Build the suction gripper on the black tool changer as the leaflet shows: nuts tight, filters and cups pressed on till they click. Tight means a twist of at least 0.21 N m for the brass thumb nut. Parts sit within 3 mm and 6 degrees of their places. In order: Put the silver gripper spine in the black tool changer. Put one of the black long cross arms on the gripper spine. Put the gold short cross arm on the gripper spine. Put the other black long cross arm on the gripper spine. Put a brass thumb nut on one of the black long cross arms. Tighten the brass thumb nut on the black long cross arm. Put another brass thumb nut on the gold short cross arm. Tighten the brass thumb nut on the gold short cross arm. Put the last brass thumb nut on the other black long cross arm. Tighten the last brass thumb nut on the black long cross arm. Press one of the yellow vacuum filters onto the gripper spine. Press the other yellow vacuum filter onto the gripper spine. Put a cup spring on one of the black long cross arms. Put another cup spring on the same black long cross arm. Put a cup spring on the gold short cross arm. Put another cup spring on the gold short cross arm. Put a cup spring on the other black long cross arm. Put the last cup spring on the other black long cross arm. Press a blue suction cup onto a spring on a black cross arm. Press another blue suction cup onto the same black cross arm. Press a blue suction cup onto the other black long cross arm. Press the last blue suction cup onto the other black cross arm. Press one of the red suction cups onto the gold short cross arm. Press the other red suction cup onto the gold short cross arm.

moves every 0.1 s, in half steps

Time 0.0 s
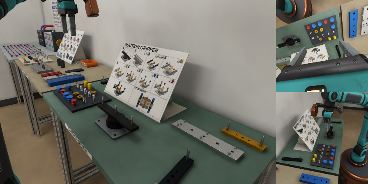C523 R423523473500600500442500581110

R500498496500500500462
R503496494
R507494491
R526500478500504500500
R554512463500510500500
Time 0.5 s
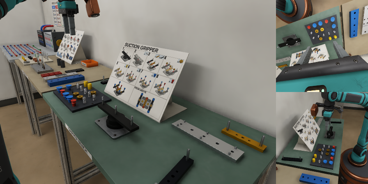C523 R425523471500600500443500582072

R586532442500518500500
R612548422500526500500
R629562411500534500500
R639568406500540498500
R645572407500544498500
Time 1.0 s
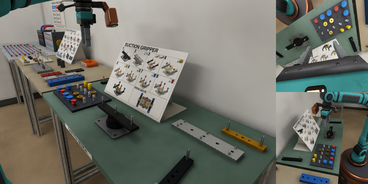C523 R448533457499600500460500592072

R649574409500546498500
R651574411500550498500
R651574411500552498500
R651574409500554498500
R651574407498556498500
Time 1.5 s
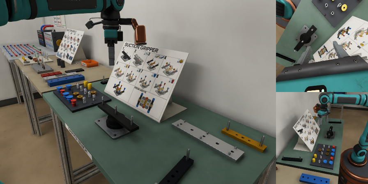C523 R478548440499600501494499600072

R649572405498556496500
R647572405498558496500
R645572403498556496500
R647570405498556498500
R647570405498556498500
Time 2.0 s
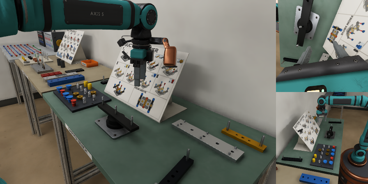C523 R506563422499600501532500595072

R647568405498554498500
R647570405498552498500
R645570405498550498500
R645572407498548498500
R645572409498546498500
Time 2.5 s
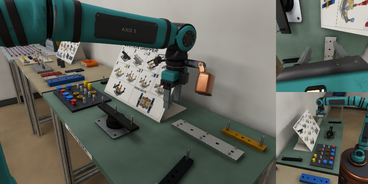C523 R535577404499600500562500578072

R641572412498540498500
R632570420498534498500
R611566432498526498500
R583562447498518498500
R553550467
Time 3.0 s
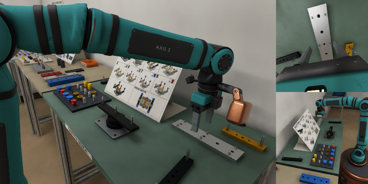C523 R558591390499600500577500564072

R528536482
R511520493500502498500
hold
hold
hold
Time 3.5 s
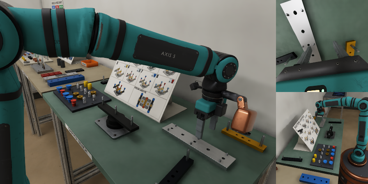C523 R560594388500600500578500563072

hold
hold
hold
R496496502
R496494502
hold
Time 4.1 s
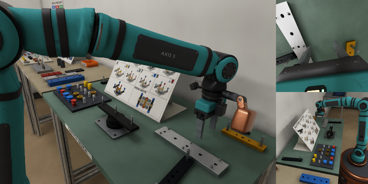C523 R560594388500600500578500563072

hold
hold
hold
R494494497
R487490493
R466486477
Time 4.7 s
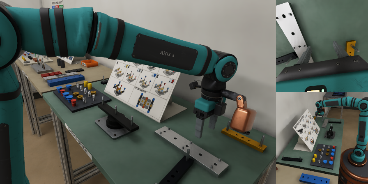C523 R559594388500600500577500563072

R443486461500502500500
R421488447
R411494442
R419500446498502500500
R436506458
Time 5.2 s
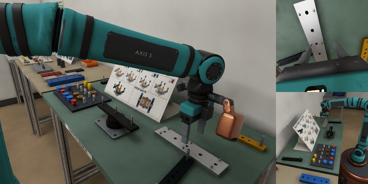C523 R545593378500600500578500562072

R460510474
R481510488
hold
hold
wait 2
R498508500
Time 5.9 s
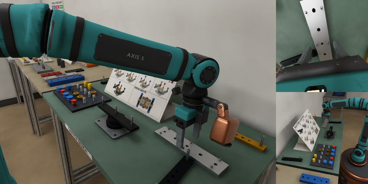C523 R542594376500600499578500562072

R498518500
R500530500
R500534500
R500530500
R498522500
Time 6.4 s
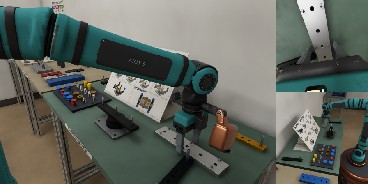C523 R542600376500600499578500562072

R496512500
hold
hold
hold
R498498500500502500460
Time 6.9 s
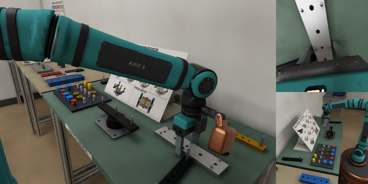C523 R542601376500600499578500562072

R498498500500502500460
R498498500500500500460
R498498500500500500490
R498496500500500500490
R498492500500500500490
R498482500
R496460500
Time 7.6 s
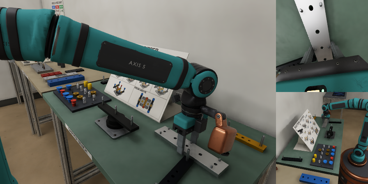C523 R542601376500600499579501562056

R494436501
R484418505
R475406512
R460408520
R449414527
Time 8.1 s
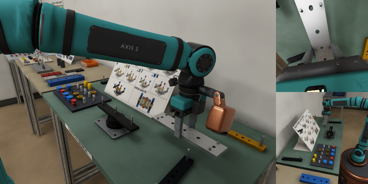C523 R538585378500600499579500562056

R434428536
R422438545
R405452552
R390462558502498500500
R373476569
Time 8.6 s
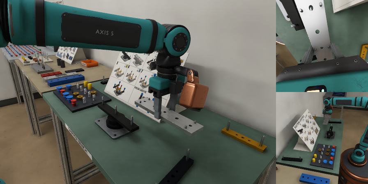C523 R521575387500600499579500562056

R358486579
R350492585
R347494586
R358494577
R374496565
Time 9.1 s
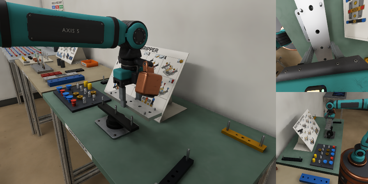C523 R496574402501600499578500562056

R401502549
R426510535
R456514520
R479512510
hold
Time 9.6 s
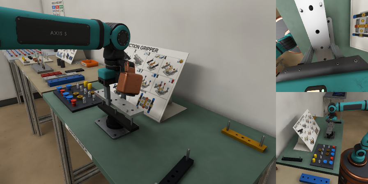C523 R482577409500600500578500562056

hold
R498498498
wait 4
R498496498
hold
hold
R498498498
R498502498
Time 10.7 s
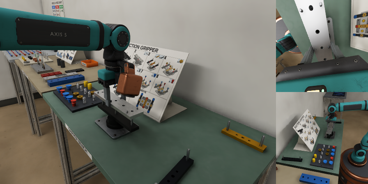C523 R481577409500600500578500562056

R496508500
R496510500
R496512500
R498512500
R498512500
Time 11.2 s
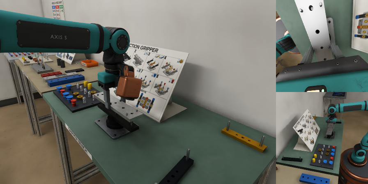C523 R481580409500600500578500563056

R498514500
R498512500
R498510500
R498510500
R498510498
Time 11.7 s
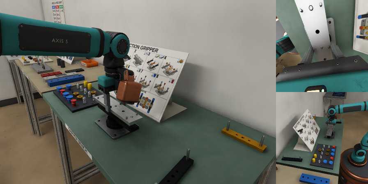C523 R481583409500600500578500562056

R498512498
R498512498
R498512500
R498510500
R498510500
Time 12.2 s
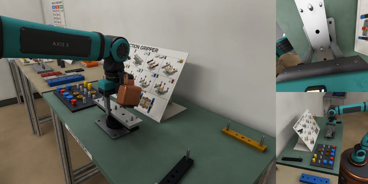C523 R481587409500600500578500562056

R498512498
R498512498
R498508498
hold
hold
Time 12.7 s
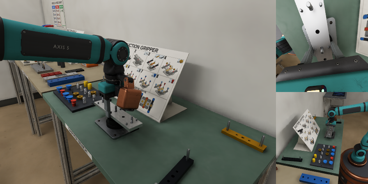C523 R481589409500600500578500563056

R500500498500500498514
R500500498500500498508
hold
R498494498
R496486498
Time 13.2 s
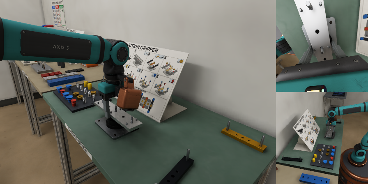C523 R481589409501600500578500563064

R496466498
R496442496
R503428488500498500500
R512424477500496500500
R530438453500480500500
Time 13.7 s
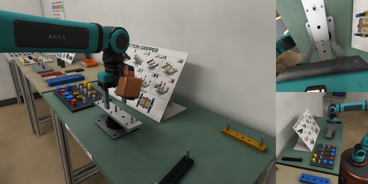C523 R481579408501600500578499563064

R551458426500460500500
R565480400500436500500
R577498385500416500500
R579508379498404500500
R581514379498396498500
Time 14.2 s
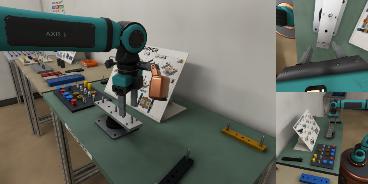C523 R495575388500600501539499592064

R579514381498394498500
R577514383498390498500
R577516381498390498500
R580516377498388498500
R582518373498392498500
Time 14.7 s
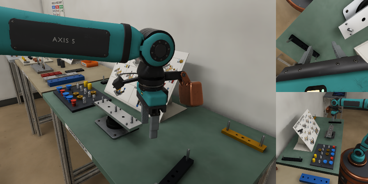C523 R511578365500600501466499594064

R582520377498402498500
R577526387498418498500
R561532409498440498500
R542536434498462500500
R524532462498480500500
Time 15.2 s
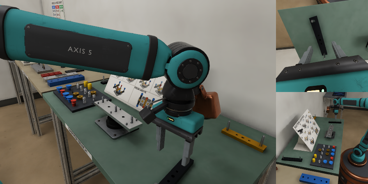C523 R523583347500600501428499570064

R512524481
hold
hold
hold
hold
R498510502500500498482
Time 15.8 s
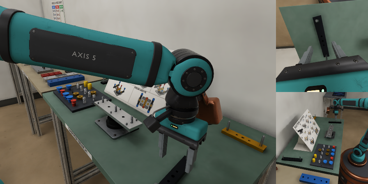C523 R525586345500600500426500567064

R498524504
R498542504
R497556506500498500500
R500562504
R500560502
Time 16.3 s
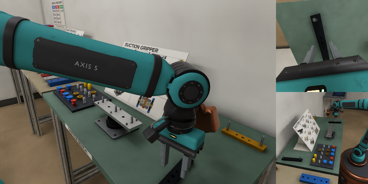C523 R525594345500600500425500566046

R500546500
R498532500
R498516500
hold
hold
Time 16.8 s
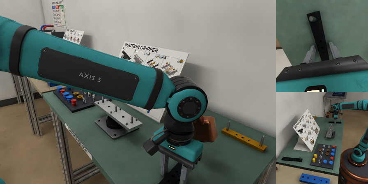C523 R525601346500600500425500566046

R498500500
hold
hold
R498498500500500500460
R498498500500500500460
R498498500500500500466
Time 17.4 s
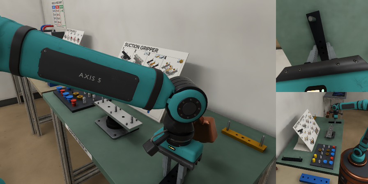C523 R525601346500600500425500566029

hold
R498494500
R498488500
R493476505
R486458519500502500500
R470442543500504500500
R451428574500508500500
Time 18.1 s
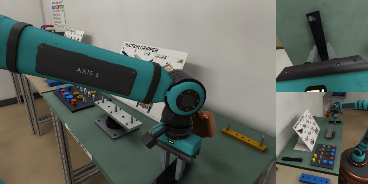C523 R524597348500600500426500567029

R434424604502512500500
R422424627502514500500
R415424637502516500500
R413426637502516500500
R416430627502516500500
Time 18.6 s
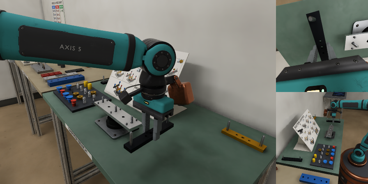C523 R510582371501600500432501573029

R423440613502514500500
R435458592
R447482571502506502500
R464502547502504502500
R480510524
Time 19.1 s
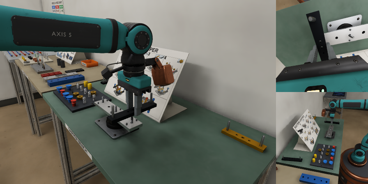C523 R497575389501600500437500578029

R489510509
hold
hold
hold
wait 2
R500500500
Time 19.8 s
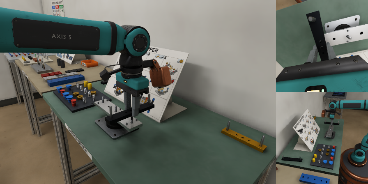C523 R496577390500600500437500578029

R500504500
R500508498
R498512498
R498512498
R498512498
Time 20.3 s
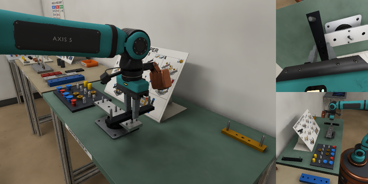C523 R496580390500600500437500578029

R498512500
R498514500502500500500
R498514500
R496514500
R496514500
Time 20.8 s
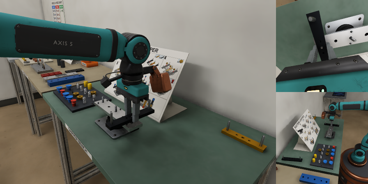C523 R496583390500600501437499578029

R496514500
R496514498
R498512498
R498512498
hold
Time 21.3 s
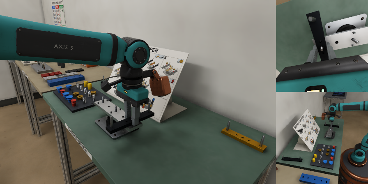C523 R497586390500600501437499578029

hold
hold
R498500500500498500500
R498500500500496500500
hold
hold
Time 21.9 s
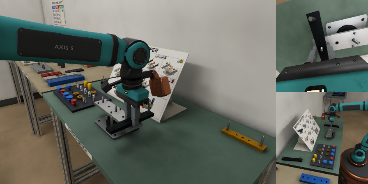C523 R496586390500600501436500577029

hold
hold
hold
R498496500500500500500
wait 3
R498498500500500500517
hold
hold
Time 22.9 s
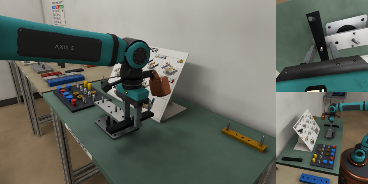C523 R496586390500600500436500577046

hold
R498496498
R498492498
R498480498
R498458500502498500500
R506438499502500500500
R522428498500502500500
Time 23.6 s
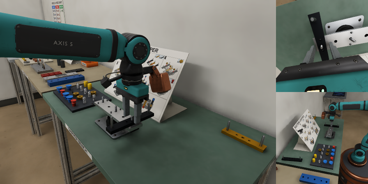C523 R497581390500600501436499577046

R549434496500510500500
R581450497500524500500
R611466496500540500500
R639484495500558500500
R657496494498572500500
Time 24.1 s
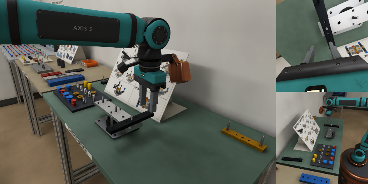C523 R513572390500600501451499587046

R667508495498584500500
R673516496498592500500
R675520496498598498500
R675522496498602498500
R673522494498602498500
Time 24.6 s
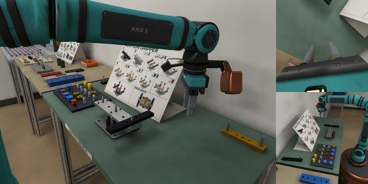C523 R546574389500600501510500599046

R671524494498598498500
R669524495500592498500
R663526495500582498500
R651526498500570498500
R629530496498554498500
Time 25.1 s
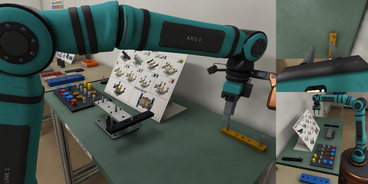C523 R580579388500600500566500575046

R597532499498536498500
R562532500500522500500
R532526499
R512518499
hold
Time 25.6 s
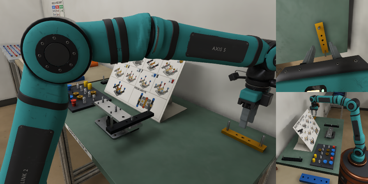C523 R593586388500600500578500563046

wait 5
R498496502
hold
R496496502
R496496502
hold
hold
hold
R500508500
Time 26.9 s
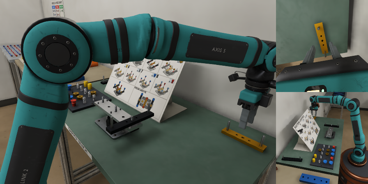C523 R593586388500600500578500563046

R500522500
R500542500
R498554500
R498560500
R496558498
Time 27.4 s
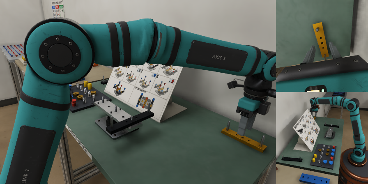C523 R594594388500600500578500563046

R496546498
R496532500
R498516500
hold
hold
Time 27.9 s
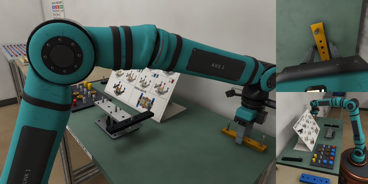C523 R594601388500600500578500563046

hold
R498498502498500498460
R498498502498500498460
R498498502500500498464
R498498500500502500500
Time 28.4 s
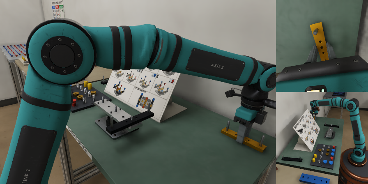C523 R594601388501600500578500563029

R498496500
R498492500
R496482500
R492462501
R484438503500498500500
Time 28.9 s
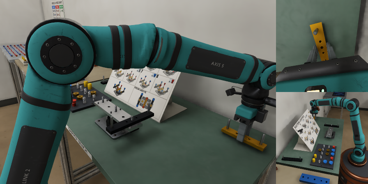C523 R593598388500600500578500562029

R461418508500492500500
R437408512500482500500
R404410517500470500500
R380416521500458500500
R357428527500446500500
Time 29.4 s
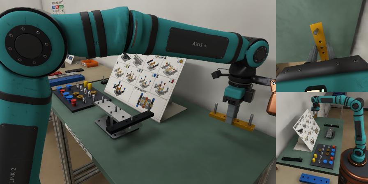C523 R578582391501600500567500574029

R342440532500436500500
R334450533500428500500
R330454535500422500500
R330456533500420500500
R330456533500418502500
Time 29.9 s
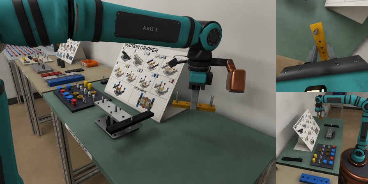C523 R546573397502600499523500597029

R328456532500418502500
R326456534500418502500
R324456536500420502500
R326458536500422502500
R332468533500428502500
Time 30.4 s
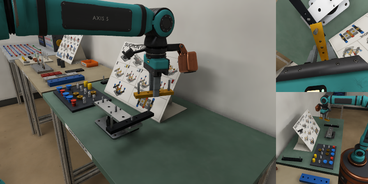C523 R512565404501600499468501595029

R341482530502436502500
R355498527502448502500
R371514524502460502500
R396536519500472502500
R418554515500482500500
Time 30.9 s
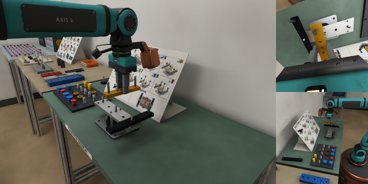C523 R486567409501600499440501580029

R447564509502490500500
R469564505
R486550501
R492532499
R496514500500500500500
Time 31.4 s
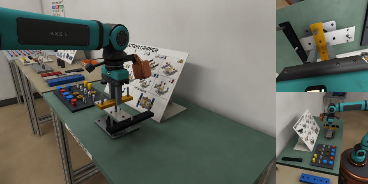C523 R481577410501600500438500578029

hold
hold
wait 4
R500498496
hold
hold
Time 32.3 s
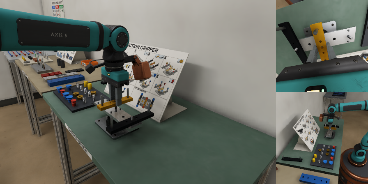C523 R481578410501600500437500578029

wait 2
R498500498
R498504496
R499508494
R499510494
R500512496
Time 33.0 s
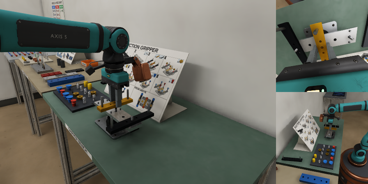C523 R481579409501600500437500578029

R500512496
R500512498
R498512496
R498512496
R498514496
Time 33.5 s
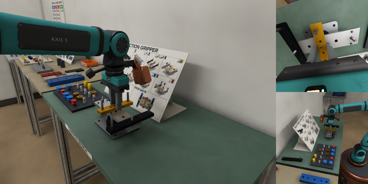C523 R481582409501600500437500578029

R500514496
R498514496
R498510496
R498506496
hold
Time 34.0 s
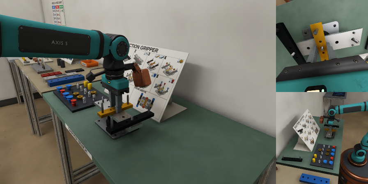C523 R481585409501600500437500578029

hold
hold
R498496498500500500500
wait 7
R498498498500500500517
hold
hold
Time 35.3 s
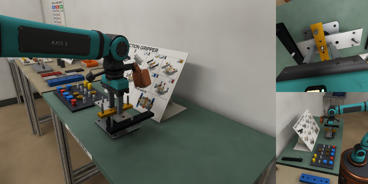C523 R481585409501600501438500578046

hold
hold
R500494498
R500484498
R498458498
R498430502
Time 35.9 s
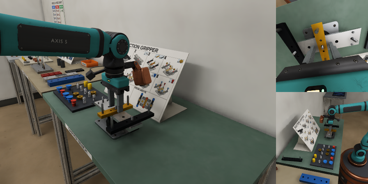C523 R481582409501600501438500578046

R495402516500500500500
R493386533
R488386561
R484396587498498502500
R479410615
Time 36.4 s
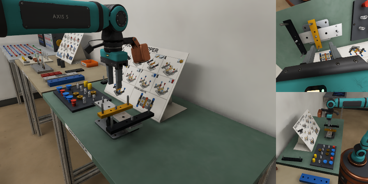C523 R479561419501600500437500578046

R477424637500496502500
R476438652500496500500
R475448662502494500500
R472460668
R470466672502494500500
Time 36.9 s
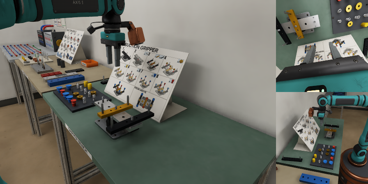C523 R475550449501600500435501576046

R468472674
R466478674500494500500
R466484674500494502500
R466488676500494502500
R468494676502494502500
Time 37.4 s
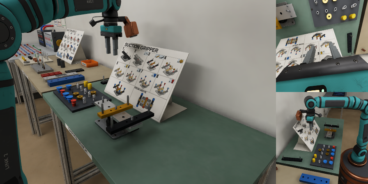C523 R469546483501600499432501573046

R470502672502494500500
R473514666
R473524660502496500500
R474538648
R476548634502496502500
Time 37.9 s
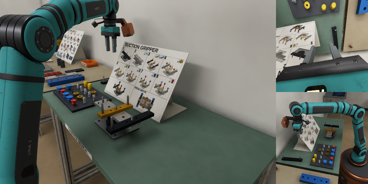C523 R464550516501600500430501571046

R477562614
R481574599502496500500
R482590583
R486604569
R489614551
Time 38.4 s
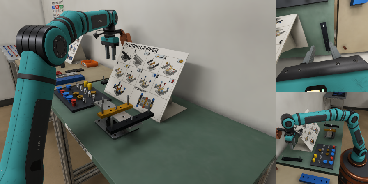C523 R460567534501600500429500570046

R493614533
R494602520
R497582508
R498556502
R500534500500500500500
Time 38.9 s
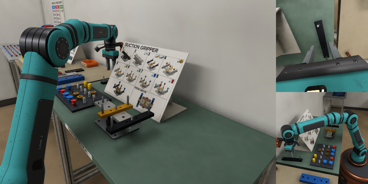C523 R459584538500600500429500570046

R500516498
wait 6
R500496496
hold
hold
R500508498
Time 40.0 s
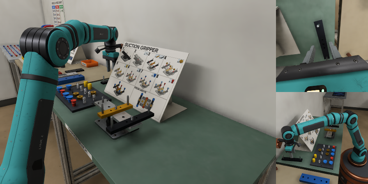C523 R460587538500600500429500570046

R500520500
R498538500
R498552500
R498558498
R498556498
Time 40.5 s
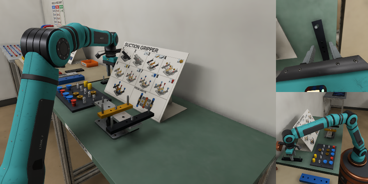C523 R459595538500600500428500570046

R498544498
R498530498
hold
R500506498
hold
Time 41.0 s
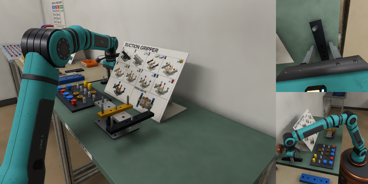C523 R459601539500600500429500570046

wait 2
R498496498
R498496498500500500460
R498496498500500500460
R500496498500500500460
hold
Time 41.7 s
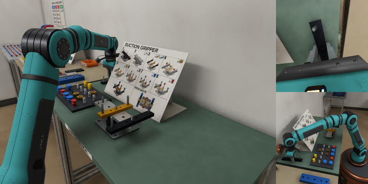C523 R459601539500600500429500570029

R500494498
R500488498
R495470493
R489448489
R468430473502500500500
R440422454
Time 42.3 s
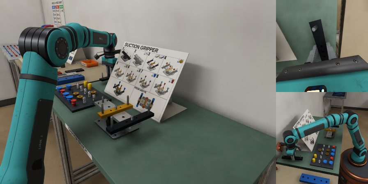C523 R457594537500600500428500570029

R410428431502502500500
R387444413
R383460401500504500500
R393472392
R414474382500504500500
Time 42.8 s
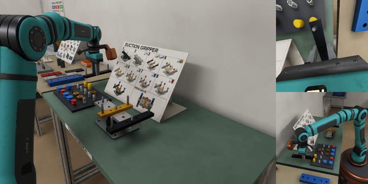C523 R438585522501600500430500571029

R437474374500504500500
R462474364500504500500
R489474356500506502500
R514474347
R537476339500506500500
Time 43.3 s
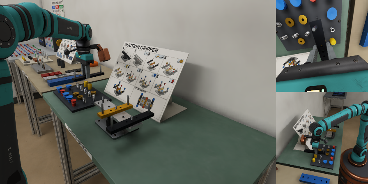C523 R432581493500600501432499573029

R553476334498506500500
R566476331
R575474334498506500500
R579472335
R581470337500506498500
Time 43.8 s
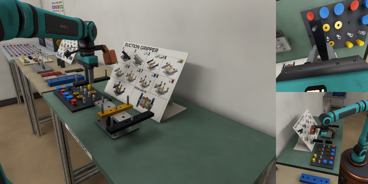C523 R445577460499600500435499576029

R581472339
R579476345500504498500
R573482356498504498500
R562494377
R547508404498502498500
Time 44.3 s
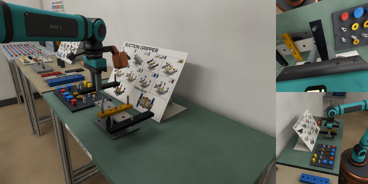C523 R459574432500600501437499578029

R532516435
R517518463
R508512483
R503506494
hold
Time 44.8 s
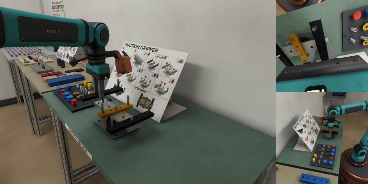C523 R462577426500600500437500578029

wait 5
R498498500
hold
hold
R498500500
R498504500
R498508500
R498512500
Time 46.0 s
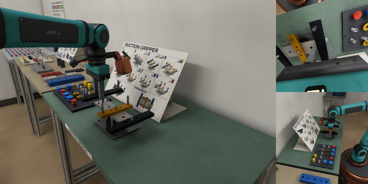C523 R462578426500600500437500578029

R498512498
R498514498498500498500
R498514498
R498514500
R498512500
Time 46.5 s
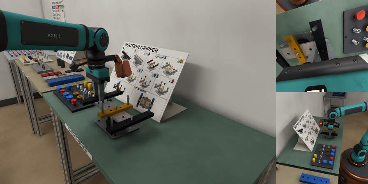C523 R462581426501600499437501578029

R498512500
R498512498
R498512498
R498512498
R498510498
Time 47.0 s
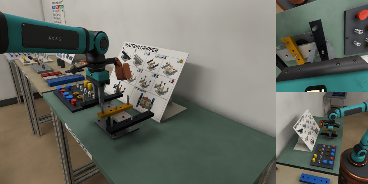C523 R462584426501600499437501578029

R498510498
hold
R498502500
hold
hold
R498500500500500500514
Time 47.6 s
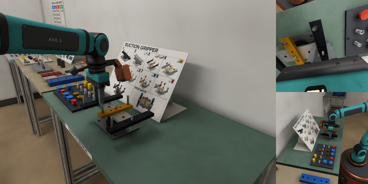C523 R462585426501600499437501578030

R498500500500500500512
hold
R498498498
R498496498
R498490498
R498480498
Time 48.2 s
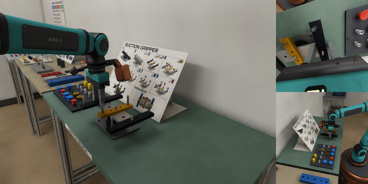C523 R462585426501600499437501578041

R498460500
R494446503
R482446516500496500500
R467456535500490500500
R446480559500478500500
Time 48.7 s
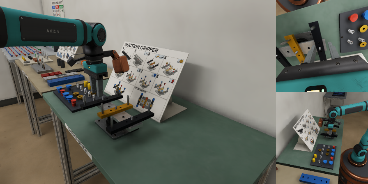C523 R459577430501600499435502576041

R426500584500464500500
R406524604502446502500
R393538619502432502500
R391544620502430504500
R395542611502436502500
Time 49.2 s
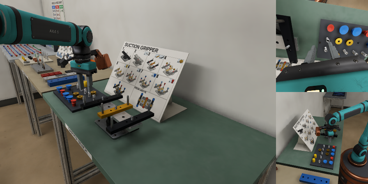C523 R441582451501600499412501547041

R411540590502450502500
R431536568502466502500
R458528542502480502500
R480520520
R493512505
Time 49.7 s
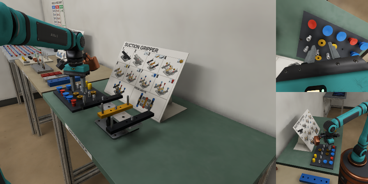C523 R430588462501600500404501528041

hold
hold
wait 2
R500508496
R500520496
R500534496
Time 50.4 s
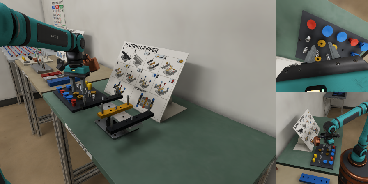C523 R430590462500600500404500528041

R500542496
R500538496
R500528496
R500516496
hold
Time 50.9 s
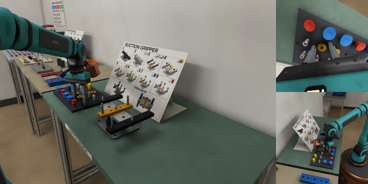C523 R430597462500600500404500528041

hold
hold
hold
R498496498500500500460
hold
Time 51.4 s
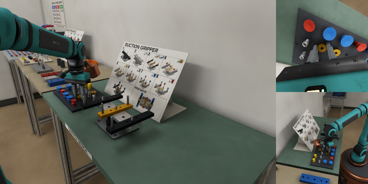C523 R430597462500600500404500528029

hold
R500498498
R500494498
R500490498
R500476498
R500460496
R505442490
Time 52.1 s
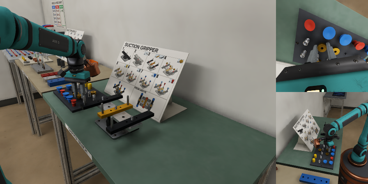C523 R430595462500600500404500528028

R514424481
R529416467502498500500
R547416448500494500500
R565426428500488500500
R578436411500482500500
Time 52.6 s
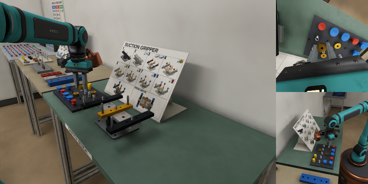C523 R437580455500600501403500526028

R592452394500476500500
R606466379500470500500
R615480368500466498500
R621488361498462498500
R624496357498460498500
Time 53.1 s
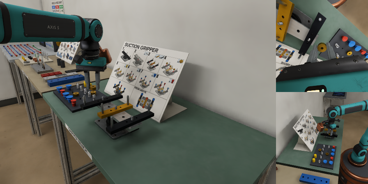C523 R457574432499600501400499506028

R625500359498458498500
R623500359498460498500
R621500363498462498500
R617500368498466498500
R609502380498470498500
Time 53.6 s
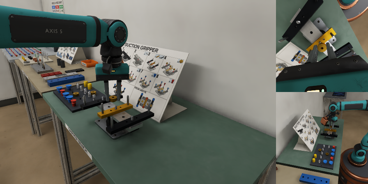C523 R481574406499600501402499479028

R596504394498478498500
R576508417498484498500
R552512440498490498500
R529514465
R514512483
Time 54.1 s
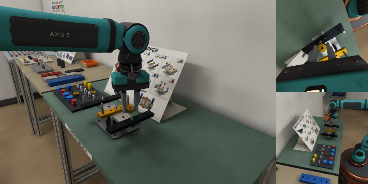C523 R496576390499600501405500469028

hold
R500502498
hold
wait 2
R498500500
R498504500
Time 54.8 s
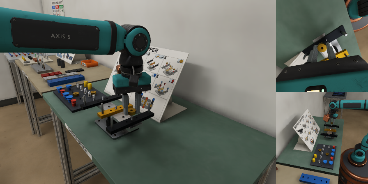C523 R496577389500600501405500468028

R500508500
R500512500
R500512500
R500512500
R500512500
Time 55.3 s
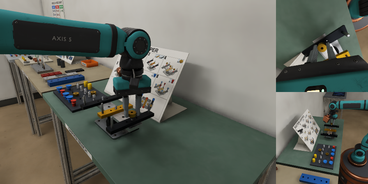C523 R497579390500600501405500468028

R498514500
R498510500
hold
hold
R498500498500544500500
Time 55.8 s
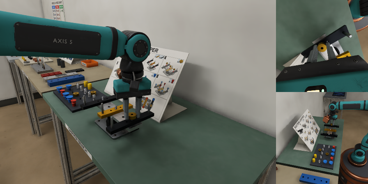C523 R497581390500600501405500469028

R498500498500588500500
R498500498500628500500
R498500498500640500500
R498500498500646500500
R498500498500646500500
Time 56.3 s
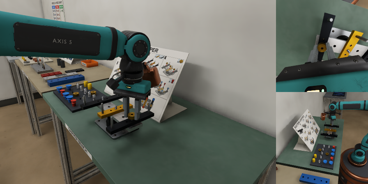C523 R497581390500600501409500542027

R498500496500646500500
R498498496500646500500
R500498496500646500500
R500498496500648500500
R500498496500648500500
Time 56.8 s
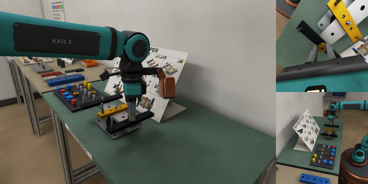C523 R496581390501600501497499600027

R500498496500648500500
R501498494500646500500
R501498494500646500500
R501498494500646502500
R499498494500646502500
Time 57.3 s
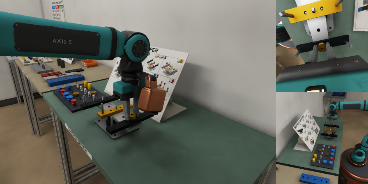C523 R497581390501600500583499556027

R499498494500646500500
R499498494500646500500
R499498494500648502500
R499498494500648502500
R499498494500640502500
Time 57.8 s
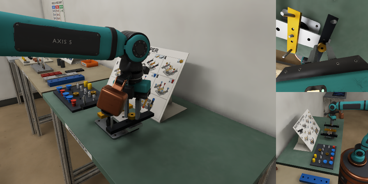C523 R497581390501600500592500460027

R497498494500602502500
R497498494500558502500
hold
hold
hold
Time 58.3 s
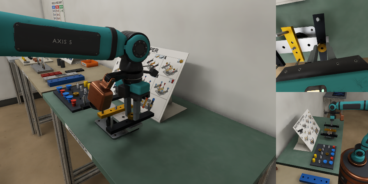C523 R497581390501600500572500431027

hold
R498498498500500500500
hold
hold
hold
R498498498500500500500
hold
hold
hold
R498498498500500500500
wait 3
R498498498500496500514
R496498496500490502513
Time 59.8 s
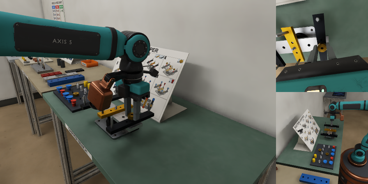C523 R497581390501600500572500431039

R497498494498478502500
R498498496498460502500
R498498498500426500500
R498498498500392500500
R498498498500368500500
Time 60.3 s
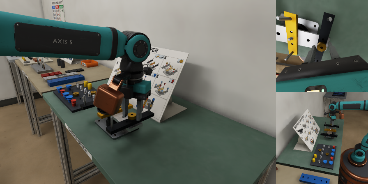C523 R497581389500600500595500467040

R498500498500356498500
R498500500500352498500
R498498500500350498500
R496498500500350500500
R498498500500350500500
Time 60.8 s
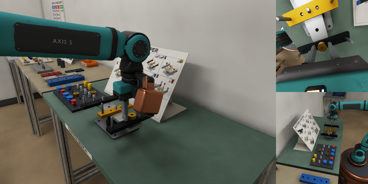C523 R497581390500600500578500563040

R498500500500350500500
R498498500500350498500
R498498498500352498500
R498498498500352498500
R498498498500352500500
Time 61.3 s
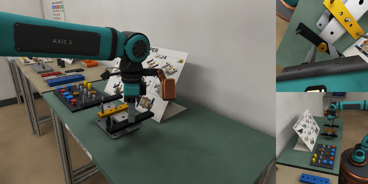C523 R497581390501600500487500599040

R500498500500350500500
R500498498500350500500
R500498498500350500500
R498498498500350500500
R498498498500350500500
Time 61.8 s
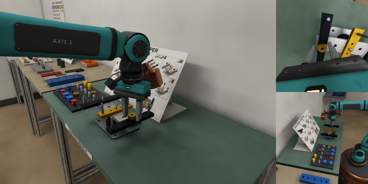C523 R497581390501600500408501540040

R498498500500350502500
R498498500500352502500
R498498500500352502500
R498498500500352500500
R498498498500350500500
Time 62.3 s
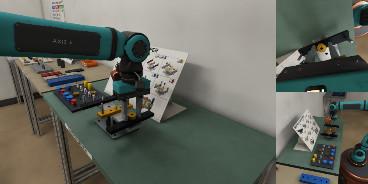C523 R496581390500600500418500442040

R500498498500350500500
R500498498500350502500
R500498500500350502500
R500498500500352500500
R498498500500384500500
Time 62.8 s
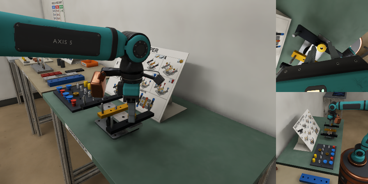C523 R497581390500600500507500400040

R498498498500428500500
hold
hold
hold
hold
R498498502500504500460
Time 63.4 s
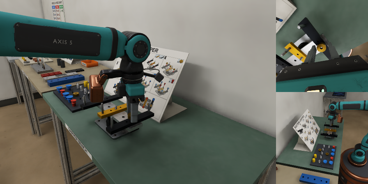C523 R497581389499600500528500404040

R498498502500508500500
R498498502500520500500
R498498500500536500500
R498498498500572500500
R498498498500608500500
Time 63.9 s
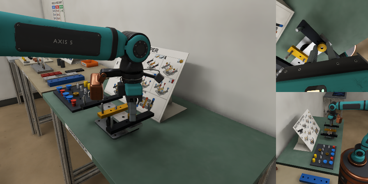C523 R497581390499600500511500401029

R498498498500634500500
R498498498500646500500
R498498498500648500500
R498498498500650500500
R498498498500650500500
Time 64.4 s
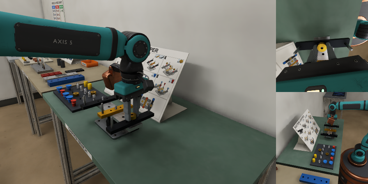C523 R497581390500600501425500434029

R498498498500650500500
R498498498500650500500
R498498498500650500500
R498498498500650500500
R498498498500650500500
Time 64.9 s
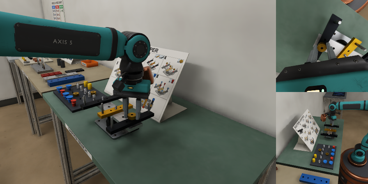C523 R497581390500600501405500530029

R498498498500650500500
R498498498500650500500
R496498498500650500500
R496498498500650500500
R496498498500650500500
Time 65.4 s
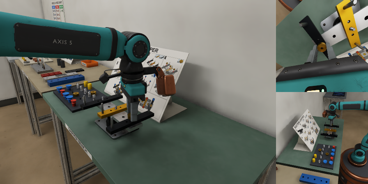C523 R497581390501600500476500597029

R498498500500650502500
R498498500500650502500
R498498500500648502500
R498498498500648500500
R498498498500650500500
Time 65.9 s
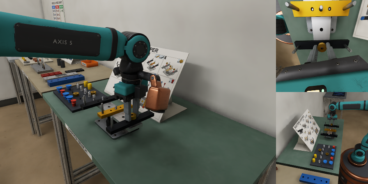C523 R497581390500600500571500571028

R498498498500650500500
R498498498500650500500
R498498498500650502500
R498498498500650502500
R498498498500648502500
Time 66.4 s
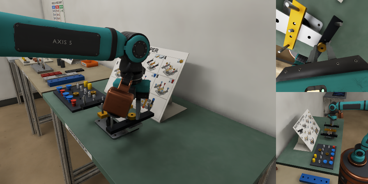C523 R497581390501600500599499486027

R498498498500616502500
R498498498500572502500
hold
hold
hold
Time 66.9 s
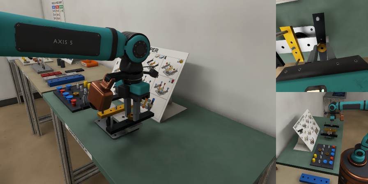C523 R497582390500600499572500431027

hold
R498498498502498500514
R498498498502492500513
R498498498500480500500
R498498500500462500500
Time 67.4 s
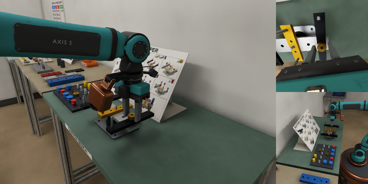C523 R497581390500600500576500435040

R498498500500428500500
R498498500500394500500
R498498498500368500500
R498498498500356500500
R498498498500352500500
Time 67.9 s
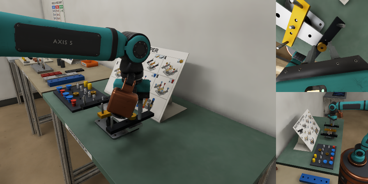C523 R497581390500600500600500506040

R498498500500350500500
R498498500500350498500
R498498500500350498500
R498498498500350498500
R498498498500350498500
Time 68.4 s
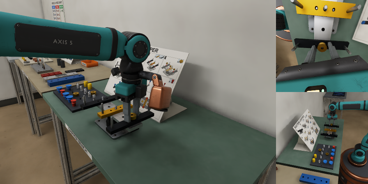C523 R497581390500600500547500589040

R500498498500350500500
R498498500500350500500
R498498500500350500500
R498498500500352500500
R500498498502352500500
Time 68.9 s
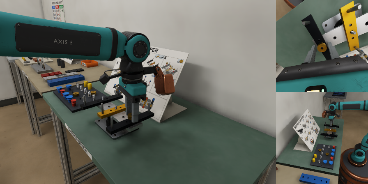C523 R497581390500600500448501586040

R500498498502352500500
R500498500502350500500
R498496500500350500500
R498496500500350500500
R498498498500350500500
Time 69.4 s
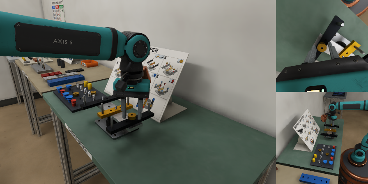C523 R497581390500600500400500500040

R498498498500350500500
R498498498500350500500
R498498500500352500500
R498498500500352500500
R498500500500352500500
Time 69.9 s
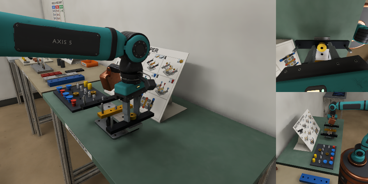C523 R497581390500600500448501415040

R498498498500350500500
R500498498498352500500
R500498498498382500500
R500498500498428500500
hold
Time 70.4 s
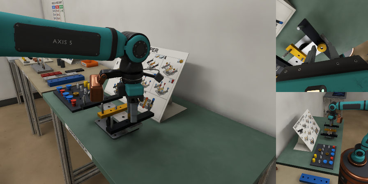C523 R497581390500600500526500403040

hold
R498498498500498500500
hold
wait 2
R498498500500504500460
R496498502500508500500
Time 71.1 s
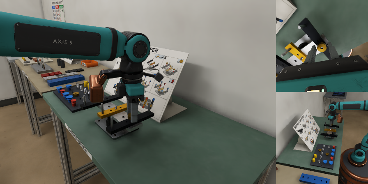C523 R497581390500600500528500404030

R498498500500520500500
R498498500500538500500
R498498500500572500500
R496498500500606500500
R498498500500632500500
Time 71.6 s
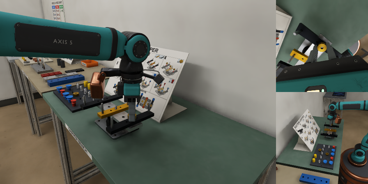C523 R497581390500600500495500400028

R498500500500644500500
R498500500502648500500
R498500498502650500500
R498500498502650500500
R498500500500650500500
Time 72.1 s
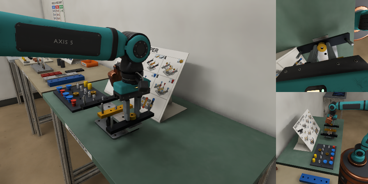C523 R497581390499600500413500451028

R498500500500650498500
R498500500500650498500
R498500498500648498500
R498500498500648500500
R498500498500648500500
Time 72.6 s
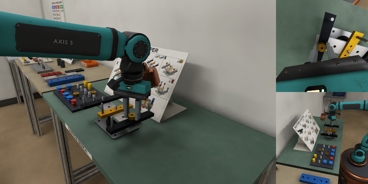C523 R497581390500600500413500548028

R496500498500650500500
R496500498500650500500
R496500498500650500500
R498498500498650500500
R498498498498650500500
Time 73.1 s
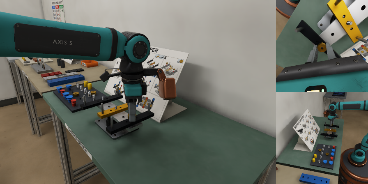C523 R497582390500600501496499600027

R498498498500650500500
R498498498500648500500
R498498498500648500500
R498498498500648500500
R498498496500650500500
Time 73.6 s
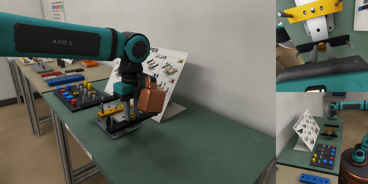C523 R497582390501600500583499555027

R498498496500650502500
R498498496500650502500
R498498496500650502500
R498498498500648502500
R496498498500616502500
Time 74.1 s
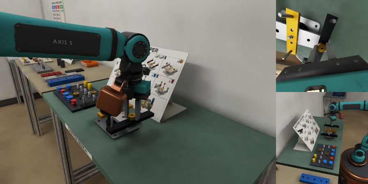C523 R497582390501600500590499457027

R496498498500572502500
hold
hold
hold
hold
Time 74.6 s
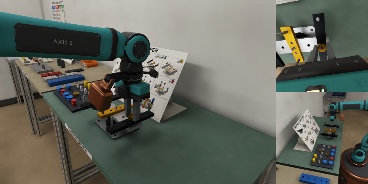C523 R497582390500600500572499431027

R498498498500500500500
hold
hold
hold
R498498500500500500500
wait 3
R498498498500496500515
R496498498500490502513
R496498498500478502500
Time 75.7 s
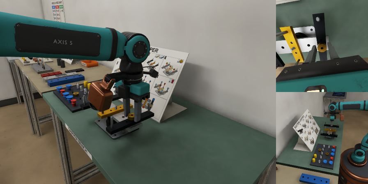C523 R497582390500600500573499432040

R496498498500462500500
R498498498500428500500
R498498498500392500500
R498498498500366500500
R498498500500356500500
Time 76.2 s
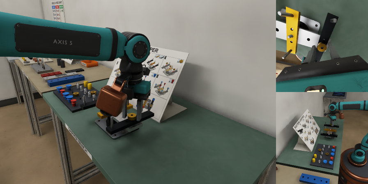C523 R497582390500600500597500477040

R498498500500352500500
R498498500500352500500
R498498500500350500500
R498498500500350498500
R498498500500350498500
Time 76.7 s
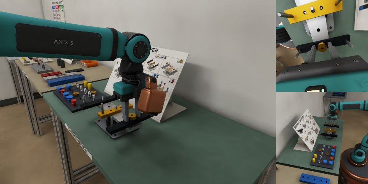C523 R497582390500600499571501571040

R498498500500350498500
R498498498500350500500
R500500498500350500500
R500500498500352500500
R500498498502352500500
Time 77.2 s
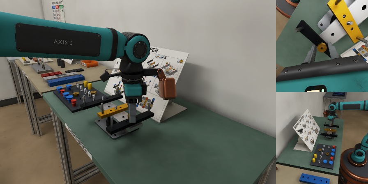C523 R497582390500600500476501597040

R498498498502352500500
R498496498502350500500
R498496498500350500500
R498496498500350500500
R498498498500350500500
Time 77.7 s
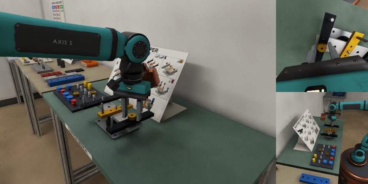C523 R497582390500600500405500530040

R498498500500350500500
R498498500500350500500
R498498500500352500500
R498498500500352500500
R498498500500352500500
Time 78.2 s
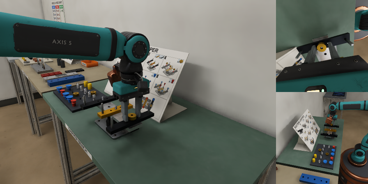C523 R496582390500600500425501434040

R498498500500350500500
R498498500498350500500
R498498498498352500500
R498498498498384500500
R500498498500428500500
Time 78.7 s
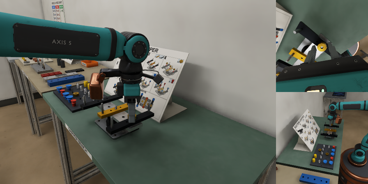C523 R496582390500600500515500401040

hold
R500498500500490500500
R498498500
hold
R498498500500502500460
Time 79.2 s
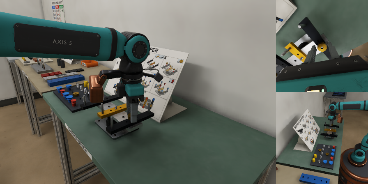C523 R497582390500600500529500404040

R498498498500504500500
R500498498500510500500
R500498500500522500500
R500500500500544500500
R500500500500580500500
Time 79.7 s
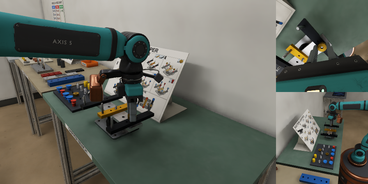C523 R497582390500600500519500402028

R500500500500614500500
R500500500500636500500
R498500498502646500500
R498500500502648500500
R498500500502648498500
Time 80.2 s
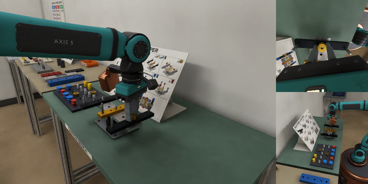C523 R497582390500600499437499422027

R498500500502650498500
R498500500502650498500
R498500500502650498500
R498500500500650498500
R498498500500650498500
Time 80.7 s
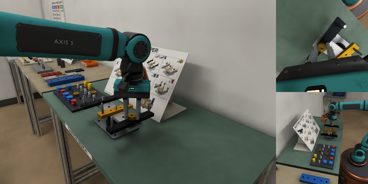C523 R497582390499600500401499514027

R500498498500650498500
R500498498500648498500
R498498498500648498500
R498498498500650498500
R498498498500650498500
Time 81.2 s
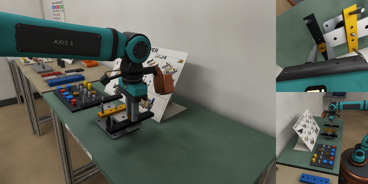C523 R497582390500600501460499592027

R498498498498650498500
R498498500498650500500
R498498500498650500500
R498498500500650500500
R498498500500648500500
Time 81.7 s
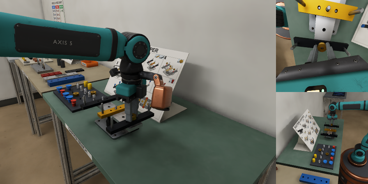C523 R497582390500600500558499581027

R498498498500648500500
R498498498500650500500
R498498498500650500500
R498498498500650500500
R498498498500650500500
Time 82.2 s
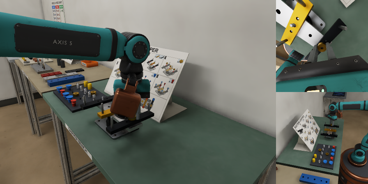C523 R497582390501600500600499493027

R498498498500644500500
R498498498500608500500
R498498498500564500500
hold
hold
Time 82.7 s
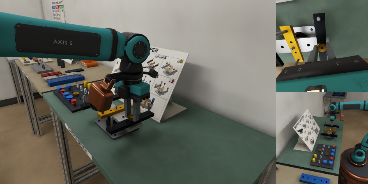C523 R497582390500600499573499432027

hold
hold
R498498498500496500514
R498498498500492500513
R498498498500480500500
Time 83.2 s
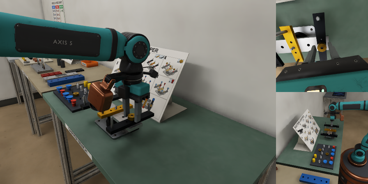C523 R497582390500600499574499433040

R498498500500462500500
R498498500500426500500
R498498500500392500500
R500498500500366500500
R498498500500356500500
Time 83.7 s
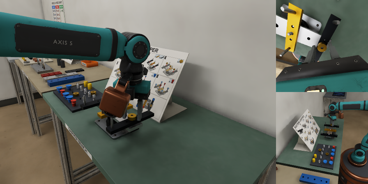C523 R497582390500600500599500487040

R498498500500352500500
R498498498500350500500
R498498498500350500500
R498498500500350500500
R498498500500350498500
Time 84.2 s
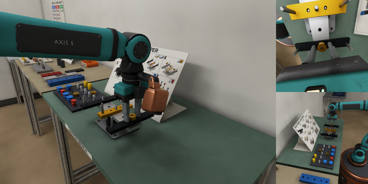C523 R497582390500600500563500578040

R498498500500350498500
R498498498500352498500
R498498498500352500500
R498498498500352500500
R498498500500350500500
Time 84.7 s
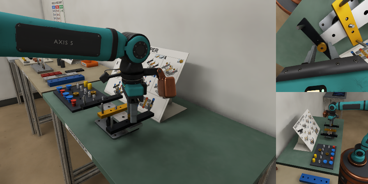C523 R497582390500600500467501594040

R500498500502350500500
R500498498502350500500
R500498498500350500500
R498498498500350500500
R498498500500350500500
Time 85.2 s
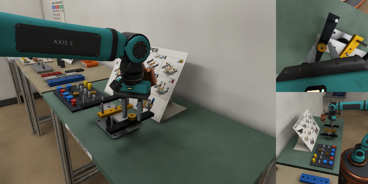C523 R497582390500600500402500520040

R498500500500352500500
R500500498500352500500
R500498498500352500500
R500498498500350500500
R498496500500350502500
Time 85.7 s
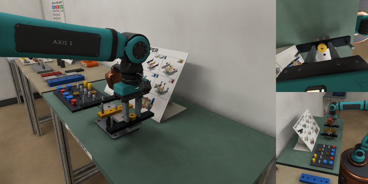C523 R497582390500600500425501434040

R498498500500350502500
R498498500498350500500
R498498498500352500500
R498498498500384500500
R498498498500428500500
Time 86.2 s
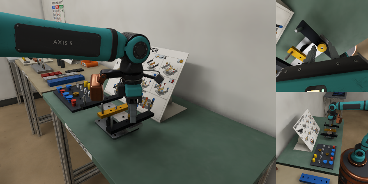C523 R497582390500600500521501402040

hold
hold
hold
hold
R498498500500504500460
R498498500500508500500
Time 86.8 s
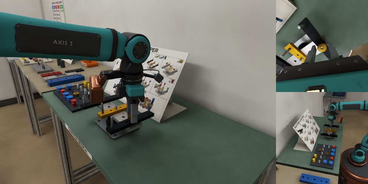C523 R497582390500600500528500404039

R496498500500520500500
R496498500500536500500
R496498498500572500500
R496498498500604500500
R496498498500630500500
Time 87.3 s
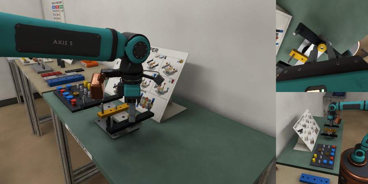C523 R497582390500600500496500400029

R496498498500642500500
R498498498500646500500
R498498498500646500500
R498498498502646500500
R498498498500646500500
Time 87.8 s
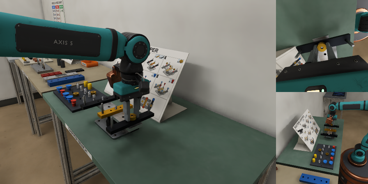C523 R497582390500600500415500447027

R498498498500646500500
R498498498500646500500
R498498498500646500500
R498496498500646500500
R498496498500646500500
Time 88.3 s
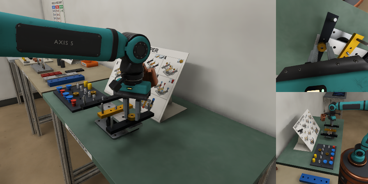C523 R497582390500600500409500542027

R498496498500646500500
R496496498500646500500
R496496498500642500500
R496496498500620500500
R496496500500596500500
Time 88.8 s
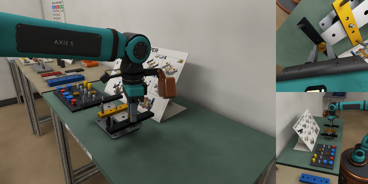C523 R497582390500600500483500599027

R496496500500576500500
R496496500500568500500
R496496500500564500500
R496496500500564500500
R496496500500564500500
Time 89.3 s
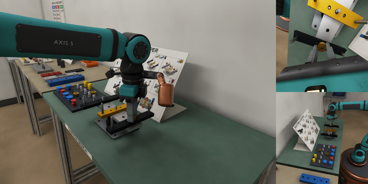C523 R497582390500600500531500595027

R496496500500564500500
R496496500500564500500
R496496500500562500500
R496498500500562500500
R496498500500562500500
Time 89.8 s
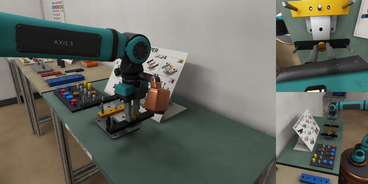C523 R497582390500600500568500573027

R496498500500564500500
R496496500500564500500
R496496500500564500500
R498496500500564500500
R498496500500564500500
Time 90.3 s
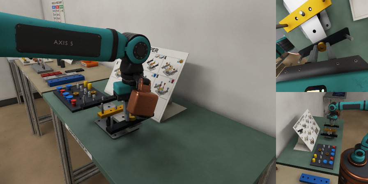C523 R497582390500600500593500537027

R498496502500562500500
R498496502500562500500
R498496502500562500500
R498496502500564500500
R498496502500564500500
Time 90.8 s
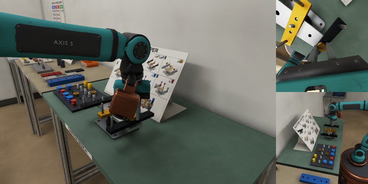C523 R497582390500600500600500495027

R498496502500564500500
R498496502500562500500
R498496502500552500500
R498498500500496500500
hold
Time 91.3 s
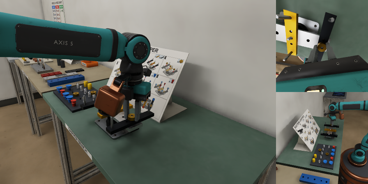C523 R497582390500600499593500462027

hold
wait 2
R498498500500496500515
R498498500500498500514
hold
hold
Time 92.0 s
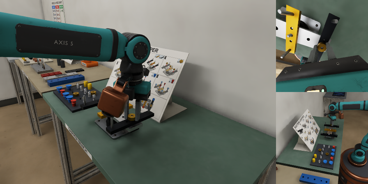C523 R497582390500600499596500471027

hold
hold
hold
R498492498
R498484498
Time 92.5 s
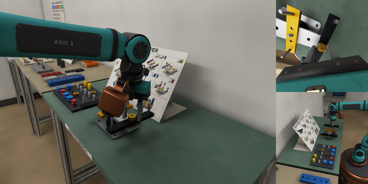C523 R497582390500600499596500472041

R496464502
R491444509500498500500
R479432528500486500500
R463432549500472500500
R447448575500444500500
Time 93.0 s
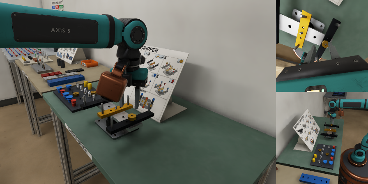C523 R493571395500600499598500480041

R435466594502418500500
R432484604502396500500
R432496604502384500500
R435504600502378500500
R435508598502376502500
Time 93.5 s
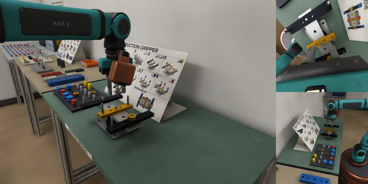C523 R481569414501600499587500549041

R437512593502376502500
R440514589502376502500
R444516585502376500500
R446516585502376500500
R448518586502376500500
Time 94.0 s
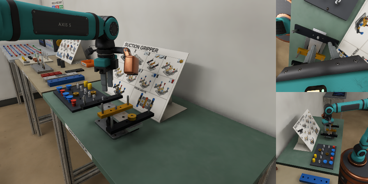C523 R470572432500600499521501598041

R446518585502376500500
R446518585502376502500
R444518587502376502500
R444518589502376502500
R443520591502376500500
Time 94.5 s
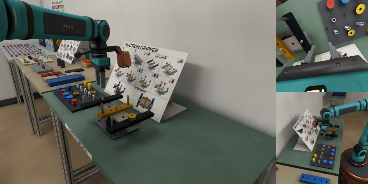C523 R459576449500600499441501580041

R439520595502376500500
R435520600502378500500
R430526604502382502500
R430536604502390502500
R442550585502414502500
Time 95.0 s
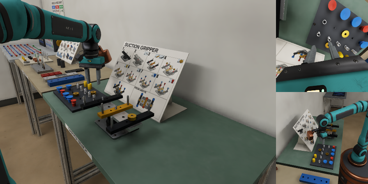C523 R446581469500600500401500513041

R456558562502442502500
R475550534502470502500
R489536515
R496518504500496500500
hold
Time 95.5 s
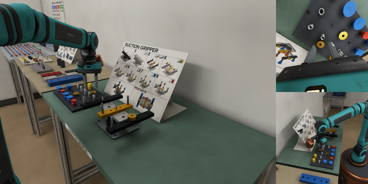C523 R442589476500600500400500494041

hold
hold
R500498498
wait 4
R500498496
hold
hold
hold
R504506498
R508516501502500500500
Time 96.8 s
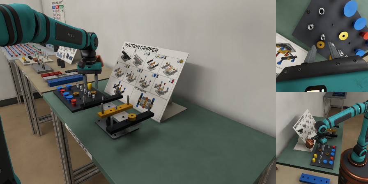C523 R442590476500600500400500494041

R510528503
R510536505
R506534503
R504526500
hold
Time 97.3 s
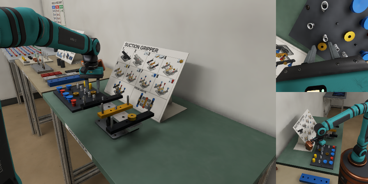C523 R444596477500600500400500494041

R500504498
hold
hold
hold
hold
R498496498500500500460
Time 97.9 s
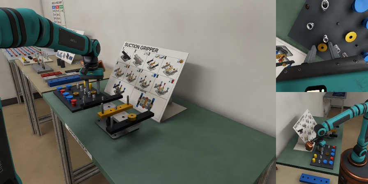C523 R444597477500600500400500494041

hold
hold
hold
R500494496
R500488496
R502476496
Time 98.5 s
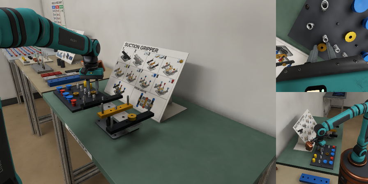C523 R444597477500600500400500494028

R503460494
R512444479500498500500
R524432454500494500500
R543430422500488500500
R561432387500480500500
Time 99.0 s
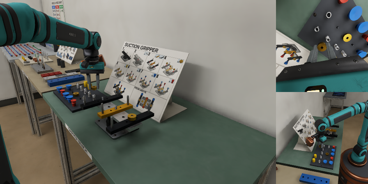C523 R447587471500600500400500491028

R573440362500474500500
R580446347500470500500
R583450339500468498500
R581452337500466498500
R581454337498466498500
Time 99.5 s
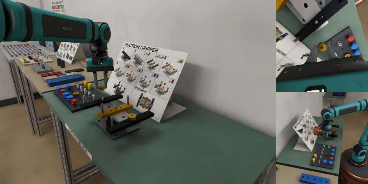C523 R462576443499600502404500472028

R581456341498466498500
R580464351498470498500
R575476364498476498500
R562498389498484498500
R546520420496490500500
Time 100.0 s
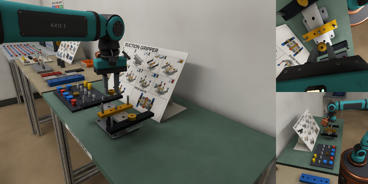C523 R477570415499600502411500454028

R529532450
R514530475
R505520490
hold
hold
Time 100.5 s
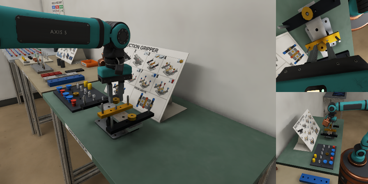C523 R481575409499600500412499452028

hold
R498498498
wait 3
R498498500
hold
hold
R498502500
R498506500
R498510502502500498500
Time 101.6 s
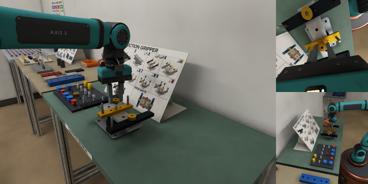C523 R481576409499600500412499452028

R498512502
R498514502
R496514500
R498514500
R498514500
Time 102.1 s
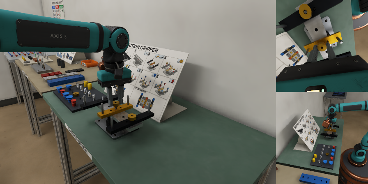C523 R481579409500600501412500452028

R498510500
hold
hold
R498502500500546500500
R498502500500592500500
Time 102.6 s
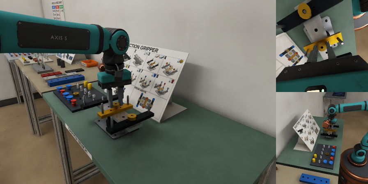C523 R481580409500600501411500455028

R498502500500632500500
R498502500500646500500
R498502500500650500500
R498500500502652500500
R498500500502652500500
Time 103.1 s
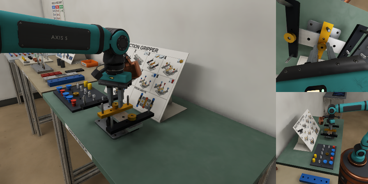C523 R481580410500600500411500546028

R498500500502652500500
R498500500500652500500
R496500500500652500500
R496500500500652502500
R496500500502654502500
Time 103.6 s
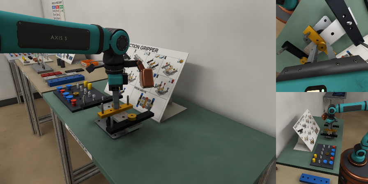C523 R481580410501600500484500599028

R496500500502654502500
R498500500502654500500
R498500500500652500500
R498500500500652500500
R498500500500650502500
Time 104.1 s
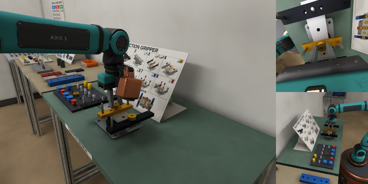C523 R481580409501600500583499555027

R498500500502652502500
R498500500502652500500
R498502500502644500500
R498502500502604502500
R498502500502560502500
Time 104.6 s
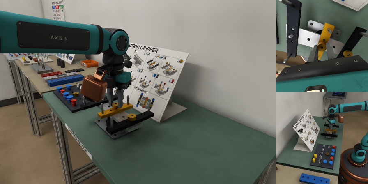C523 R481580409501600500592499461027

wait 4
R498498500500500500500
hold
hold
hold
R498498500500500500500
hold
hold
hold
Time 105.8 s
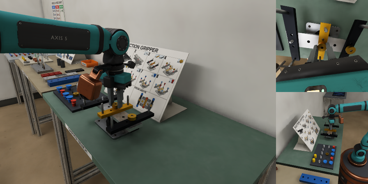C523 R481581409500600500587500451027

R498500500500496500514
R498500500500490500513
R498500500500478500500
R498498500500462500500
R498498498500428500500
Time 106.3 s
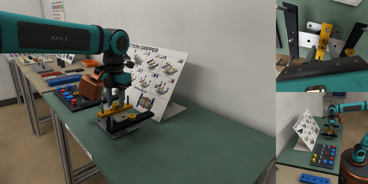C523 R481581410500600500591500459040

R498498500500392500500
R498500498500366500500
R498500500500356500500
R498498498500352498500
R498498500500350498500
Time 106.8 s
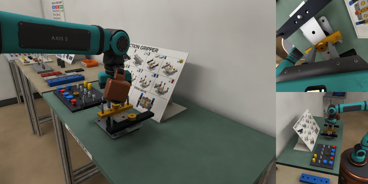C523 R481581410500600500591500541040

R498498498500350498500
R498498498500350500500
R498498498500350500500
R498498500500350500500
R498498500500352498500
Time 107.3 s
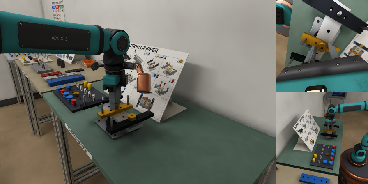C523 R481581410500600500522500598040

R498498500502352498500
R498498498502352498500
R498498498500350500500
R498498498500350500500
R500498498500350500500
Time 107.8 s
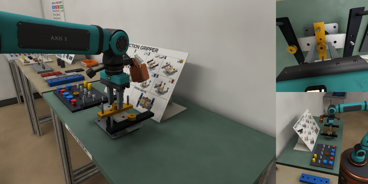C523 R481581410501600500421500562040

R500498498500350500500
R500498498500350500500
R498498498500350500500
R498498498500352500500
R498498498500352500500
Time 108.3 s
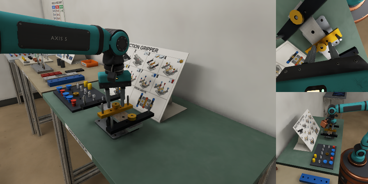C523 R481581409500600500407500465040

R498498498500352500500
R500498500500350500500
R500498500500350500500
R500498500500350500500
R498498500498350500500
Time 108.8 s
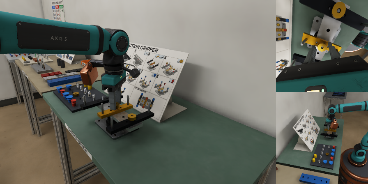C523 R481581409500600501482501402040

R498498498498352500500
R498498498498384500500
R500498498500428500500
hold
hold
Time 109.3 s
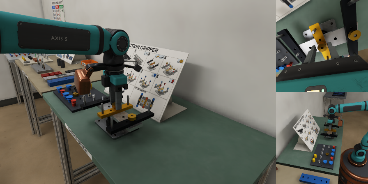C523 R481581409500600500550500413040

R498498500
hold
R498498500500502500460
R498498498500504500500
R498498498500510500500
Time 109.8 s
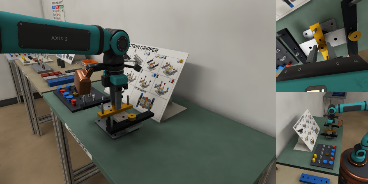C523 R481581409500600500551500414029

R498498500500522500500
R498498500500544500500
R498498500500580500500
R498498500500614500500
R498498500500636500500
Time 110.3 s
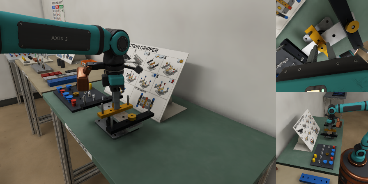C523 R481581409500600500517500402029

R498498500502646500500
R498498502502650500500
R496498502502650500500
R496498502502650500500
R496498502502650500500
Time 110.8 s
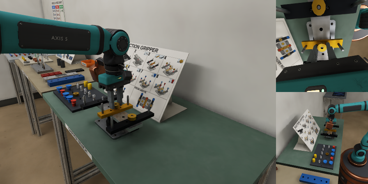C523 R481581409500600500426500433028

R498498500502650500500
R498498498500650500500
R498498498500650500500
R496498500500650500500
R496498500500650500500
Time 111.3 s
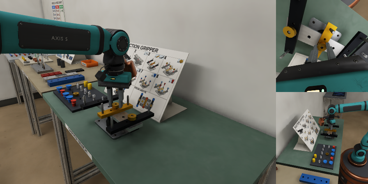C523 R481581410500600501404500529027

R496498500500650500500
R496498500502650500500
R496498500502650500500
R496498500502650500500
R496498500502650502500
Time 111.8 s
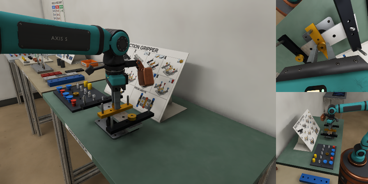C523 R481581410501600500476500597027

R494498501502650502500
R496498502502650502500
R496498502502650502500
R496498502502650502500
R496498502502650502500
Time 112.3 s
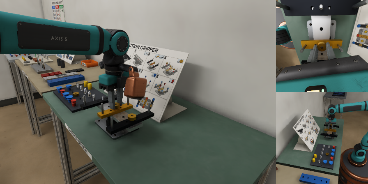C523 R481581409501600500571499571027

R496498504502650502500
R496498504502650500500
R498498504502648500500
R498498504502644500500
R498498504502608500500
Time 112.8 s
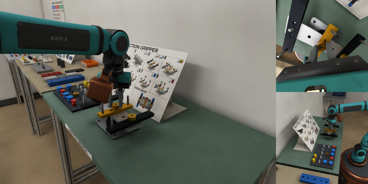C523 R481581409500600499597499477027

R498498504502564500500
hold
hold
hold
hold
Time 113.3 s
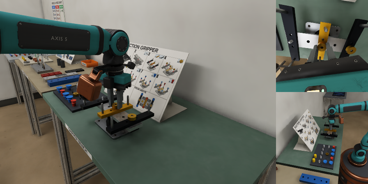C523 R481581409500600499587499450027

R498498500500500500500
hold
hold
hold
R498498500500500500500
hold
hold
hold
R498498500500500500500
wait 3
R498498500502496500514
R498498502502490500513
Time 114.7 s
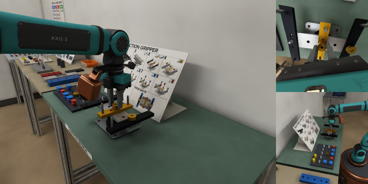C523 R481581409500600499587500450039

R498498502502478500500
R500498500500460500500
R500498500500426500500
R500498498500392498500
R498496498500368498500
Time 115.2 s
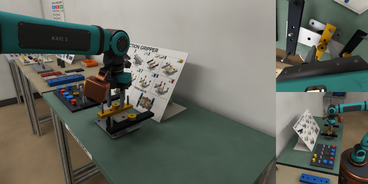C523 R481581410500600500598500482040

R498496498500356498500
R498498500500352500500
R498498500500350500500
R498500500500350498500
R498498498500350498500
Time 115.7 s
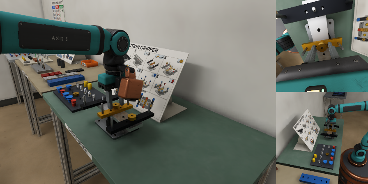C523 R481581410500600500568500573040

R498498498500350498500
R500498498500350498500
R500498500500350498500
R498498500500352500500
R498498500500352500500
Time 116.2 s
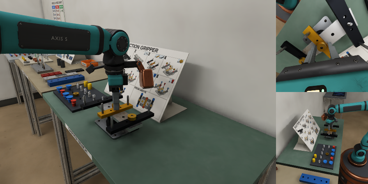C523 R481581410501600500472500596040

R498498498500352500500
R498498498500350500500
R498498498500350500500
R498498498500350500500
R498498500502350500500
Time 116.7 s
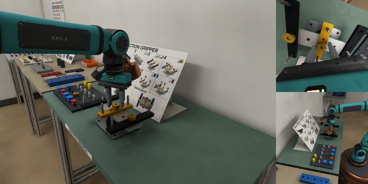C523 R481581410500600500403500526040

R498498498502350500500
R498498498500350500500
R498500498500352500500
R500500500500352500500
R500498500500352500500
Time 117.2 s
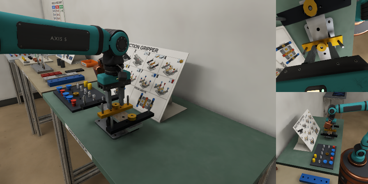C523 R481581409500600501428501431040

R500498498500350500500
R498496498498350500500
R498498498498350500500
R498498500498352498500
R500498500500384500500
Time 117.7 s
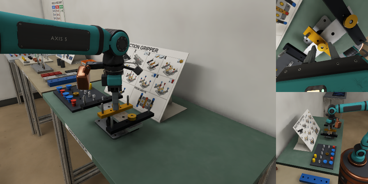C523 R481581409500600500511500401040

R498498498500428500500
hold
R498498498
hold
hold
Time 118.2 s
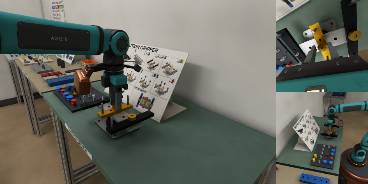C523 R481581409500600500551500414040

R498498498500504500460
R498498498500508500500
R500498498500520500500
R498500500500536500500
R498500500500572500500
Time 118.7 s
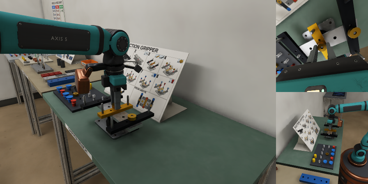C523 R481581409500600500540500408028

R498500500500608500500
R498500500500634500500
R498500500502644500500
R498498500502648500500
R498498500502648500500
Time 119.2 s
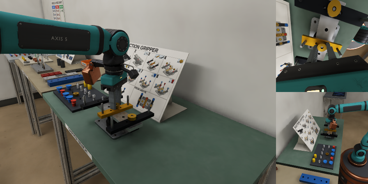C523 R481581409500600500452500412028

R498498500502650500500
R498498500502650500500
R498498500502650500500
R498498500500650500500
R498498498500648500500
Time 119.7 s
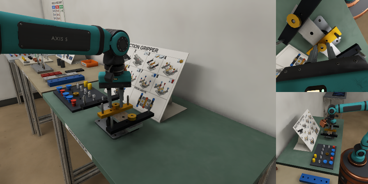C523 R481581409500600501400500495028

R498498498500648500500
R498498498500648500500
R498498500500650500500
R498498500500650500500
R498498500500650500500
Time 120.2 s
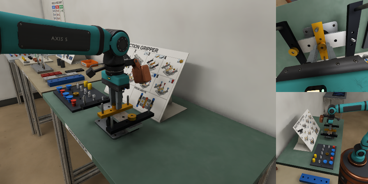C523 R481581410500600501444500583028

R496498500500650500500
R496498500500650500500
R496498502500650500500
R496498502500650500500
R498498502500648500500
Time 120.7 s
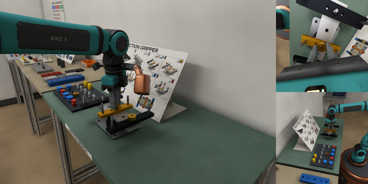C523 R481581410501600500542500591027

R498498500502648502500
R498498500502648502500
R498500500502650500500
R498500498500650500500
R498500498502650500500
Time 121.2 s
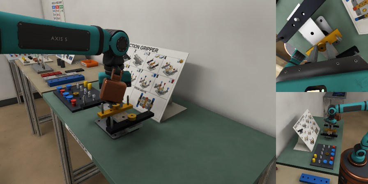C523 R481581410501600500599499511027

R498500500502648500500
R496498500502616500500
R496498500502572502500
hold
hold
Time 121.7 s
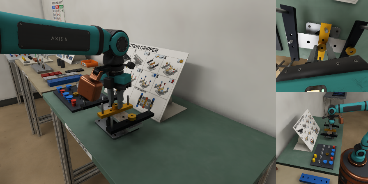C523 R481581409501600500588499452027

hold
hold
R498498500500500500500
hold
hold
hold
R498498500500500500500
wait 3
R498498500500496500514
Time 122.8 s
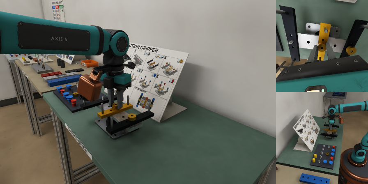C523 R481581409501600500587500450027

R496498500500490500513
R496498498500478500500
R498498498500462500500
R498498498500426500500
R500500500500392500500
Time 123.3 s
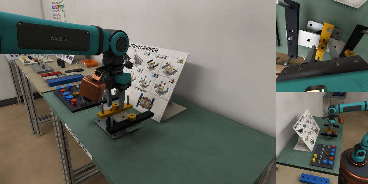C523 R481581409500600500593500462040

R500498500500366500500
R500498500500356500500
R498498498500352500500
R498498498500352498500
R498498498500350498500
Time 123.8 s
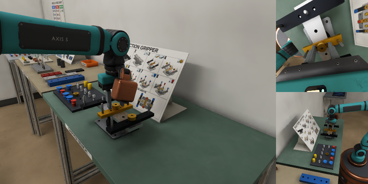C523 R481581410500600500581500558040

R498498498500350498500
R498498498500350498500
R498498498500350498500
R498498498500350498500
R498498498500352500500
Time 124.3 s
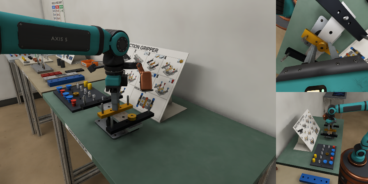C523 R481581410501600500502500600040

R498498498500352500500
R498498498500352500500
R498498498500350500500
R498498500500350500500
R498498500500350500500
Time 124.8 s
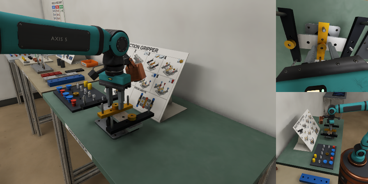C523 R481581409500600500411500545040

R498498500502350500500
R498498498502350500500
R500498498500350500500
R500498500500352500500
R500498500500352500500
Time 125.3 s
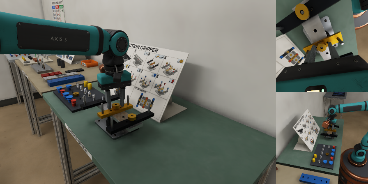C523 R481581409500600501410501456040

R498498500500352500500
R498498498500350500500
R498498498500350500500
R500498498498350500500
R500498498498352498500
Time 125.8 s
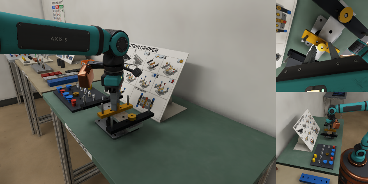C523 R481581409500600501502501400040

R500498500498384498500
R498498500500428500500
R498498500500468500500
hold
R498498498
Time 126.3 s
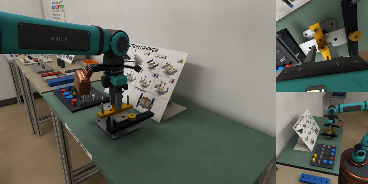C523 R481581410500600500551500414040

hold
R498498498500502500460
R498498498500504500500
R498498498500510500500
R498498498500522500500
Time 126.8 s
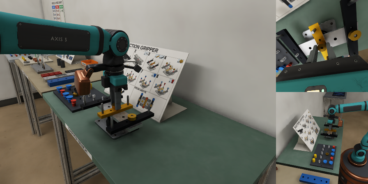C523 R481581409500600500549500413029

R498498498500544500500
R498498498500580500500
R498498500500614500500
R498498500500636500500
R498498500502646500500
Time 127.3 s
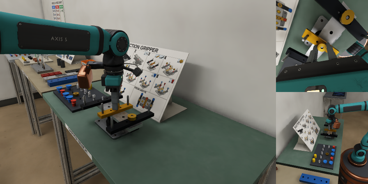C523 R481581409500600500487500401029

R498498500502648500500
R498498500502648500500
R498498500502648500500
R498498500502650500500
R498498500502650500500
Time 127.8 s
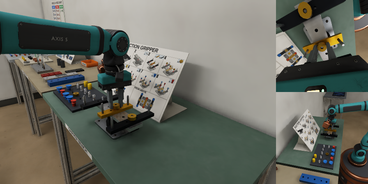C523 R481581409500600500409500459029

R498498500502650500500
R498498500502650500500
R498498500502650500500
R498498500500650500500
R498498500500650500500
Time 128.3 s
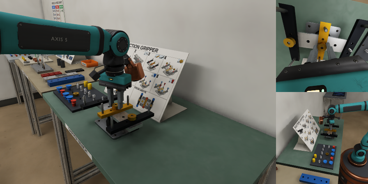C523 R481582409500600501418500557029

R498498500500650500500
R498498498500650500500
R498498498500650500500
R498498500500648500500
R498498500500648500500
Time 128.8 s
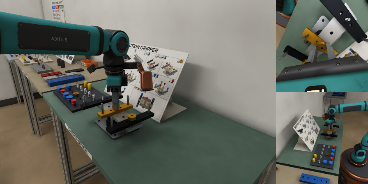C523 R481582409501600500506500600029

R498498500502648500500
R498498500502650500500
R498498500502650500500
R498498500502650502500
R498498500502650502500
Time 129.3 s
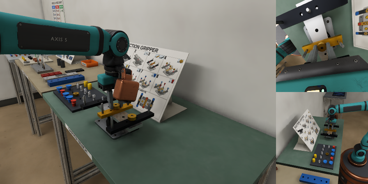C523 R481582409501600500588499547029

R498498500502650502500
R498498500500650502500
R498498500500644502500
R498498500500608502500
R498498500500564500500
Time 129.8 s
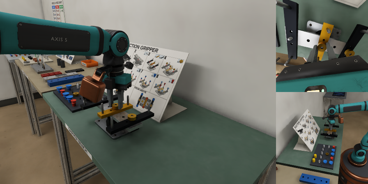C523 R481582409500600500590500457029

hold
hold
hold
hold
R498498500502498500514
R498498500500492500511
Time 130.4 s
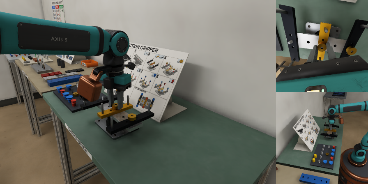C523 R481582409500600500587500451034

R498498498500480500500
R498498498500462500500
R498498498500428500500
R498498498500392500500
R498498500500366500500
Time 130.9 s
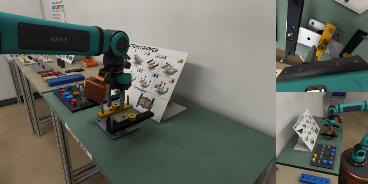C523 R481582409500600500598500482040

R498498500500356498500
R498498500500352498500
R498498498500352498500
R500498498500350498500
R500498498500350500500
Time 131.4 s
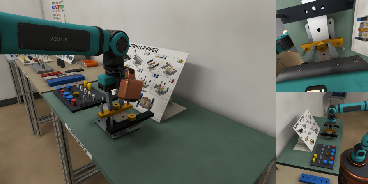C523 R481582409500600500568500573040

R498498500500350500500
R498498500500350498500
R496498500500350498500
R498498498500350498500
R498498498500352500500
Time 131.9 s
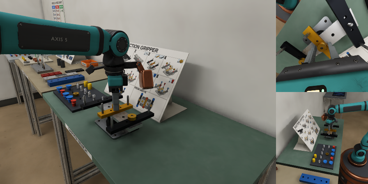C523 R481582410501600500472500596040

R498498498500352500500
R498498498500352500500
R498498498500350500500
R498498498500350500500
R498498498500350500500
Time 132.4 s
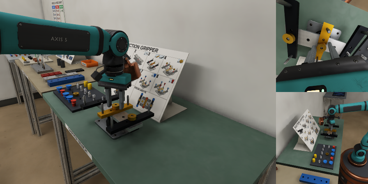C523 R481582409500600500403500526040

R498498498502350500500
R500498498500350500500
R500498498500350500500
R500498500500352500500
R500498500500352500500
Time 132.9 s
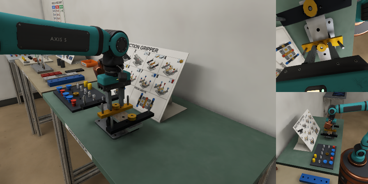C523 R481582409500600501428501431040

R500498500500352500500
R500498498498350500500
R498498498498350500500
R498498498498352500500
R498498500500384500500
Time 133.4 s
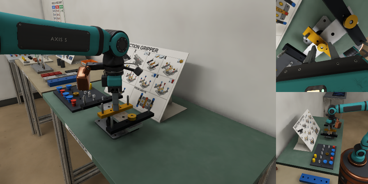C523 R481582409500600500522500402040

R498498500500428500500
hold
hold
hold
hold
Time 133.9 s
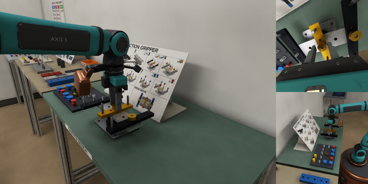C523 R481582409500600500551500414040

R498498498500502500460
R500498498500508500500
R498498498500520500500
R498498500500538500500
R498498500500572500500
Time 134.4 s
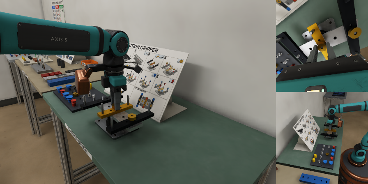C523 R481582409500600500540500408029

R498498500500606500500
R498498500500632500500
R498498500500644500500
R498498500500648500500
R498498500502648500500
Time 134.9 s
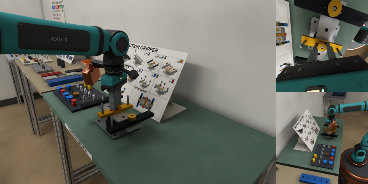C523 R481582409500600500453500412029

R498498498502648500500
R498498498502648500500
R498498498502648500500
R498498498502648500500
R498498498500648500500
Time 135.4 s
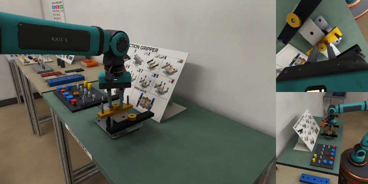C523 R481582410500600501400500493029

R498498498500648500500
R498498498500648500500
R496498498500650500500
R496498498500650500500
R496498498502644500500
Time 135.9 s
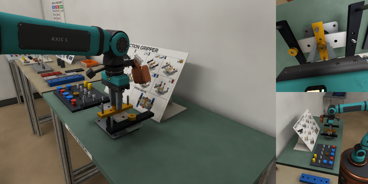C523 R481582410501600500442500582029

R496498498502622500500
R496496498502596502500
R496496498500574502500
R496496498500564502500
R496496498500562500500
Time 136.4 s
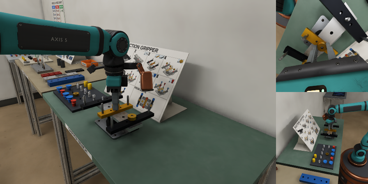C523 R481582409501600501501499600029

R496496498500562500500
R496496498500560502500
R496496498500560502500
R496496498500560502500
R496496500500560500500
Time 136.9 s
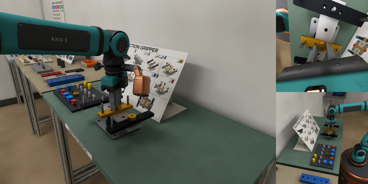C523 R481582409501600500542499591029

R496496500500560500500
R496496500500560500500
R496496500500550502500
R496496500500538502500
R498496498502528500500
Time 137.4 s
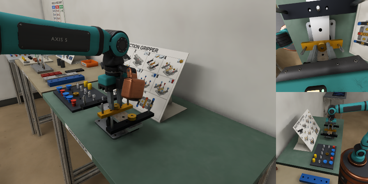C523 R481582410500600500570500572029

R498496498500522500500
R498496498500522500500
R498498498500520500500
R498498498500522500500
R498498498500520500500
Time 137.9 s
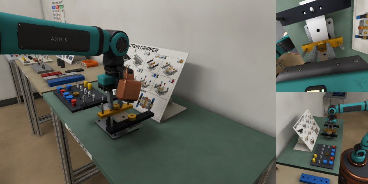C523 R481582410501600500579499561029

R498498498500522500500
R498498498500520500500
R498498498500520500500
R498498498500522500500
R498498498500532500500
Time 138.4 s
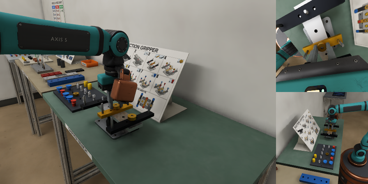C523 R481582410501600500587499549028

R498498498500544500500
R498498498500554500500
R498496498500558500500
R498496498500562502500
R498498498500490500500
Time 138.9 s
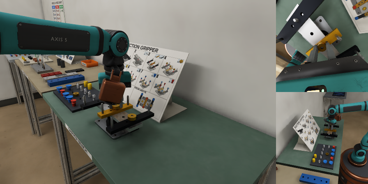C523 R481582409501600500599499516027

hold
hold
R498498500
hold
R498498500500498500515
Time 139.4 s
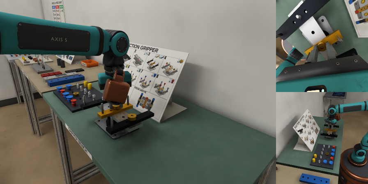C523 R481582409501600500595499530027

R498498500500498500514
hold
hold
hold
R500490498
R498482500
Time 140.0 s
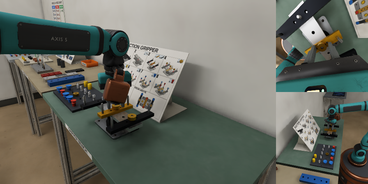C523 R481581410501600500595500531041

R491466505
R478456516500492500500
R456458538500474498500
R436470562500450500500
R418492583500422500500
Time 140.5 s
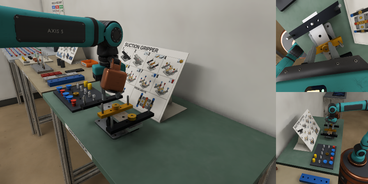C523 R474575416501600500589499545041

R409508594500402500500
R407518596500390500500
R409520592500384500500
R416520589500384500500
R418518585500382502500
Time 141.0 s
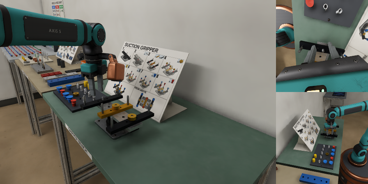C523 R457578434502600499535500594041

R418518583500382502500
R418518583500382502500
R416518581502384502500
R416518583502384502500
R412518586502384500500
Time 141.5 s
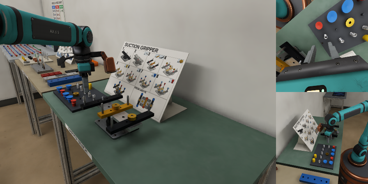C523 R441582451501600500457501590041

R407518592500384500500
R405520592500394500500
R410520586500406502500
R425522571502428502500
R443522555502450502500
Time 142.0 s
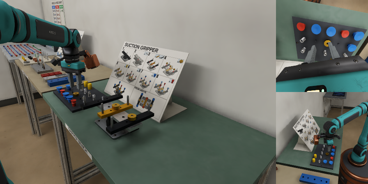C523 R424586468502600500411501545041

R465520535502472502500
R482516516
R493510505
hold
hold
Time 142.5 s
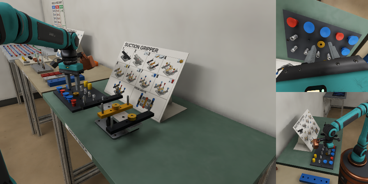C523 R421589471501600501407500538041

hold
R500500498
R506510499
R510522499
R510534501
R508542501
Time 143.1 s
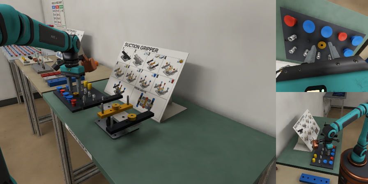C523 R422593471501600500407500538041

R504536500
R502528498
hold
R500506498
hold
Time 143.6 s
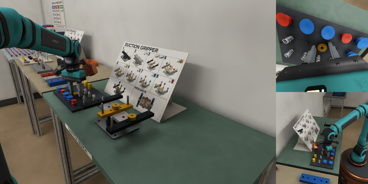C523 R423598472501600501407500538041

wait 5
R500496496
hold
hold
R500496498500500500460
hold
hold
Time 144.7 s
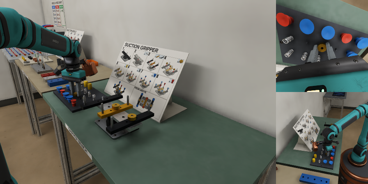C523 R423597471500600500407500538027

hold
R502494498
R502488498
R502476496
R503460494
R511446485500496500500
R527436468500486500500
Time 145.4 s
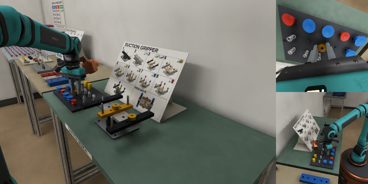C523 R423593471500600500407500537027

R551436446500470500500
R575442423500448500500
R595448402500428500500
R609454389500408500500
R615458382500398500500
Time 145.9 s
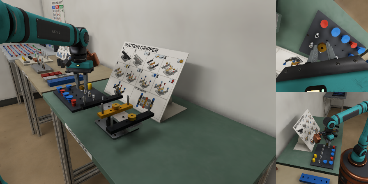C523 R438582457500600501400499503027

R616460376498392498500
R612462378498398498500
R603466389498412498500
R587474406498432498500
R569486428498454498500
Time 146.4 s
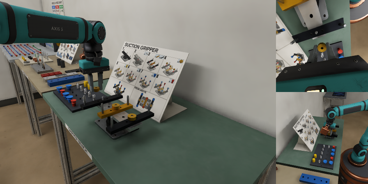C523 R459575435499600501419500441027

R547496450498472498500
R527504472
R511508489
hold
R500502498
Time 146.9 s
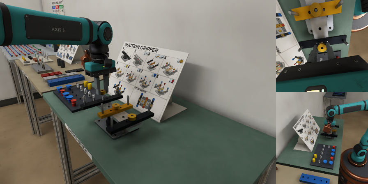C523 R465576429500600500427500432027

hold
hold
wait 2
R498502498
R498506498
R498510498
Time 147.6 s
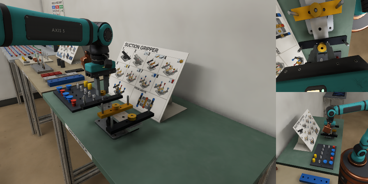C523 R465577428500600500427500432027

R498512498502500502500
R500514498
R500514500
R500514500
R498512498
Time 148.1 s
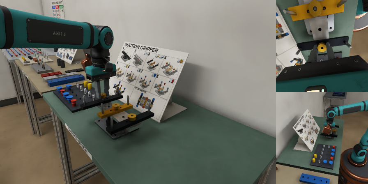C523 R465580429499600501427500432027

R498508498
hold
hold
hold
R498500498498546500500
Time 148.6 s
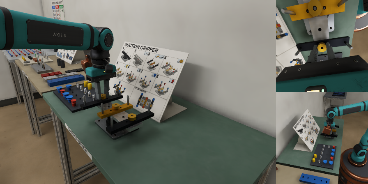C523 R465581429499600501427500432027

R498500498498594500500
R498500498498632500500
R498500498500646500500
R498500498500650500500
R498500500500652500500
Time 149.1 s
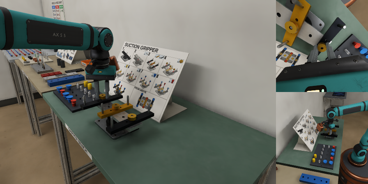C523 R465581429500600501401499514027

R500500500498652500500
R500500500498652500500
R500500500500652500500
R500500500500652500500
R500500500500652500500
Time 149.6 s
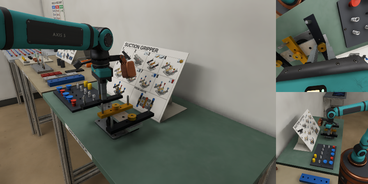C523 R465581429500600501453499588027

R500500500498652500500
R502500498498652500500
R502500498498652500500
R502500498498654500500
R502500498498654500500
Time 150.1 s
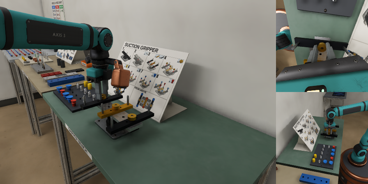C523 R465581429500600500561500579027

R502500498500652500500
R502498496500652500500
R502498496500652502500
R500498496500644502500
R500498496500606502500
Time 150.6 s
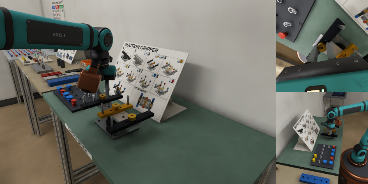C523 R465581429500600500599500489027

hold
R500498496500524502500
hold
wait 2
R500498498500500500500
hold
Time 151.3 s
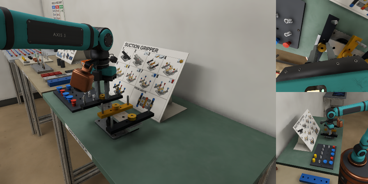C523 R465581429500600500596500471027

hold
hold
R500498498500500500500
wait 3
R500498498500496500515
R500500498500490500513
R498500498500478500500
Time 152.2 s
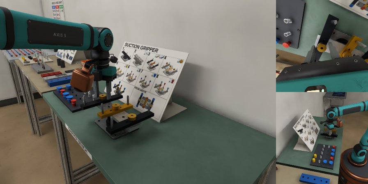C523 R466581429500600500596500472041

R498500498500460500500
R498498498500426500500
R498498498500392500500
R498498498500368500500
R498498498500356500500
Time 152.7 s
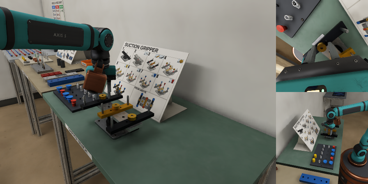C523 R466581429500600500597500523040

R498498498500352500500
R498498500502350498500
R498498500502350498500
R500498498502350498500
R500498498500350500500
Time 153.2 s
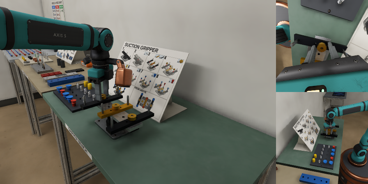C523 R465581429500600500531500595040

R498498498500350500500
R498498498500350500500
R498496498502352500500
R498496498502352500500
R500496498502352500500
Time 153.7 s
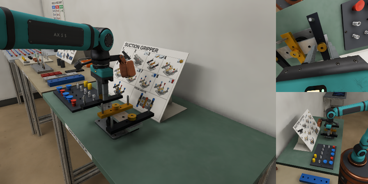C523 R465581429500600500435500576040

R500496498502350500500
R500498498502350500500
R498498498502350500500
R498498500500350500500
R498498500500350500500
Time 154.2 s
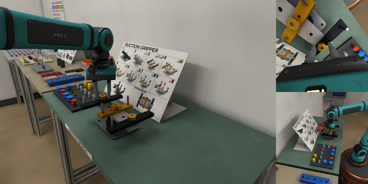C523 R465581429500600500401500483040

R500498500500350500500
R500498498500352500500
R500498498502352500500
R498498498500352500500
R498500498500350500500
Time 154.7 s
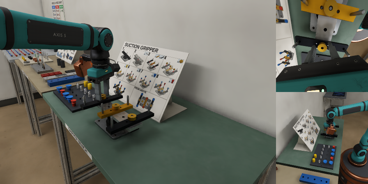C523 R465581429500600500463500407040

R500500500500350500500
R500500500500350500500
R498498500500352500500
R498498500500384500500
R498498498500428500500
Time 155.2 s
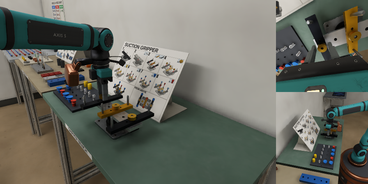C523 R465581429499600500558501419040

hold
hold
hold
hold
R498498498500502500460
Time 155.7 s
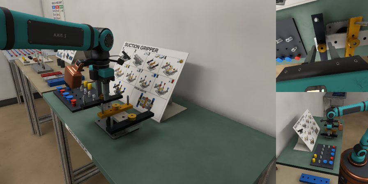C523 R466581429499600500569501427040

R498498498500508500500
R498498498500520500500
R498498496500538500500
R498498496500572500500
R498498496500608500500
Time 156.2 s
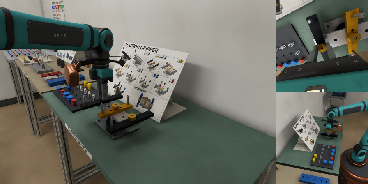C523 R466581429499600500549501413029

R498498498500634500500
R498498498500646500500
R498498498500648500500
R498498498500648500500
R498498498500648500500
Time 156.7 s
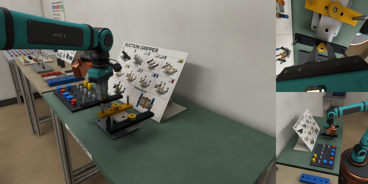C523 R465581429500600500455500411028

R498498498500650500500
R498498498500650500500
R498498498500650500500
R498498498500650500500
R498498500500650500500
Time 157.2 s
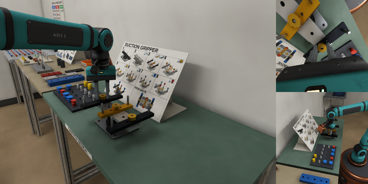C523 R465581429500600500400500493028

R498498500500650500500
R498498500500650500500
R500498498500648500500
R500498498500648500500
R500498498500648500500
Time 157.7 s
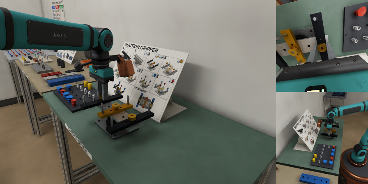C523 R465581429500600500442499581028

R500498498500650500500
R500498498500650500500
R500498498498650500500
R500498498498650500500
R498498498498650500500
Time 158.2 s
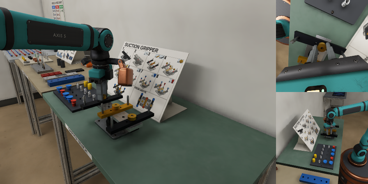C523 R465581429500600500540500592027

R498498498498650500500
R498498498500650500500
R498498498500650500500
R498498496500648500500
R498498496500648502500
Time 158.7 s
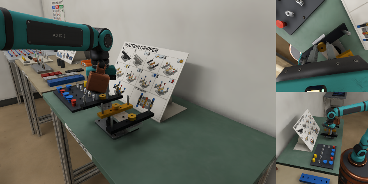C523 R465581429500600500599500514027

R498498496500616502500
R498498496500572502500
hold
hold
hold
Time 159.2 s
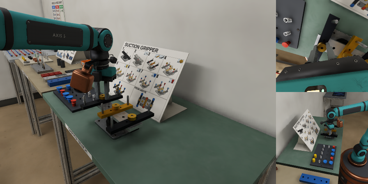C523 R465581429500600500596500472027

hold
R498498498500500500500
hold
hold
hold
R498498498500500500500
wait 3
R498498498500496500515
R498498498500492502513
R498498498500480502500
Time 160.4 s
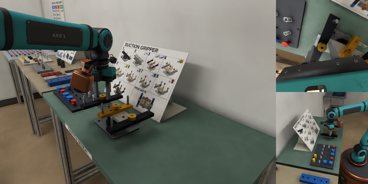C523 R465581429500600500597500474040

R500498498500462502500
R500498498500428500500
R500498498500392500500
R498498498500366498500
R498498498500356498500
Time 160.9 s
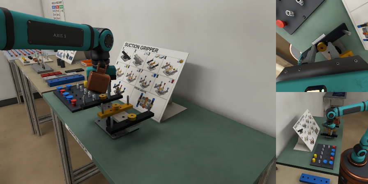C523 R465581429499600500597501524040

R498498498500352498500
R500496498500352500500
R500498498500350500500
R498498498502350500500
R498498498502350500500
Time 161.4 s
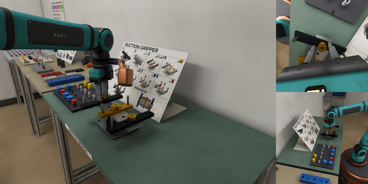C523 R465581429500600500531500595040

R498498498502350500500
R498498498502350498500
R498498500502350498500
R498498498502352498500
R498498498500352500500
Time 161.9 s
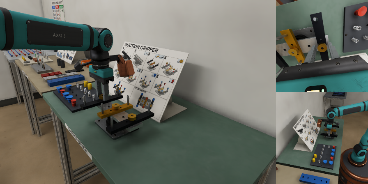C523 R465581429500600500427500568040

R500498498500352500500
R500498500500350500500
R500498500502350500500
R498498500502350500500
R498498498500350500500
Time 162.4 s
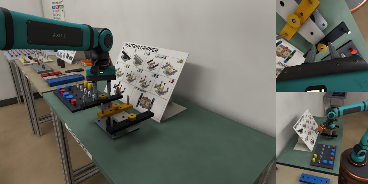C523 R465581429500600501404500473040

R500498498500350500500
R500498498500350500500
R500498500500352500500
R500498500500352500500
R498498498500352500500
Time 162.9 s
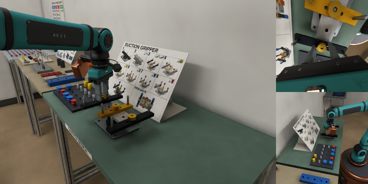C523 R465581429500600500473500404040

R498498498500350500500
R498498498500350500500
R498498500500352500500
R498498500500384500500
R498498500500428500500
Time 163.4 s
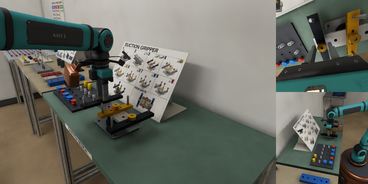C523 R465581429499600500563501422040

hold
hold
hold
hold
R500498498500502500460
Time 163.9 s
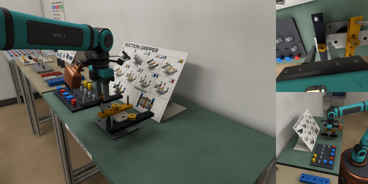C523 R465581429499600500569501428038

R500498498500508500500
R500498498500520500500
R500498498500538500500
R500498498498572500500
R500498498498608500500
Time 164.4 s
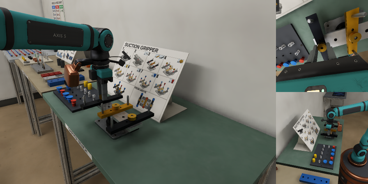C523 R465581429499600500549500413028

R500498498500634500500
R498498496500646500500
R498498496500648500500
R500498496500650500500
R500498496500650500500
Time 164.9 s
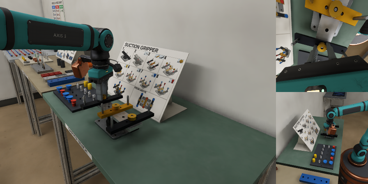C523 R465582429499600500455500411028

R500498496500650500500
R498498498500650500500
R498498498500650500500
R498498498500650500500
R498498498500650500500
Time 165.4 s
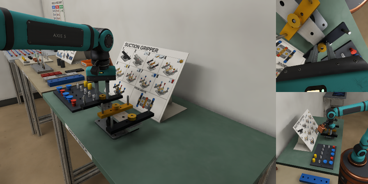C523 R465582429499600501402500482027

R498498498498650500500
R498498498498650500500
R500498498498650500500
R500498498500650500500
R500498498500650500500
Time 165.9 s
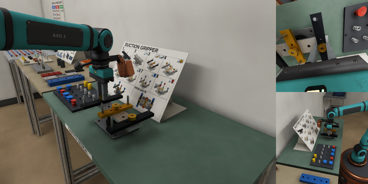C523 R465582429500600501442499582027

R500498498500648500500
R500498498498648500500
R500498496498650500500
R500498496500650500500
R500498496500650502500
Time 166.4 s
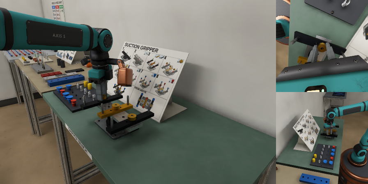C523 R465582429501600500540499592027

R500498496500650502500
R500498496500650502500
R500498496498650502500
R500498496498648502500
R500498496498648502500
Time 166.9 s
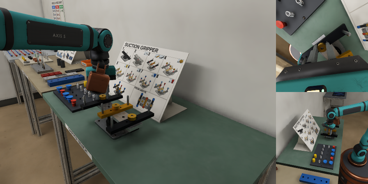C523 R465582429501600500599499514027

R501496494500616502500
R499496494500572502500
R499496494500532502500
hold
hold
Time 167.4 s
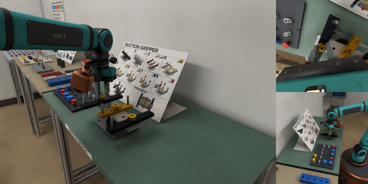C523 R465582429500600500596500472027

hold
R500498498500500500500
hold
hold
hold
R500498498500500500500
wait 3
R498498498500496500514
R498498496500490502513
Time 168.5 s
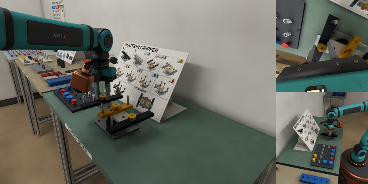C523 R465582429500600500596500471035

R498498496500478502500
R498498496500460500500
R498498498500426500500
R498496498500392500500
R498496500500366500500
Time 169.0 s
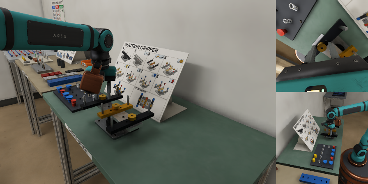C523 R465582429499600500599501514040

R498496498500356498500
R498498498500352498500
R498498498500350498500
R500498498500350500500
R500498500500350500500
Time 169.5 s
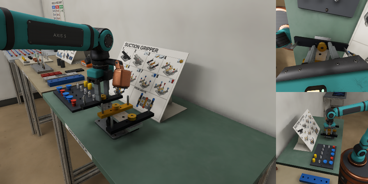C523 R465582429500600500540500592040

R500498500502350500500
R498498498502350500500
R498498498502350500500
R498498498502352498500
R500498498502352498500
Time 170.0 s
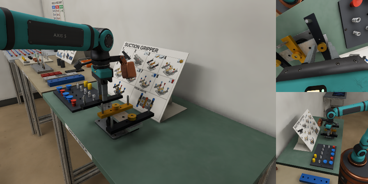C523 R465582429500600500442500582040

R500498498502352500500
R500498498500350500500
R498498498500350500500
R498500500500350500500
R498500498500350500500
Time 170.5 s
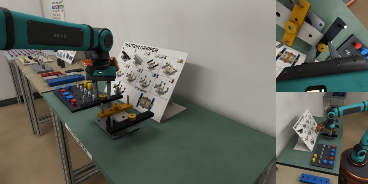C523 R465582429500600500400500493040

R498500500500350500500
R498498498502350500500
R498498498502352500500
R498498498500352500500
R498498498500352500500
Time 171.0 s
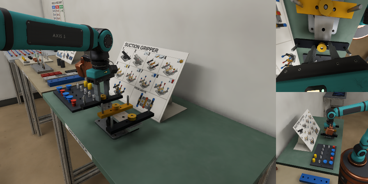C523 R465582429500600501454501411040

R498498500500350500500
R498498500500350500500
R498498498500350500500
R500498498500352500500
R500498498498384500500
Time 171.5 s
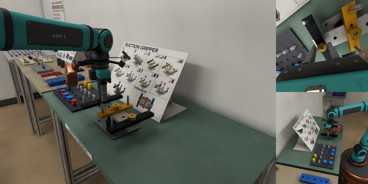C523 R465582429499600501552501415040

R500498498498428500500
hold
R498498498500490500500
hold
hold
hold
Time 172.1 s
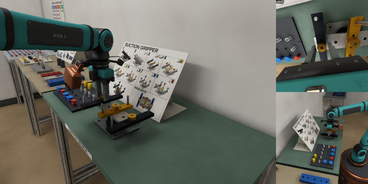C523 R465582429499600500570500428040

R498498498500504500460
R498498498500508500500
R498498498500520500500
R498496498500538500500
R498496498500572500500
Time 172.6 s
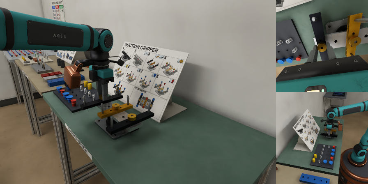C523 R465582429499600500563500422029

R498496498500608500500
R498498498500632500500
R498498498500644500500
R500498498500648500500
R500498496500650500500
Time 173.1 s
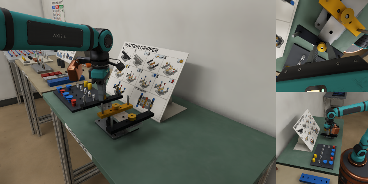C523 R465582429499600500484500401029

R498498496500650500500
R498498496500650500500
R498498496500650500500
R498498496500650500500
R498496496500650500500
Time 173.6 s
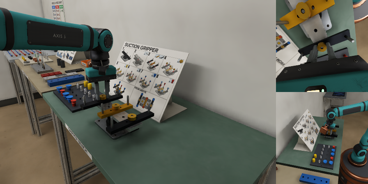C523 R465582429500600501407500463029

R498496496500650502500
R498496496500650502500
R496498496500650502500
R498498498498650500500
R498498498498650500500
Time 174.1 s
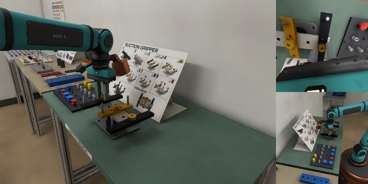C523 R465582429500600501420499560027

R498498498498650500500
R498498498498650500500
R498498498498650500500
R500498498498650502500
R500498498500650502500
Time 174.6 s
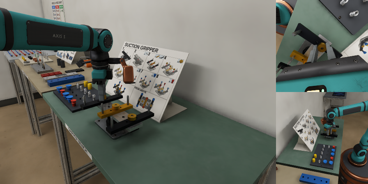C523 R465582429501600501510499599027

R500498498500648502500
R500498498498648502500
R500498498498650502500
R500498496500650502500
R500498496500650502500
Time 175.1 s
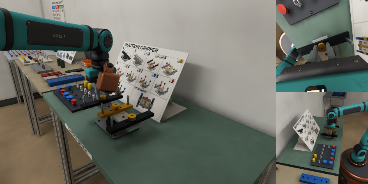C523 R465582429501600500590499543027

R498498496500648502500
R498498496500618502500
R498498496500572502500
R498498496500532502500
hold
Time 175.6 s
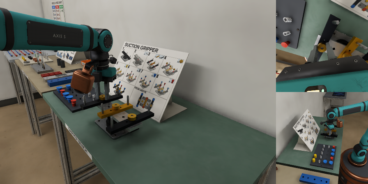C523 R465582429501600500596500473027

hold
hold
R498498498500500500500
hold
hold
hold
R498498498500500500500
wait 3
R498498498500496500515
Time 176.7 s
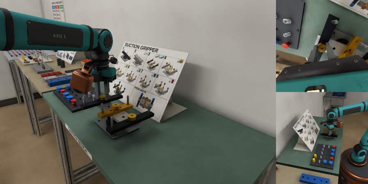C523 R465582429501600500596500471027

R498498496500490502513
R498498496500478502500
R498498498500460502500
R498498500500426500500
R498498500500392500500
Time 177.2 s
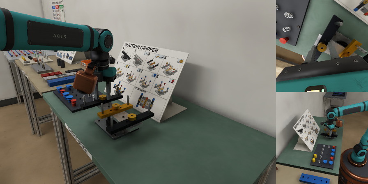C523 R465582429499600500599500489040

R500498500500366500500
R500498498500356500500
R500498498500352498500
R498498498502350498500
R498498498502350498500
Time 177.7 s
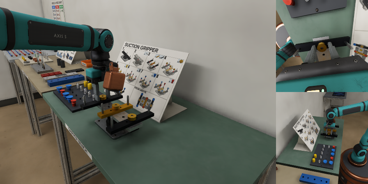C523 R465582429500600500574501568040

R496498498502350500500
R498498498500352500500
R498496498500352500500
R498496498500350498500
R498498498502350500500
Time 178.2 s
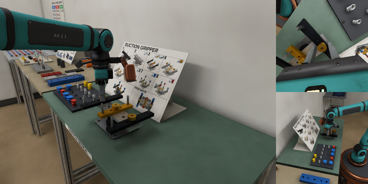C523 R465582429500600500470500595040

R498498498502350500500
R500500498502350500500
R500498498502350500500
R500498498502350500500
R498498498500352500500
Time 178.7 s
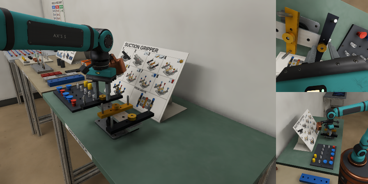C523 R465582429500600500406500533040

R498498500500352500500
R498498500500352500500
R500498500502350500500
R500498498502350500500
R500498498500350500500
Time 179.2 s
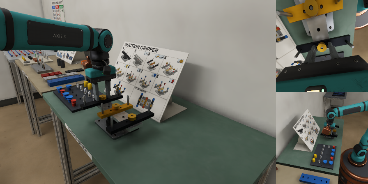C523 R465582429500600501429500429040

R498498498500350500500
R498498498500350500500
R498498498500350500500
R498498498500352500500
R500498498500352500500
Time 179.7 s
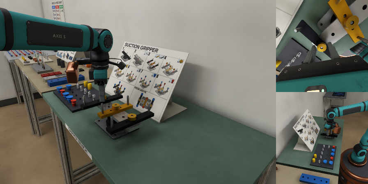C523 R465582429500600501514501401040

R500498498500384500500
R500498498500428500500
hold
hold
hold
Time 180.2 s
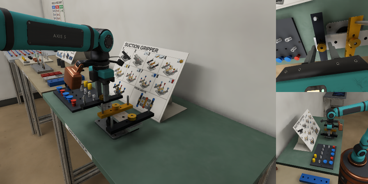C523 R465582428499600500569501428040

hold
R498498500500502500460
R498498500500508500500
R498498500500520500500
R498498500500538500500
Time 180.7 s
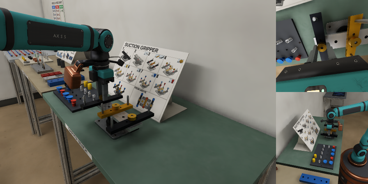C523 R465582429499600500565501424029

R498498500500572500500
R498498500500606500500
R498498500500630500500
R498498500500642500500
R498498500500646500500
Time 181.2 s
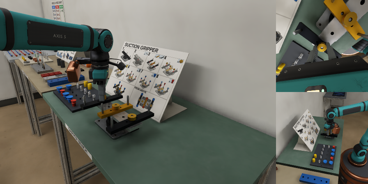C523 R465582429499600500495500400029

R498498500500648500500
R498498498500648500500
R498498498500648500500
R498498498500646500500
R498498498500646500500
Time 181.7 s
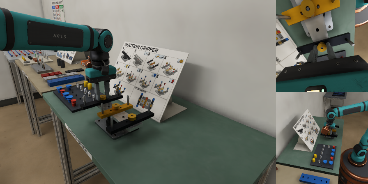C523 R465582429500600501413500451029

R498498498500646500500
R498498498500648500500
R498496498500648500500
R498496498500648502500
R498496498500648502500
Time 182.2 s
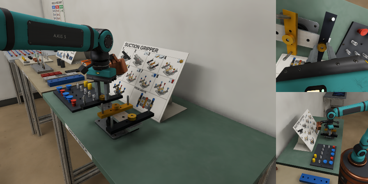C523 R465582429500600501412500548029

R498496498500644502500
R496496498500622500500
R496496498500596500500
R496496498500574500500
R496496500500564500500
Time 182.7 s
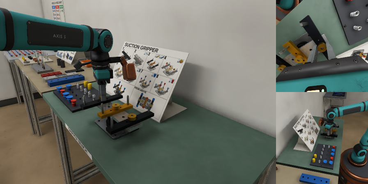C523 R465582429500600501469500595027

R498496500500562500500
R498496500500562500500
R498496500500562500500
R498496498500560500500
R498496498500560500500
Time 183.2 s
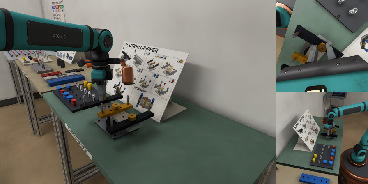C523 R465582429500600500510500599027

R500496500500560500500
R500496500500562500500
R500496500500562500500
R500496500500562502500
R500496498500560502500
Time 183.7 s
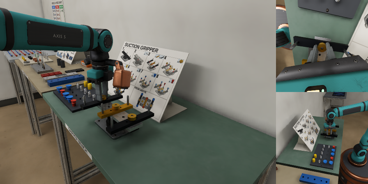C523 R465582429500600500551500586027

R500496498500560502500
R500496498500560500500
R498496498500562500500
R498496498500562500500
R498496498500562500500
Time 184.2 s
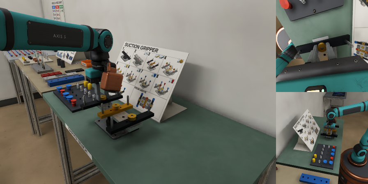C523 R465582429500600500581500558027

R498496498500562500500
R498496498500562500500
R498496498500560500500
R498496498500550500500
R498498498500496500500
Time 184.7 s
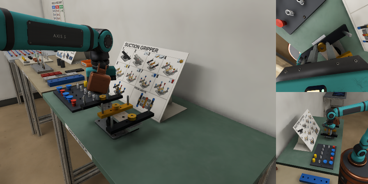C523 R465582429500600500597500524027

hold
hold
hold
hold
R498498498500496500515
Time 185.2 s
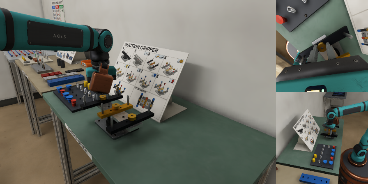C523 R465582429500600500594500533030

R498498498500498500510
hold
R500494500
R500486500
R493472507500496500500
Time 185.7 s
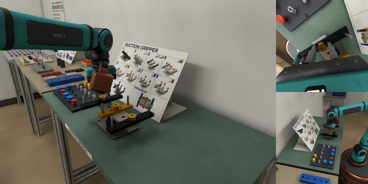C523 R465581429500600500594500534037

R486458519500490500500
R474456546500470500500
R463462577500444500500
R454476602500418500500
R449484616500398500500
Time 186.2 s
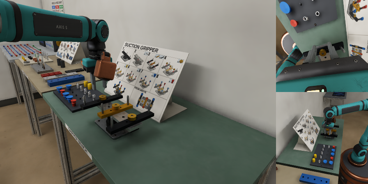C523 R460574441501600500579500561037

R447490616500388500500
R446492611502384500500
R446494606502384500500
R448494602502384500500
R450496602502384500500
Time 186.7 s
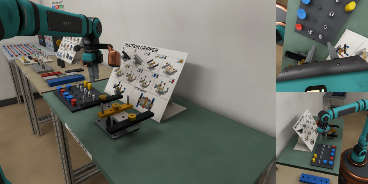C523 R449573463501600500512500599037

R450498602502384500500
R450502604500386500500
R448506608500386500500
R448516606500394500500
R451526600502406502500
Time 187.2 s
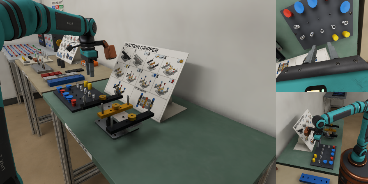C523 R439575485501600500440501580037

R456540584502426502500
R466552569502446502500
R476558548502468500500
R485558531502484500500
R493546513
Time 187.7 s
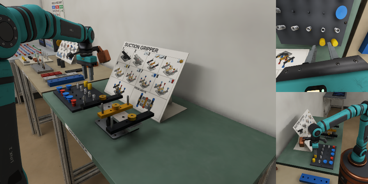C523 R433586497501600500418500558037

R496530504
R498514498
R498504498
hold
hold
R502506498
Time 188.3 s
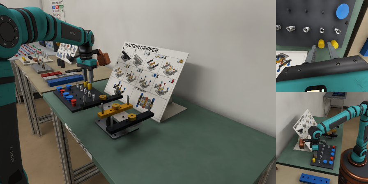C523 R433589497501600501418500557037

R504514496
R506526497
R504532496
R502530496
R500522498
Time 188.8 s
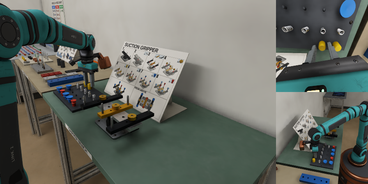C523 R434594497500600501418500557037

hold
R498504498
hold
hold
hold
R500498498500500502463
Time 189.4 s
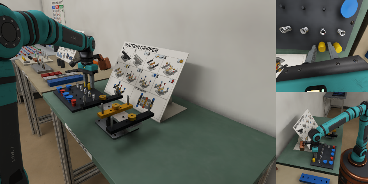C523 R434595497500600501418500557037

hold
hold
R500496498500500500500
hold
hold
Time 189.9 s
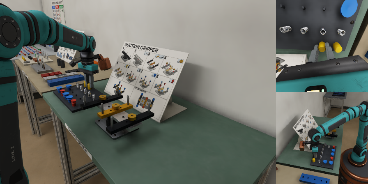C523 R434595497500600500418500557022

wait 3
R498492496
R500484498
R500470498
R502454496
R505434488
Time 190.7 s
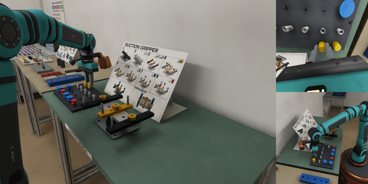C523 R434592497500600500418500557022

R512416477
R520410458500498500500
R530412438500496500500
R544422416500492500500
R556432399500490500500
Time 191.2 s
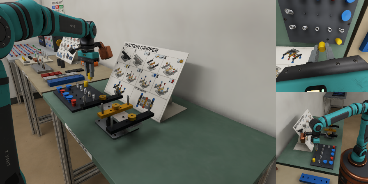C523 R438577489500600501417499556022

R565442381500486500500
R574454368498484498500
R581464357498480498500
R586474349498478498500
R589482345500476500500
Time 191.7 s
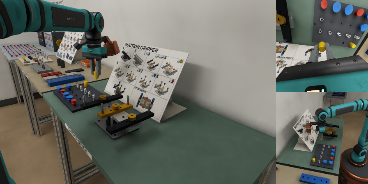C523 R453568464500600500411499546022

R587488343500476500500
R587494341500476500500
R585496339498476498500
R585496339498476498500
R585494341498478498500
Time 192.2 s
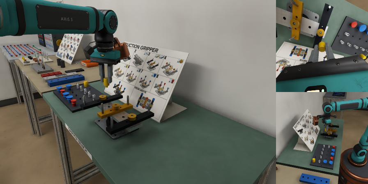C523 R470566433499600501405499531022

R583500345498478498500
R578508351498482498500
R568526370498484498500
R556542391498488498500
R539554423
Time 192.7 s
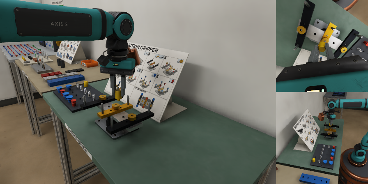C523 R485569406499600501402499519022

R524556452
R512546475
R505532488
hold
hold
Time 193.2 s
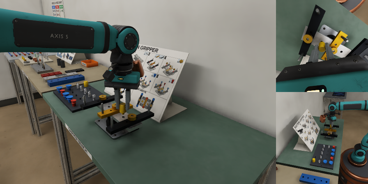C523 R488578400500600500402500517022

hold
hold
hold
hold
R498498500
R498500502
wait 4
R498500498
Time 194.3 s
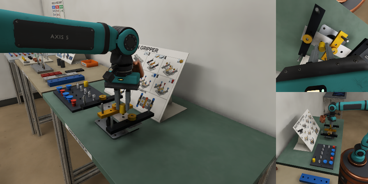C523 R488578400500600500402500518022

R498504498
R500510496
R500514496
R500514496
R498514498
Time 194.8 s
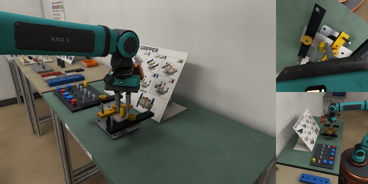C523 R488581399500600500402500518022

R498514498
R498514498
R498514498
R500512498
hold
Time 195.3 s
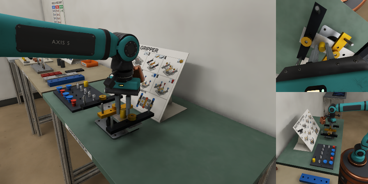C523 R489583399500600500402500518022

hold
hold
R498498500
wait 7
R498498498500500500515
R498498498500500500513
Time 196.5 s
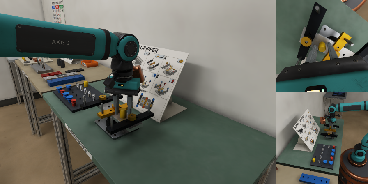C523 R489583399500600500402500518037

hold
hold
hold
R500494500
R500486500
R498464504
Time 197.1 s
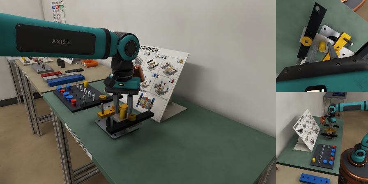C523 R489582399500600500402500518035

R489444511
R472438542
R453448574
R434472610
R419492633
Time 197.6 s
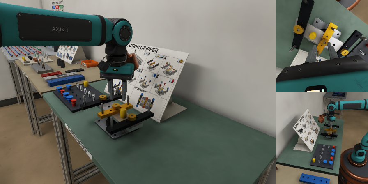C523 R482573411500600500402500518035

R412506645
R408512650
R408514654
R407516656
R407516662
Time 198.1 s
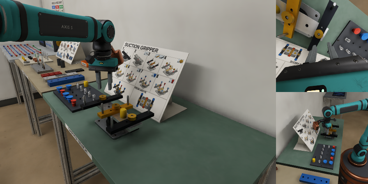C523 R464575441500600499402501518035

R407518662
R407518660
R405518658
R405516656
R405516656
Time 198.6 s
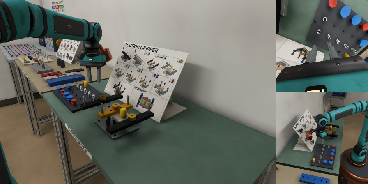C523 R448578469500600499402500518035

R407518656
R412520653
R417524639
R427526620
R441532593
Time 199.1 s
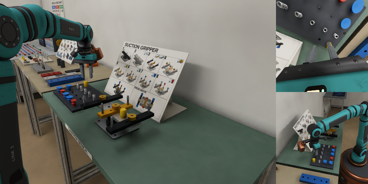C523 R430583500500600499402500518035

R460532567
R476530538
R491522515502500500500
hold
R498504498
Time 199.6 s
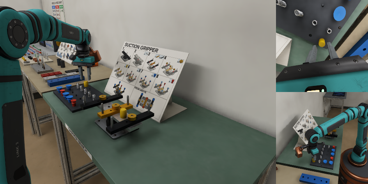C523 R426588507500600500402500518035

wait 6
R500496496
hold
hold
hold
R500498498
R500506496
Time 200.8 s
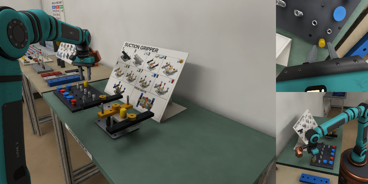C523 R426589507500600500402500518035

R501514494
R501526494
R501532494
R498530496
R498524496
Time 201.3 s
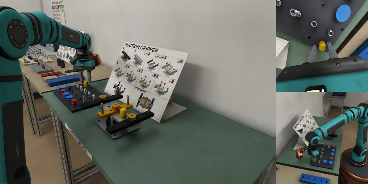C523 R426594506500600500402500518035

hold
hold
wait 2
R498498498500500500465
hold
hold
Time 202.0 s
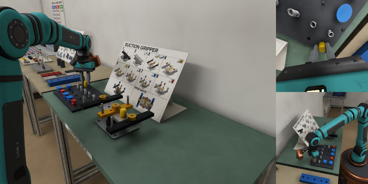C523 R426596506500600500402500518025

hold
R500496496
R500492496
R500484496
R500470496
R505454488
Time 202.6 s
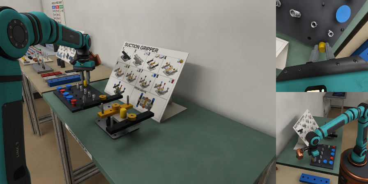C523 R426594506500600500402500518022

R517438465
R532432435
R550436398500502500500
R564448373500504500500
R573456356
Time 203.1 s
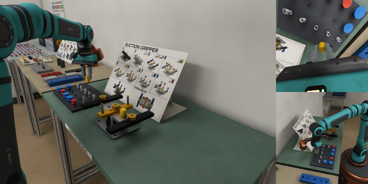C523 R434582491500600500402500519022

R578460347500504500500
R581464343500504498500
R581466343500506498500
R581466345
R579464345498506500500
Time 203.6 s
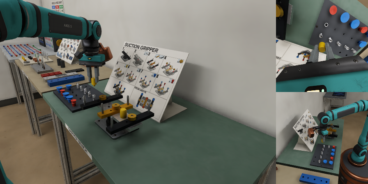C523 R450575461500600501402499522022

R581464343
R585464343498506498500
R583472345
R578482353498504498500
R568502370
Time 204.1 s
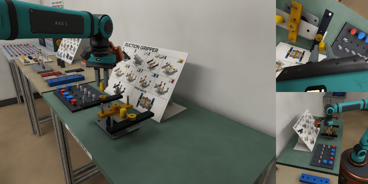C523 R465570434500600501403499525022

R556520391498502498500
R541538423
R527544450
R514540475
R505528490
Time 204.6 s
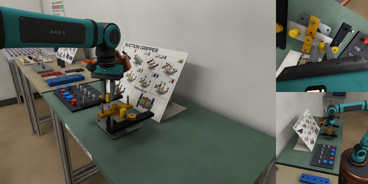C523 R473577418500600500403500526022

R500514496500500500500
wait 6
R498498500
hold
hold
R498502500
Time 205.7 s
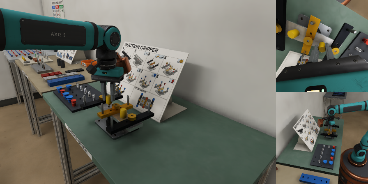C523 R473579418500600500403500526022

R498506502
R498510502
R498512502
R498512500
R498512500
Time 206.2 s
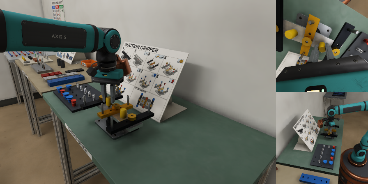C523 R473581419500600500403500526022

R498512498
R498514500
R498514500
R498510500
R498506500
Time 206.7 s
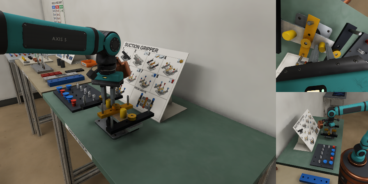C523 R473583419500600500403500526022

hold
hold
R498498500
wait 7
R498498500500500500514
R498498500500500500509
hold
R498496498
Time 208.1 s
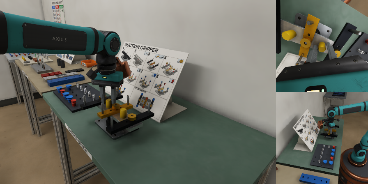C523 R473583419500600500403500526031

R498490498
R498474500
R496452502
R485442513
R471444529
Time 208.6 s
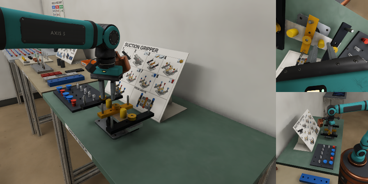C523 R472578419500600500403500526031

R445460553
R423478577
R401496593
R388506604
R388518604
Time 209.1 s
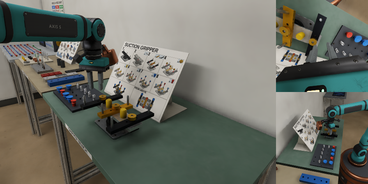C523 R456574436501600499403501526031

R395528599
R410540584
R426548567
R445556547
R461558531
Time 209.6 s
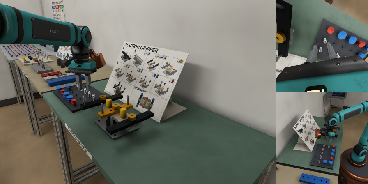C523 R440583451501600499403501526031

R478552516
R487536507
R496520502
R498508498502500500500
R500502498
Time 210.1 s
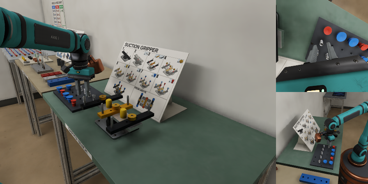C523 R438589453500600500403500526031

hold
hold
hold
R500506498500500500494
R500516496
R500528496
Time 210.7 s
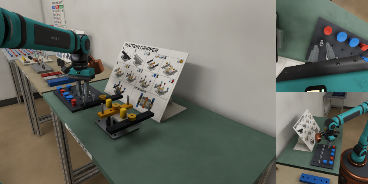C523 R438589453500600500403500526025

R500532496
R500530496
R500524496
hold
hold
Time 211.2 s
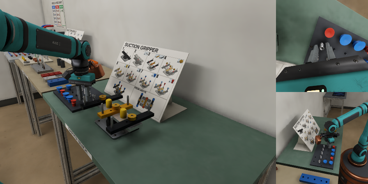C523 R438595452500600500403500526025

hold
hold
R498498498500500500475
hold
hold
hold
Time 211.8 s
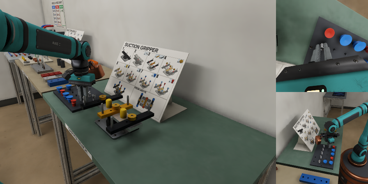C523 R438596452500600500403500526012

hold
R500492498
R500486498
R500472496
R503458494
R509442491
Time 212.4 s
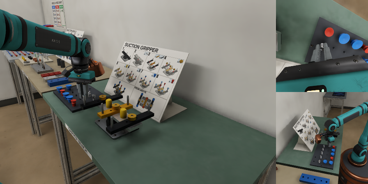C523 R438593452500600500403500526012

R522428482
R539420469500498500500
R561418453500494500500
R584424439500490500500
R603434427500486500500
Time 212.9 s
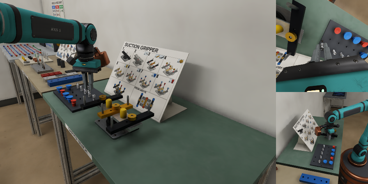C523 R449577445499600500403499523012

R620446415500482500500
R633452408500480498500
R642458403500478498500
R648460399498476498500
R648462395498476498500
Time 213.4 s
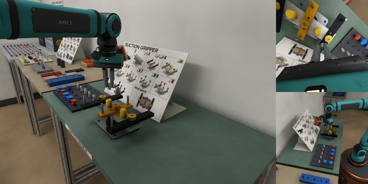C523 R475568427499600501400499508012

R646464395498476498500
R642468395498478498500
R638472398498480498500
R627484409498482498500
R609498424498486498500
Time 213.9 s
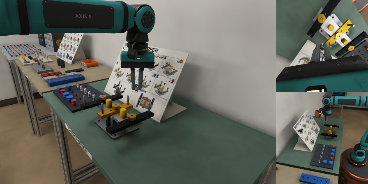C523 R500563410499600501400499495012

R582518443
R554532461
R530534479498498498500
R513526491
hold
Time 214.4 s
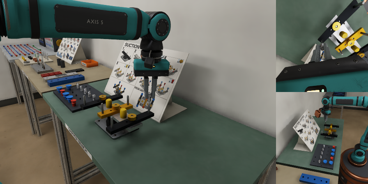C523 R512568402500600500400500491012

hold
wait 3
R498500500
R498506500
R498510502
R496512502
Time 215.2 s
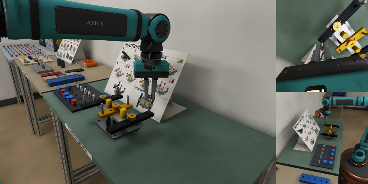C523 R512569402500600500400500491012

R496514502
R498514500
R498514500
R500512500
R500512500
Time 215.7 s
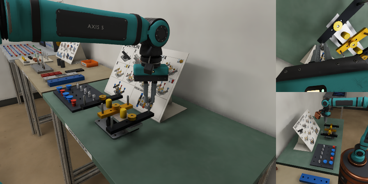C523 R511573403500600500400500491012

R500512500
R498514500
R498514500
R498514500
R498514500
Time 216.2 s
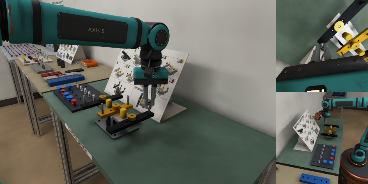C523 R512575403500600500400500491012

R498514500
R498514500
R498514500
R498514500
R498514500
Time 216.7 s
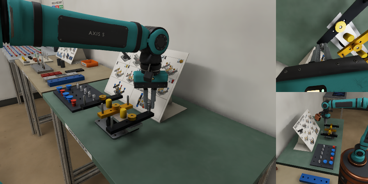C523 R512579403500600500400500491012

R498514498
R498510498
hold
hold
R498500500500500500514
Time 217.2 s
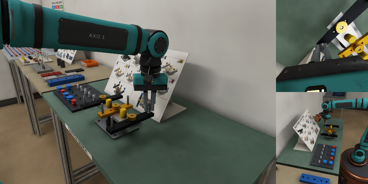C523 R511580403500600500400500491012

R498500500500500500513
hold
hold
R498496498
R498490498
R498478500
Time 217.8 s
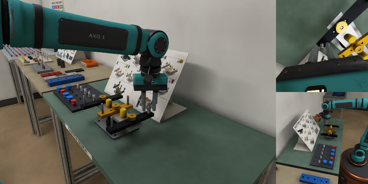C523 R511580402500600500400500491025

R496456502
R491436505
R478428516
R463430531
R441444551
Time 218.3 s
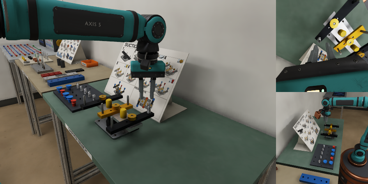C523 R508569406500600500400500491025

R421458569
R404476588
R388492600
R375506609
R369516614
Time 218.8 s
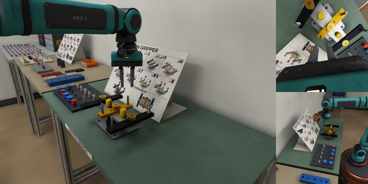C523 R488566424500600500400500491025

R365522618
R364526620
R367530618
R373534613
R382540602
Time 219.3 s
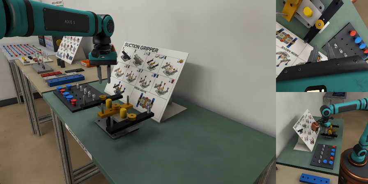C523 R463571447501600500400501491025

R396550587
R415562573
R437568554
R458570538
R476564522
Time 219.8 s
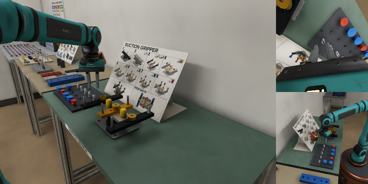C523 R449583460500600500400500491025

R487548511
R494530501
hold
hold
R500500498
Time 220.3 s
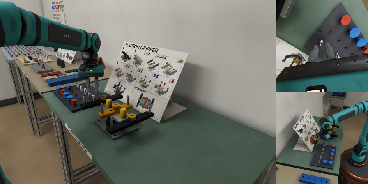C523 R448589461500600500400500491025

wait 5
R500498496
hold
hold
hold
R500506496
R500516496
R501528494
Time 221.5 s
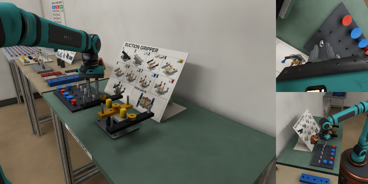C523 R448591460500600500400500491025

R500534496
R500530496
R502522498
R502512498
hold
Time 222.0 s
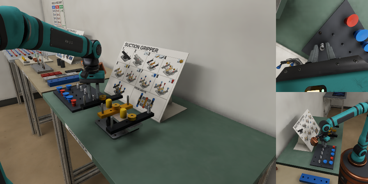C523 R448596460500600500400500491025

hold
hold
R498496498500500500474
hold
hold
hold
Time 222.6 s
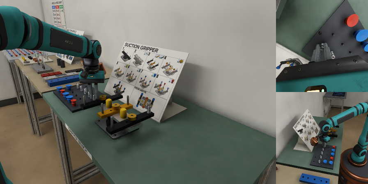C523 R448596460500600500400500491012

hold
R500492498
R500486498
R500472496
R501458494
R503440484
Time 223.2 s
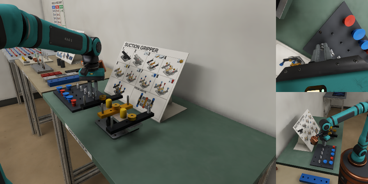C523 R448592460500600500400500491012

R509426473
R517418449
R527418426500502500500
R537424399500506500500
R547432378500508500500
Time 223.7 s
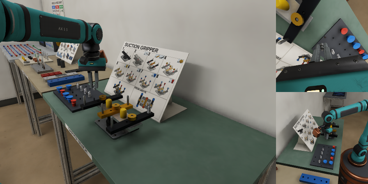C523 R453577448499600501400499493012

R553442360500510498500
R558452349500510498500
R561460341498512498500
R563464339498512498500
R563468337498512498500
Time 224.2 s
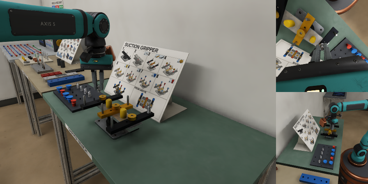C523 R465568419500600501400500500012

R563468339498512498500
R563468341498510500500
R561468343498510500500
R558480355498508500500
R550494370496506498500
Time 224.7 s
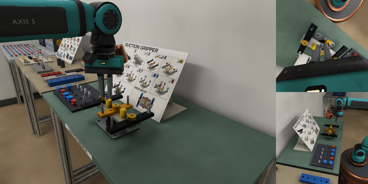C523 R477563388499600502400499507012

R539516401496504498500
R526530432
R516534461
R508528483
R503516494
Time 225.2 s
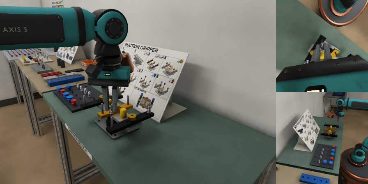C523 R481567378500600500400500508012

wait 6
R498500500
hold
hold
hold
hold
R498502500
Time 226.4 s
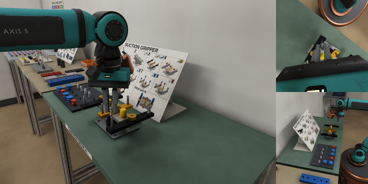C523 R481569378500600500400500508012

R498506500
R498512500
R498512498
R500514500
R500512500
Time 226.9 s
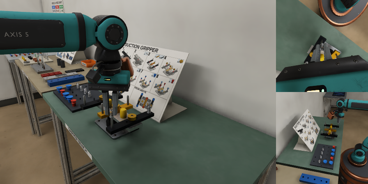C523 R481571378500600500400500508012

R500514500
R498514500
R498514500
R498514500
R500514498
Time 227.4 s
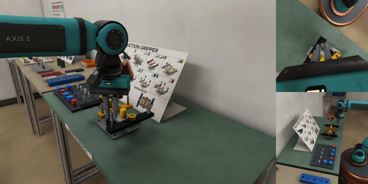C523 R481574378500600500400500508012

R500514498
R500514498
R498514498
R498514498
R498514500
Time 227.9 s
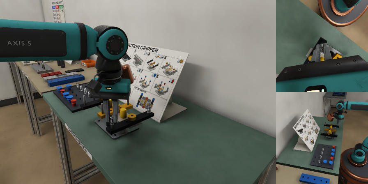C523 R481577378500600500400500508012

R500514500
R500514500
R498514500
R498512500
hold
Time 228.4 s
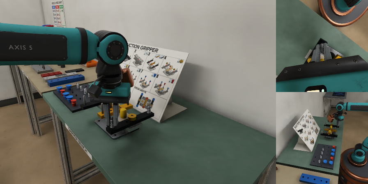C523 R481580378500600500400500508012

hold
hold
R498500498500500500514
hold
hold
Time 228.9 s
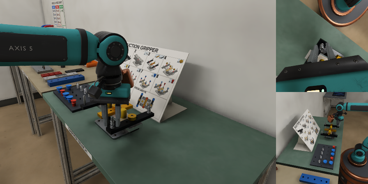C523 R481581378500600500400500508026

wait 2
R498494500
R498486500
R498468502
R497446506
R490434521
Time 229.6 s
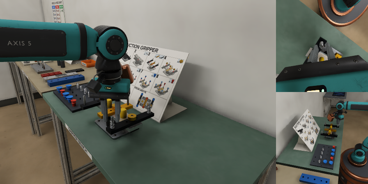C523 R481576378500600500400500508026

R480432544
R463448575
R450468604
R440490627
R435506643
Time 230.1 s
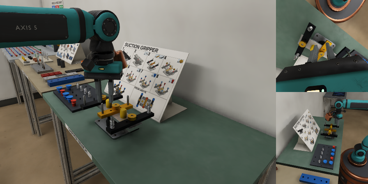C523 R473568395501600500400501508026

R432516654
R431522658
R431524660
R431524660
R429526660
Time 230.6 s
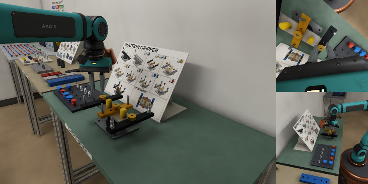C523 R461572426501600499400501508026

R425528658
R423530656
R423532656
R430534650
R437542635
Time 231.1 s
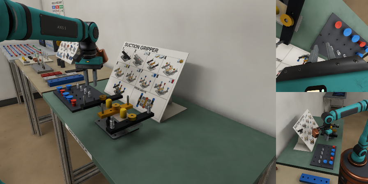C523 R447578457501600499400501508026

R448550610
R463554577
R476550546
R488536521
R495522508
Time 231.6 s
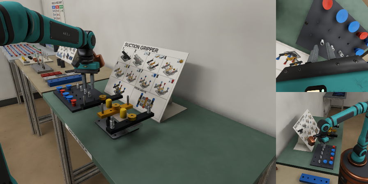C523 R440588470500600500400500508026

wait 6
R500496496
hold
hold
R499506494
R499516494
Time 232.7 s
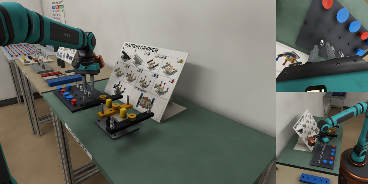C523 R440589470500600500400500508026

R499528494
R500534496
R500532498
R500524498
hold
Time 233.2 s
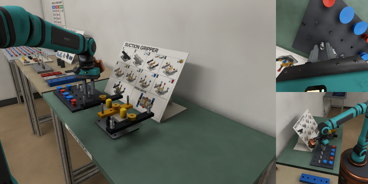C523 R440595470500600500400500508026

hold
R498500498
hold
hold
R500498498
R500498498502500500474
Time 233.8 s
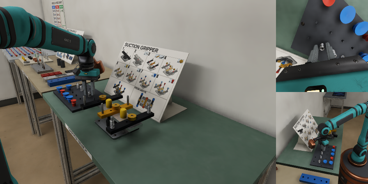C523 R440596470500600500400500508026

hold
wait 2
R500496498
R500490496
R500482496
R501468494
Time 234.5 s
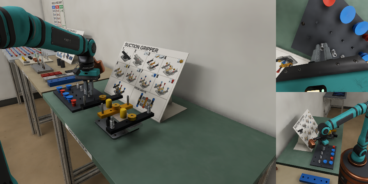C523 R440595470500600501400500508013

R503454492
R514436483
R529424469
R551422446
R571426426
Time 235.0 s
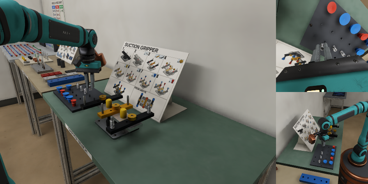C523 R444584466500600501400500508013

R591434404
R605442387
R618448374498500498500
R627450367
R631450367
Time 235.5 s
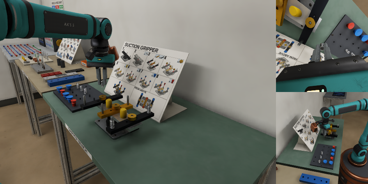C523 R464572445499600501400499508013

R626452371
R616460378
R603470389
R583488409
R562504433
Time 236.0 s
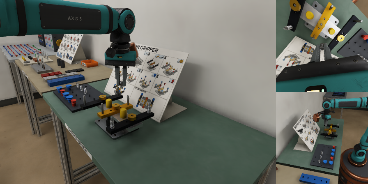C523 R487565422500600501400500509013

R538516459
R518518480
R507512493
hold
hold
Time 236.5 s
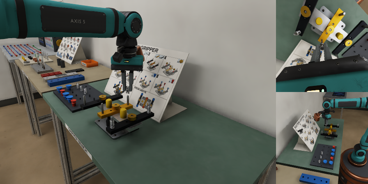C523 R492568417500600500400500509013

hold
hold
hold
hold
R496500500
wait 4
R500500500
R500504500
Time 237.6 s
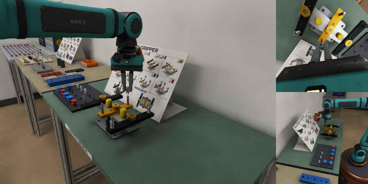C523 R492568418500600500400500509013

R500508500
R500512500
R498514500
R498514498
R498514498
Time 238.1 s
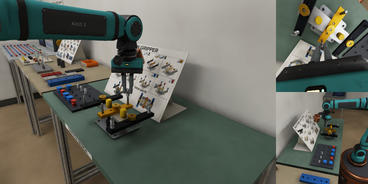C523 R492571418500600500400500509013

R498512498
R498512498
R498514498
R498514498
R498514498
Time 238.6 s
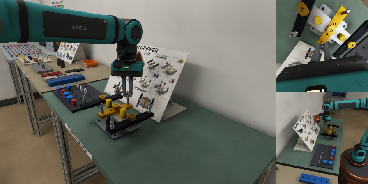C523 R492574418500600501400500508013

R498514498
R498514498
R498514498
R498514498
R498514498
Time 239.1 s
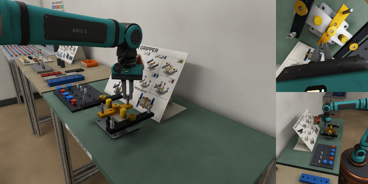C523 R492577418500600501400500508013

R498514500
R498514500
R498514500
R498510500
hold
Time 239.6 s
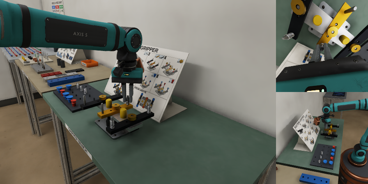C523 R492580418500600500400500509013

hold
R498498498
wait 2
R498498498500500500515
R498498498500500500513
hold
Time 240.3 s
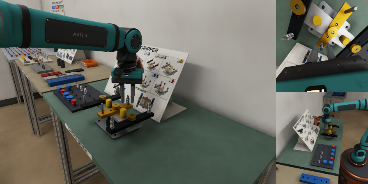C523 R492580418500600500400500508026

hold
R498496500
R498490500
R498478500
R498456500
R493438505
R480432518
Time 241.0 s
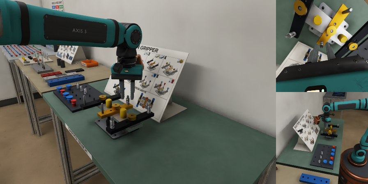C523 R491575418500600500400500508026

R465438535
R445456555
R429476572
R411500592
R396520607
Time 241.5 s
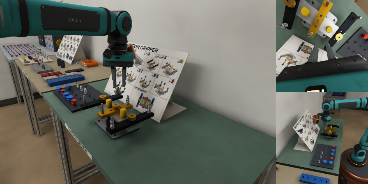C523 R481567429501600500400501509026

R383536618
R374546623
R372550627
R374550627
R378548627
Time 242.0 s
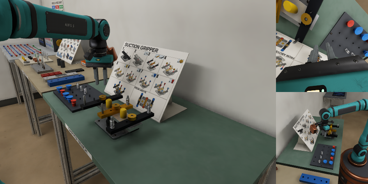C523 R458576453501600500400501508026

R382548622
R391546613
R404544600
R422540579
R441536557
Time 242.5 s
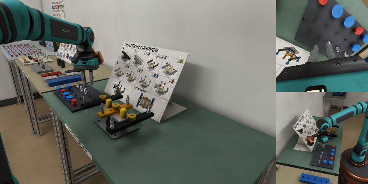C523 R437585475501600500400501508026

R463528535
R478518516
hold
hold
hold
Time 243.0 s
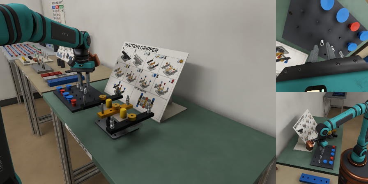C523 R432589480500600500400500509026

R498508496
R498518496
R499528494
R499534494
R498530496
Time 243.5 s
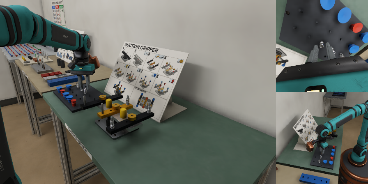C523 R432593479500600500400500508026

R500522498
R500512498
hold
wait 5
R500496496
hold
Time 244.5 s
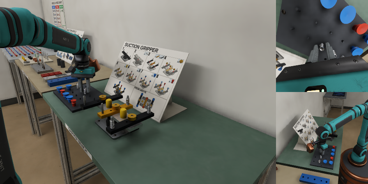C523 R432596479500600500400500508026

hold
R500498496500500500474
hold
hold
hold
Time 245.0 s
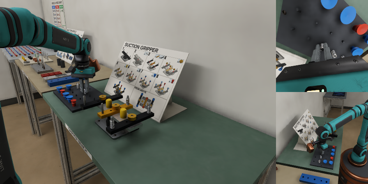C523 R432596479500600500400500508013

R498494498
R498490498
R498480498
R500468496
R508456481
R518446453
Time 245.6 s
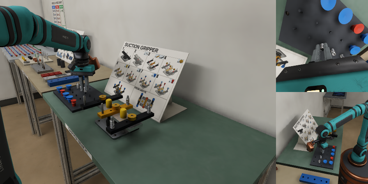C523 R432592479500600500400500508013

R536442419
R553444386
R565448363
R570454352
R572456346
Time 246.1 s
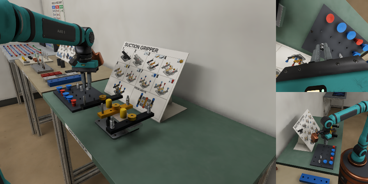C523 R442582458500600501400500509013

R573456342
R571454338
R571452338
R571452342
R570454348
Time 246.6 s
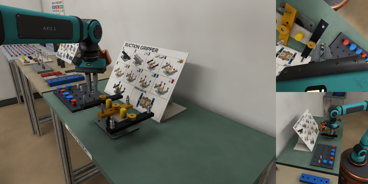C523 R457573428500600501400499509013

R567458360
R562464373
R552474394
R538486419
R523498446
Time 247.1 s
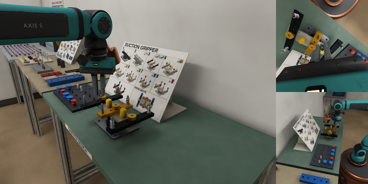C523 R468567404500600501400500508013

R511504469
R505506486
hold
hold
R498500500
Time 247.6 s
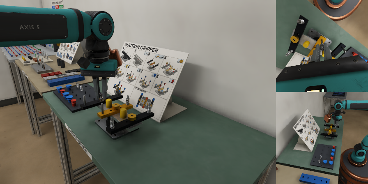C523 R470568400500600500400500508013

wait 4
R498500500
hold
hold
R498500500
R498504500
R498510498
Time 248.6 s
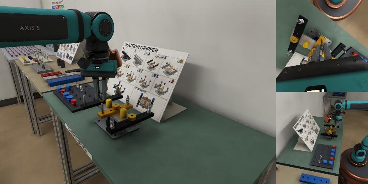C523 R470569400500600500400500508013

R498514498
R498514498
R498514500
R500514500
R498514498
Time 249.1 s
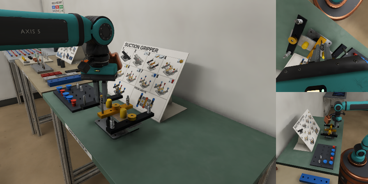C523 R470572400500600500400500508013

R498514498
R498514498
R498514498
R498514500
R498514500
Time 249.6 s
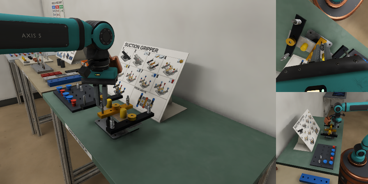C523 R470575400500600500400500509013

R498516500
R498516498
R498514498
R498514498
R498512500
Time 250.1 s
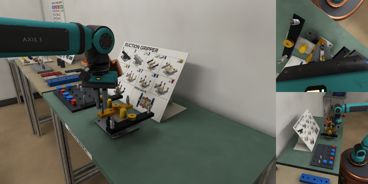C523 R470578400500600500400500508013

R498512500
R498512500
R498510500
hold
hold
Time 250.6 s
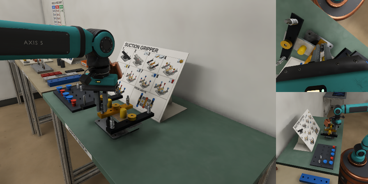C523 R470581400500600500400500508013

R496500500500500500515
R496500500500500500513
hold
R498498498
hold
R500494498
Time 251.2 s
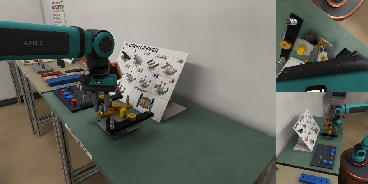C523 R469581400500600500400500508026

R498488500
R498470502
R495448506
R490436521
R478434540
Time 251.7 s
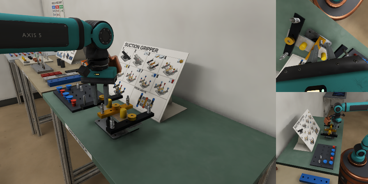C523 R469573402500600500400500509026

R461452571
R447474598
R435498621
R429520636
R425530644
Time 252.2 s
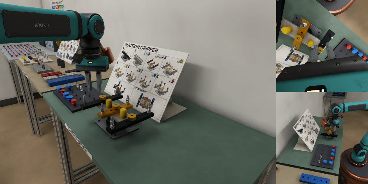C523 R458570423501600500400501508026

R422534647502500502500
R420534649
R420536653
R417538655
R417538655
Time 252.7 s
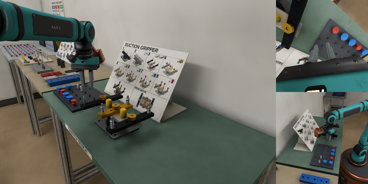C523 R443578453500600500400500508026

R418536653
R420534653
R425532644
R432530628
R444528603
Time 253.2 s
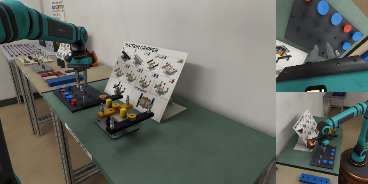C523 R428584481500600500400500508026

R459526579
R473524552
R485520527
hold
R498504502
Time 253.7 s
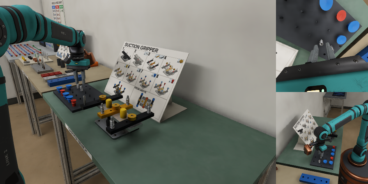C523 R424589490500600500400500509026

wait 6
R500496496
hold
hold
hold
R503506494
R505516492
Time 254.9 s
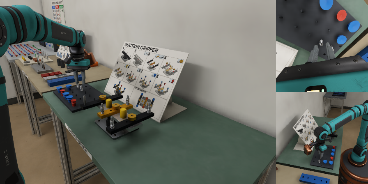C523 R424589490500600501400500508026

R505528490
R503534492
R501532494
R500524496
R500514496
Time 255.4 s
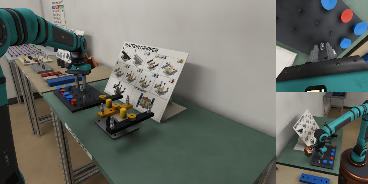C523 R425595489500600501400500508026

hold
hold
hold
R500496498500500500474
hold
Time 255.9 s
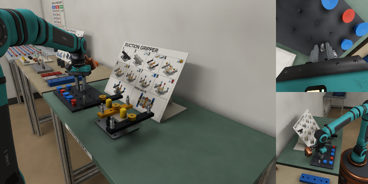C523 R425596489500600501400500508014

hold
hold
hold
R500492496
R500486496
R503474494
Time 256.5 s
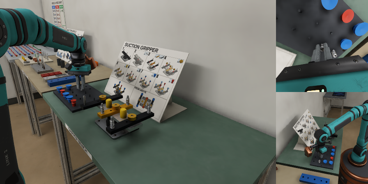C523 R425595489500600500400500508013

R507462489
R527454472500498500500
R553448451500496498500
R583446425500490498500
R603446407500486498500
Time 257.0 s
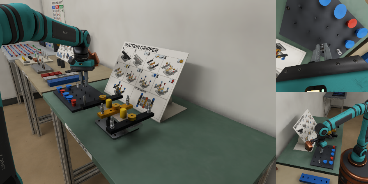C523 R433586481500600501400500506013

R616446394500484500500
R623444387498482500500
R625440387500480500500
R625440387498478498500
R624442393500480498500
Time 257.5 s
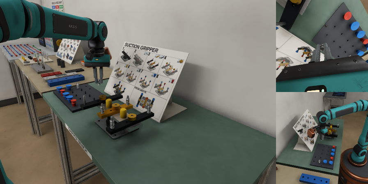C523 R457576460499600501400499492013

R620446397498482498500
R609452406498486498500
R594458416498488498500
R572470432
R553484451498494498500
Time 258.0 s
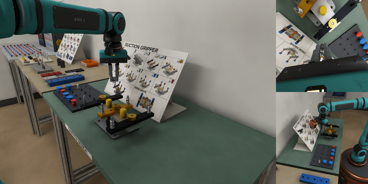C523 R477568443499600501401500484013

R533498469
R517506486
hold
hold
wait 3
R498500498
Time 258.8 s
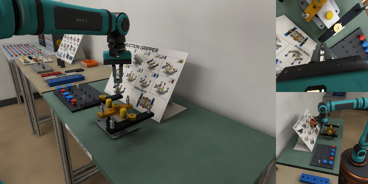C523 R480569441500600500402500483013

R498504498
R500510496
R500512496502500500500
R500514498
R500514498
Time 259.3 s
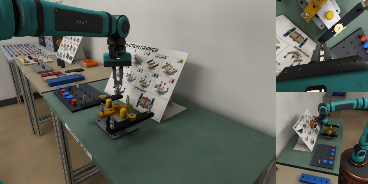C523 R480571441500600500401500483013

R500514500
R500514498
R498514498
R498514500
R498514500
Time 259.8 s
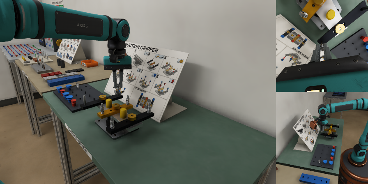C523 R480574441500600501401500483013

R498512500
R498514500
R498514500
R498514500
R498512500
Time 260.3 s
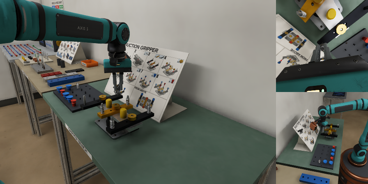C523 R480577441500600500401500483013

R498512500
R498514500
R498514500
R498514500
R498510500
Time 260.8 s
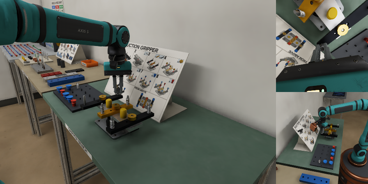C523 R480580441500600500401500483013

hold
hold
hold
R498498500500500500514
R498498500500500500513
hold
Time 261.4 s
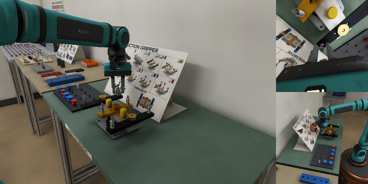C523 R480581441500600500402500483026

hold
hold
R500494498
R500486498
R498468500
R496448502
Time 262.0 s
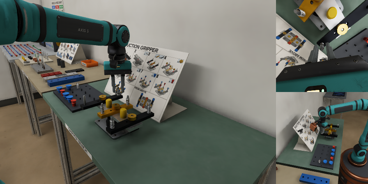C523 R480578441500600500401500483026

R483438512
R467440527
R443456549
R421476569
R400498587
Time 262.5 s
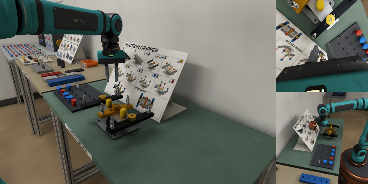C523 R471569449501600500402501483026

R386516600
R378530607
R371538611
R369544612502500502500
R367544614
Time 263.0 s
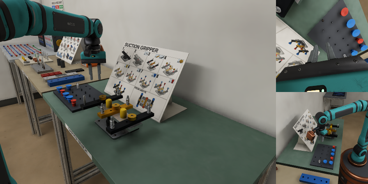C523 R447576471501600500402501483026

R369542612
R373538611
R382534606
R393532599
R410532582
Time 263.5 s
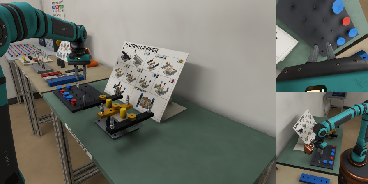C523 R424583492500600500402500483026

R430532562
R454526538
R476520520
R489512507
hold
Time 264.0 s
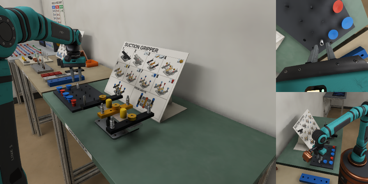C523 R416588499500600500402500483026

hold
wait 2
R500506496
R503518494
R502530496
R502534496
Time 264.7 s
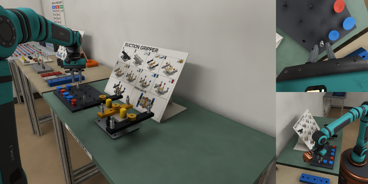C523 R416591499500600500402500483026

R500530498
R498522498
R498512498
hold
hold
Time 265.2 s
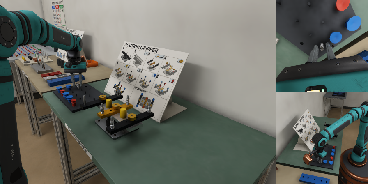C523 R416596499500600500402500483026

hold
hold
R500496498500500500474
hold
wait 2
R498494496
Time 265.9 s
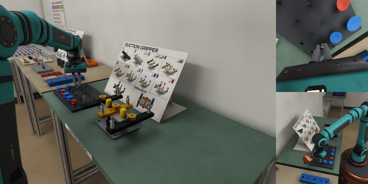C523 R417596499500600500402500483012

R498490496
R500480496
R503468494
R508460477
R519454449
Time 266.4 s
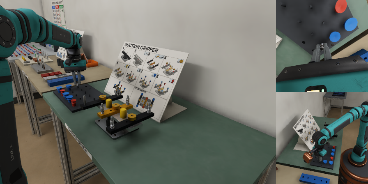C523 R417591498500600500402500483012

R534452413
R547450380
R555452356
R560452345
R563452341
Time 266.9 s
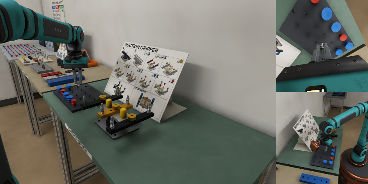C523 R427582473499600501402500483012

R565452341
R563452339
R561452339
R561452339
R561452339
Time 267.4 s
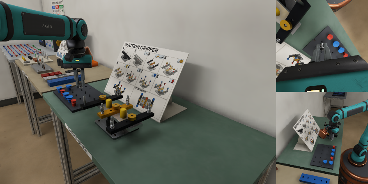C523 R439573442499600501402499483012

R558456347
R553462364
R542474387
R534486415
R521498444
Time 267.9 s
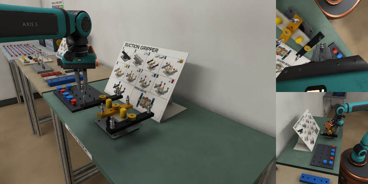C523 R449568419499600501401499483012

R513504469
R505506486
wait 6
R498498500
hold
R496498500
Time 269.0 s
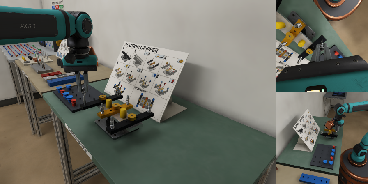C523 R450569416500600500402500483012

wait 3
R498500500
R500504500
R500508500
R500510498
R498512498
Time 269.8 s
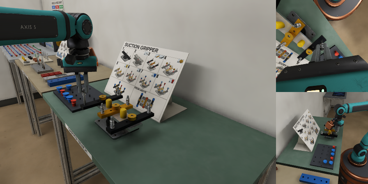C523 R450570417500600500402500483012

R498512498
R498514500
R498514500
R498514500
R498514500
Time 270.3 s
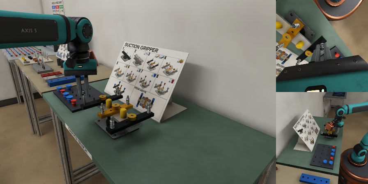C523 R450573417500600500402500483012

R498514500
R498514500
R498514500
R498514500
R500514500
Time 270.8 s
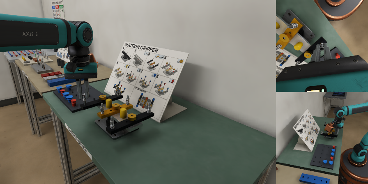C523 R450576417500600500402500483012

R500514500
R498514500
R498514500
R498514500
R498514500
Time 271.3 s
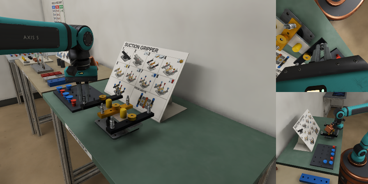C523 R450579417500600500402500483012

R498510500
R498506500
hold
hold
R498498500
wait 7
R498498500500500500532
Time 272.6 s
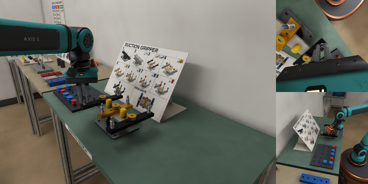C523 R450580417500600500402500483012

hold
hold
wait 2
R498494498
R498486496
R498468500
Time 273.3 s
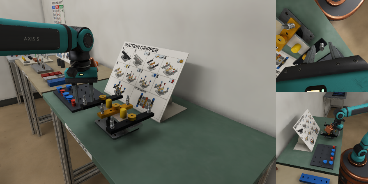C523 R450580417500600500402500483044

R496450504
R487444515
R478448524
R466468541
R455486554
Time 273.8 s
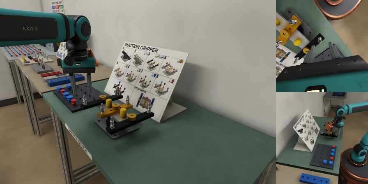C523 R448571419500600500402500483044

R443510571
R430528586
R419546599
R408556610
R408562608
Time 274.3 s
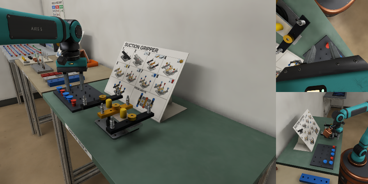C523 R434576437500600500402500483044

R414560603
R432554584
R450548564
R470536539
R484524519
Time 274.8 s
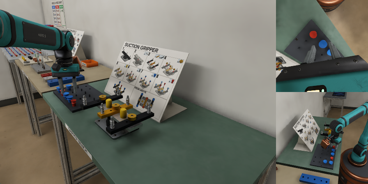C523 R421587453500600500402500483044

hold
hold
hold
R500498498
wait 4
R500498496
hold
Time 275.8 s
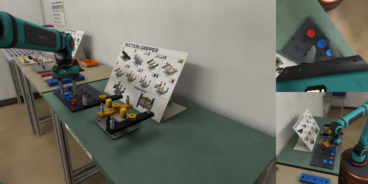C523 R420589454500600500402500483044

hold
R500496498
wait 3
R500508496
R501520494
R501532494
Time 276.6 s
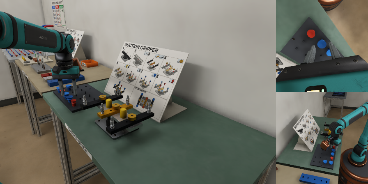C523 R421590454500600500402500483044

R500538496
R500534498
R500526498
R500514498
R498506498
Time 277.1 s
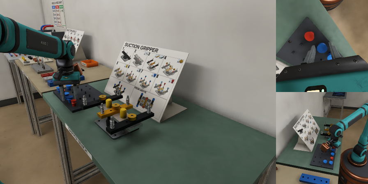C523 R421596454500600500402500483044

hold
hold
hold
R500498498500500500460
R500498498500500500460
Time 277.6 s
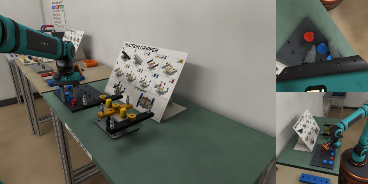C523 R421597454500600500402500483031

R500498498500500500460
hold
R500496498
R498490498
R498482498
R500468496
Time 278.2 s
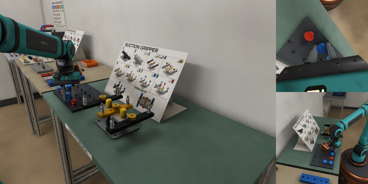C523 R421595454500600500402500483030

R507454495
R524436484
R545424472
R577422451500504498500
R605426433500506498500
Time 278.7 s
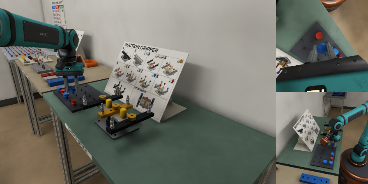C523 R426584451499600500401500483030

R628440417500508498500
R643448411500508498500
R653456410500508498500
R659456410498510498500
R659458410498510498500
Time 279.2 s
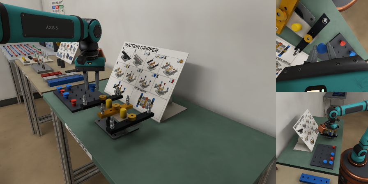C523 R457573433499600501401499489030

R657460408498510498500
R655460404498510498500
R656460402498510498500
R655460404498510498500
R653462408498510498500
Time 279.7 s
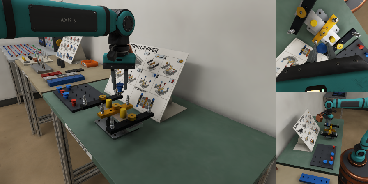C523 R487565415499600501400499496030

R644472415498508498500
R632486424498506498500
R604510441
R576530459498502498500
R544534478
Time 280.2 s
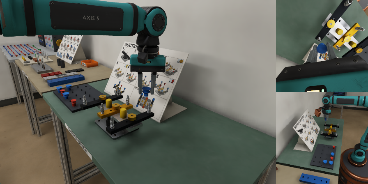C523 R510565403499600501400499500030

R521528490
R506516497
hold
hold
hold
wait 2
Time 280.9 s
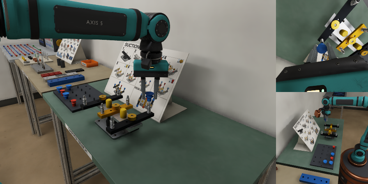C523 R511569402500600500400500500030

hold
R498498500
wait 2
R498500500
R498504500
R498510500
R498512500
R498514498
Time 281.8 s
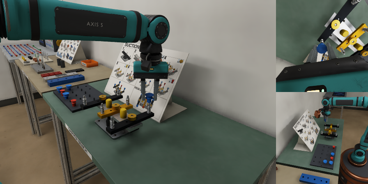C523 R511570402500600500400500500030

R498514498
R498514498
R498512500
R500514500
R500512500
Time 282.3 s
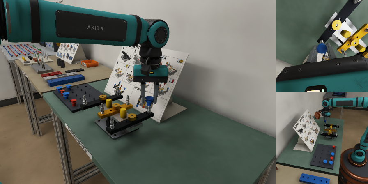C523 R511573402500600500400500500030

hold
hold
R498498500
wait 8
R498498500500500500514
hold
hold
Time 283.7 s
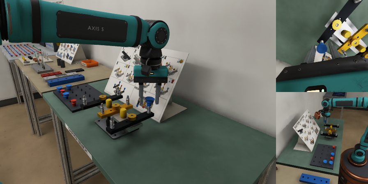C523 R511574403500600500400500500044

hold
R498496498
R498490498
R496476498
R494452501
R475440514
R443444535
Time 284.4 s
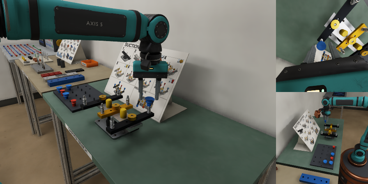C523 R511568403500600500400500500044

R407468556
R374494577
R355516587
R345530594
R341538594
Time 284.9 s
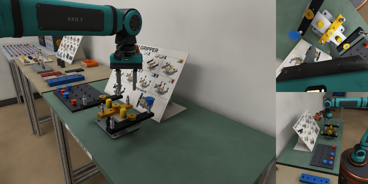C523 R491566415500600500400500500044

R339540596
R341540596
R343540596
R343542596
R341544594
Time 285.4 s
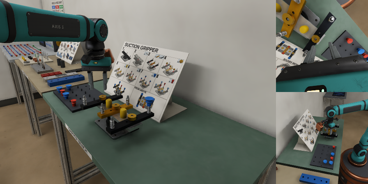C523 R457575436501600500400501500044

R339544594
R339540596
R345536594
R353534591
R372532579
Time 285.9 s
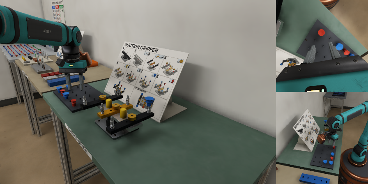C523 R427582455501600500400501500044

R398532563
R430528546
R459522526
R481516512
hold
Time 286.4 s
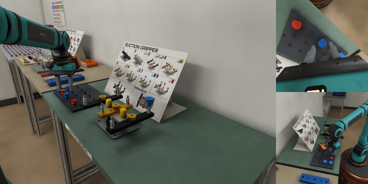C523 R413588464500600500400500500044

hold
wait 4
R500498496
hold
hold
hold
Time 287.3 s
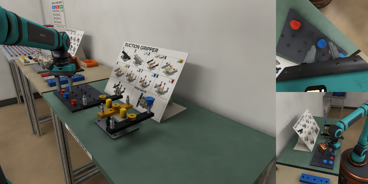C523 R413589464500600500400500500044

R500508496
R501518494
R501532494
R501538494
R500536496
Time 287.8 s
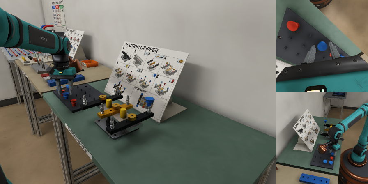C523 R413594463500600500400500500044

R500526496
R498514498
hold
hold
hold
hold
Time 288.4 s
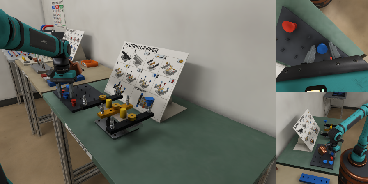C523 R413597464500600500400500500044

R500498496500500498460
R500498496500500498460
R500498496500500500462
hold
R500494498
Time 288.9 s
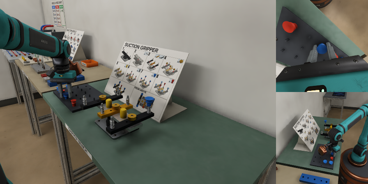C523 R413597463500600500400500500030

R500488496
R500476496
R501458494
R505438490
R512416479
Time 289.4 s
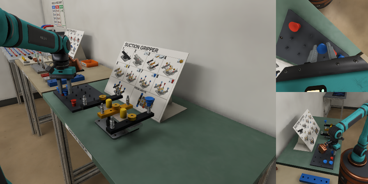C523 R413590463500600500400500500030

R523406466
R535406451
R550414434500502498500
R564426416
R578438397500504498500
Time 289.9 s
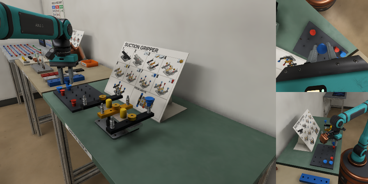C523 R422574452500600501400500501030

R592450378
R603464365500504500500
R610476355498504500500
R614486356498506498500
R611494358
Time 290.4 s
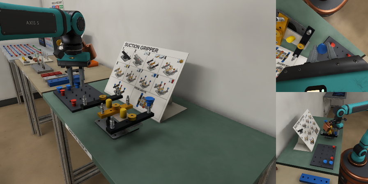C523 R440568428499600501400499503030

R609498361498504498500
R605498363498504498500
R603496367498504498500
R596494372498504498500
R594494378498504498500
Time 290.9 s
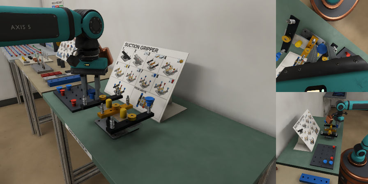C523 R461567402499600501400499506030

R591494384498504498500
R589496388
R582498399
R568504416498502498500
R548508438
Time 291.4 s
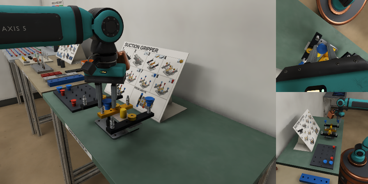C523 R479567380500600501400499508030

R528512462
R512512483
R505508494
hold
hold
hold
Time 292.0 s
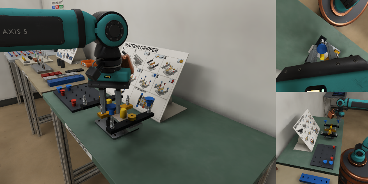C523 R482569377500600501400500509030

hold
hold
hold
R498500500
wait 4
R498502500
R498508502
R498512504
R498514502
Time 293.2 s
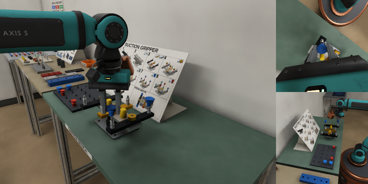C523 R481570377500600501400500509030

R498514502
R498512500
R496512500
R498514500500500500500
R498516500
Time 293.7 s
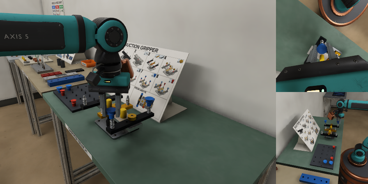C523 R481572377500600500400500509030

R498514500
R498510500
R498506500
hold
hold
R498498500
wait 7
R498498500500500500514
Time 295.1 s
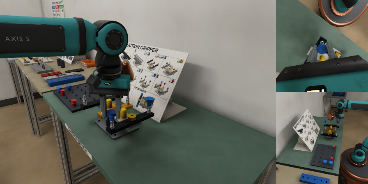C523 R481574377500600500400500509030

hold
hold
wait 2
R498496500
R498492500
R496472502
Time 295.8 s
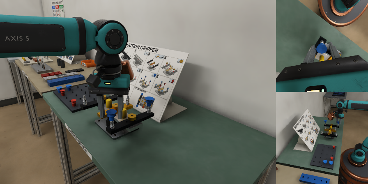C523 R481573377500600500400500509044

R494450503
R478438524
R457444552
R436466584
R422488603
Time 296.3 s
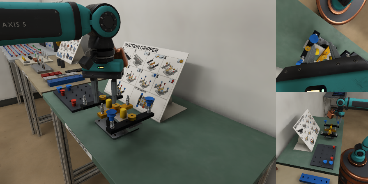C523 R476564384500600500400500509044

R413506615
R407516618
R403520620
R398522623
R394524627
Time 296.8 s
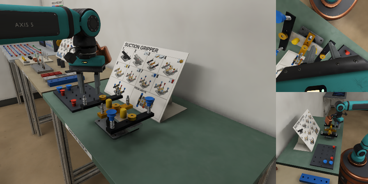C523 R457567409501600499400501509044

R389524632
R385524636
R383524638
R383526640
R383526642
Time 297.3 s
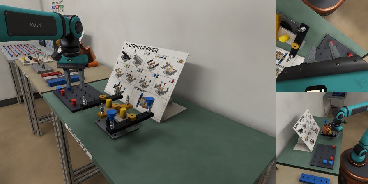C523 R435572436501600500400501509044

R384526644
R385526642
R387528640
R387530638
R387530634
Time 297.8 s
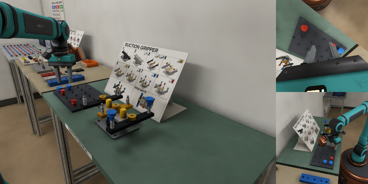C523 R413577464501600500400501509044

R396534627
R407540612
R432546584
R453550556
R475542530
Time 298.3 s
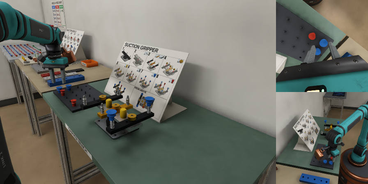C523 R398586483501600500400501509044

R487530513
R496516504
hold
hold
hold
hold
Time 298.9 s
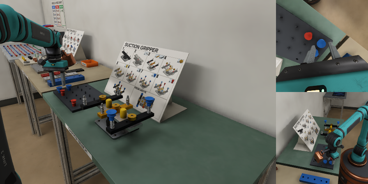C523 R397589484500600500400500509044

hold
hold
R500496496
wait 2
R503506494
R503518490
R505530492
R503536494
R502532496
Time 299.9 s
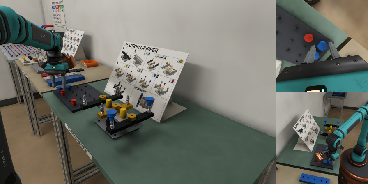C523 R398593483500600500400500509044

R500526496
hold
hold
R498500498
hold
hold
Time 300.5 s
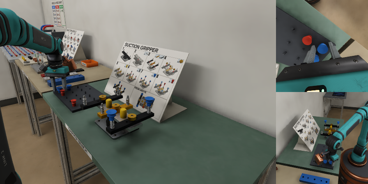C523 R398597483500600500400500509044

R500498498500500500460
R500496498500500500460
R500496498500500500460
hold
R498494496
R498488496
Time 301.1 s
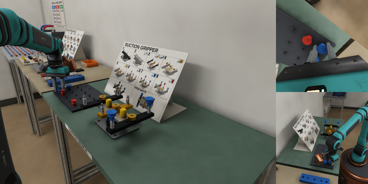C523 R398597483500600500400500509030

R500476496
R500460496
R513442491
R532428481
R564424464
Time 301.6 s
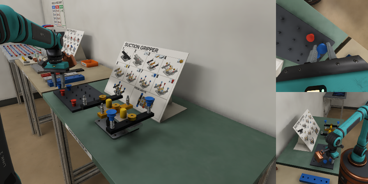C523 R399589482500600500400500509030

R595426446
R625434431
R646446421
R658454416
R664460415
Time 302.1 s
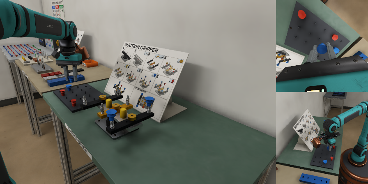C523 R423577470499600501400499509030

R666464415
R666466417
R664466417
R663466415
R656466416
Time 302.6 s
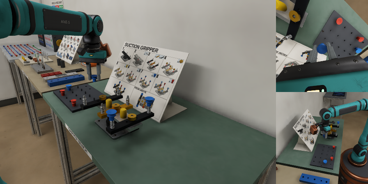C523 R455570454499600501400499509030

R644470421
R623476433
R595488446
R566498464
R536508479
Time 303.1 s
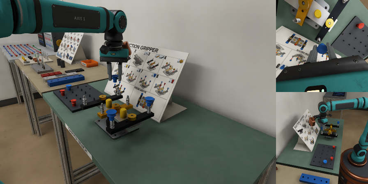C523 R478567442499600500400499509030

R515508489
hold
hold
hold
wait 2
R498502500
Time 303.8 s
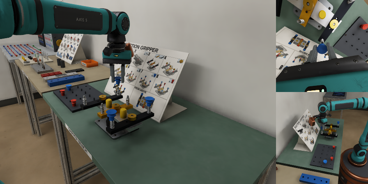C523 R480568441500600500400500509030

R498506500
R500510500
R500512500
R500514500
R498514498
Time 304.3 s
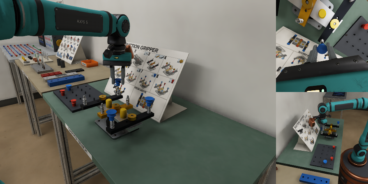C523 R480570441500600500400500509030

R498514498
R498514498
R498514498
R498516500
R498516500
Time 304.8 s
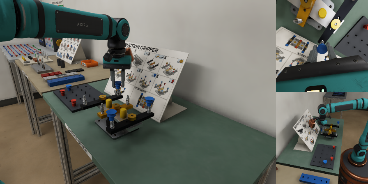C523 R480573441500600500400500509030

R498512500
hold
hold
R498498500500500500500
hold
hold
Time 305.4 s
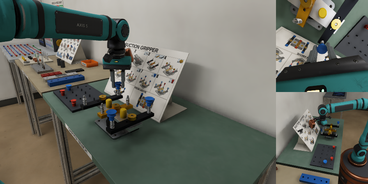C523 R480574441501600500400501509030

hold
hold
R498498498500500500500
hold
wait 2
R498498498500500502514
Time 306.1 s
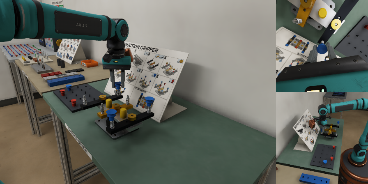C523 R480574441502600500400502509030

hold
hold
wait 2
R500496500
R498488500502500502500
R496466502
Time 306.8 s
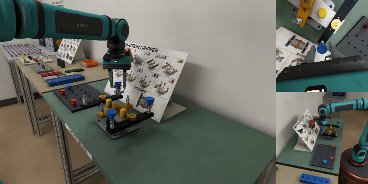C523 R480574441501600500400501509044

R488448505
R466444519
R440458537
R410486560
R386512580
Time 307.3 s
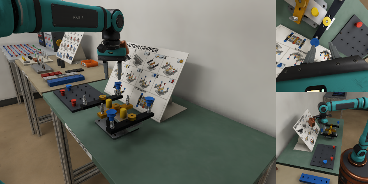C523 R473566446501600500400501509044

R369528590
R359536595
R355538595
R353538595
R353538595
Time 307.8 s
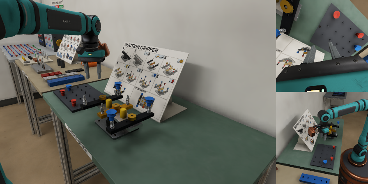C523 R446572464501600500400501509044

R355540597
R355542595
R357544591
R370544584
R387544572
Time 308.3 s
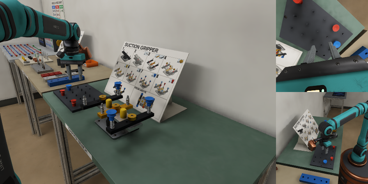C523 R418581483501600500400501509044

R416546557
R442544539
R470536521
R485524509
R496512502
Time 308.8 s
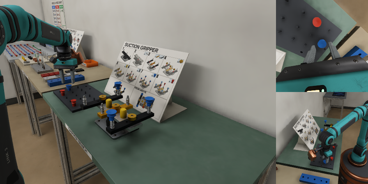C523 R407589491501600500400501508044

hold
hold
hold
R500506496
R501516494
R501528494
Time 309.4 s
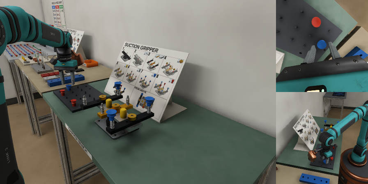C523 R407591491500600500400500509044

R501532494
R500530496
R502520496
R500510498
hold
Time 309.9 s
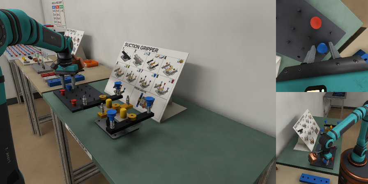C523 R407596491500600500400500509044

hold
hold
R500498496
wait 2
R500496498502500500460
R500496498502500500460
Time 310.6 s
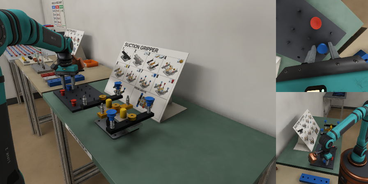C523 R407596491500600500400500509031

R500496498500500500460
R500498498500500500500
hold
R498492498
R498486496
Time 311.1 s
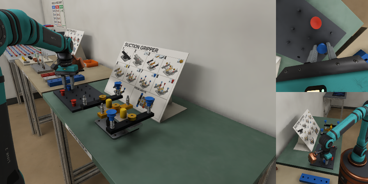C523 R407596491500600500400500509030

R498472496
R503458490
R513442473
R527432450
R548432416
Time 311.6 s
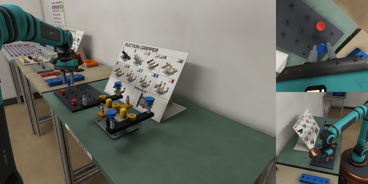C523 R409587487500600501400500509030

R564438389
R577448364
R584456351
R585460345
R585462345
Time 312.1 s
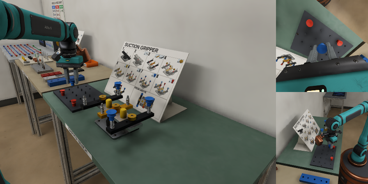C523 R425578460500600501400499509030

R584462349
R582460353
R582460355
R578460354
R569464366
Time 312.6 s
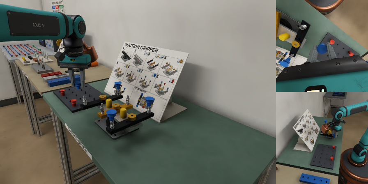C523 R441570432499600501400499509030

R559470383
R548482410
R538494435
R524504460
R512508481
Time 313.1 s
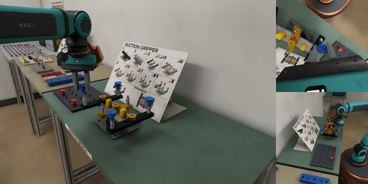C523 R449568417500600501400500509030

hold
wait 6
R498500498
hold
hold
R498498500
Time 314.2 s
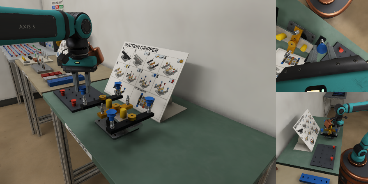C523 R449569416500600501400500509030

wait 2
R498500500
R498506500
R500510500
R500512500
R500512500
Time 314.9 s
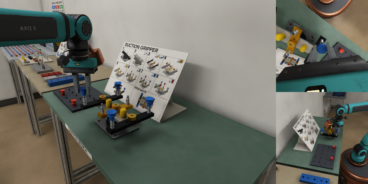C523 R450571417500600501400500509030

R500512500
R498514500
R498516500
R498516500
R498512498
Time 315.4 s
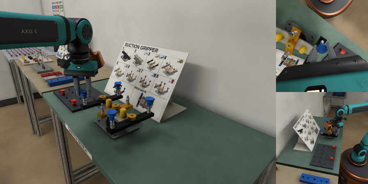C523 R450573417500600500400500509030

hold
hold
hold
R498498500500500500500
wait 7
R498498500500500500515
R498498500500500500510
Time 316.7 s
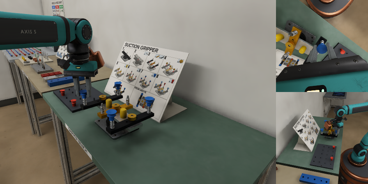C523 R450574416501600501400501509031

hold
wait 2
R498496498
R498490496500500502500
R498472498
R496452502
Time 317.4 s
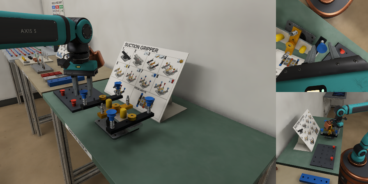C523 R450572416500600501400500509040

R487446515
R473454532
R455476554
R439498575
R430520588
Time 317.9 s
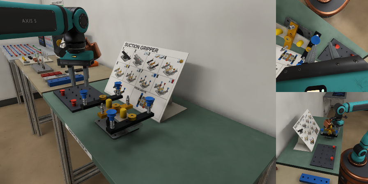C523 R444565423500600500400500509040

R427534592
R432548586
R439558577
R450568560
R462574547
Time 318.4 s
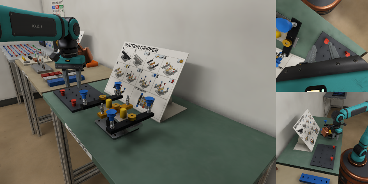C523 R433573439500600500400500509040

R475576530
R484574519
R491558509
R496540502
hold
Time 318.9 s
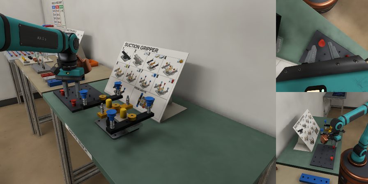C523 R428587444500600500400500508040

hold
hold
hold
R500508498
R500518496
R500532496
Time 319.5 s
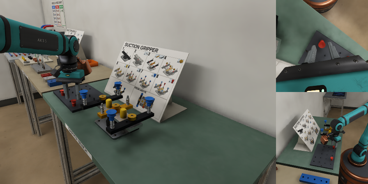C523 R429590444500600500400500509040

R500538496
R500534496
R500524496
hold
hold
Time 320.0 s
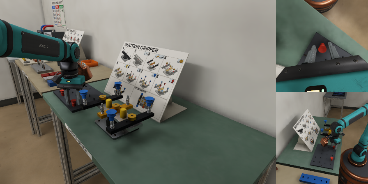C523 R429596444500600500400500509040

hold
hold
R498498498500500500460
hold
hold
hold
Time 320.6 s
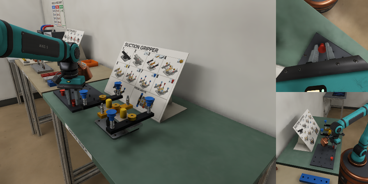C523 R429596444500600500400500509023

R500496498
R500490498
R500476498
R502458498
R511442495
R523428490
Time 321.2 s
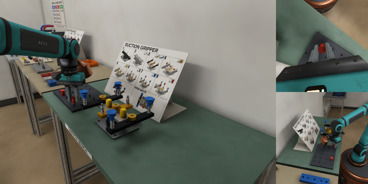C523 R429592444500600500400500509023

R542424480
R563426470
R586432458
R607440448
R628446439
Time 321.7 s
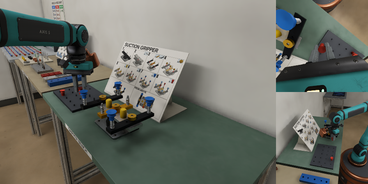C523 R442578438499600501400499509023

R649452431
R663456429
R671460429
R665464433
R649468435
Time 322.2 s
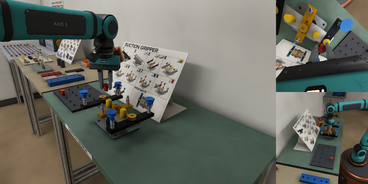C523 R473569425499600501400498509023

R624476443
R594488456
R563500472
R536508485
R515510493
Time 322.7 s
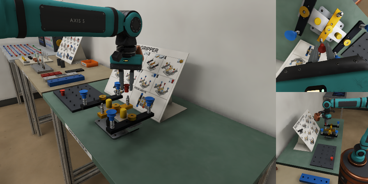C523 R491567418499600501400499509023

hold
R500502500500500498500
R498500500
hold
hold
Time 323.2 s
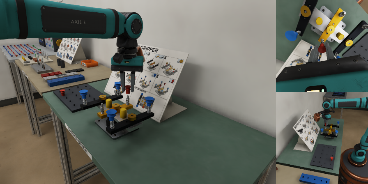C523 R492568417500600500400500509023

hold
R498500498
R498504498
R498510498
R498512500
R498514500
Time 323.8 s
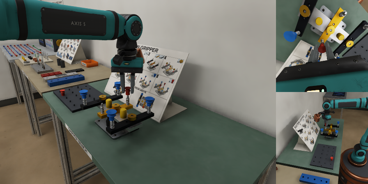C523 R492570417500600500400500509023

R498514500
R498514498
R498514498
R498514500
R498512500
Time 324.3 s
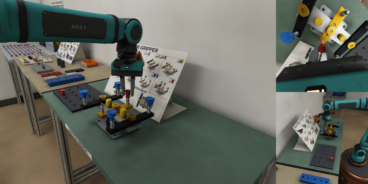C523 R492573418500600500400500509023

R498510500
hold
hold
R498498500500500500500
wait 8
R498498500500500500514
hold
hold
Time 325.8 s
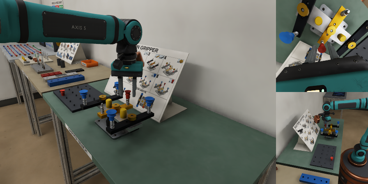C523 R492574418501600500400501509037

hold
R498496498
R498494498
R496482498
R494460499
R481446508
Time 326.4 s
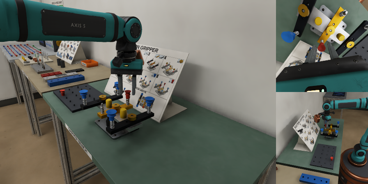C523 R491570418501600500400501509037

R458446524
R426464543
R398490563
R376512579
R361530588
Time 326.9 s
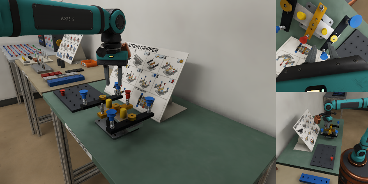C523 R475566428501600500400501509037

R355536591
R353540591502500502500
R353540591
R355538591
R357536593
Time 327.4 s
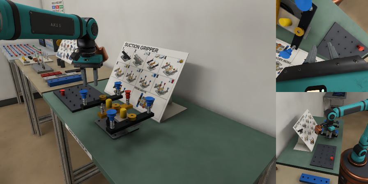C523 R447574446501600500400501508037

R355538595
R353540595
R353540591
R360536584
R372534577
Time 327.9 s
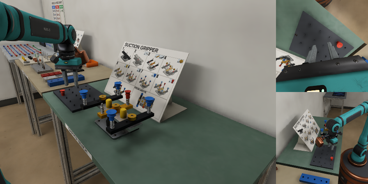C523 R419582465501600500400501508037

R391532566
R415532552
R442528537
R468524519
R485516507
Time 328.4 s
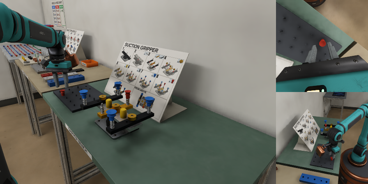C523 R405588474501600500400501509037

hold
hold
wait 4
R502496498
hold
hold
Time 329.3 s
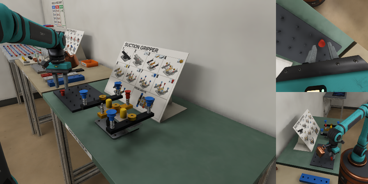C523 R405589474500600500400500509037

hold
hold
R500508496
R501520494
R500534496
R500540496
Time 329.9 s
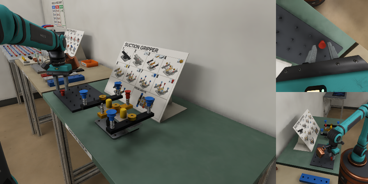C523 R405591474500600501400500509037

R498536498
R498526496
hold
hold
R500500498
hold
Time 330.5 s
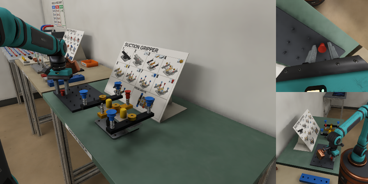C523 R405597473500600500400500509037

hold
hold
R498498496500500500463
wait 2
R500498498
R500496498
R500492498
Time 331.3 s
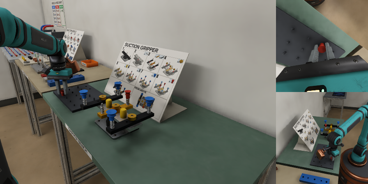C523 R405597473500600500400500509023

R500484498
R502468498
R505450492
R518428478
R536414455
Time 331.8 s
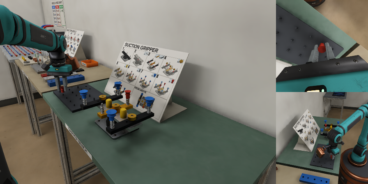C523 R406590473500600500400500508023

R563410425
R585414401
R601424381
R610434370
R617442364
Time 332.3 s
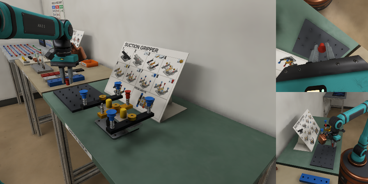C523 R422575455500600501400500509023

R621446361
R621444361
R619444358
R617444360
R617446362
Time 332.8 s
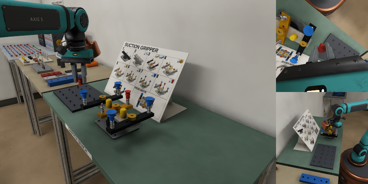C523 R446564428499600501400499509023

R612458370
R607472379
R592498396
R574522414
R550544438
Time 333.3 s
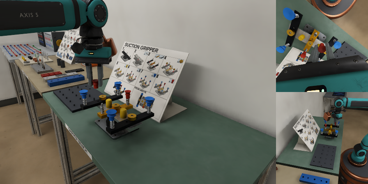C523 R466560405500600501400499509023

R532556459
R516550477
R507536489
hold
hold
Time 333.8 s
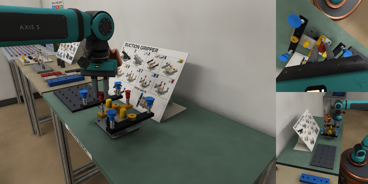C523 R470568400500600500400500509023

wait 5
R498500500
hold
hold
R498502500
R498506500
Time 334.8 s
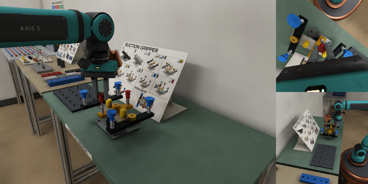C523 R470569400500600500400500509023

R496510502
R496512502
R498514500
R498514500
R498514498
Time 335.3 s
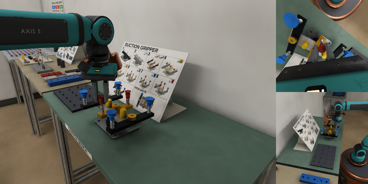C523 R470572401500600500400500509023

R498516500
R496518500
R496516500
R496510500
hold
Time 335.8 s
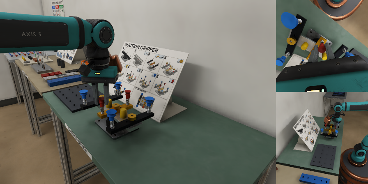C523 R470574400501600500400501509023

R498498500
R496498500
hold
hold
hold
hold
R498498500
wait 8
R498498500500500500540
R498498500500500500540
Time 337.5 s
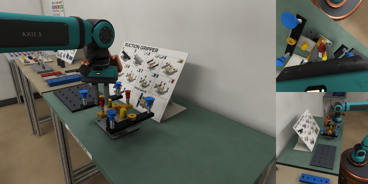C523 R470574400500600500400500509031

R498498500500500500533
R498498498
hold
hold
R498490500
R498476500
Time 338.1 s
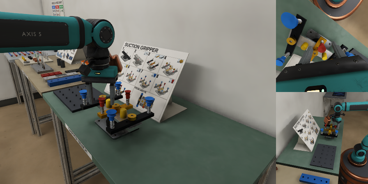C523 R470573401500600500400500509064

R498448500
R498414498
R498390496
R496382496
R496396498
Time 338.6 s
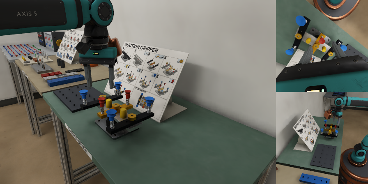C523 R470556400500600501400500509064

R496422500
R496450500
R498472498
R498486498
hold
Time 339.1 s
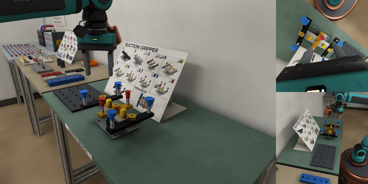C523 R470548400500600500400500509064

hold
hold
hold
hold
hold
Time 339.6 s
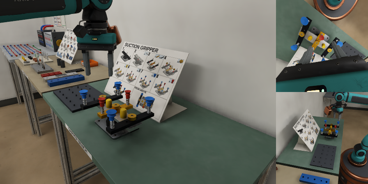C523 R470548400500600500400500509064

hold
hold
hold
hold
hold
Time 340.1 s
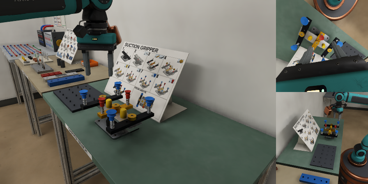C523 R470548400500600500400500509064

done
